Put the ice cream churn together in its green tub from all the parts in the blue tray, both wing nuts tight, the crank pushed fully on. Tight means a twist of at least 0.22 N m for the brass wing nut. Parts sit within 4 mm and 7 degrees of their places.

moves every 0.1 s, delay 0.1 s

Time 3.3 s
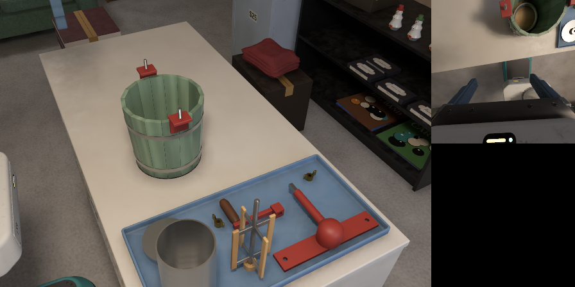C542 R415599464500600500538500407110e359539389

hold
R504493494
R509482485
R517485472
R524500461
R529515454
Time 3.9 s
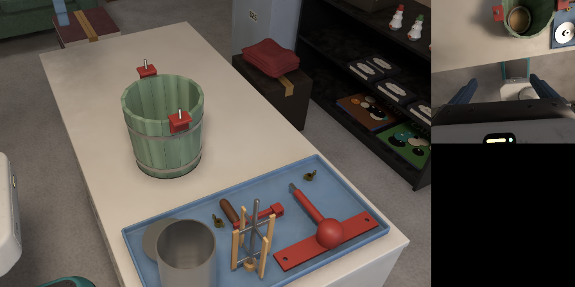C542 R422595453500600500538500407110e357539387

R532520452
R531520452
R530518452
R529518452
R528518451
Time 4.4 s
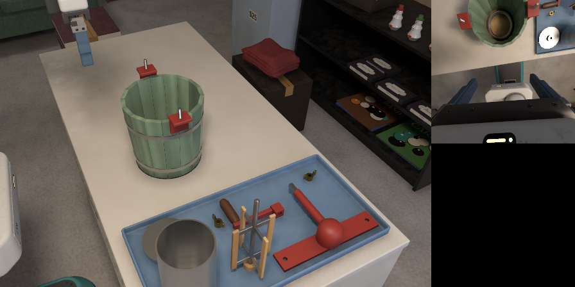C542 R437604429500600501538501407110e355539387

R528518451
R528518451
R530519452
R530520451
R530521451
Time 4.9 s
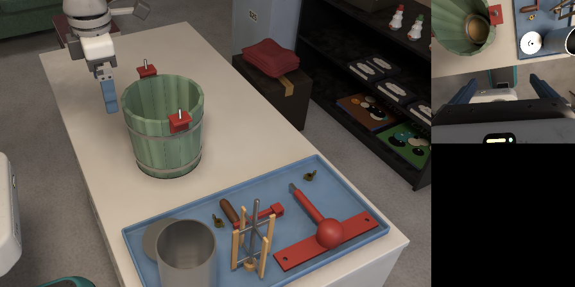C542 R451613407500600501538501407110e360539389

R529520451
R529520451
R530519452
R531519452
R530519453
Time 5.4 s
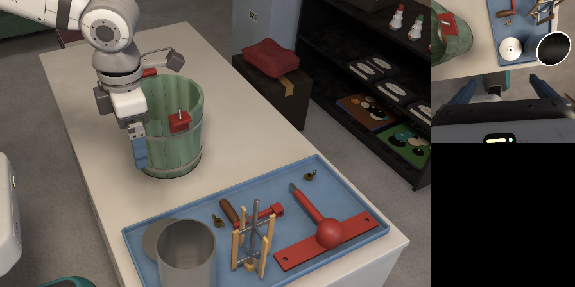C542 R466623382500600501538501407110e374540388

R530520452
R529521452
R528526454
R527530457
R522533466
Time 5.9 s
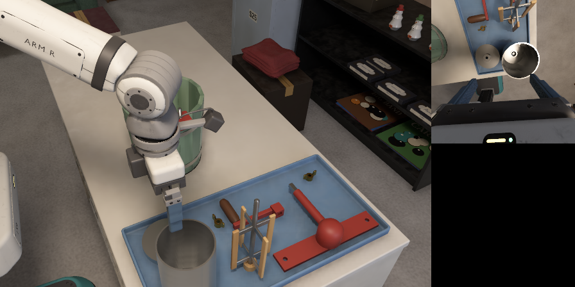C542 R480634358500600501538501407110e393545380

R516532476
R508524488
R503511495
R501503499
hold
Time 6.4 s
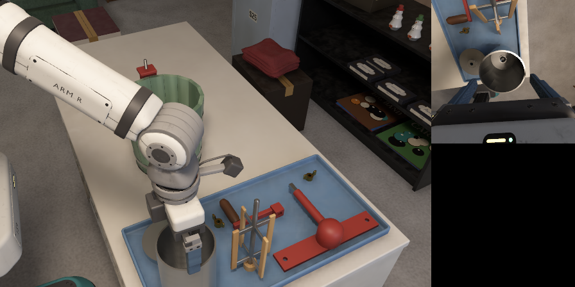C542 R486645349500600500538500407110e404550375

hold
hold
R502510502
R505521503
R504526502
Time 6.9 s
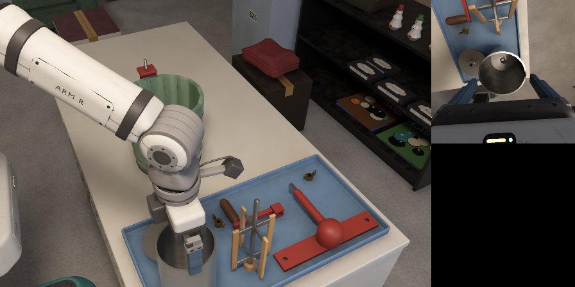C542 R487648350500600500538500407110e405551375

R502522500
R500516500
R500511500
R500506500
hold
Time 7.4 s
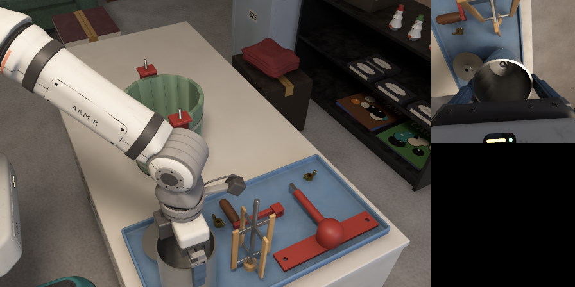C542 R488657350500600500538500407110e409554374

hold
R500500500500500500460
R500500500500500500460
R500500500500500500460
R500499500500500500460
R500499500500500500490
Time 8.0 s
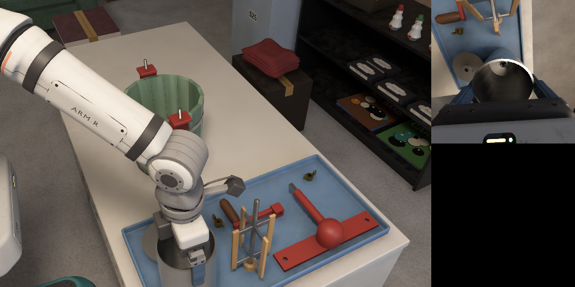C542 R487658350500600500538500407105e410554373

R500499500500500500490
R500499500500500500490
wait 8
R500490500
R499482500
R499474500
R500473500
R501480500
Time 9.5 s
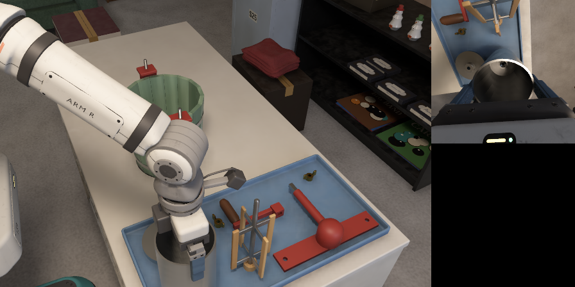C542 R487652350500600500538500407105e407552374

hold
hold
hold
hold
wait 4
R497486511
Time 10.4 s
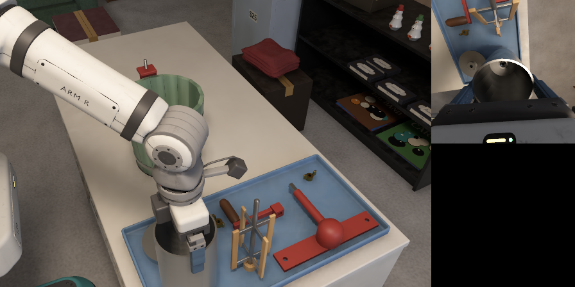C542 R488647350500600500538500407105e406551375

R495473524
R493462534
R493459537
R493457539
R493456541
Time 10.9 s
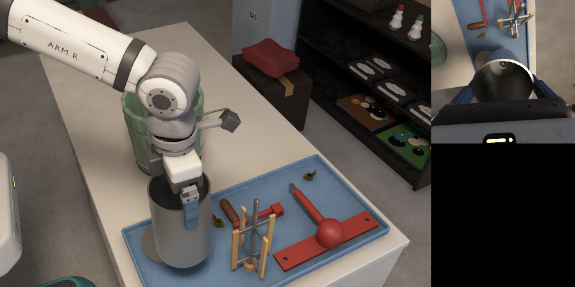C542 R485632364500600500538500407105e399547380

R492457541
R493459540
R493460540
R493461541
R493460541
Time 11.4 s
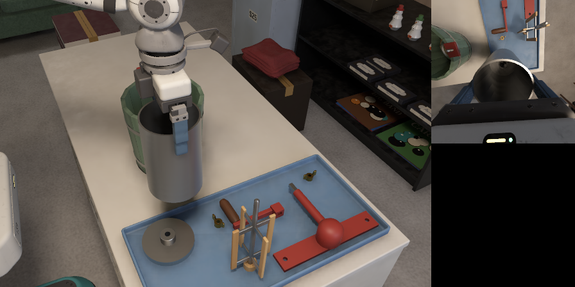C542 R481611385500600500538500407105e389543387

R494461542
R494462543
R493465544
R491468546
R490473549
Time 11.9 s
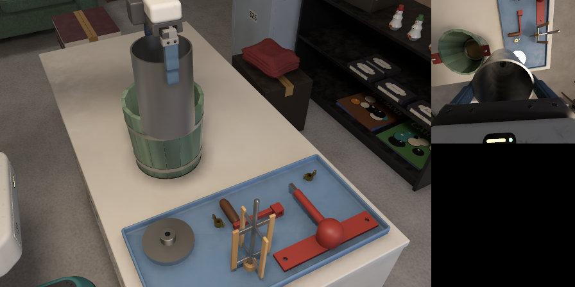C542 R477592407500600500538500407105e386542392

R489484552
R489496553
R490513551
R492526547
R493536542
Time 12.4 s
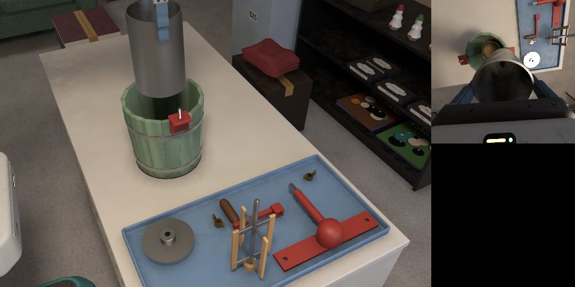C542 R472590433500600500538500407105e386543399

R494540538
R495545529
R496550520
R498554510
R499556503
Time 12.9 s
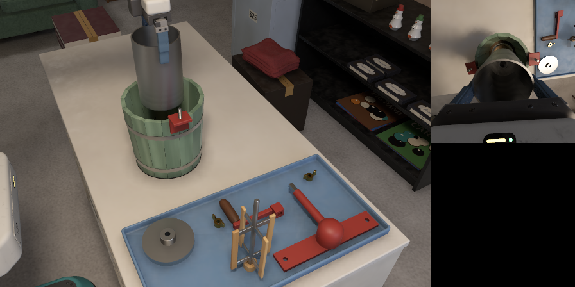C542 R469614449500600500538500407105e388544404

R499556499
R498554499
R498549499
R499541499
R500528499
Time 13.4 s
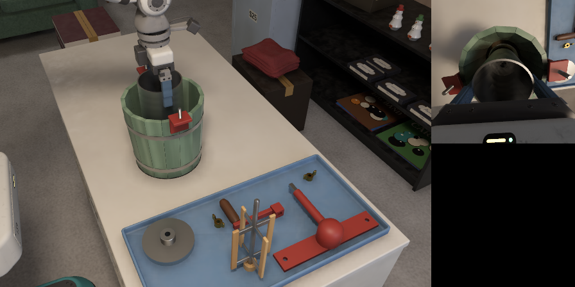C542 R469642449500600500538500407105e393546407

R500516499
R499507499
hold
hold
R500498500
hold
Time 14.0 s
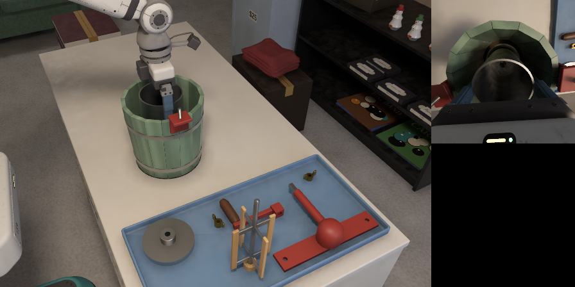C542 R469648449500600500538500407105e396548409

hold
R501504500
R502509501
R502512501
R501510500
hold
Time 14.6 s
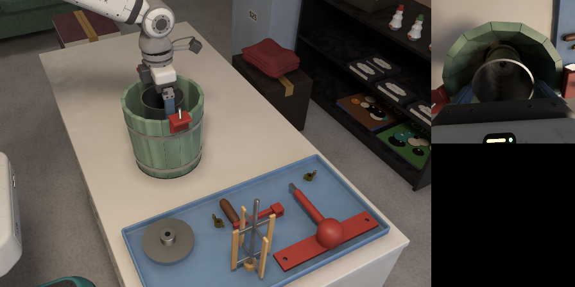C542 R469653450500600500538500407105e398549410

hold
R500499500
hold
hold
R499502500
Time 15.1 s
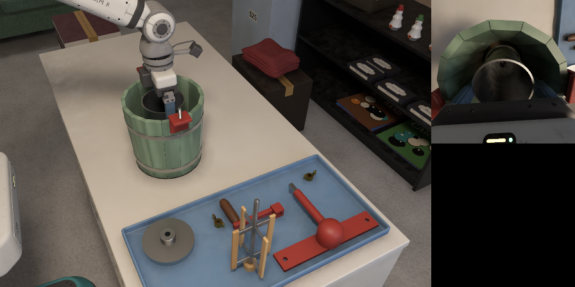C542 R469654449500600500538500407105e399549410

R499506500
R500506500
hold
hold
R500501500500500500514
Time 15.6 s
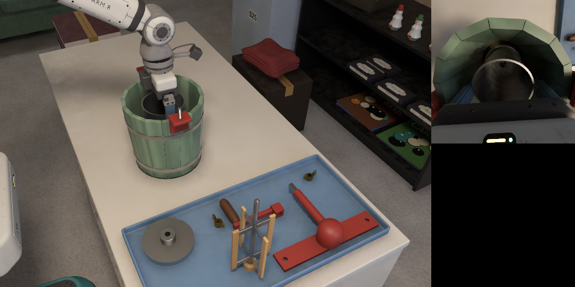C542 R469656449500600500538500407105e399550411

hold
hold
hold
hold
hold
R501483500
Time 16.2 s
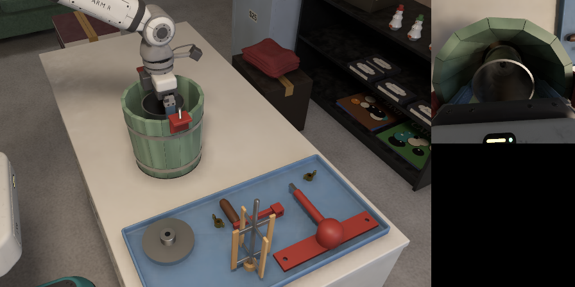C542 R469656449500600500538500407110e399550411

R501465499
R502451497
R502447494
R506447488
R510450479
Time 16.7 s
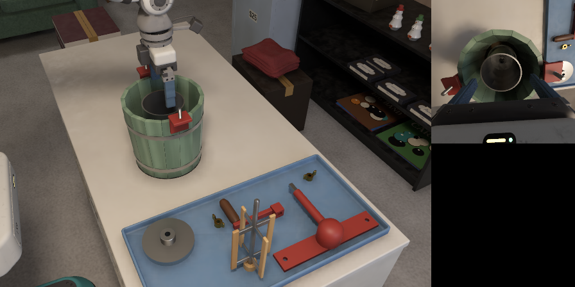C542 R470636448500600500538500407110e394547407

R517461468
R522473460500500500460
R525487455500500500460
R526496452499500500460
R527501452
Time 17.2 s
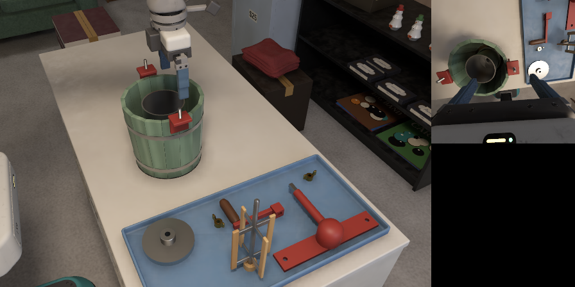C542 R480620429500600501538501407105e393545401

R527502453499500500460
R526503453500500500460
R527504452500500499460
R527504451500500499460
R527503452499500500466
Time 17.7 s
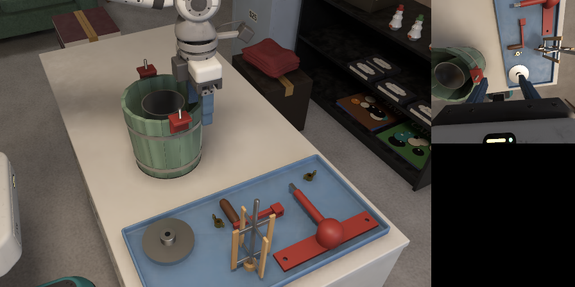C542 R495622405500600501538501407060e402549394

R527502452
R527502451
R526503450
R525504451
R525507453
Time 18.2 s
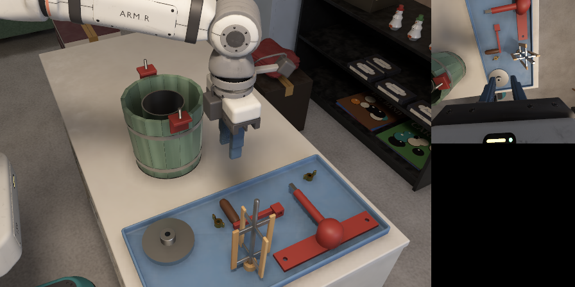C542 R508623379500600500538500407030e415556386

R524512456
R517520468
R509524482
R503517494
hold
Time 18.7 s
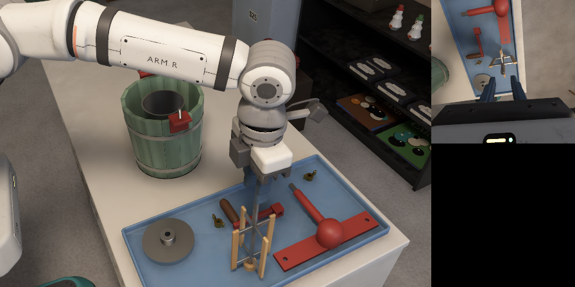C542 R517632363500600500538500407030e426565378

hold
hold
hold
hold
R502511502
R503522503
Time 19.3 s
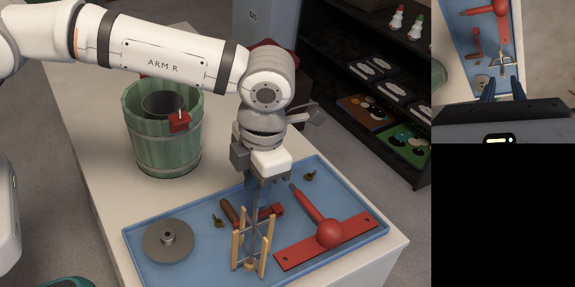C542 R517632363500600500538500407030e426565378

R503527503
R501522501
R500516500
R500512500
R500507500
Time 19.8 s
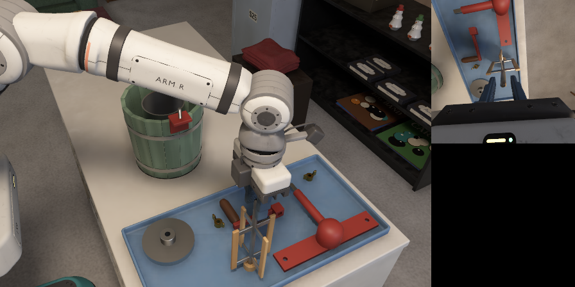C542 R518643364500600500538500407030e428567378

hold
hold
R500499500500500500470
hold
hold
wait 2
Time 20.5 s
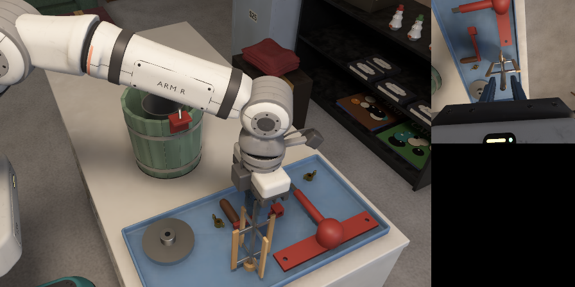C542 R518645364500600500538500407030e429567378

hold
hold
hold
hold
hold
R500491500
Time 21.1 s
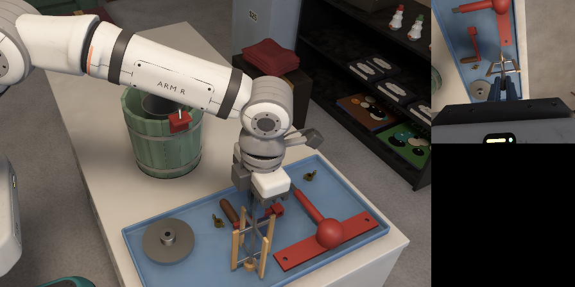C542 R518645364500600500538500407010e429567378

R500482500
R500473500
R500472500
R501481500
R500492500
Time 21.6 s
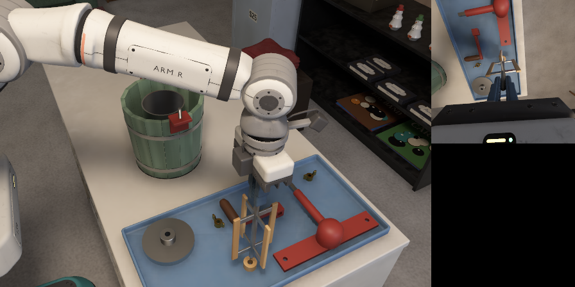C542 R519634364500600500538500407010e427566378

hold
hold
R494486509
R489472520
R484459528
R482457529
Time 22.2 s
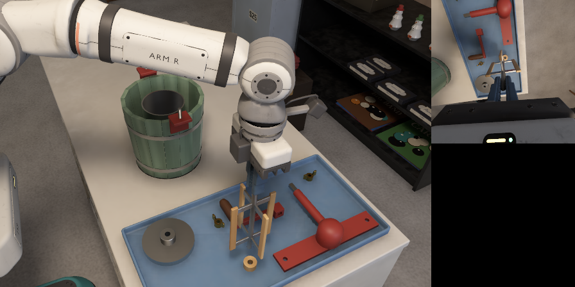C542 R517629368500600500538500407010e425564380

R483457530
R482457532
R481457534
R479459535
R478461536
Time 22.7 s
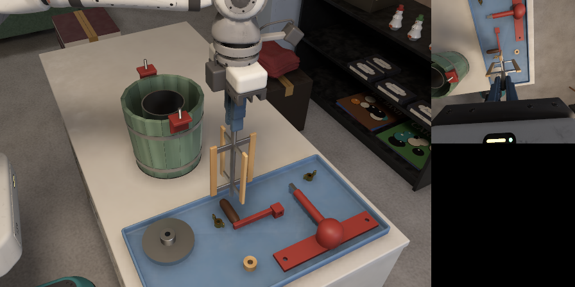C542 R507607384500600500538500407010e415556387

R478463538
R478465539
R477468539
R476472541
R476475543
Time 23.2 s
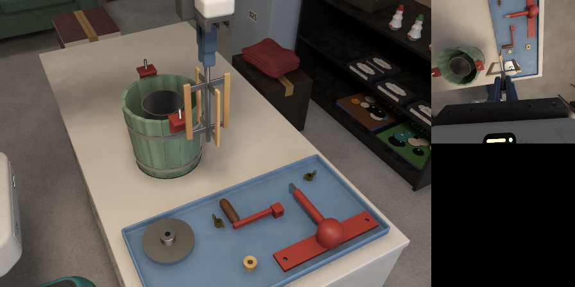C542 R495588405500600500538500407010e404550395

R475478546
R474482546
R472489547
R472496547
R473508545501500500500
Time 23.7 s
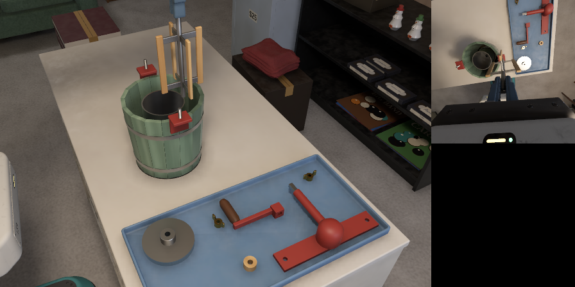C542 R482579426500600499538499407010e397547401

R474519541
R477531537
R481537532
R488540520
R495537508
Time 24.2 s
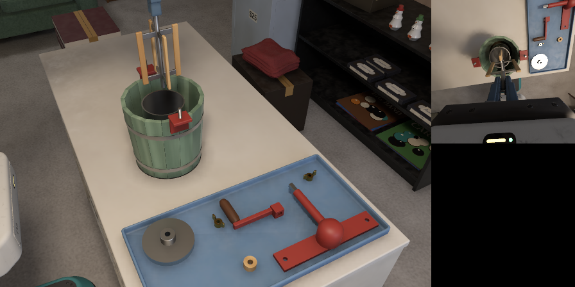C542 R469593448500600500538500407010e388544404

R499528501
R500518500
R500508500
hold
hold
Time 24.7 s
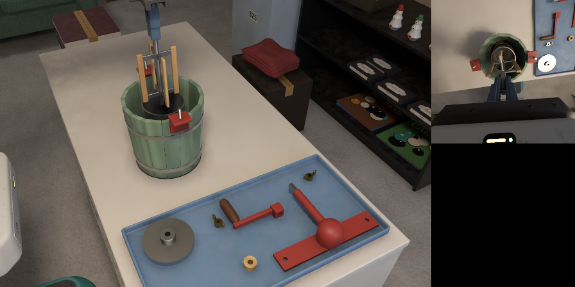C542 R469604449500600500538500407010e387544404

hold
R501504501
R502508501
R502510501
R501508500
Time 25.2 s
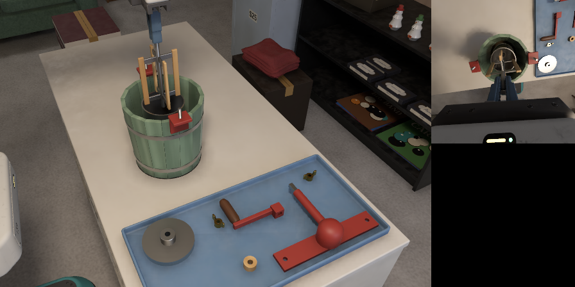C542 R469606450500600500538500407010e388544405

R501507499
R501506499
hold
hold
hold
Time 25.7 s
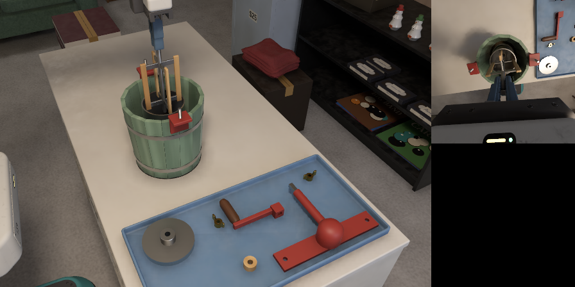C542 R470609449500600500538500407010e389544405

hold
R500515500
R499532500
R500541500
R500540500
R499541500
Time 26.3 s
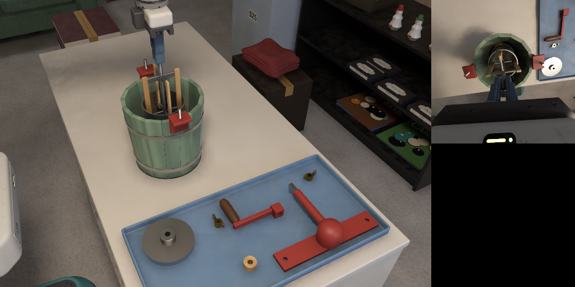C542 R470622450500600500538500407010e390545406

R499540500
R499534500
R499526500
R499518500
R500512500
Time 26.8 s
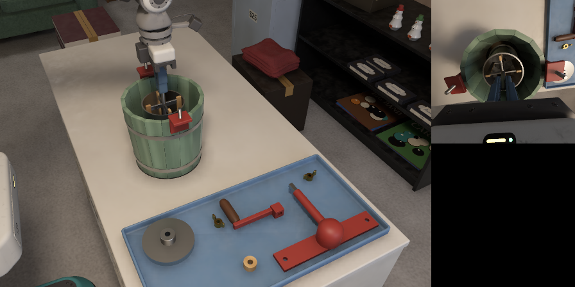C542 R469639450500600500538500407010e394547408

R500506500
R500502500
hold
hold
R500502500500500500519
hold
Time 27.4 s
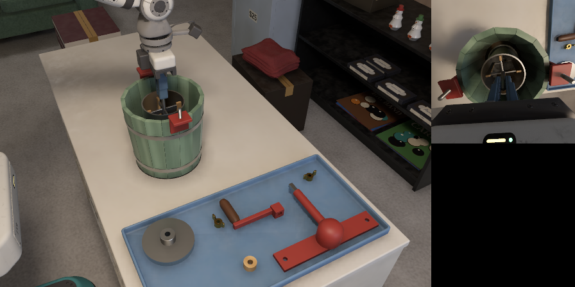C542 R469642450500600500538500407010e395547408

hold
hold
hold
hold
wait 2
R500482500
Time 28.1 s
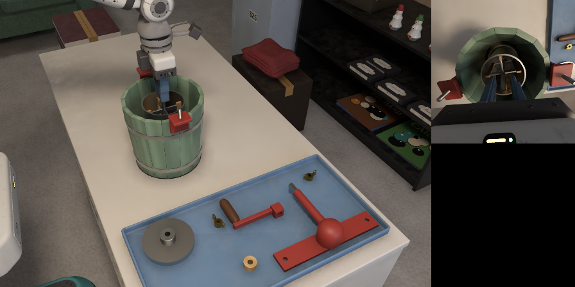C542 R470643450500600500538500407029e395547408

R501464498
R500454488
R500458476
R502471462
R503487453500500500524
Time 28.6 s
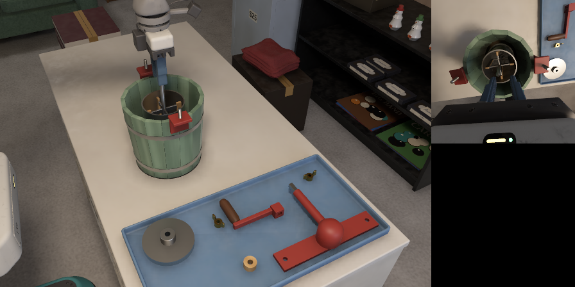C542 R470627445500600500538500407029e389545404

R504507449
R504521451
R504530453
R504532454
R503534455
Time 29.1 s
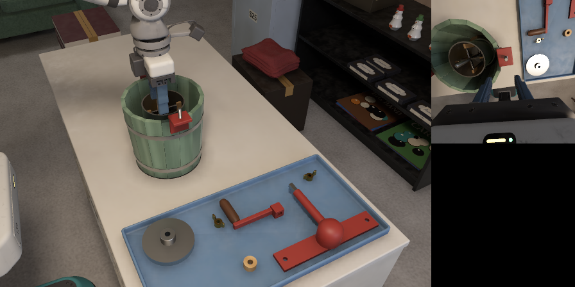C542 R472631421500600501538501407051e387543396

R502535456
R502536457
R503537458
R504539460
R504541462
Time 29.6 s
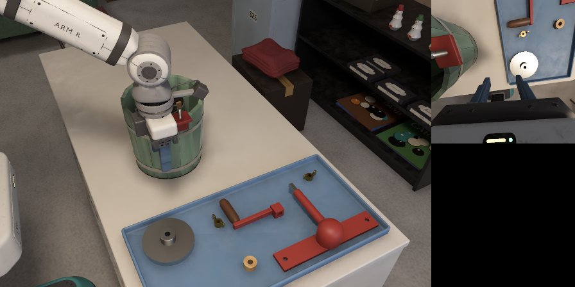C542 R473649398500600501538501407053e393544391

R502543464
R501542466
R501538474
R501531483
R500518492
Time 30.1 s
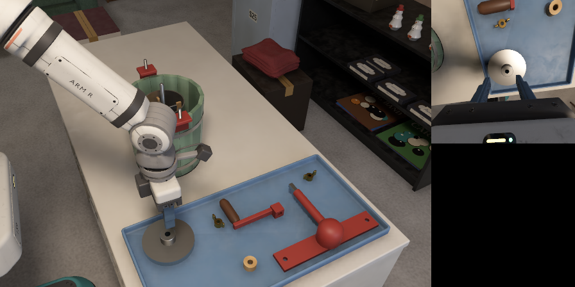C542 R475670380500600501538501407053e405550385

hold
hold
hold
hold
R500500500
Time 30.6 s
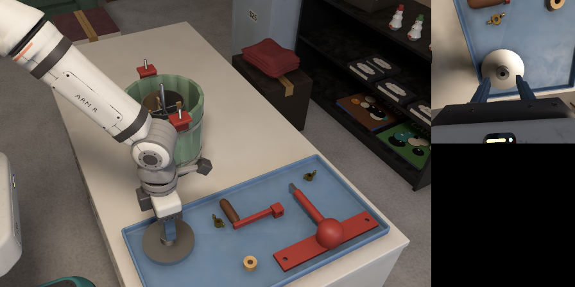C542 R475675378500600500538500407053e408552384

R500505500
R501515500
R501522501
R501521501
R500517501
R500512500
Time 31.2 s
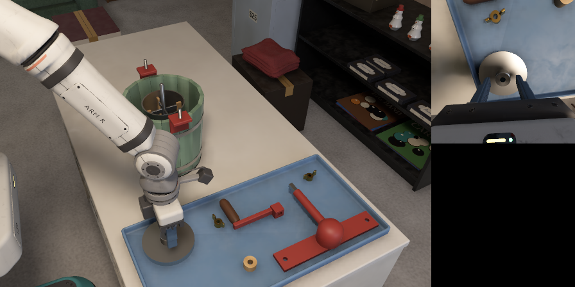C542 R475682379500600500538500407053e413555384

R500508500
R500503500
hold
hold
R500500500500500500460
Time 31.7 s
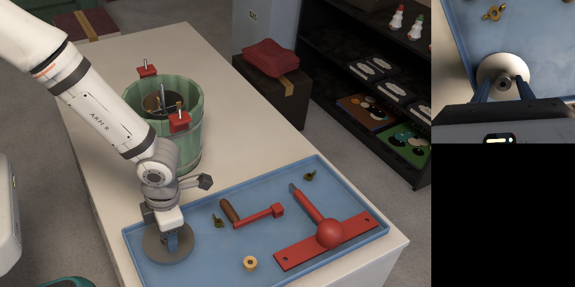C542 R475686379500600500538500407053e415556384

R500500500500500500460
R500500500500500500460
hold
R500500500500500500460
R500500500500500500466
hold
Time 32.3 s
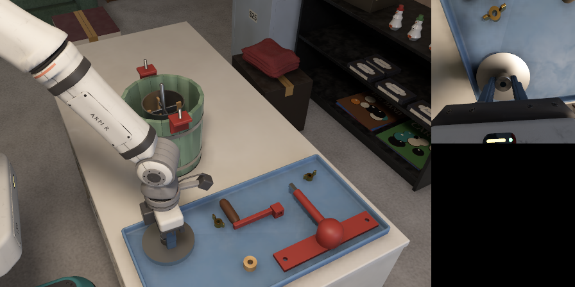C542 R475686379500600500538500407033e415556384

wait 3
R500491500
R500482500
R500473501
R500472501
R501481501
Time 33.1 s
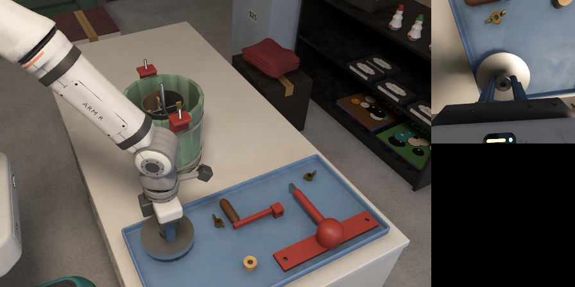C542 R475677379500600500538500407032e410552384

R500493500
hold
hold
R500481500
R500463501
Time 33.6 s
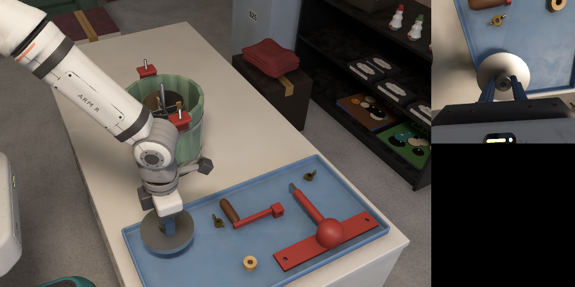C542 R475673379500600500538500407032e407551385

R499449504
R499447509
R499446513
R498447518
R498449524
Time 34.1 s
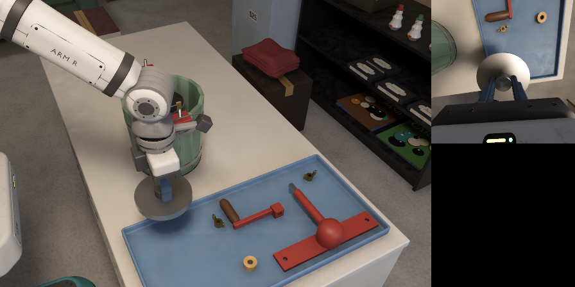C542 R475649383500600500538500407032e395545387

R499453530
R499457537
R498462543
R497467548
R496473550
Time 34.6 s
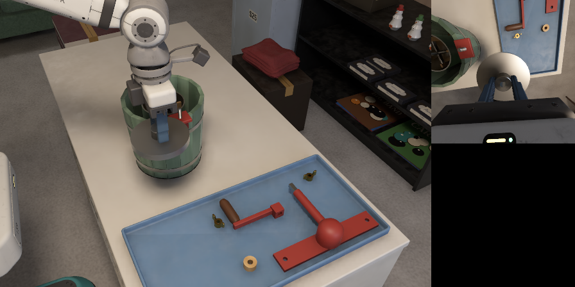C542 R474627401500600500538500407032e385542391

R495476552
R495478553
R494480554
R495485553
R496496553
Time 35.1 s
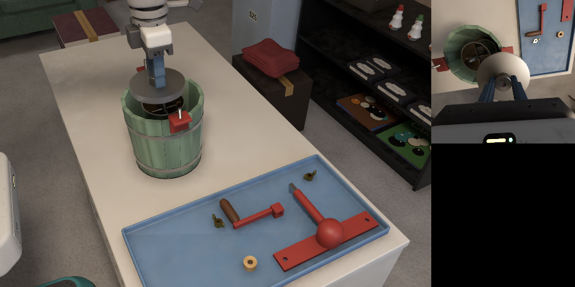C542 R471615428500600500538500407032e384542397

R497509551
R499521543
R500528531
R500525516
R500517505
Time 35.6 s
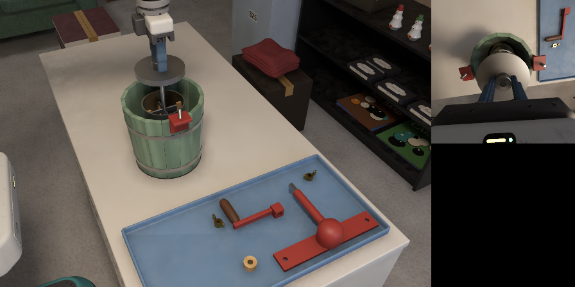C542 R470623450500600500538500407032e390545405

R499508499
hold
hold
hold
R500504500
R499508499
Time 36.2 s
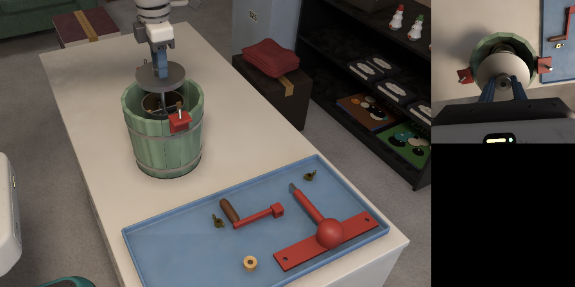C542 R470626450500600500538500407032e391545406

R499509499
R500507500
R500507500
R499507500
R499505499
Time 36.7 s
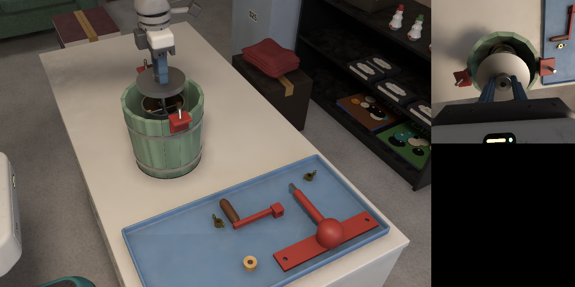C542 R470630450500600500538500407032e391546407

hold
hold
hold
R500511500
R501522500
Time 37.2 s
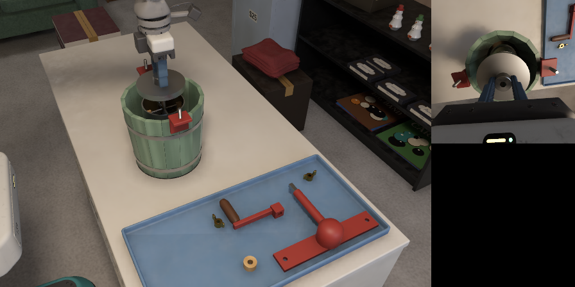C542 R469632450500600500538500407032e392546407

R501526500
R501520500
R500514500
R499510500
R499509500
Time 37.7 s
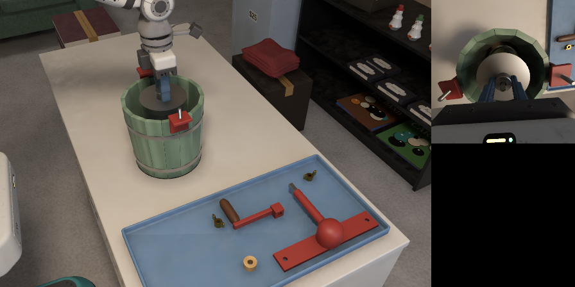C542 R470643450500600500538500407032e395547408

R500507500
R500505499
hold
hold
R500501500
R500501500500500500517
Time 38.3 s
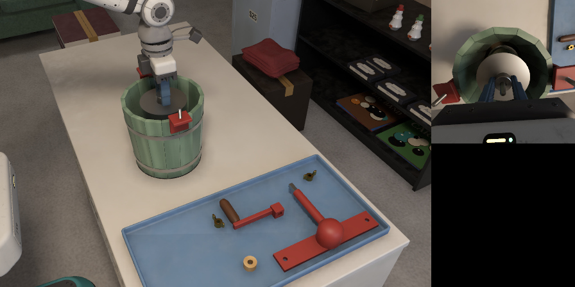C542 R470645450500600500538500407032e396548409

hold
hold
hold
hold
hold
R500483500
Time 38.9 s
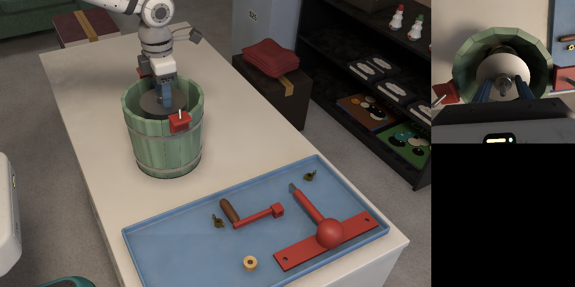C542 R470645450500600500538500407049e396548409

R500466500
R500460500
R500468499
R501482499
R500493499
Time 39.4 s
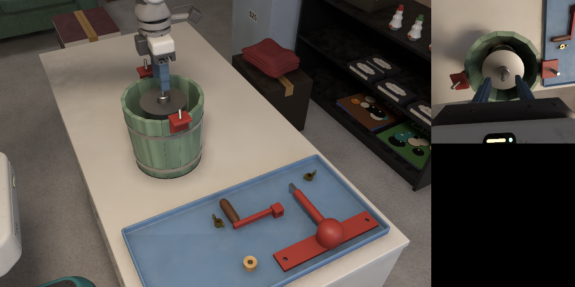C542 R470631450501600500538500407049e391546406

hold
hold
R500499500
R500495500e501496501
R500487500e501488501
R500479500e500481500
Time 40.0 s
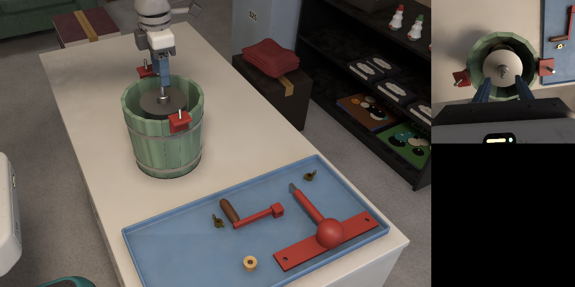C542 R470629449500600500538500407049e391544406

R500473500e499478500
R500474500e500478500
R500476500e500478500
R500479500e501479501
R500481500e501479501
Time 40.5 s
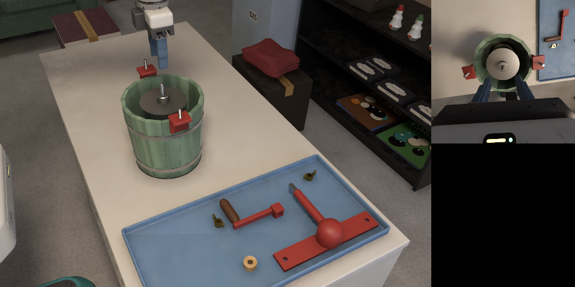C542 R470617449500600500538500407049e391535406

R500486500e502479501
R500493500
hold
hold
hold
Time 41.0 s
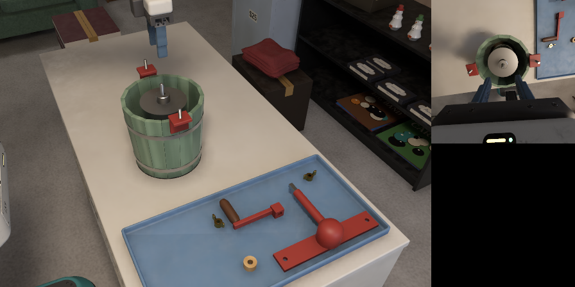C542 R470612449500600500538500407049e392527406

hold
B501500500
B508500500
B517500501
B523500501
B522500501
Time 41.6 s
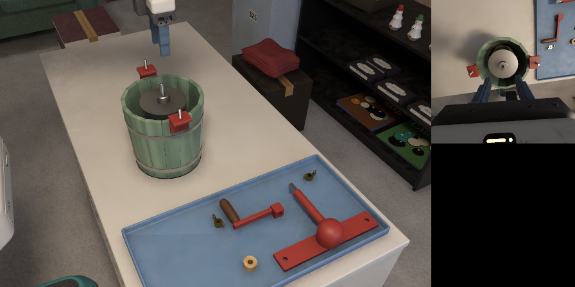C542 R473611451501600500538500407049e395527408

B514500501
B510500506
B515500517
B523501529
R502502503 B525500534
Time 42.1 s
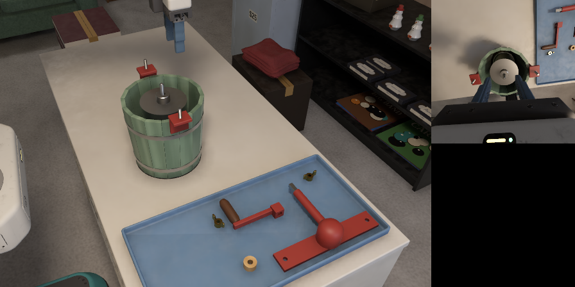C542 R479611455501600501539500408049e402527411

B519500531
hold
R498499498
R499499499
hold
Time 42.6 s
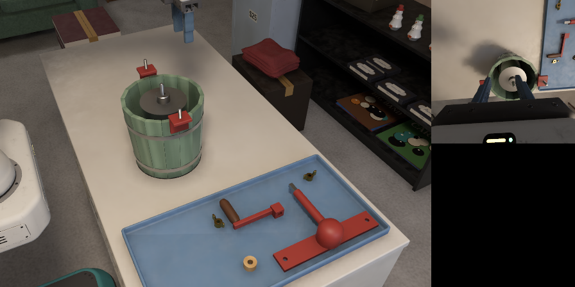C542 R483611465500600500544500410049e407527417

hold
hold
hold
hold
R509500491500505500500 B500500500
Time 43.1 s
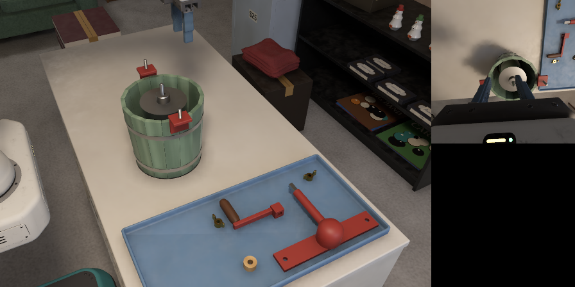C542 R483611465500600500544500410049e408527417

R518501480500511500526
R526509471500517500500
R529517467500519500500
R531522465500520500500
R532521464500520500500
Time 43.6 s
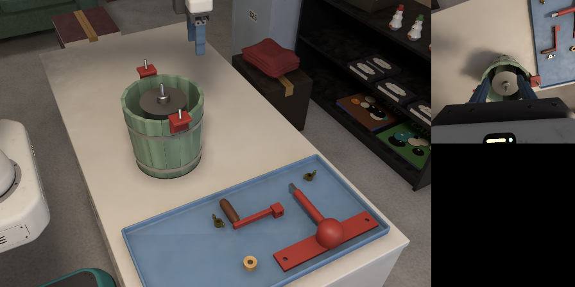C542 R494616453500600500521500402065e415529414

R532521465500520500500
R532521466499520500500
R531521466499520499500
R530522466500520499500
R530521466500520499500
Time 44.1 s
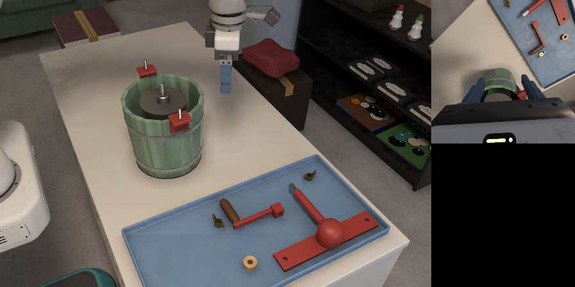C542 R510627435500600500485500401075e428536411

R531521466500520500500
R533521467500520500500
R532521466500520500500
R531522465499520500500
R530522465499520499500
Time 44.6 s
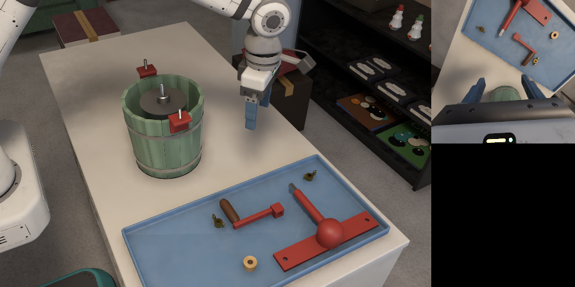C542 R525637420500600500455500411075e440543406

R530521465500520499500
R530520464500520499500
R531521465500520500500
R532522466500520500500
R534523466500519500500
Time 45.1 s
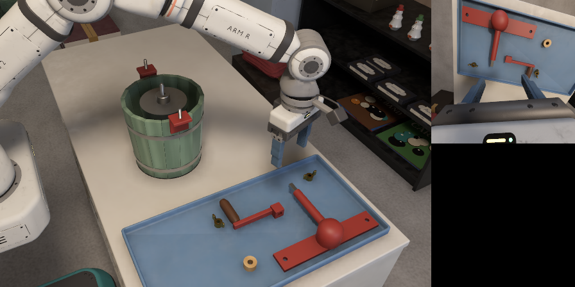C542 R541648402500600500426500433075e454557399

R535525465500517499500
R534530464500513499500
R531534466499508499500
R523533474
R514528483500501500500
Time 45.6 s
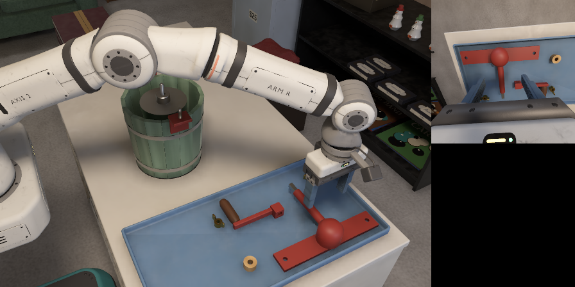C542 R558662384500600500411500455075e468581390

R506516492
R502506497
hold
hold
R500514499
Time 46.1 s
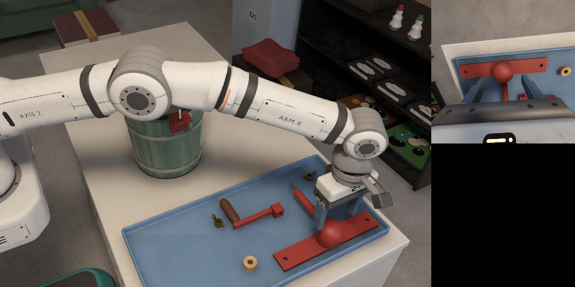C542 R562670380500600500410500456075e472591388

R501527498500500499500
R501534499
R501530500
R500523500
R499515499
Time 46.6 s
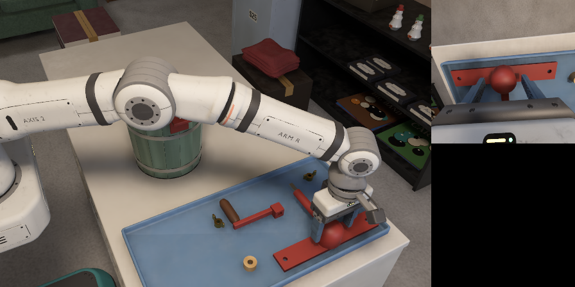C542 R562682379500600500410500456075e474597387

R500507499
hold
hold
R500499500500500500460
R499499500500500500460
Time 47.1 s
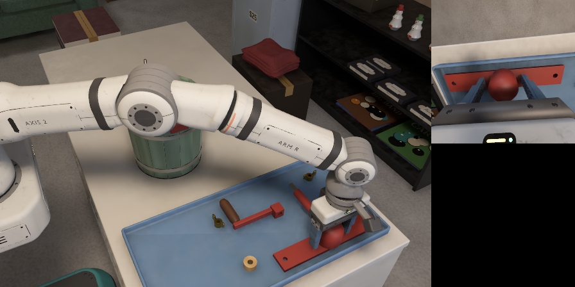C542 R562686379500600500410501456075e474599387

R500499500500500500460
R500500500500500500460
R500500500500500500460
R500500500500500500460
R500500500500500500490
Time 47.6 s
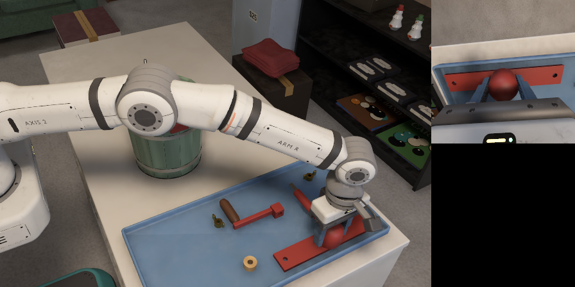C542 R562686379500600500410501456054e474599387

R500500500500500500490
R500500500500500500490
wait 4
R500492500
R500482501
R500472500
R499468500
R499476500500500500500
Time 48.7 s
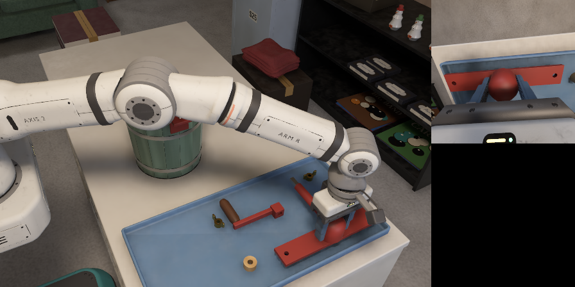C542 R562680379500600500410500456054e473596387

R500487500
hold
hold
R490483507
R480469514500499500500
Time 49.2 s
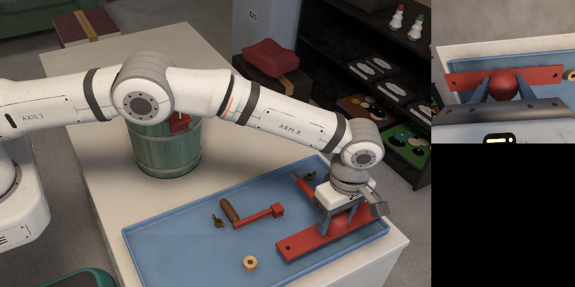C542 R562675380500600500410500456054e472591388

R471458521500498500500
R467458524501497500500
R466459525501495500500
R465459526500493501500
R464460527500491501500
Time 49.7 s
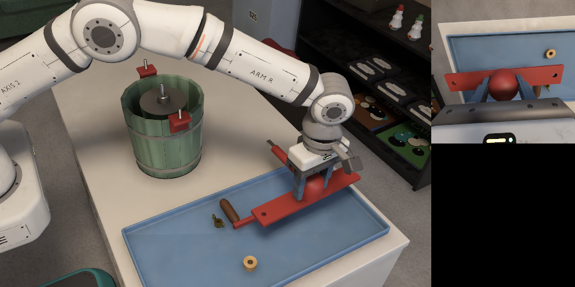C542 R547657390501600500413501450054e462567393

R464462528501490501500
R462464529501488501500
R460465530500486500500
R459467532500483500500
R458469532500481501500
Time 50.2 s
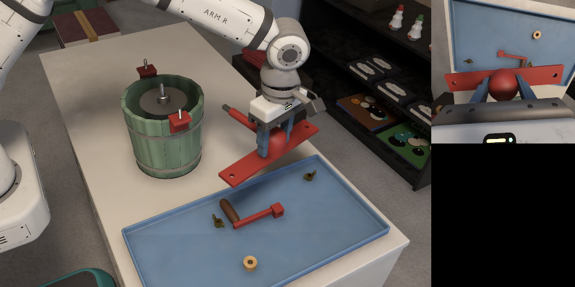C542 R528640405501600500426501433054e444546399

R458472532500479501500
R457475533501477501500
R456476534501474501500
R456477535500472501500
R456480535500471500500
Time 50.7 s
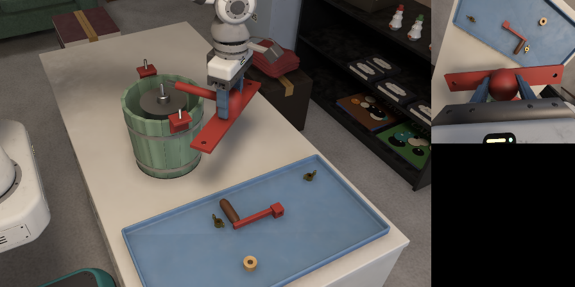C542 R506628422501600500459500409054e424532405

R456483534500470501500
R456484534500469501500
R456484534500469501500
R455484534501469501500
R456487533501470501500
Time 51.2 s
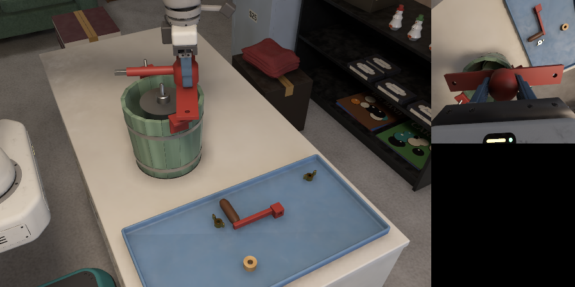C542 R483620439501600500511500401054e406525407

R464499528500475501500
R475512521500482501500
R488517512500490501500
R496513504
R499506500
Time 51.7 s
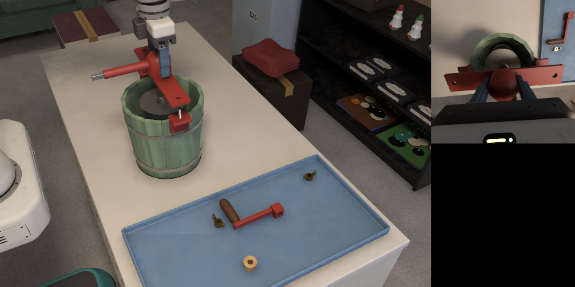C542 R470625449500600500543500410054e398523409

hold
hold
hold
R500502501
R500506501
R500508501
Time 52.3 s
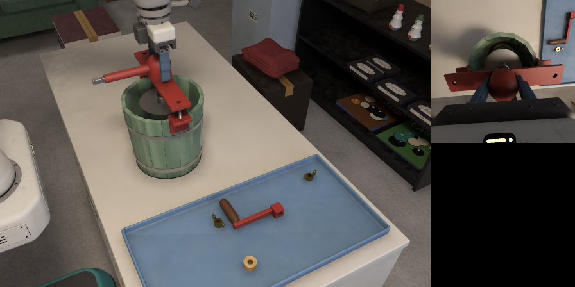C542 R470627450500600500543500410054e399523409

R500506500
R499503500
R499499500499500500500
hold
hold
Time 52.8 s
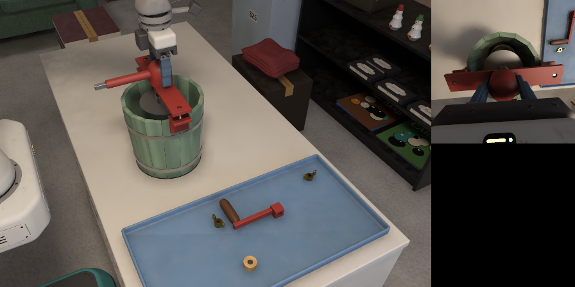C542 R470630450500600500543500410054e401524410

R500501499
R500504499
R500506499
R500505499
R499505499
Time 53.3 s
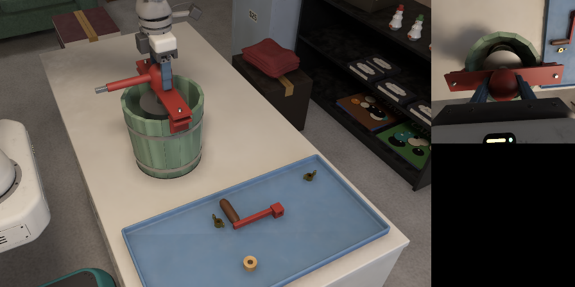C542 R470633450500600500543500410054e402524411

R499505499
hold
hold
R500499500
hold
R500501500500500500517
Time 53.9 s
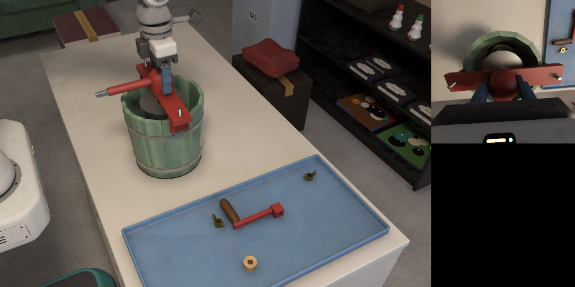C542 R470635450500600500543500410054e403525411

hold
hold
hold
hold
hold
hold
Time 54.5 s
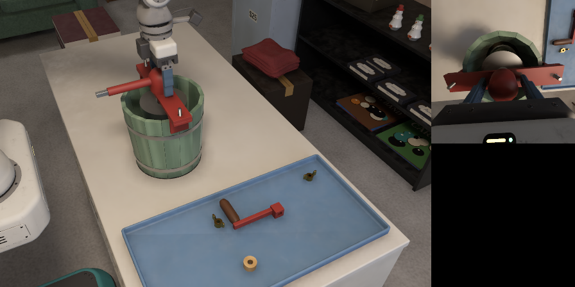C542 R470635450500600500543500410071e403525412

hold
R499481499
R501463499
R510451497
R521454494
R536468490499501500500
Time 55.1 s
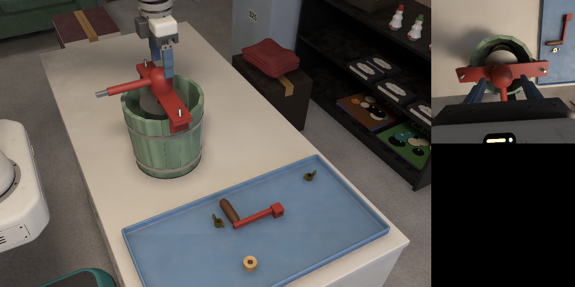C542 R472620449500600500543500410071e399523409

R546486487499503500463
R551507486500504500500
R551523487500505500500
R547532488500506500500
R545536488500507500500
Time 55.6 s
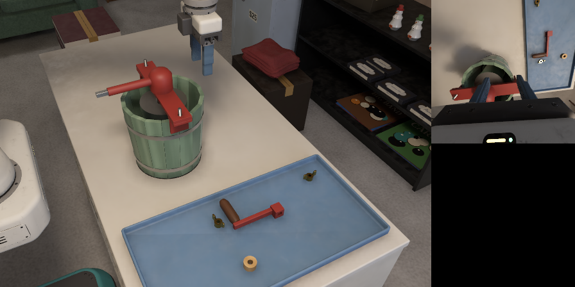C542 R496620443500600500538500407051e413528411

R545537488500507499500
R545537488500506499500
R545537489500506499500
R545537490500506499500
R545536490500506499500
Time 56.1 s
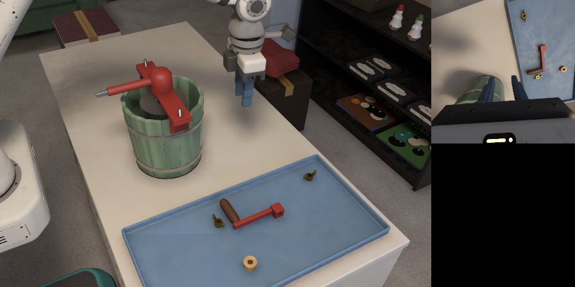C542 R519638437500600500527500404034e435541414

R545535489500506499500
R544534487500507499500
R544535485500507499500
R544535486500506499500
R544536487500506500500
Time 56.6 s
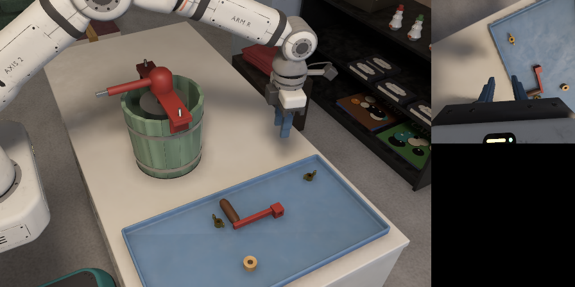C542 R542656431500600500516500401034e455561413

R543538489500506500500
R539541489500506499500
R527540492500504499500
R514535496500502499500
R505521499
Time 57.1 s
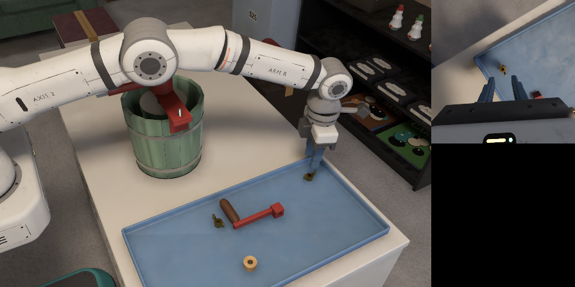C542 R560675426499600500507500400034e471591412

R501508499
hold
R500500500
R500501501
R500507501500496500500
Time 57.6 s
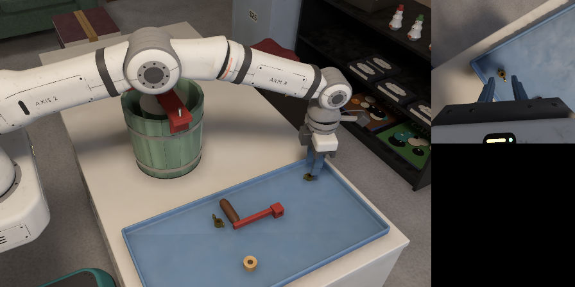C542 R561679425500600500507500400034e472595411

R500513500500492500500
R500519500500492500500
R500520500500495500500
R500516500
R500511500500499500500
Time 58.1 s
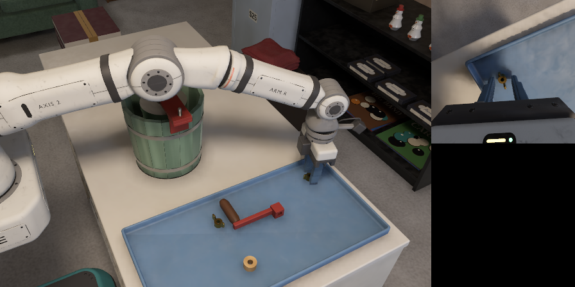C542 R561687425500600500517500401034e473600412

R500506500
hold
hold
R499500499500500500466
hold
hold
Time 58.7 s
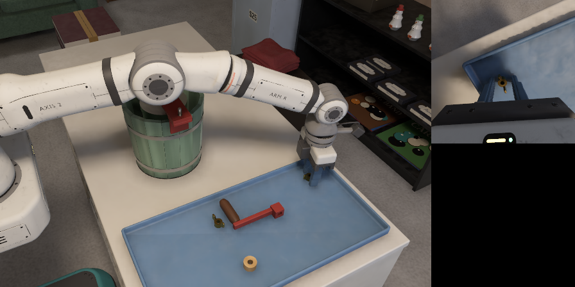C542 R561689425500600500517500401034e474602412

R500499500
hold
hold
hold
hold
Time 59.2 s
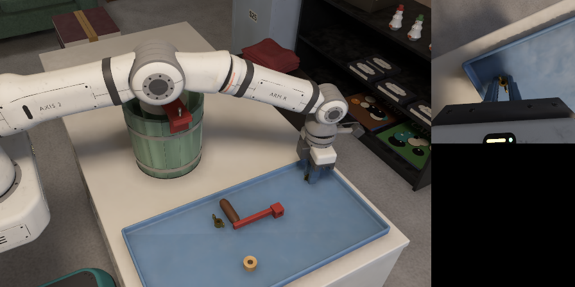C542 R561689425500600500517500401017e474602412

hold
hold
R499492500
R499483501
R499474501
R499473500
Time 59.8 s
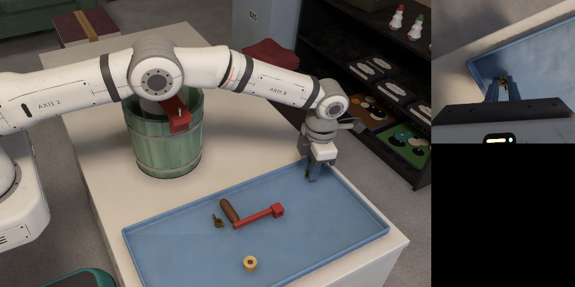C542 R560684426500600500517500401017e473598412

R500481500
hold
hold
hold
R488486500500499499500
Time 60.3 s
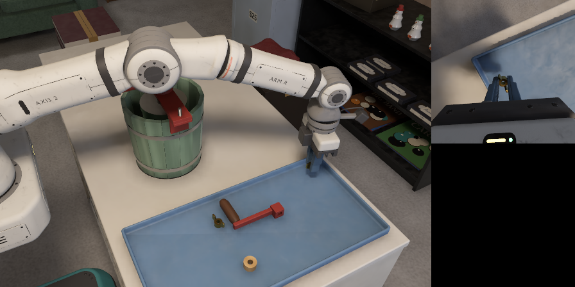C542 R560679426500600500517500401017e472595412

R475473500500497499500
R463462500500492500500
R458462499500488501500
R456462498500482501500
R453463498500477501500
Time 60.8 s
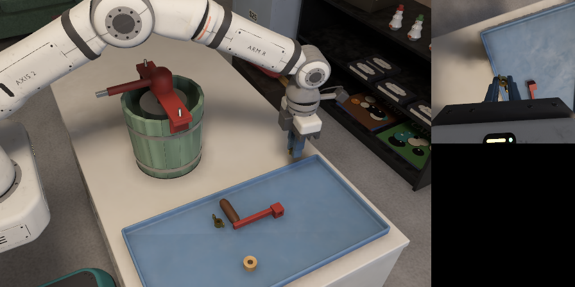C542 R546665425501600500529500404017e463572411

R451464499500472501500
R450466500500469501500
R451466501500467501500
R452465501500467500500
R453466501499466501500
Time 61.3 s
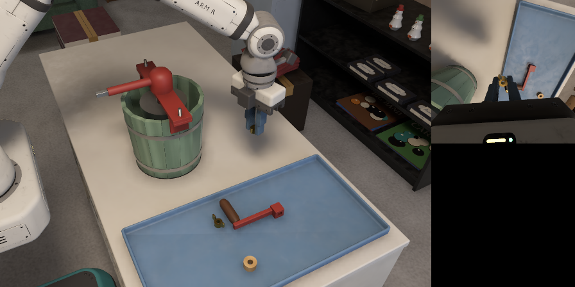C542 R521647425501600500573500432017e442546409

R453467501499466501500
R453467500500466501500
R453466499500467501500
R453466498500467501500
R454470499500467501500
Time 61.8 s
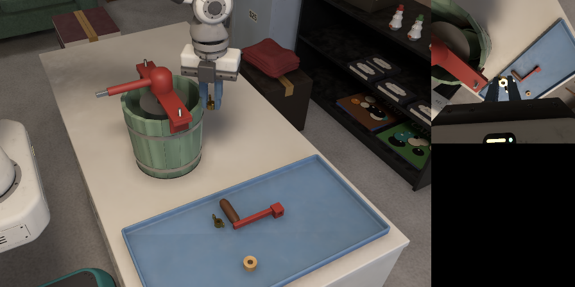C542 R497630424501600500599499484017e418529406

R461486500500472501500
R470503500500478501500
R485513500500488501500
R495513500500495500500
R499508500
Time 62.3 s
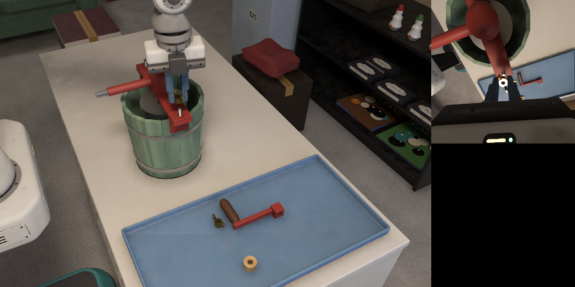C542 R481627424500600500598500521017e402524403

R500503500
hold
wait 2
R501504501
R503509502
R503512502
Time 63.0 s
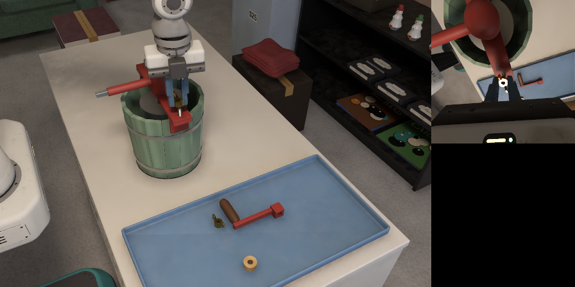C542 R481629424500600500598500522017e403524404

R502510501
R500506500
hold
hold
hold
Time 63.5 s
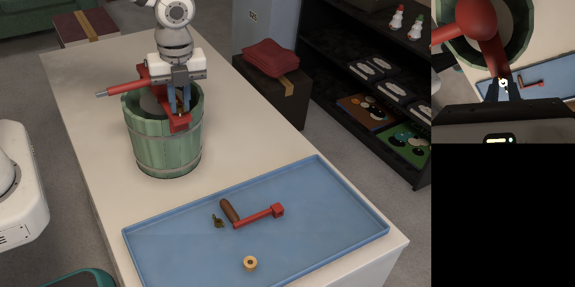C542 R482633425500600500598500522017e406525404

R500502500
R500504500
R500505500
R500504500500504500500
R501502501500523500500
R501502501500543500500
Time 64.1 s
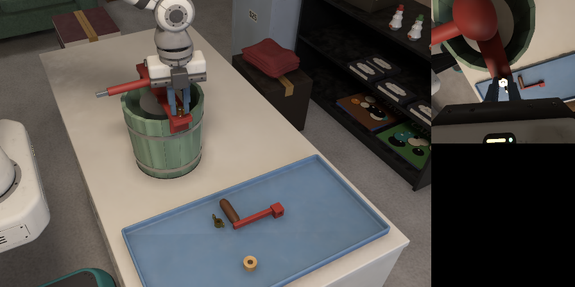C542 R482635425500600500598500520017e407525405

R502502501500555500500
R502502501500557500500
R502501501500557500500
R502501501500557500500
R502501501500558500500
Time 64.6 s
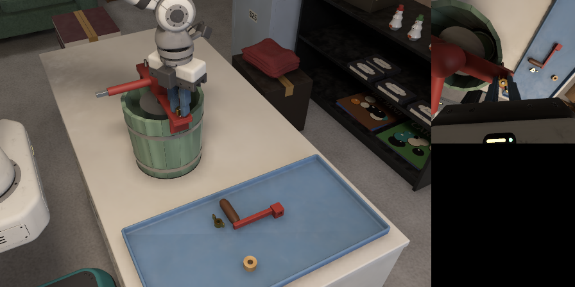C542 R482635425500600500578500437017e407525405

R502501501500558500500
R502501501500558499500
R502502501500558499500
R502501500500557500500
R502501500500557500500
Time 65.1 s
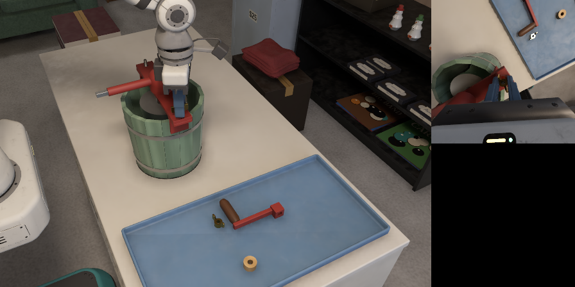C542 R482635424500600500478500403017e408525405

R502501500500558499500
R501501500500558499500
R501501500500558499500
R501501500500557499500
R501501500500557499500
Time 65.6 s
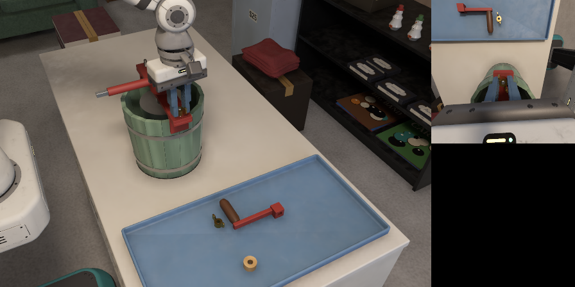C542 R482635424500600500406500467017e407525405

R501501500500558499500
R501501500500558500500
R501501500500558500500
R501501500500558499500
R501502501500554499500
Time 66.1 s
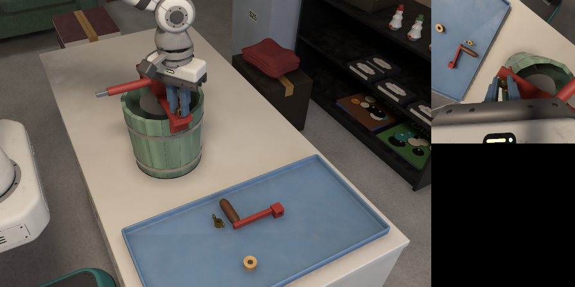C542 R482635425500600500422500563017e407525404

R501502501500535500500
hold
R501501500500503500500
hold
R501502500500501500530
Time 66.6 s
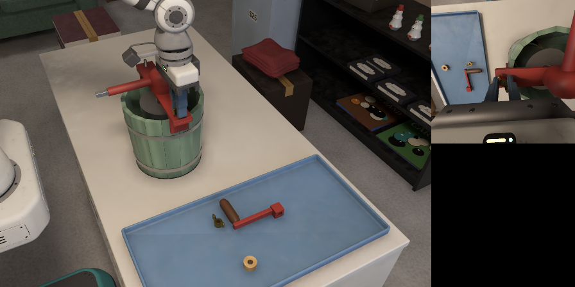C542 R482635425500600500454500589017e407525404

hold
R501501500500500500500
hold
hold
hold
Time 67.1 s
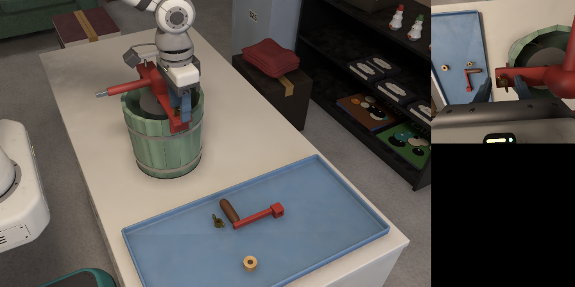C542 R482636425500600500454500589047e407525405

R500500500500496500500
R500500500500477500500
R500499500500456500500
R500500500500444500500
R501500500500441500500
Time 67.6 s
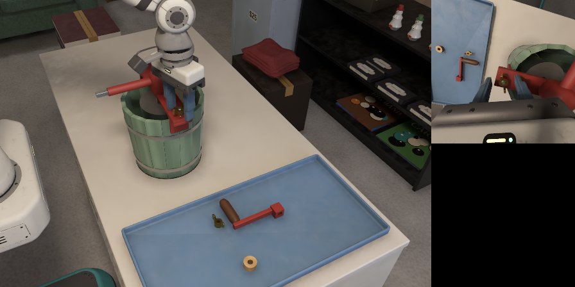C542 R482635425500600500416500554047e407525405

R501500500500441500500
R501500500500442500500
R500500500500442500500
R500500500500441500500
R500500500500441500500
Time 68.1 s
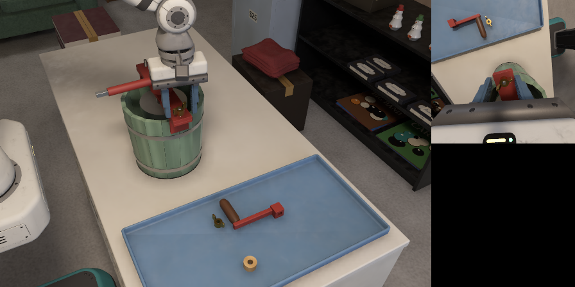C542 R482636425500600500407500464047e408525405

R500499501500442500500
R500499501500442500500
R500499501500441500500
R500500500500441500500
R500500500500441500500
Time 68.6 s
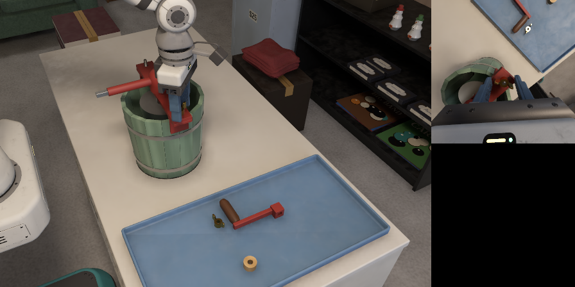C542 R482635425500600500495500400047e407525405

R500500500500442500500
R499500500500442500500
R499500500500441500500
R499499500500441500500
R499499500500442500500
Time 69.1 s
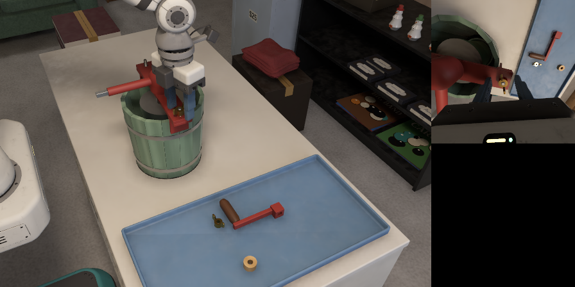C542 R482635425500600500578500437047e407525405

R499500500500442500500
R499500500500441500500
R500500500500441499500
R501500500500441499500
R500499499500442500500
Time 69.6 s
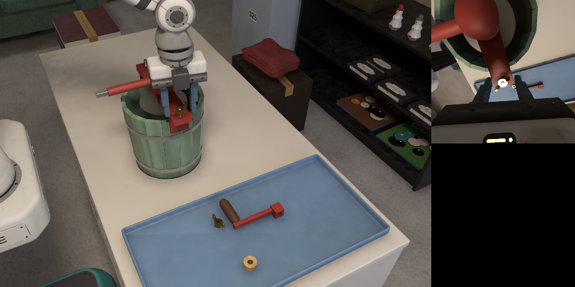C542 R482635425500600500589500545047e407525405

R500499500500442500500
R500499500500442500500
R500500500500441500500
R500500500500445500500
R500500500500465499500
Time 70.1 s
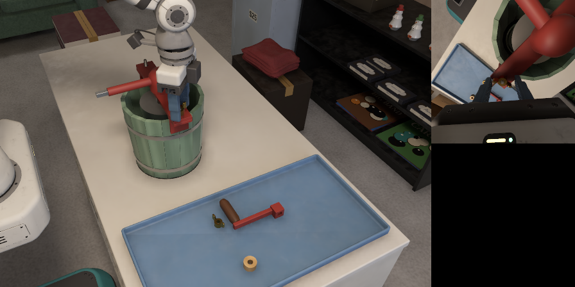C542 R482635425500600500517500599047e407525405

R500500500500486499500
hold
R500500500500500500460
R500500500500500500460
R500499500500500500460
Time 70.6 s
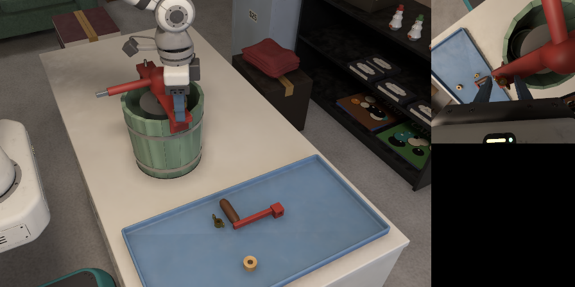C542 R482635425500600500495500600041e407525405

R500499500500500500464
R500500500
hold
R500500501500504500500
R500500501500524500500
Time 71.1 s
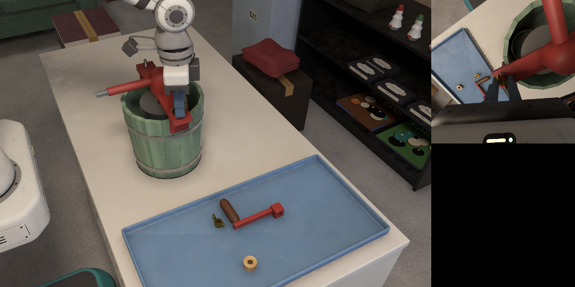C542 R482635425500600500497500600017e407525405

R500500501500545500500
R500500501500556500500
R500500501500559500500
R500500501501559500500
R500500501501559500500
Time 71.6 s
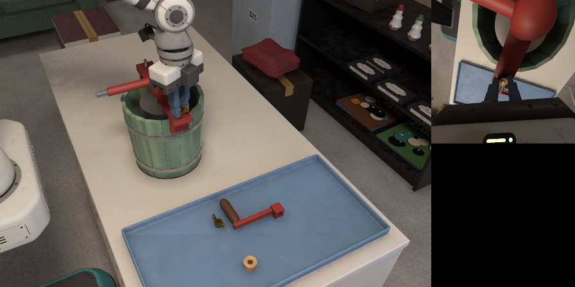C542 R482635424500600500577500563017e407525405

R501500501500560500500
R501500501500560500500
R501500501500559500500
R501500501501559500500
R502500501501560499500
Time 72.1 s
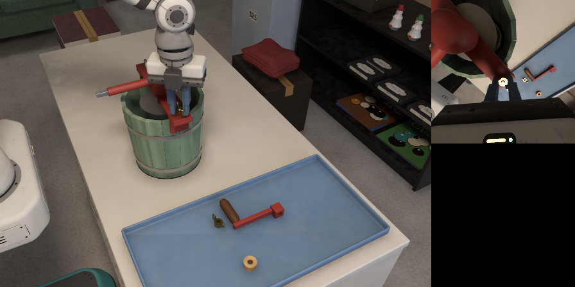C542 R482635424500600500594500465017e407525405

R502500501500560500500
R502500501500559500500
R502500501500559499500
R502500501500560499500
R502500501500560499500
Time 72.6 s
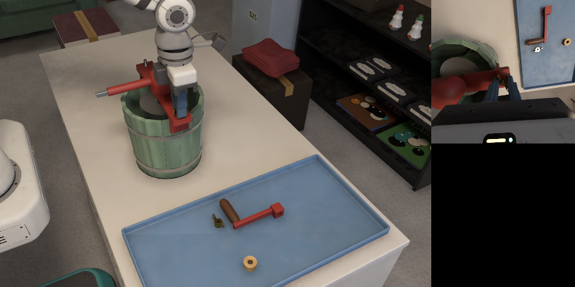C542 R482635424500600500527500404017e407525405

R502500501500559499500
R502500501500559499500
R502500501500559499500
R501500501500560499500
R501500501500560499500
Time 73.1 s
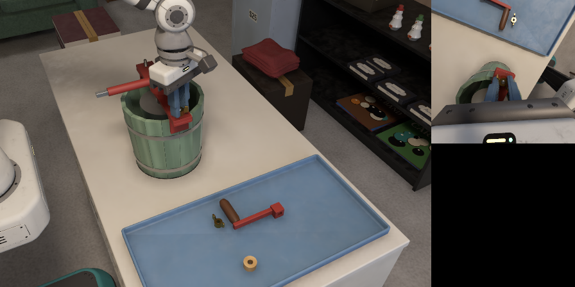C542 R482635425500600499430500428017e407525405

R502500501501559500500
R502500501501559499500
R502500501500560499500
R501500500500560500500
R501500500500559499500
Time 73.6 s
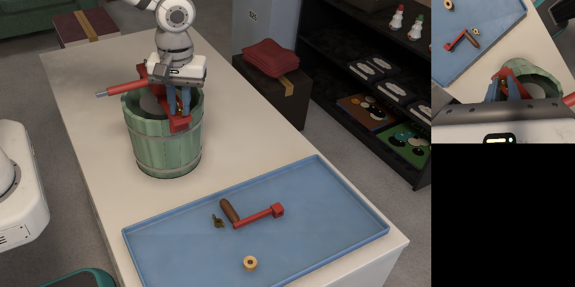C542 R482635425500600499403500525017e407525405

R501500500500559499500
R501500501500555500500
R501500501500536500500
hold
hold
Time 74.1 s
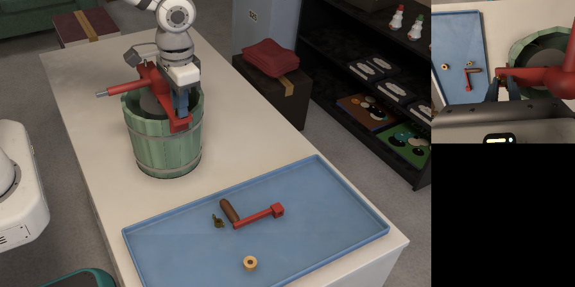C542 R482635425500600500454500589017e407525405

hold
R501500501500500499529
hold
hold
hold
hold
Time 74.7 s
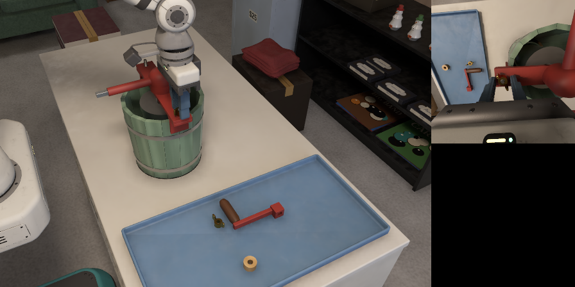C542 R482635425500600500454500589035e407525405

hold
R500500500500487500500
R500500499500465500500
R500500499500448500500
R500500500500443500500
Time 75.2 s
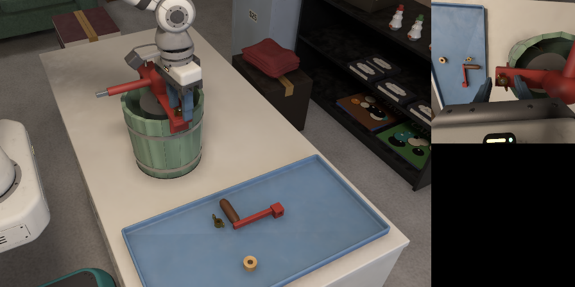C542 R482635425500600500436501577046e407525405

R500500500500442500500
R500500501500441501500
R500499500500441500500
R500499500500441500500
R499500500500442500500
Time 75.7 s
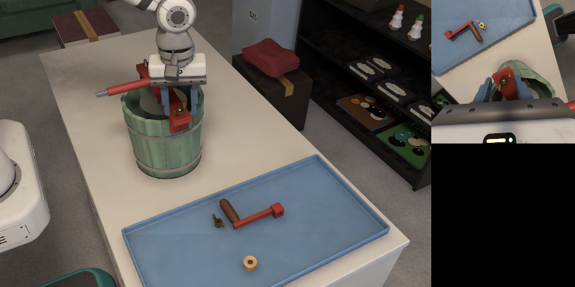C542 R482635425500600500401500484046e407525405

R499500500500442500500
R500500500500441500500
R500499500500441500500
R500500500499442500500
R500500500499442500500
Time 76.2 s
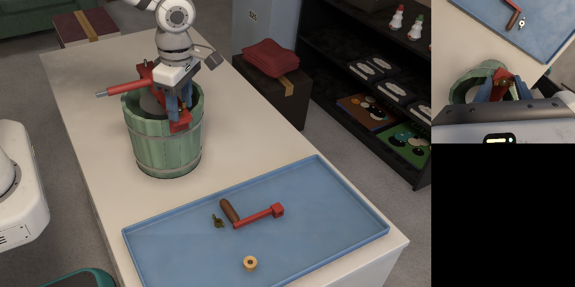C542 R482635425500600500464500407046e407525405

R500500500500441500500
R500500500500441500500
R500500499500442500500
R500500499500442500500
R500499499500441500500
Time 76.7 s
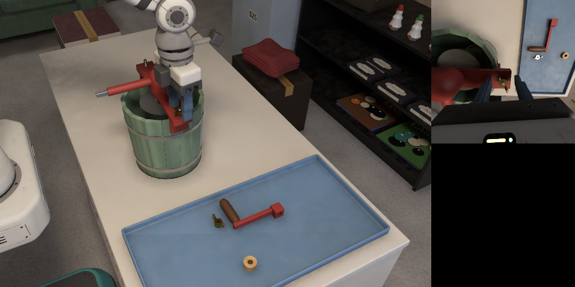C542 R482635425500600500563500422046e407525405

R500500500500441500500
R499500500500441500500
R500500500500442500500
R500499500500442500500
R500500500500441500500
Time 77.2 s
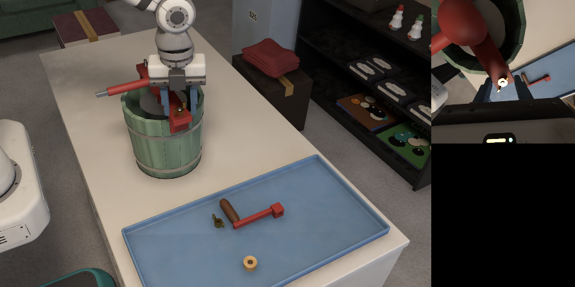C542 R482635425500600500599500515046e407525405

R500500500500441500500
R500500500500442499500
R500500500500442499500
R499500500500441500500
R500500500500454500500
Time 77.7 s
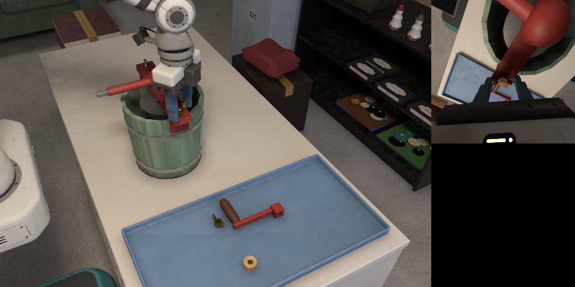C542 R482635425500600500537500593046e407525405

R500500500500476500500
hold
hold
R500500500500500500460
R500500500500500500460
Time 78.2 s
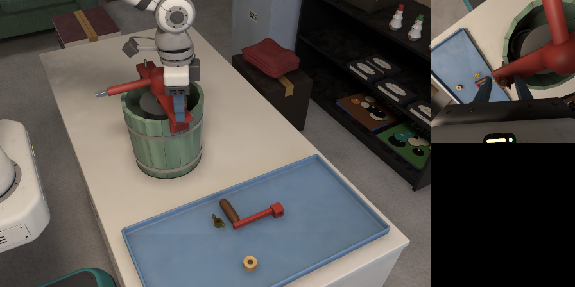C542 R482636425500600500495500600046e407525405

R500499500500500500460
R500499500500501500460
R500500500500500500467
R499500499500500500500
hold
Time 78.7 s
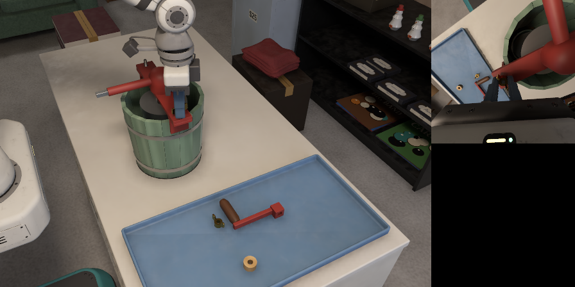C542 R482635425500600500495500600018e407525405

hold
R500500501500513500500
R500500501500535500500
R500500501500552500500
R500500502500558500500
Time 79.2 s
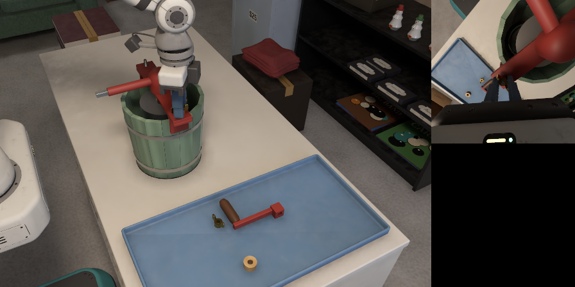C542 R482635425500600500526500597017e407525405

R500500502500559500500
R500500502500559500500
R500500502500559500500
R501500502501560500500
R501500502501560500500
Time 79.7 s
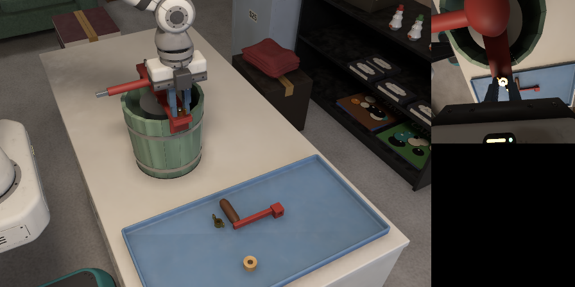C542 R482636424500600500596500527017e407525405

R501500502500559500500
R501500502500559500500
R501500502500559499500
R502500501501560499500
R502500501501560499500
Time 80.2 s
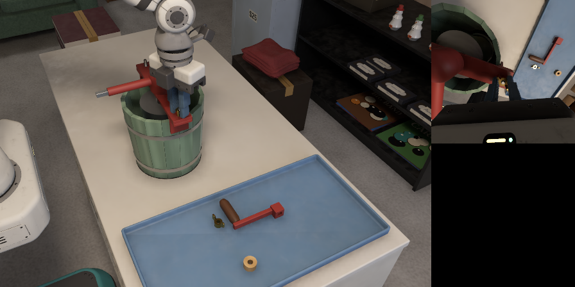C542 R482636424500600500572500430017e407525405

R502500502500559499500
R502500501500559499500
R502500501500559499500
R502500501500560499500
R502500501500560499500
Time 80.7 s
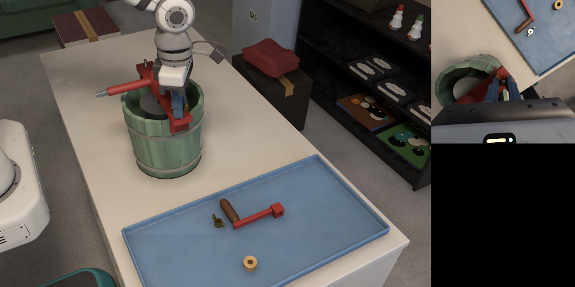C542 R481636424500600500475500403017e407525405

R502500501500559499500
R501500501500559499500
R501500501500559499500
R501500500500559499500
R501500501500559499500
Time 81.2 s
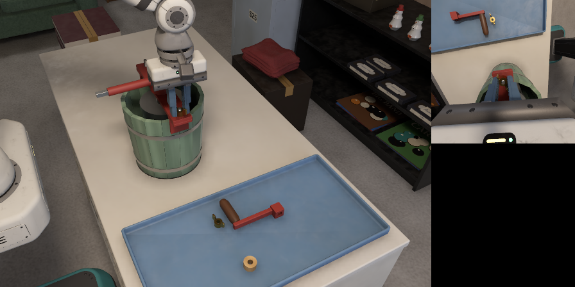C542 R482636425500600500404500473017e407525405

R501500500500559499500
R501500500500559499500
R501500500500559500500
R501500500500559500500
R501500501500546499500
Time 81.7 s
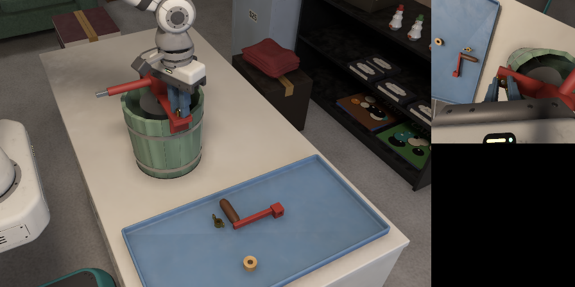C542 R482636425500600500429500570017e408525405

R500500501500524499500
hold
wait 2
R500500501500500500529
hold
hold
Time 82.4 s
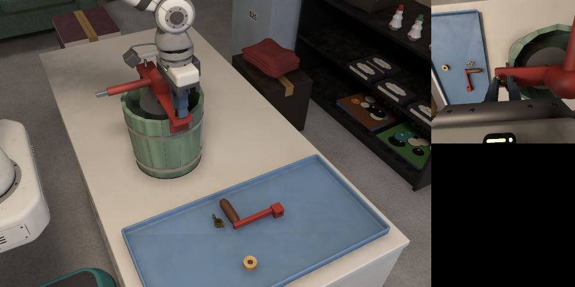C542 R482636425500600500454500589017e407525405

hold
hold
hold
hold
hold
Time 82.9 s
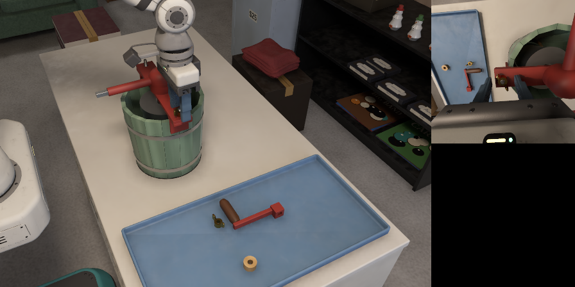C542 R482636425500600500454500589046e407525405

R500500500500488500500
R500500500500467500500
R500500500500450500500
R500500499500444500500
R500499499500444500500
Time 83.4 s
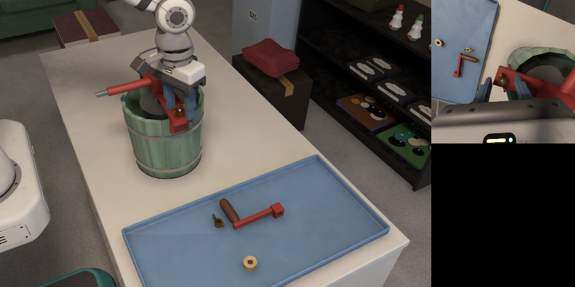C542 R482636425500600500417501556046e407525405

R500499500500444500500
R500500500500444500500
R500500500500444500500
R500500500500444500500
R500500501499444500500
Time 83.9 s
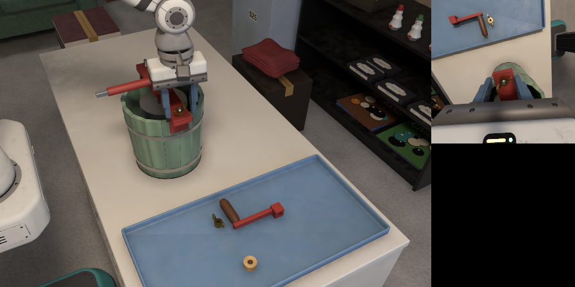C542 R482636425501600500408501461046e407525405

R500500500499444500500
R500500500500444500500
R500500500500445501500
R500500500500445500500
R500500500500456500500
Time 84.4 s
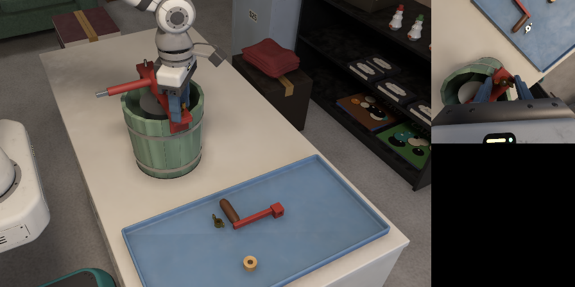C542 R482636425500600500493500400046e408525405

R500500499500477500500
hold
R500500500
R499500500500500500460
R499500500500500500460
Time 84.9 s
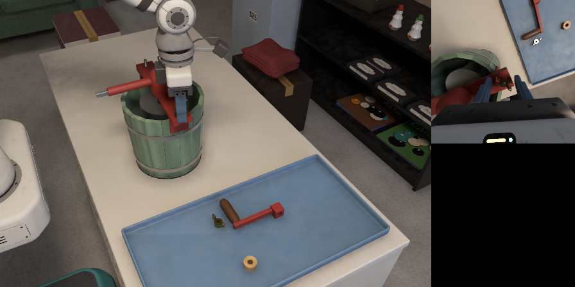C542 R482636425500600500513500401046e408525405

R500500500500500500460
hold
R500500500500500500464
hold
hold
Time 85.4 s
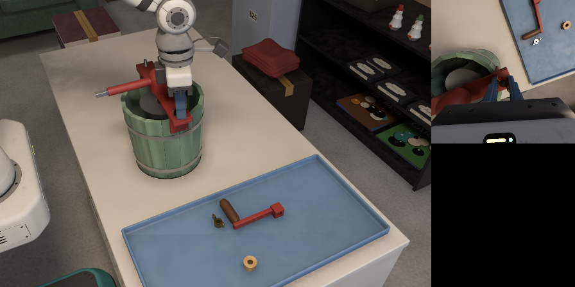C542 R482636424500600500513500401018e408525405

hold
R500499501500512500500
R500499501500534500500
R500499501500550500500
R500499501500557500500
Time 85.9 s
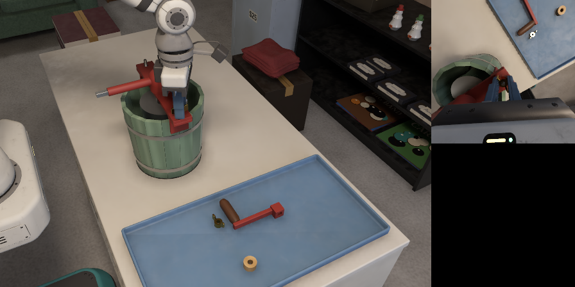C542 R482636424500600500483500401017e408525405

R500499502500558500500
R500499502500558500500
R500499502500557500500
R500499502500557500500
R500499502501557500500
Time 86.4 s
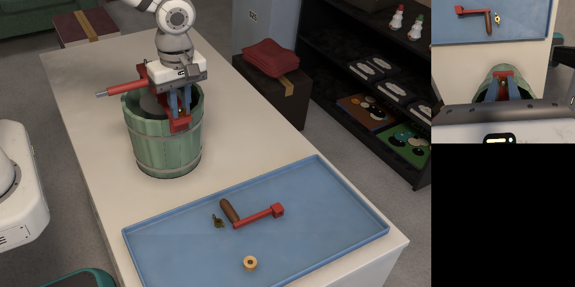C542 R482636424500600499404500471017e408525405

R501499503501558499500
R501499503501558499500
R501499502500558499500
R501499502500546499500
R501499502500526500500
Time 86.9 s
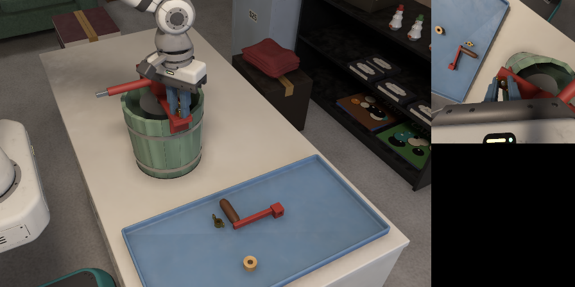C542 R482636425500600499417500555018e408525405

hold
hold
hold
R501499501501503499520
hold
hold
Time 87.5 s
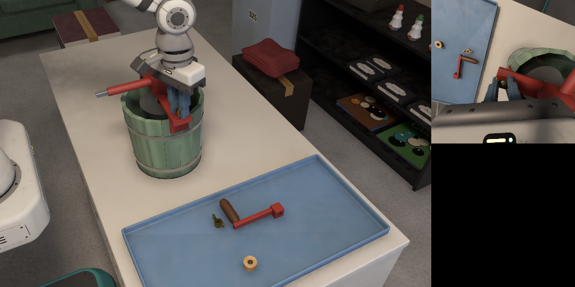C542 R482636425499600499424500565019e408525405

hold
hold
hold
hold
hold
R500483500500498500500
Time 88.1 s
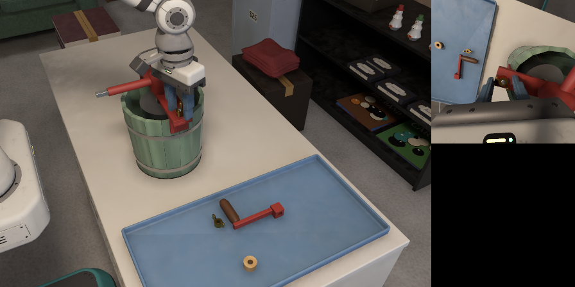C542 R482636425500600500425500566038e407525405

R500468499500493500500
R502469497500482500500
R504483494500471500477
R506495492500466500500
R505500491500465500500
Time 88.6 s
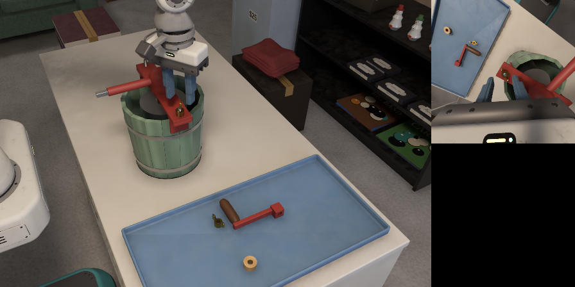C542 R483625423500600500409500541038e403524403

R504503491499465500500
R505505491499465500500
R505507491500465500500
R504507491500464500500
R504506492500464500500
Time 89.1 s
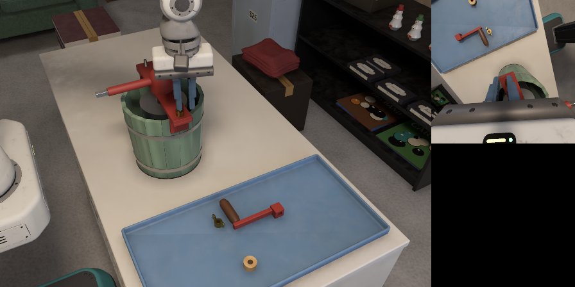C542 R486628419500600500402500480015e405524402

R505506492500465500500
R506506491500465500500
R505506491500465500500
R505506492500465500500
R504506492500465500500
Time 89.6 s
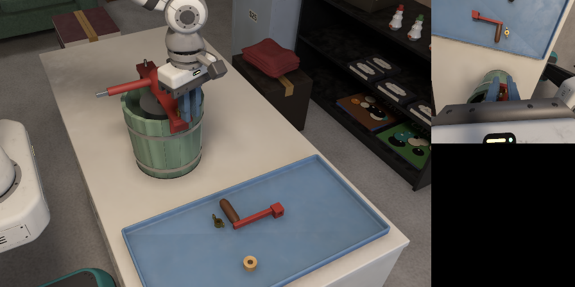C542 R488631414500600500433500426015e408525402

R505506491500464500500
R504506491500464500500
R505506491500465500500
R505506491499465500500
R505507491499465499500
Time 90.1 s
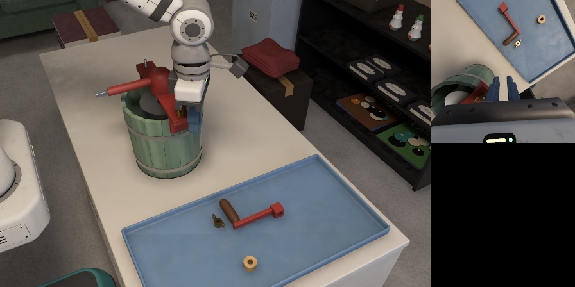C542 R491634410500600500490500401015e412526401

R505507492500465500500
R504508491500465500500
R505508491500464500500
R504509491500464500500
R504509492500465500500
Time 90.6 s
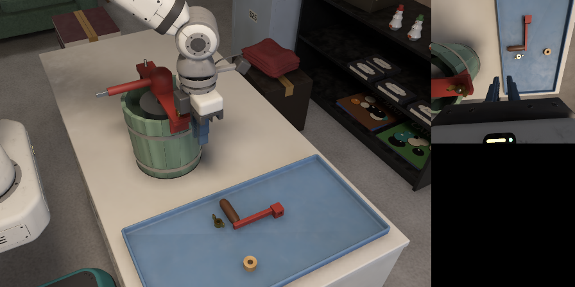C542 R493639405500600500556500417015e416528399

R504509492500465500500
R505510492500465500500
R505511492500465499500
R505513492500465499500
R505514492500464500500
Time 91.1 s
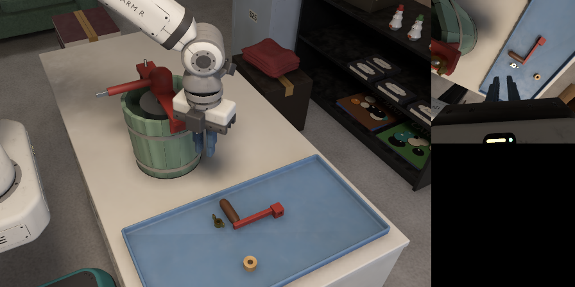C542 R496644401500600501592500460015e420530398

R505516491499464500500
R505518491499465500500
R504521492500465500500
R505524492500465500500
R504529492500465500500
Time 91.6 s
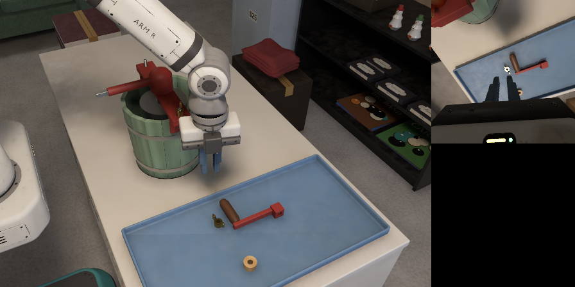C542 R498653397500600500597500522015e427533397

R503537492500467499500
R503544494500470499500
R502543496500480500500
R501536498500490500500
R500521499
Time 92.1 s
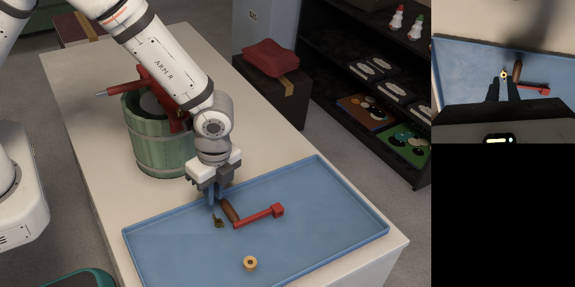C542 R500673394499600500576500565015e439542395

R499507500500499500500
hold
hold
R500503500500495499500
R499507499500490499500
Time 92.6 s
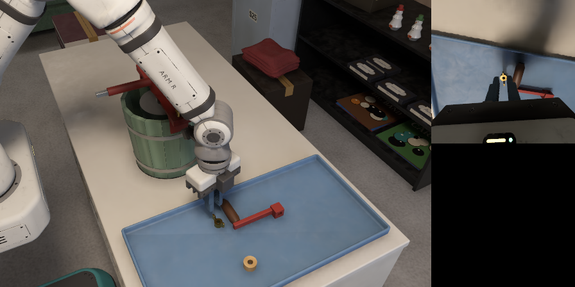C542 R500677394500600500574500567015e442545395

R499510498500487500500
R499512498500486500500
R499515499500489500500
R499517500500494500500
R500515500
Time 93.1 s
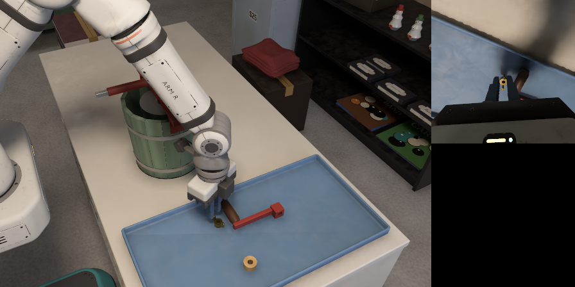C542 R499683393500600500559500581015e445547394

R500511500500499500500
R500505499
hold
R500500500
R500500500500500500485
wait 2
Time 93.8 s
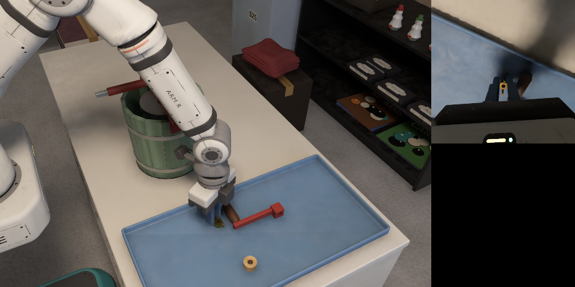C542 R500687393500600500558500582015e448550394

hold
hold
hold
hold
hold
R500491500
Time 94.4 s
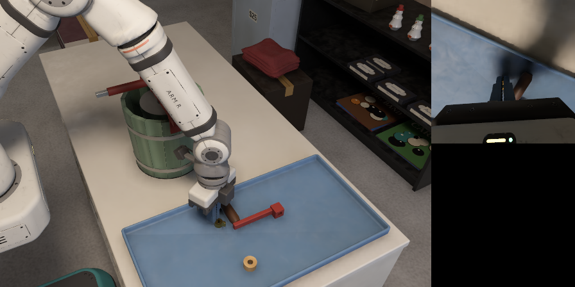C542 R500687393500600500558500582003e448550394

R500482500
R499474500
R498474500
R499482500
hold
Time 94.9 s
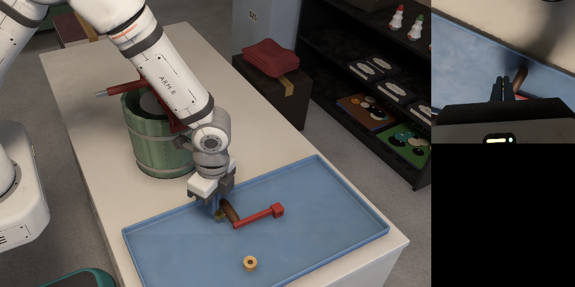C542 R499678393500600500558500582003e443545394

hold
hold
R501482501500500497500
R501463502500500494500
R500449505499500491500
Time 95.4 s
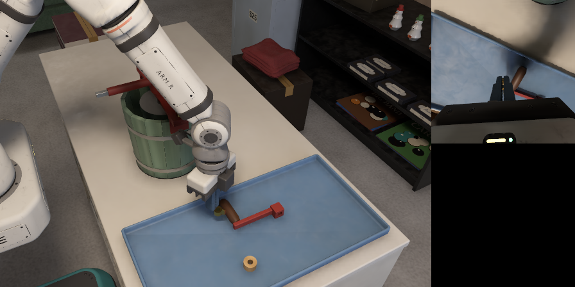C542 R500674393501600500558499582003e440543395

R498445507499501490500
R498443512500501491500
R494443517500501492500
R491446522500501492500
R487451527500501493500
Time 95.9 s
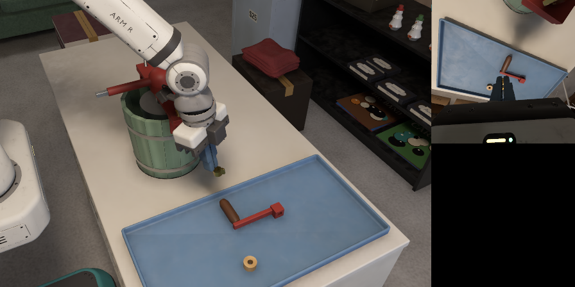C542 R498643399519598499558490581003e412526398

R484457532500501494500
R481462537500501496500
R478467542501501498500
R476472545501501499500
R475480546500500500500
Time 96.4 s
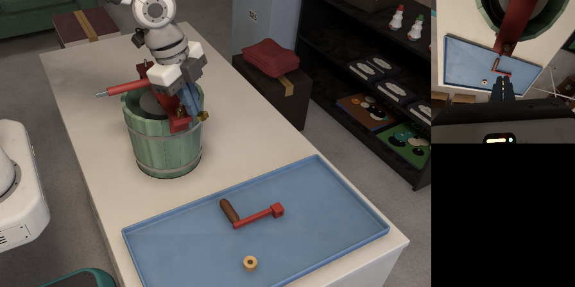C542 R490624415527596499558485580003e394522400

R473486548499500501500
R472490550
R471491551499500501500
R471491551499500501500
R472492550498500501500
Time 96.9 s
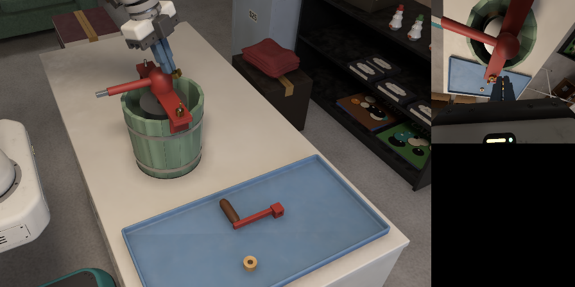C542 R475616440527596497559486580003e385520401

R473494551498500500500
R473498552497499500500
R473507551494495503500
R475517548491491506500
R481526539493492506500
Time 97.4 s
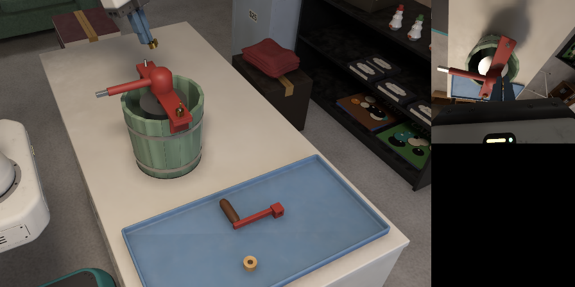C542 R459615468526596490555494583003e389522412

R487530528
R493526514
R497518504
R500509500
hold
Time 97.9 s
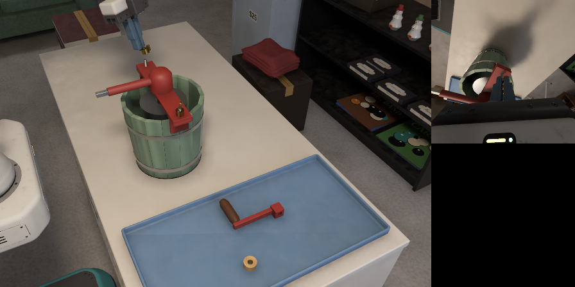C542 R455627478523597487551500586003e393524420

hold
hold
R500505498
R500509497
R500511498
R501509499
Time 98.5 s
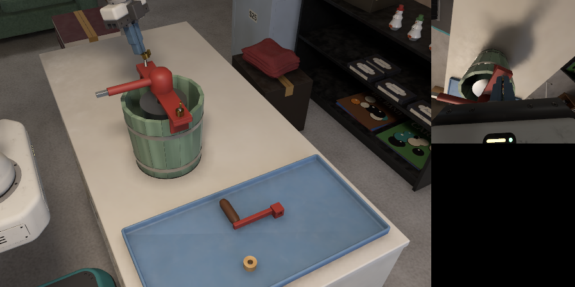C542 R455629477522597487551500586003e394524421

R501509499
hold
R501508499
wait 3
R500508498
hold
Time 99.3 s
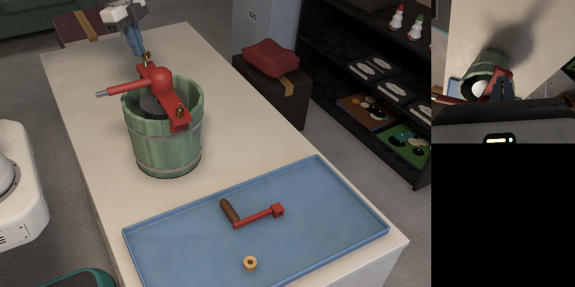C542 R455630477524596487551499586003e394525421

hold
hold
R500507497
hold
hold
R501507496499501501500
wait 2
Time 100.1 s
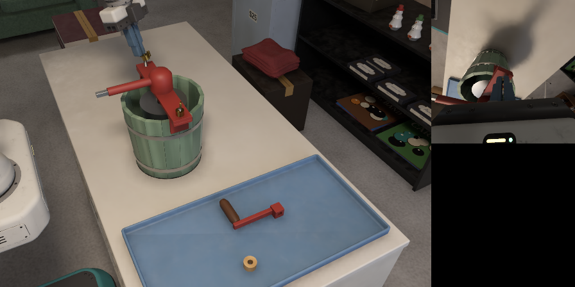C542 R454630477524596488551498586003e394524420

R501507495
R500507495
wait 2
R501507496
R502507497
hold
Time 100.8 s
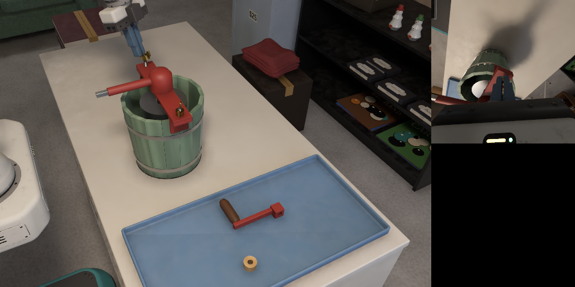C542 R454630477524596488551498586003e394524420

hold
R502507496
R501507495
hold
hold
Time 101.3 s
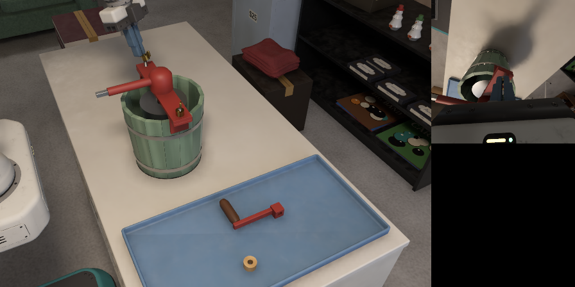C542 R454630477524596488551498586003e394524420

R501507496
R501507497
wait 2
R500502497
R500498497500500502500
R500496498502500505500
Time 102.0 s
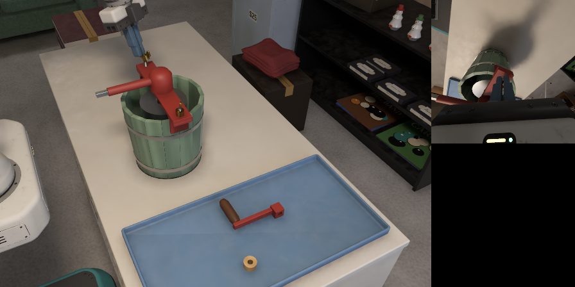C542 R454630477524596487551499586003e394524420

R500495501505500508500
R500496502507500512500
R501497502508500514500
R501497502507500512500
R500497502505500509500
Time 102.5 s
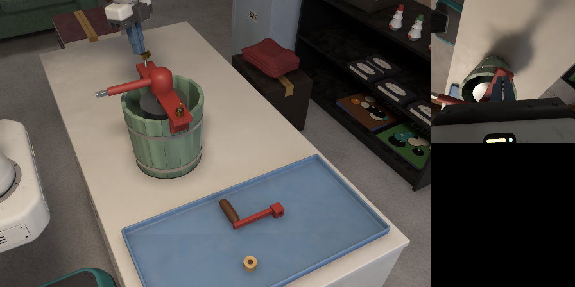C542 R454628477508600496551500586003e396524418

R500498501503500505500
hold
R500500500
hold
hold
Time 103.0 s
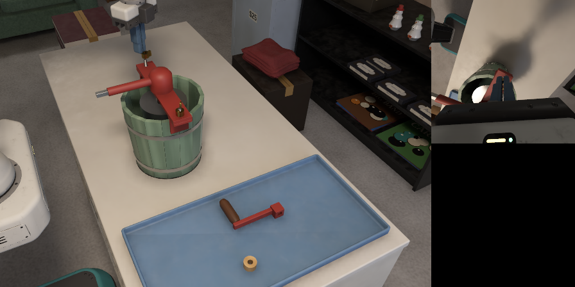C542 R455627477499600500551500586003e398525418

R499503500501500501500
R498506499501500502500
R499509499
R500508499
R500505500
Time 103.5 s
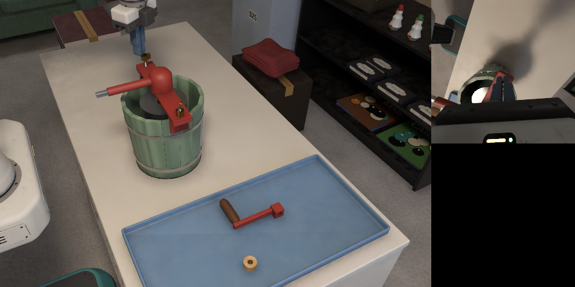C542 R454630477497600501551500586003e398525419

hold
hold
hold
R500503500
R500506500
hold
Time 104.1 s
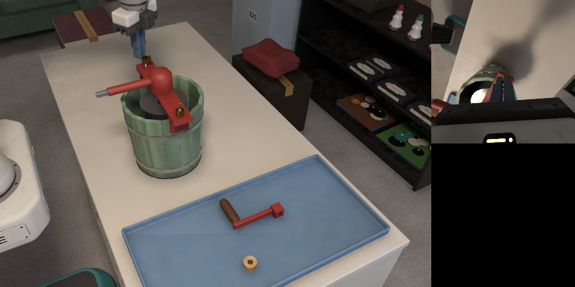C542 R454631477497600501551500586003e399525419

hold
hold
R500500500500500500531
hold
hold
hold
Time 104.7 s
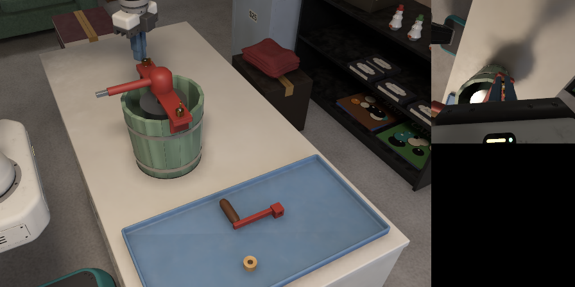C542 R454632477497600501551500586011e400525420

hold
hold
hold
hold
R503500498
R508501495
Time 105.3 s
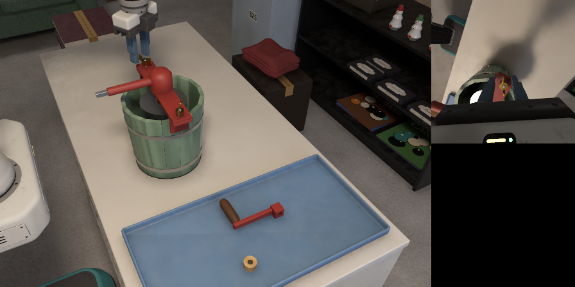C542 R455633477497600501551500586034e400525420

R509503494
R506507497
R502507499
hold
hold
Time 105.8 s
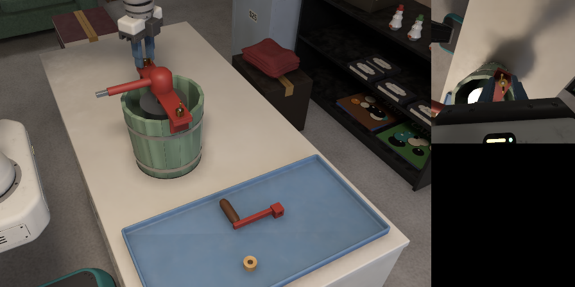C542 R457635475497600501551500586034e402526420

R500500500500500500466
hold
hold
hold
hold
hold
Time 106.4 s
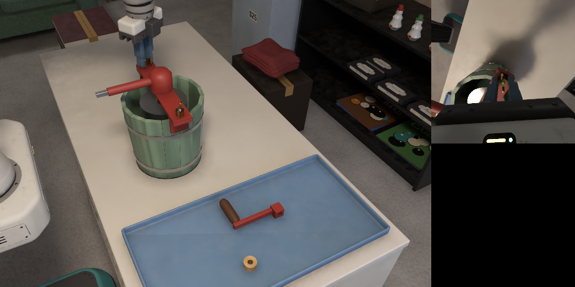C542 R457635475497600501551500586018e402526421

hold
hold
R500501501500500498500
R501502501499504497500
R501502501499522498500
R501503501499542499500
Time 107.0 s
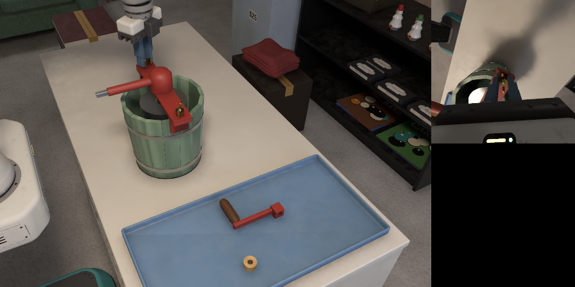C542 R457635475499600500555500583018e401526421

R501503501500553499500
R501503501500556500500
R501502501500556500500
R502502501500556500500
R502502501500556500500
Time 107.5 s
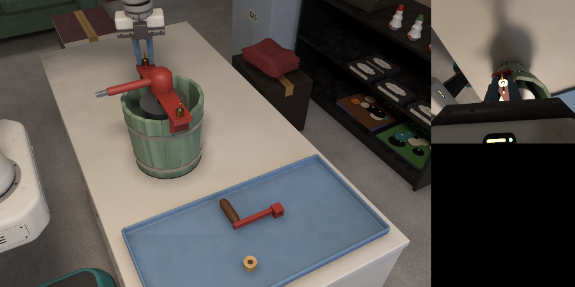C542 R457635475500600500600500505018e401526421

R502502502500557500500
R502502501500557500500
R503502501500556500500
R503502501500556500500
R503502501500556500500
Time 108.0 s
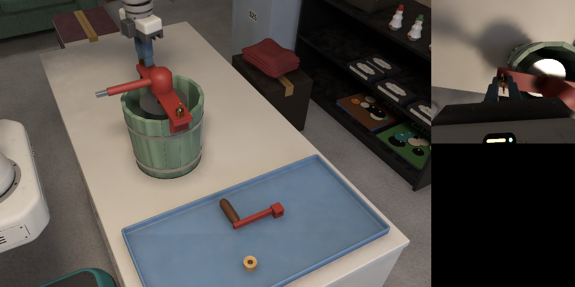C542 R458635475500600500551500414018e402526421

R503502501500556499500
R503502501500556499500
R503502500500557499500
R503502500500557499500
R502502500500556499500
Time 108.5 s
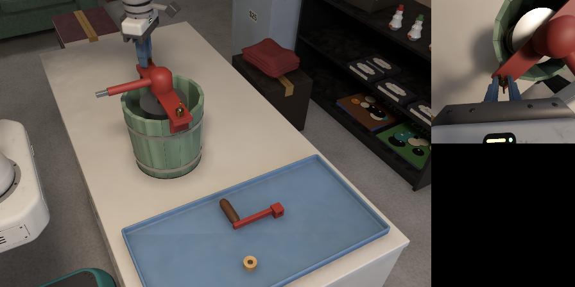C542 R457635475500600500455500411018e402526421

R502502500500556499500
R502502500500556499500
R502501500500556499500
R502501500500556499500
R502501500500557499500
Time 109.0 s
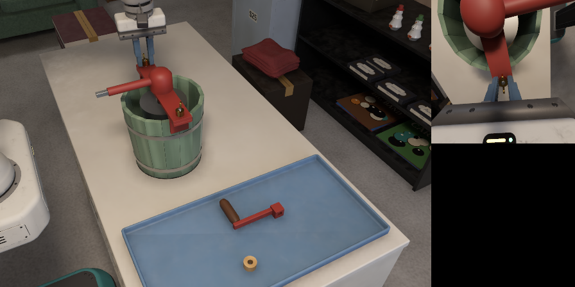C542 R457635475500600500402500478018e402526421

R502501500500557499500
R502501500500553499500
R502501500500534500500
R502501500500514500500
hold
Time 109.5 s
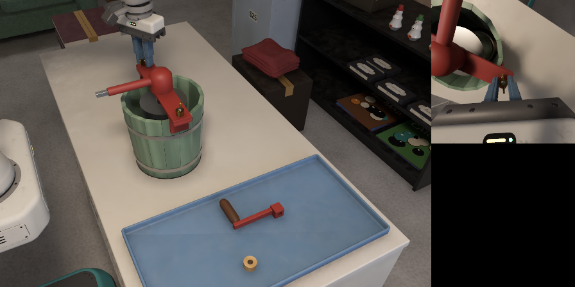C542 R457635475500600500416500554018e401526420

hold
R502501500500500499528
hold
hold
hold
hold
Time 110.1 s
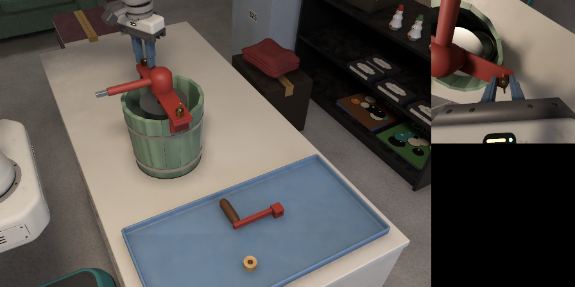C542 R458636475500600500416500555035e401526420

hold
R500500500500496500500
R500500500500477500500
R500500500500456500500
R501500500499444500500
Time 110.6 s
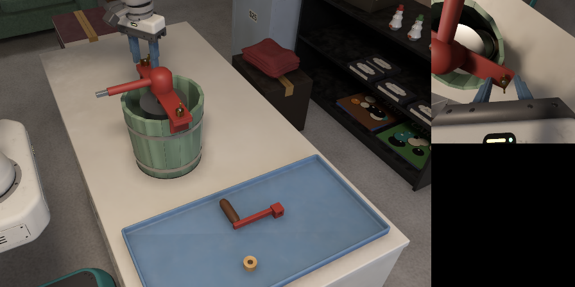C542 R458636475500600500410500544046e401526420

R501500500499442500500
R501499500500441500500
R500499500500441500500
R500500500500441500500
R500500501500442500500
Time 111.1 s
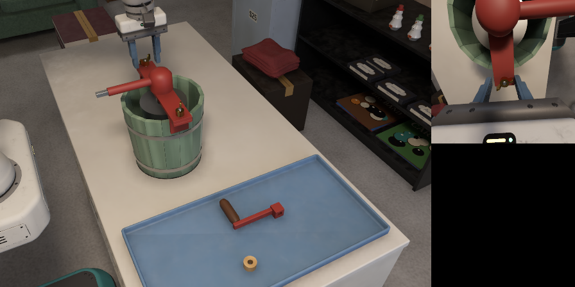C542 R458635475501600500422501438046e401526421

R500500501500442501500
R500500501500442500500
R500500500500441500500
R499500500500441500500
R499499500499441500500
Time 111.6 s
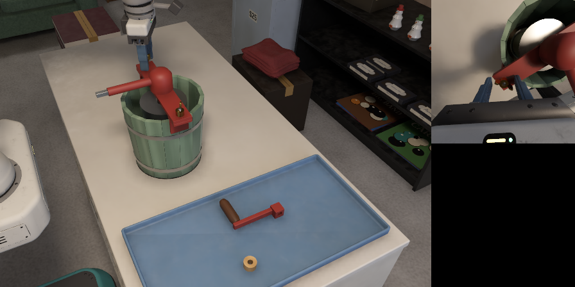C542 R458636475500600500504500400046e402526421

R499500501499442500500
R500500501500442500500
R500500500500441500500
R500499499500441500500
R499499499500442500500
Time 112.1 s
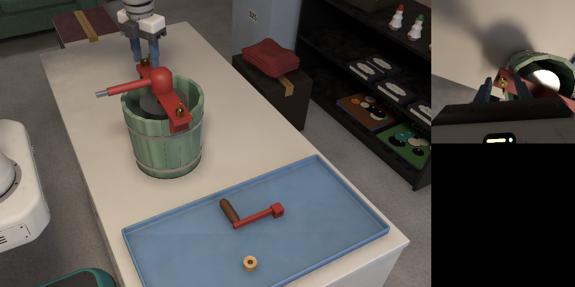C542 R458636475500600500588500453046e402526421

R500500499500442500500
R500500499500441500500
R500500500500441500500
R500500500500442500500
R500500500500442500500
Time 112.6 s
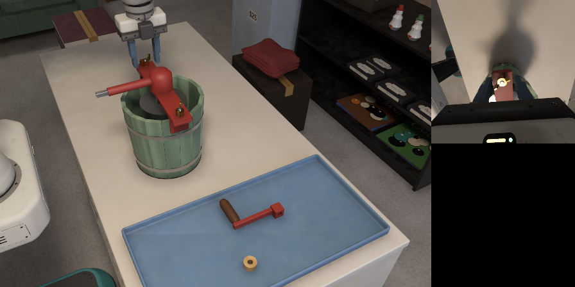C542 R458635475500600500585500553046e402526421

R500500500500441500500
R499499500500441500500
R499499500500441500500
R500500500500442500500
R501500500500445500500
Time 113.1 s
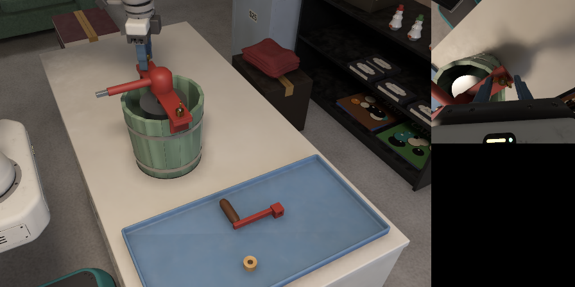C542 R458635475500600500497500600046e401526421

R501500500500465500500
R500500500500486500500
hold
R500500500500500500460
R500500500500500500460
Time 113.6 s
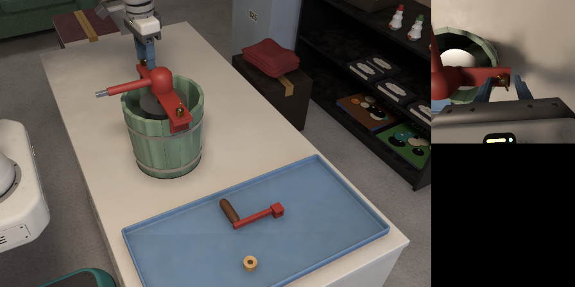C542 R458635475500600500447500585046e402526421

R500500500500500500460
R500500500500500500460
hold
hold
hold
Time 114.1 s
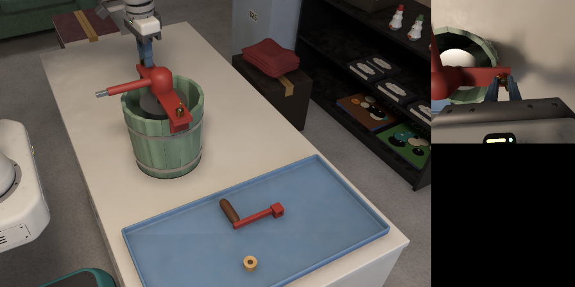C542 R458635475500600500447500585018e402526421

hold
R500499499500504500500
R500499499500524500500
R500499499500545500500
R500499499500556500500
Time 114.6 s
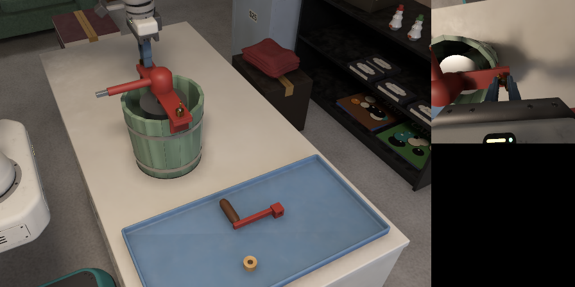C542 R458636475500600500467500594017e402526421

R499499500500558499500
R499500500500558499500
R499500501500559500500
R499500501501559500500
R500500502501559500500
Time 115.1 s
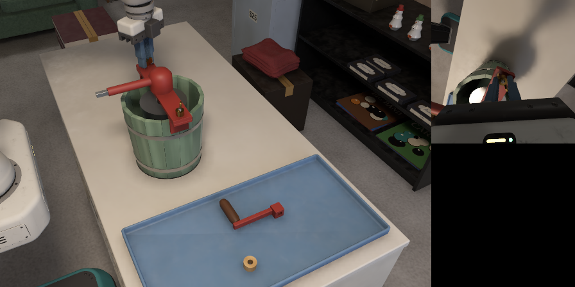C542 R458636474500600500564500576017e402526421

R500500502500558500500
R500500503500558500500
R501500503501559500500
R501500503501559499500
R502500503501559499500
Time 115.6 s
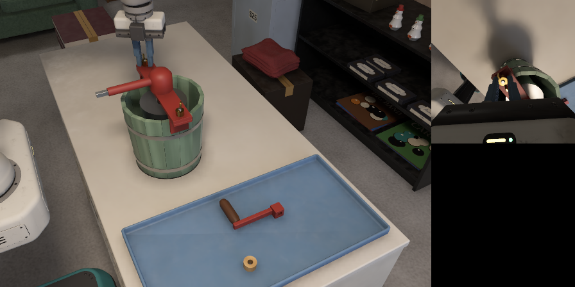C542 R457636474500600500599500483017e402526421

R502500503501559499500
R503500502501559499500
R503499502501558499500
R504499502500558499500
R504499501500559499500
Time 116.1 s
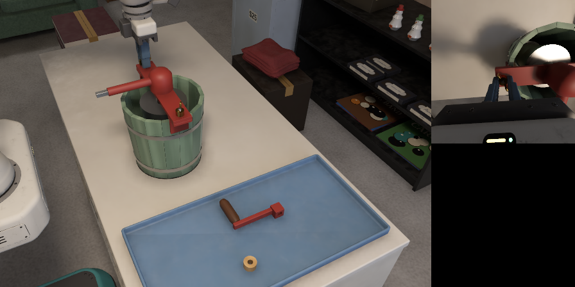C542 R457636474499600500535500406017e401526421

R504499501500559499500
R504499500500559499500
R504499499500559499500
R504499499500559499500
R504499499500558499500
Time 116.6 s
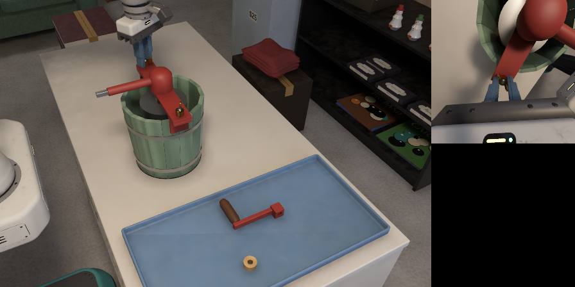C542 R457636475499600500436500423017e402526421

R503499498499558499500
R503499498499559499500
R503499498499559499500
R502499498500558499500
R501500498500555499500
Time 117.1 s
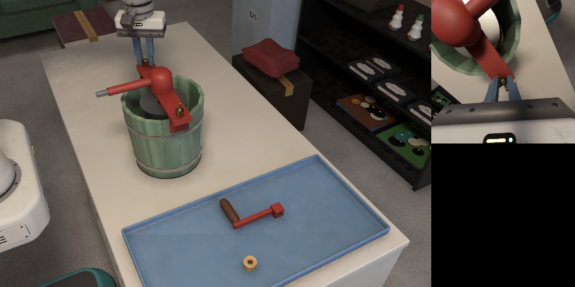C542 R457636476500600500401500516017e402526421

R501500498499536500500
hold
hold
hold
R500499498500500500530
hold
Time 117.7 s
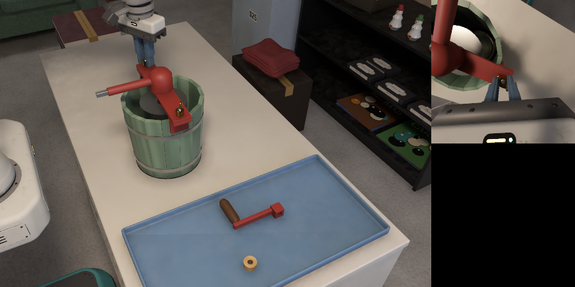C542 R458636476500600500417500555017e402526421

hold
R500500500
hold
hold
R500500500500487500500
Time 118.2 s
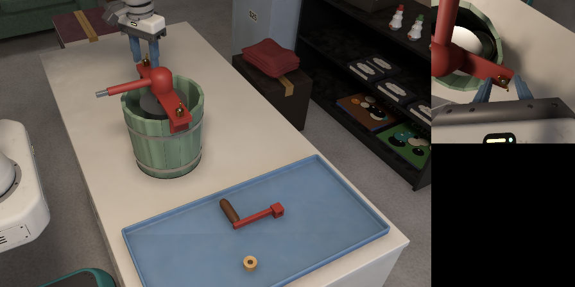C542 R458636475500600500417500555047e402526421

R500500500500465500500
R500500500500448500500
R500500500500442500500
R500499500500442500500
R499499499500442500500
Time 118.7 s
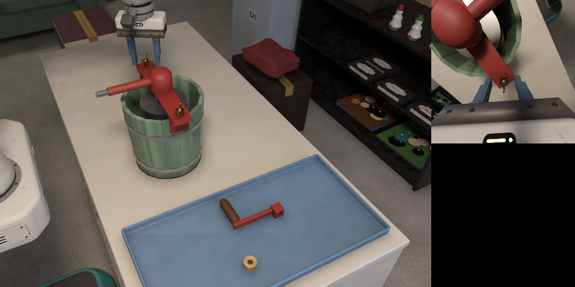C542 R458636475500600500400500496047e402526421

R499499499500441500500
R500500500500441500500
R501500500500441500500
R501501500500442500500
R500500500500442500500
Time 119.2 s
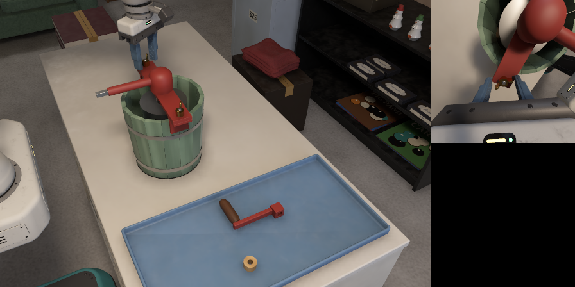C542 R458636475500600500454500411047e402526421

R500500500500442500500
R500500500500441500500
R500500500500441500500
R500499500500441500500
R499499500500442500500
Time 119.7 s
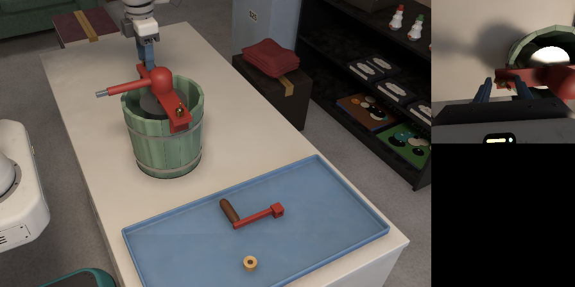C542 R458636475500600500553500415047e402526421

R499499500500442500500
R499500500500441500500
R500500500500441500500
R501500499500442500500
R501499499500442499500
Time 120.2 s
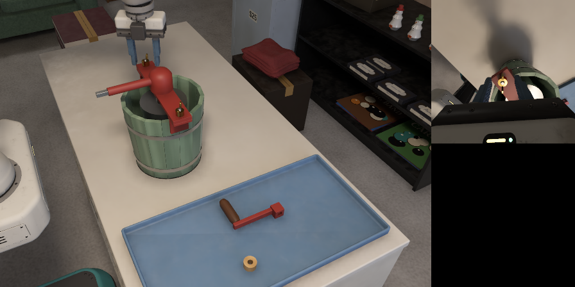C542 R458636475500600500600500503047e402526421

R500500500500441499500
R499500501500441500500
R500500501500441500500
R500499500500442500500
R499499500500442500500
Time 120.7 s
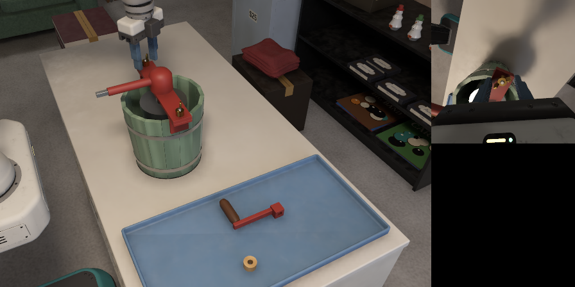C542 R458636475500600500547500588047e402526421

R499500500500441500500
R500500500500441500500
R500500499500454500500
R500500499500476500500
R500500500
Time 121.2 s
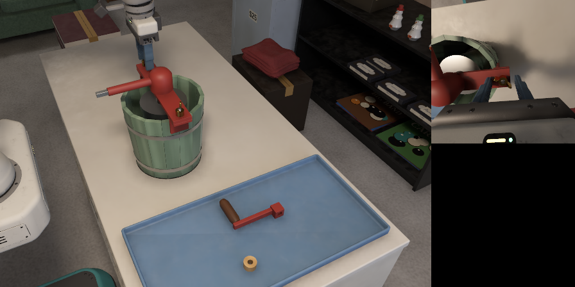C542 R458635475500600500453500588047e402526421

hold
R500499500500501500460
R500500500500501500460
R500500500500500500460
R500500500500500500465
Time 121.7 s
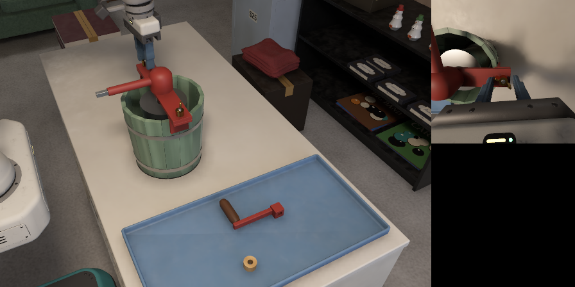C542 R458635475500600500448500585035e402526421

hold
hold
hold
hold
R500499499500512500500
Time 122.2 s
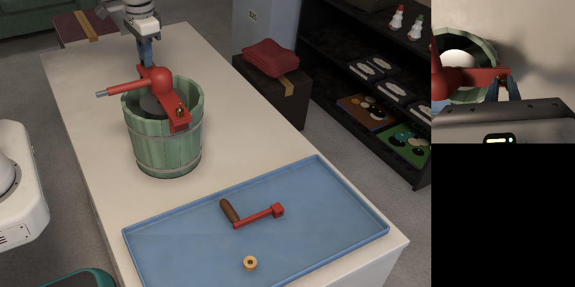C542 R458636475500600500448500585017e402526421

R500499499500534500500
R500499499500552500500
R500499499500558500500
R500499499500559500500
R500499500500559500500
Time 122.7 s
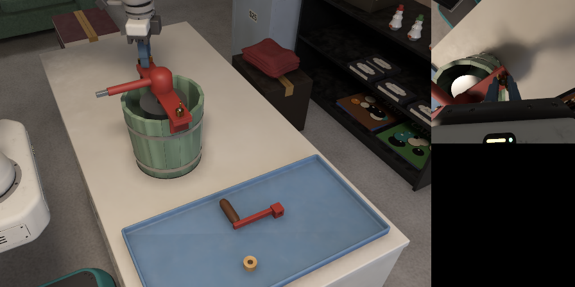C542 R458636475500600500517500598017e402526421

R500499500500559500500
R500499501500558500500
R500499501500558500500
R500499501500559500500
R501499502500559500500
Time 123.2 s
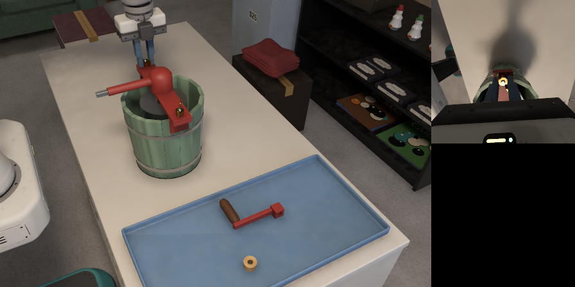C542 R458636475500600500594500535017e401526421

R501499502500559500500
R502499502500559500500
R502499501500558499500
R502499501501558499500
R502499501501559499500
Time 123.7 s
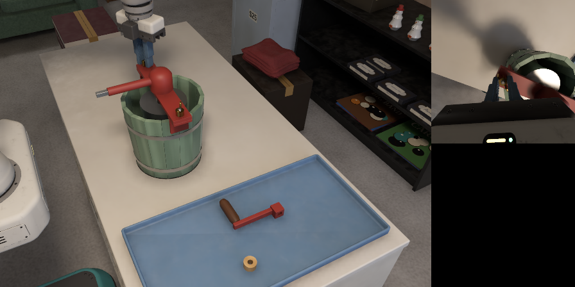C542 R457636475500600499577500436017e402526421

R502499501500559499500
R502499501500559499500
R503499500500559499500
R503499500500559499500
R503499500500558499500
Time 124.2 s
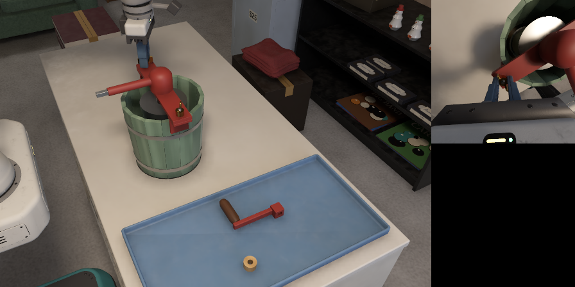C542 R457636475500600500483500401017e402526421

R503499499500558499500
R503499499500559499500
R503499499500559499500
R502500499500559499500
R502500499500559499500
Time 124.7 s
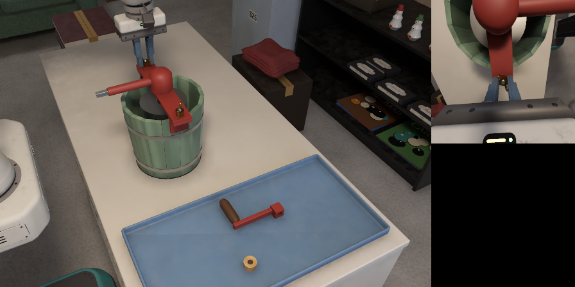C542 R457636475500600500403500475017e402526421

R502500499500558499500
R502500499500558499500
R501499499499546500500
R501499499499524500500
R501499499500507499500
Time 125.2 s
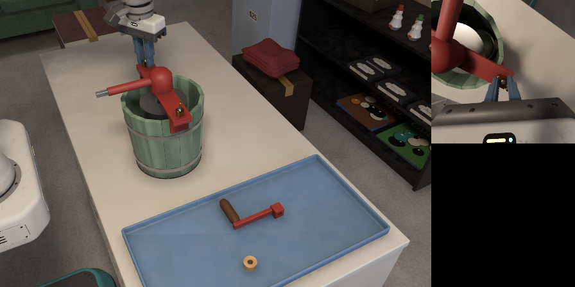C542 R457636475499600500416500554017e402526421

R501499499500501499500
hold
hold
R501499499500499500530
hold
hold
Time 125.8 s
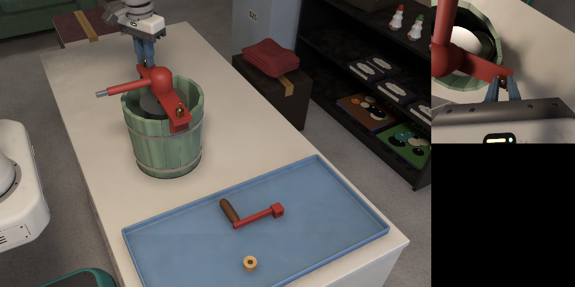C542 R458636475500600500417500555017e402526421

hold
hold
hold
hold
hold
R500500500500488500500
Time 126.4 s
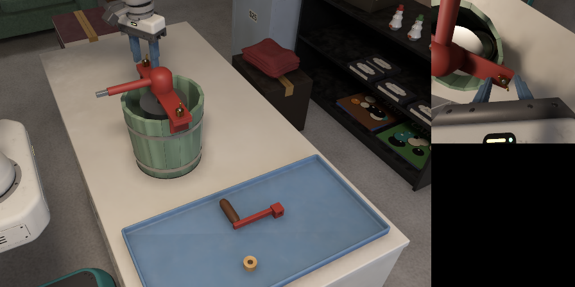C542 R458636475500600500416500555047e402526421

R500501500500467500500
R500501500500451500500
R500500500500445500500
R500499499500444500500
R500500499500444500500
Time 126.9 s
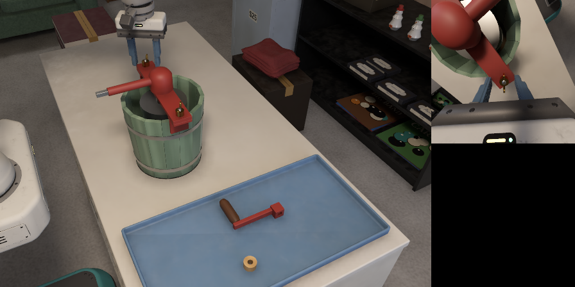C542 R458636475500600500401500489047e402526421

R500500499500444500500
R500500500500444500500
R500500501500444500500
R499500501500444500500
R500500500500444500500
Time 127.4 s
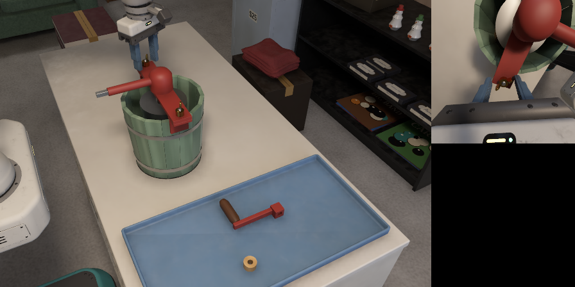C542 R458636475500600500447500415047e402526421

R500499500500444500500
R500499500500444500500
R500500500500444500500
R500500500500456500500
R500500500500478500500
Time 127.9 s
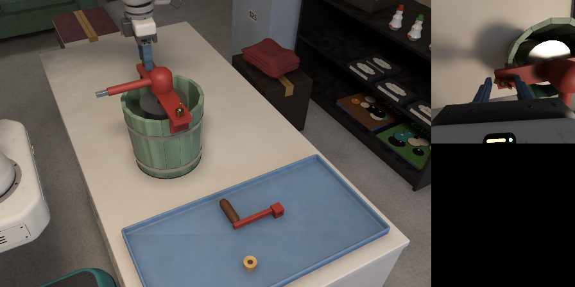C542 R458636475500600500543500410047e402526421

R499500500500494500500
hold
R500500500500500500460
R500500500500500500460
R500500500500500500460
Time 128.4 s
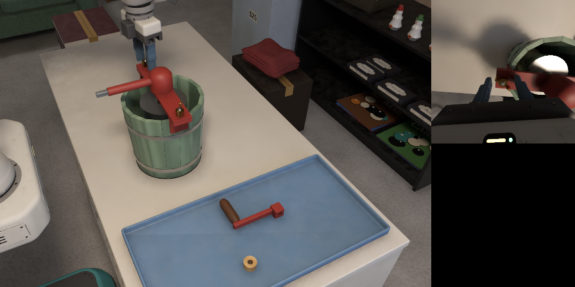C542 R458636475500600500560500420047e402526421

hold
R500499500500500500463
hold
hold
hold
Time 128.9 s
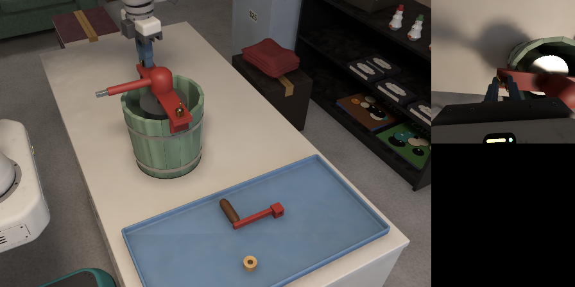C542 R458636475500600500560500420017e402526421

R500500499500513500500
R500500499500535500500
R500500499500551500500
R500500499500556500500
R499500499500557500500
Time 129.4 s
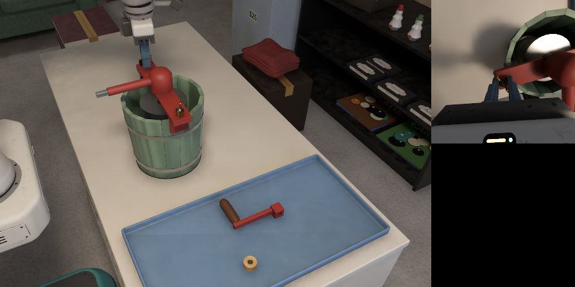C542 R458636475500600500513500401017e402526421

R499500500500558500500
R500500500500558500500
R500500500500558500500
R500500501500558500500
R500500501500557500500
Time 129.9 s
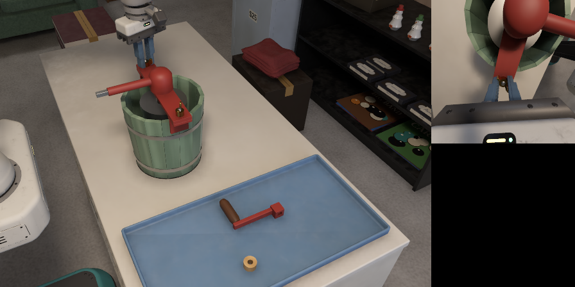C542 R457636475500600500422500438017e402526421

R501500501500557500500
R501500501500558500500
R502500501500547500500
R502500501500525500500
R502500500500509499500
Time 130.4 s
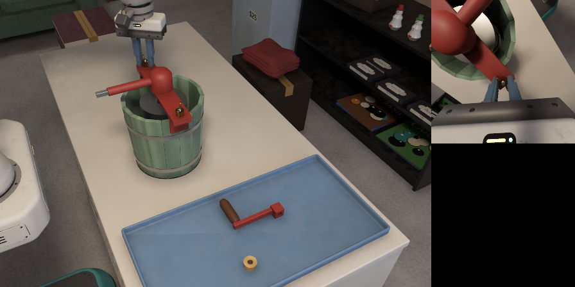C542 R457636475499600500403499522018e402526421

hold
hold
hold
R502500500500502499520
hold
hold
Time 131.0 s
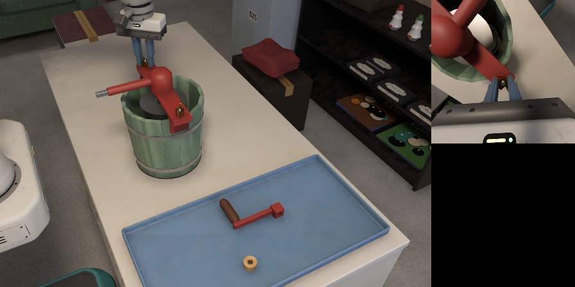C542 R457636475500600500403500524021e402526421

hold
hold
hold
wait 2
R499487501
R499475501
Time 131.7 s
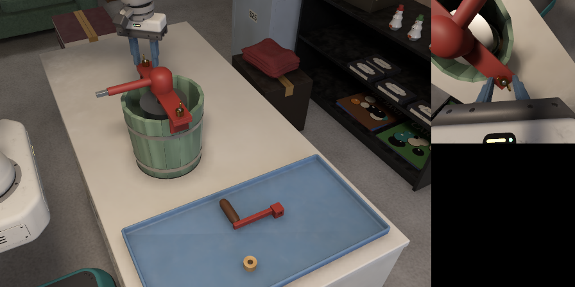C542 R458636475500600500403500525038e402526421

R499471501
R500476501
R500487501
R500495500
hold
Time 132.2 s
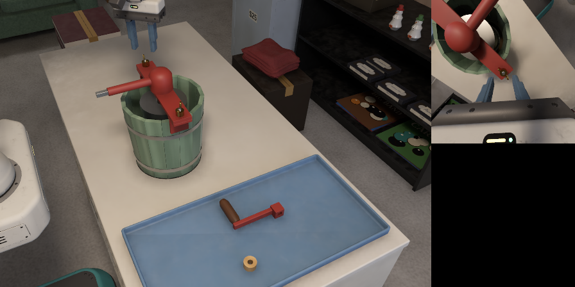C542 R458625476500600500403501525038e398524417

hold
B499500500
B492500500
B482500500
B474500500
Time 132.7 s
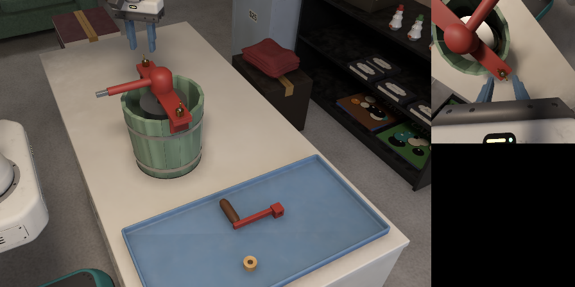C542 R456625475500600499403500525038e397524417

B476500501
B485500501
hold
hold
hold
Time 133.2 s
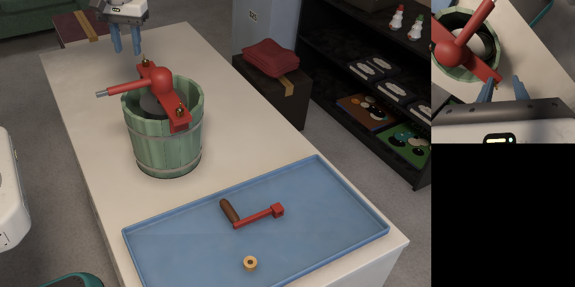C542 R449625471500600500403500525038e389524413

hold
hold
hold
R510487492502503498500 B500500500
R520475484503507496500
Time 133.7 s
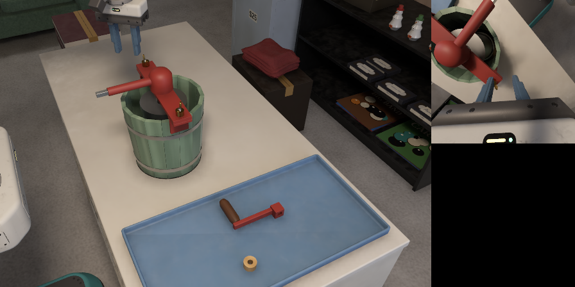C542 R450623470501600500404501526038e388524412

R529469474503510495500
R534473469501512496500
R538480464498513499500
R540488462495514502491
R541497461493514506500
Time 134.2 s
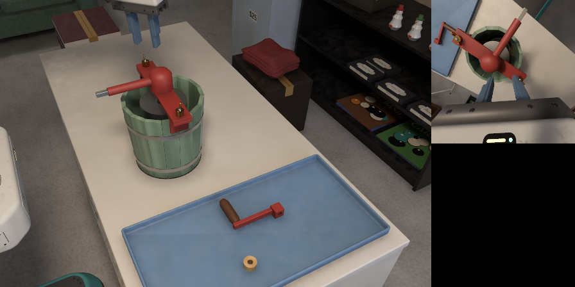C542 R467611454505600499411505546038e390524406

R540505461491514509500
R538513460489514511500
R536518461488514511500
R534522463488513512500
R533525464488512512500
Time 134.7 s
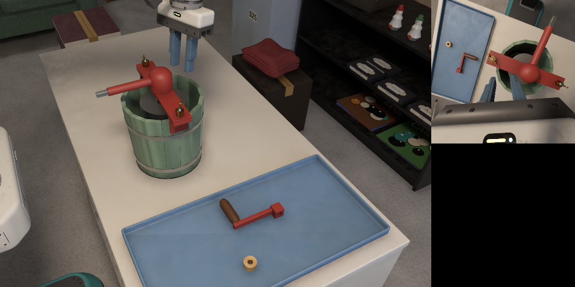C542 R485616436487598484424500565029e408530410

R533528465490512511500
R532530466491512510500
R531532468492510508500
R530534470493509507500
R528536471495508506500
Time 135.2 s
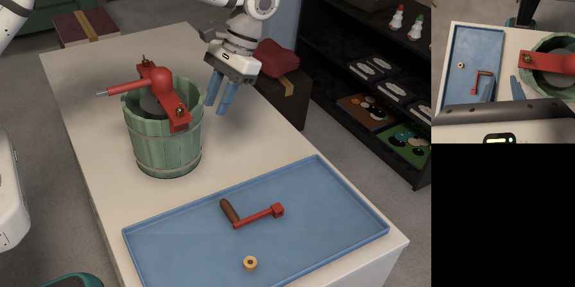C542 R502632419465590474439499579029e435548411

R527538472496509505500
R526541474497511502500
R525543477498513500500
R523544478500509499500
R523545479
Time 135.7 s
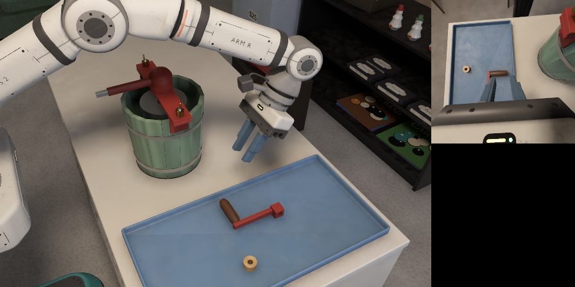C542 R516652405455586477455500589029e453571406

R523546480500500499500
R523546481
R518541484
R512532489
R505517495
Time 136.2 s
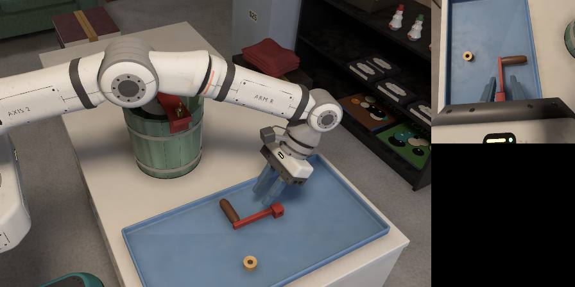C542 R526675396455586478456500590029e464595401

R501506499
hold
hold
R501510500
R502520501
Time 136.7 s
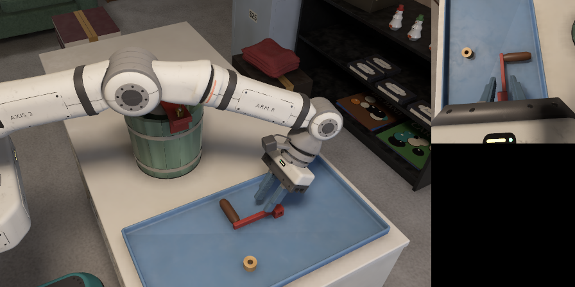C542 R527678395455587478456500590029e465599400

R502523500
R501518500
R499513499
R499509500
R500505500
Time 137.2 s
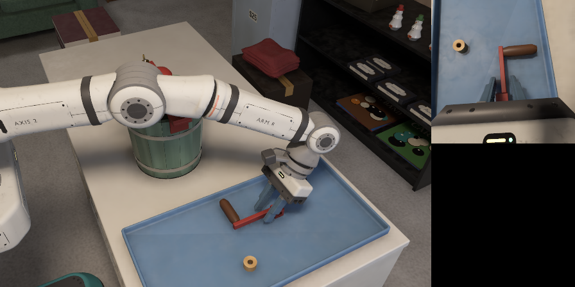C542 R528688395455587478456500590029e466607401

hold
hold
R500499500500500500471
hold
hold
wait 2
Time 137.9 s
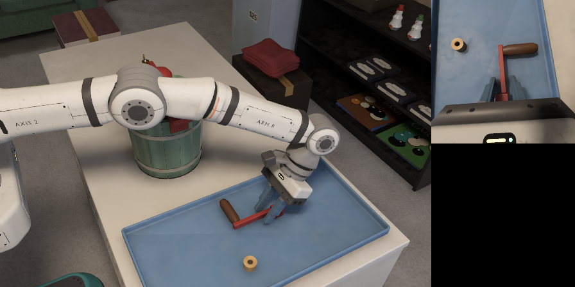C542 R528688396455587478456500590029e466607401

hold
hold
hold
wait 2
R499491499
R499482499
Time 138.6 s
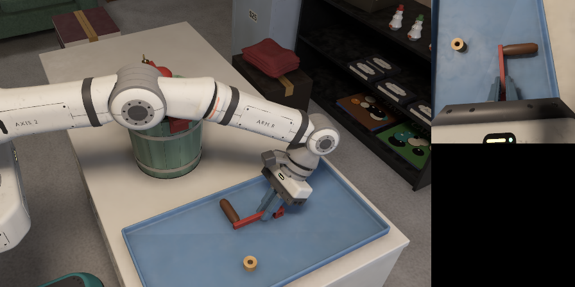C542 R528688396455587478456500590009e466607401

R499473499
R499473500
R500482500
R500492500
hold
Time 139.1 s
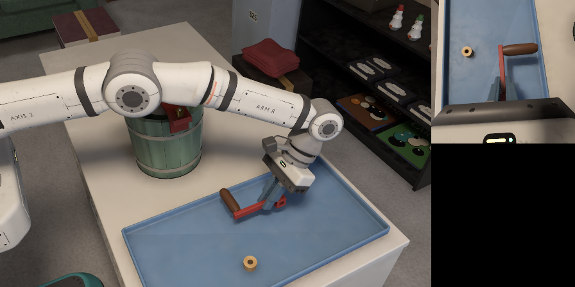C542 R528678395456587478456500590009e465600400

hold
R485488501501498504500
R470475502504495508500
R458466504509491510500
R452466505515488512500
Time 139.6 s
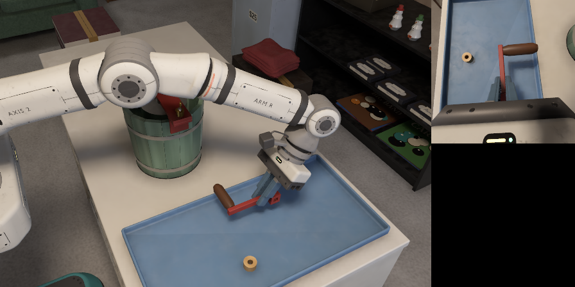C542 R522673396452585478453496588009e463592400

R451469506521484513500
R452473506526481513500
R456478505529480511500
R460483504531481508500
R462485504531482506500
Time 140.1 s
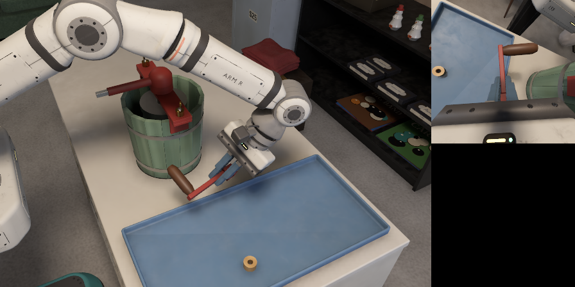C542 R498659398440579493435456562009e452568397

R463486504531483504500
R463485504531484503500
R464485504532485501500
R465486504532486499500
R465486505532487497500
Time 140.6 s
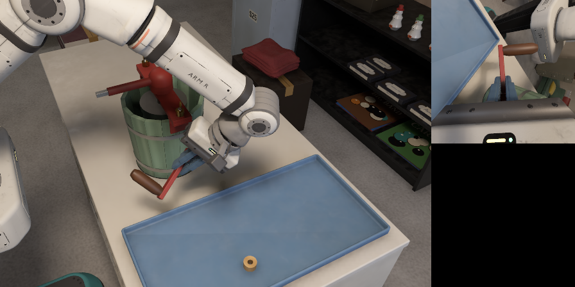C542 R479652400434573516427432508009e443555391

R465487505531488495500
R465487506531490494500
R465487506530491492500
R465487506530492490500
R465486506529493488500
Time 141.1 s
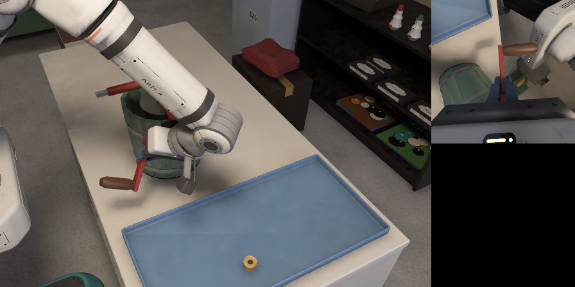C542 R461646403435564541424449459009e433544385

R465486506528494487500
R464486509527495487500
R463487514524494488500
R468491523516491492500
R478496528507488497500
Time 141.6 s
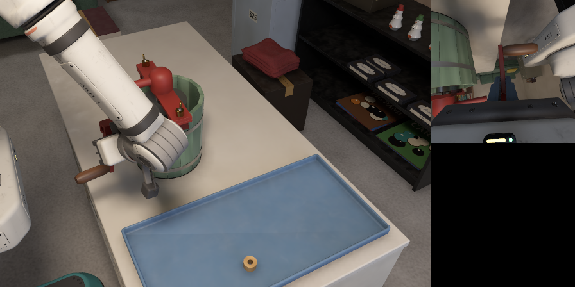C542 R443639407442552563424493436009e420536381

R493500525502491500500
R503500516
R505499506
hold
hold
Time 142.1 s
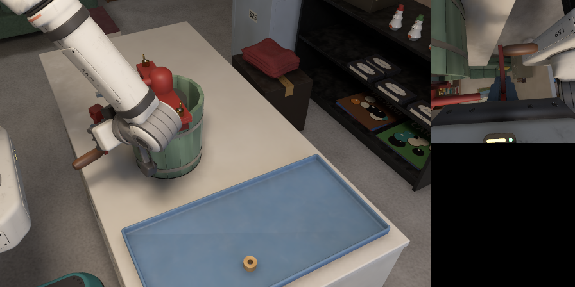C542 R438639417437550560431500427009e420535387

hold
R494500505500505500500
R488500511500510500500
R483499515500514500500
R484499516500515500500
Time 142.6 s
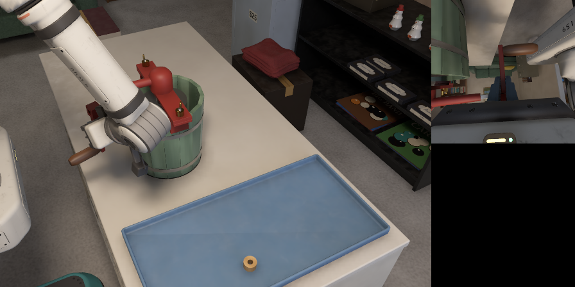C542 R435639420443550565425500434009e417534387

R486500517500515500500
R489501518499514500500
R492501518500512500500
R495500516500509500500
R498500509500505500500
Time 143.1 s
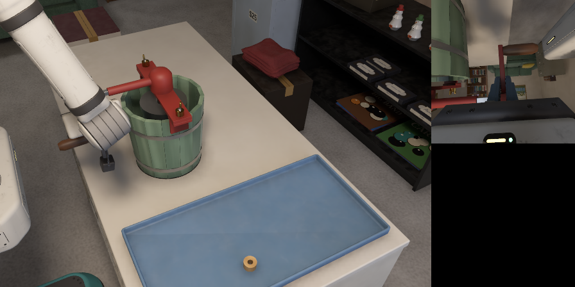C542 R429639430460550577411500454009e408529388

hold
hold
hold
R505499503
R509498506
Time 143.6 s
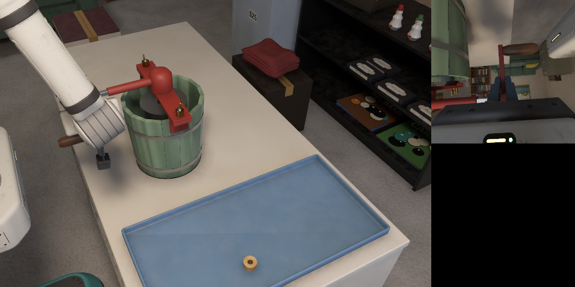C542 R429639431462550578410500457009e407528389

R511498506
R510499504
R506499502
hold
hold
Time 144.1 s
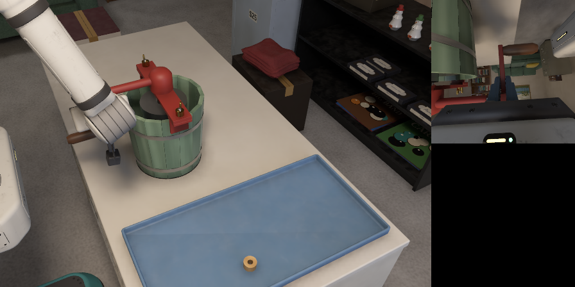C542 R433639433462550578410500456009e409529390

hold
R503499501
R506499503
R508499504
R508499503
R507499503
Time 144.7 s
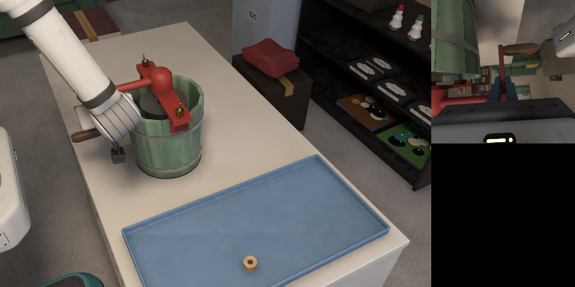C542 R436639435462550578410500456009e410530390

R507499503
hold
R503499501
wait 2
R503499501500500501518
hold
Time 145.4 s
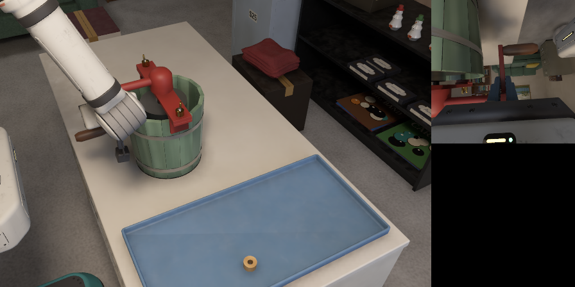C542 R437639435462550578410500456009e412530391

hold
hold
hold
hold
R503496494
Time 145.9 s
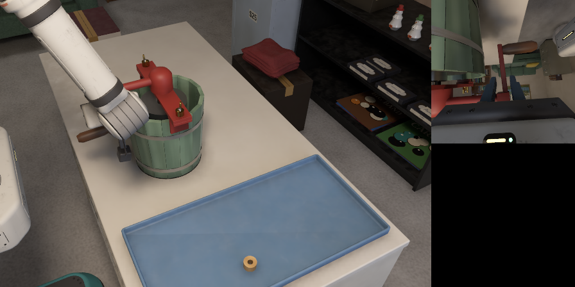C542 R438639436462550578410500456027e412530391

R508489483
R511482473500504497500
R509476468499511492500
R499472471495511490539
R485469478489505491500
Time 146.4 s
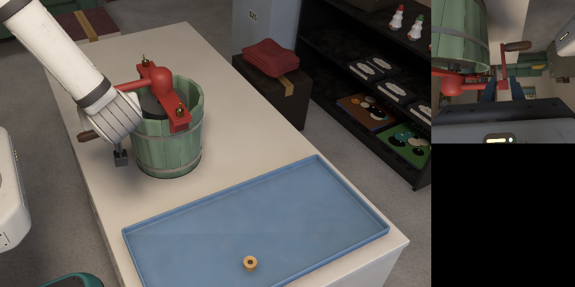C542 R442631425473553580407506465027e405527387

R476470485482499493500
R471472490477494494500
R472479493478493496500
R479491495483494499500
R489500496489496501500
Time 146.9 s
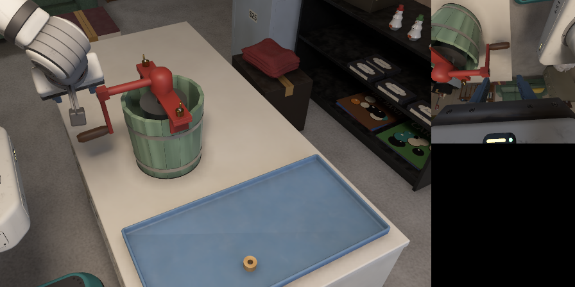C542 R430617418477579558409504459060e369520392

R496502498
hold
hold
hold
hold
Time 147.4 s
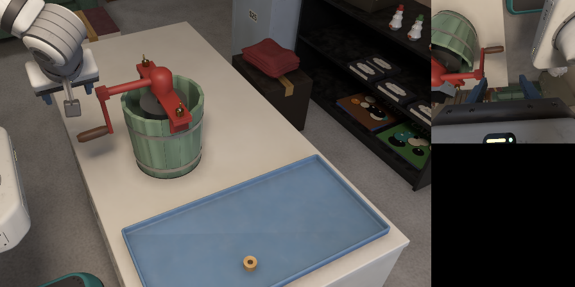C542 R428618417475582552410500456066e364520392

hold
hold
hold
hold
hold
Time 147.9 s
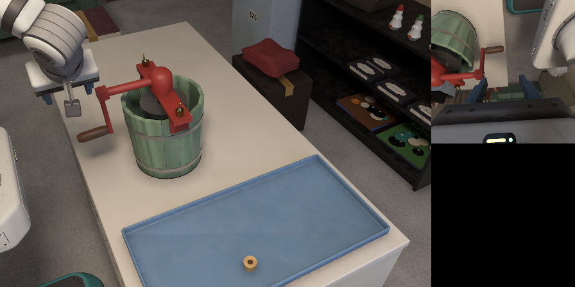C542 R428618417475582552410500456066e364520392

done
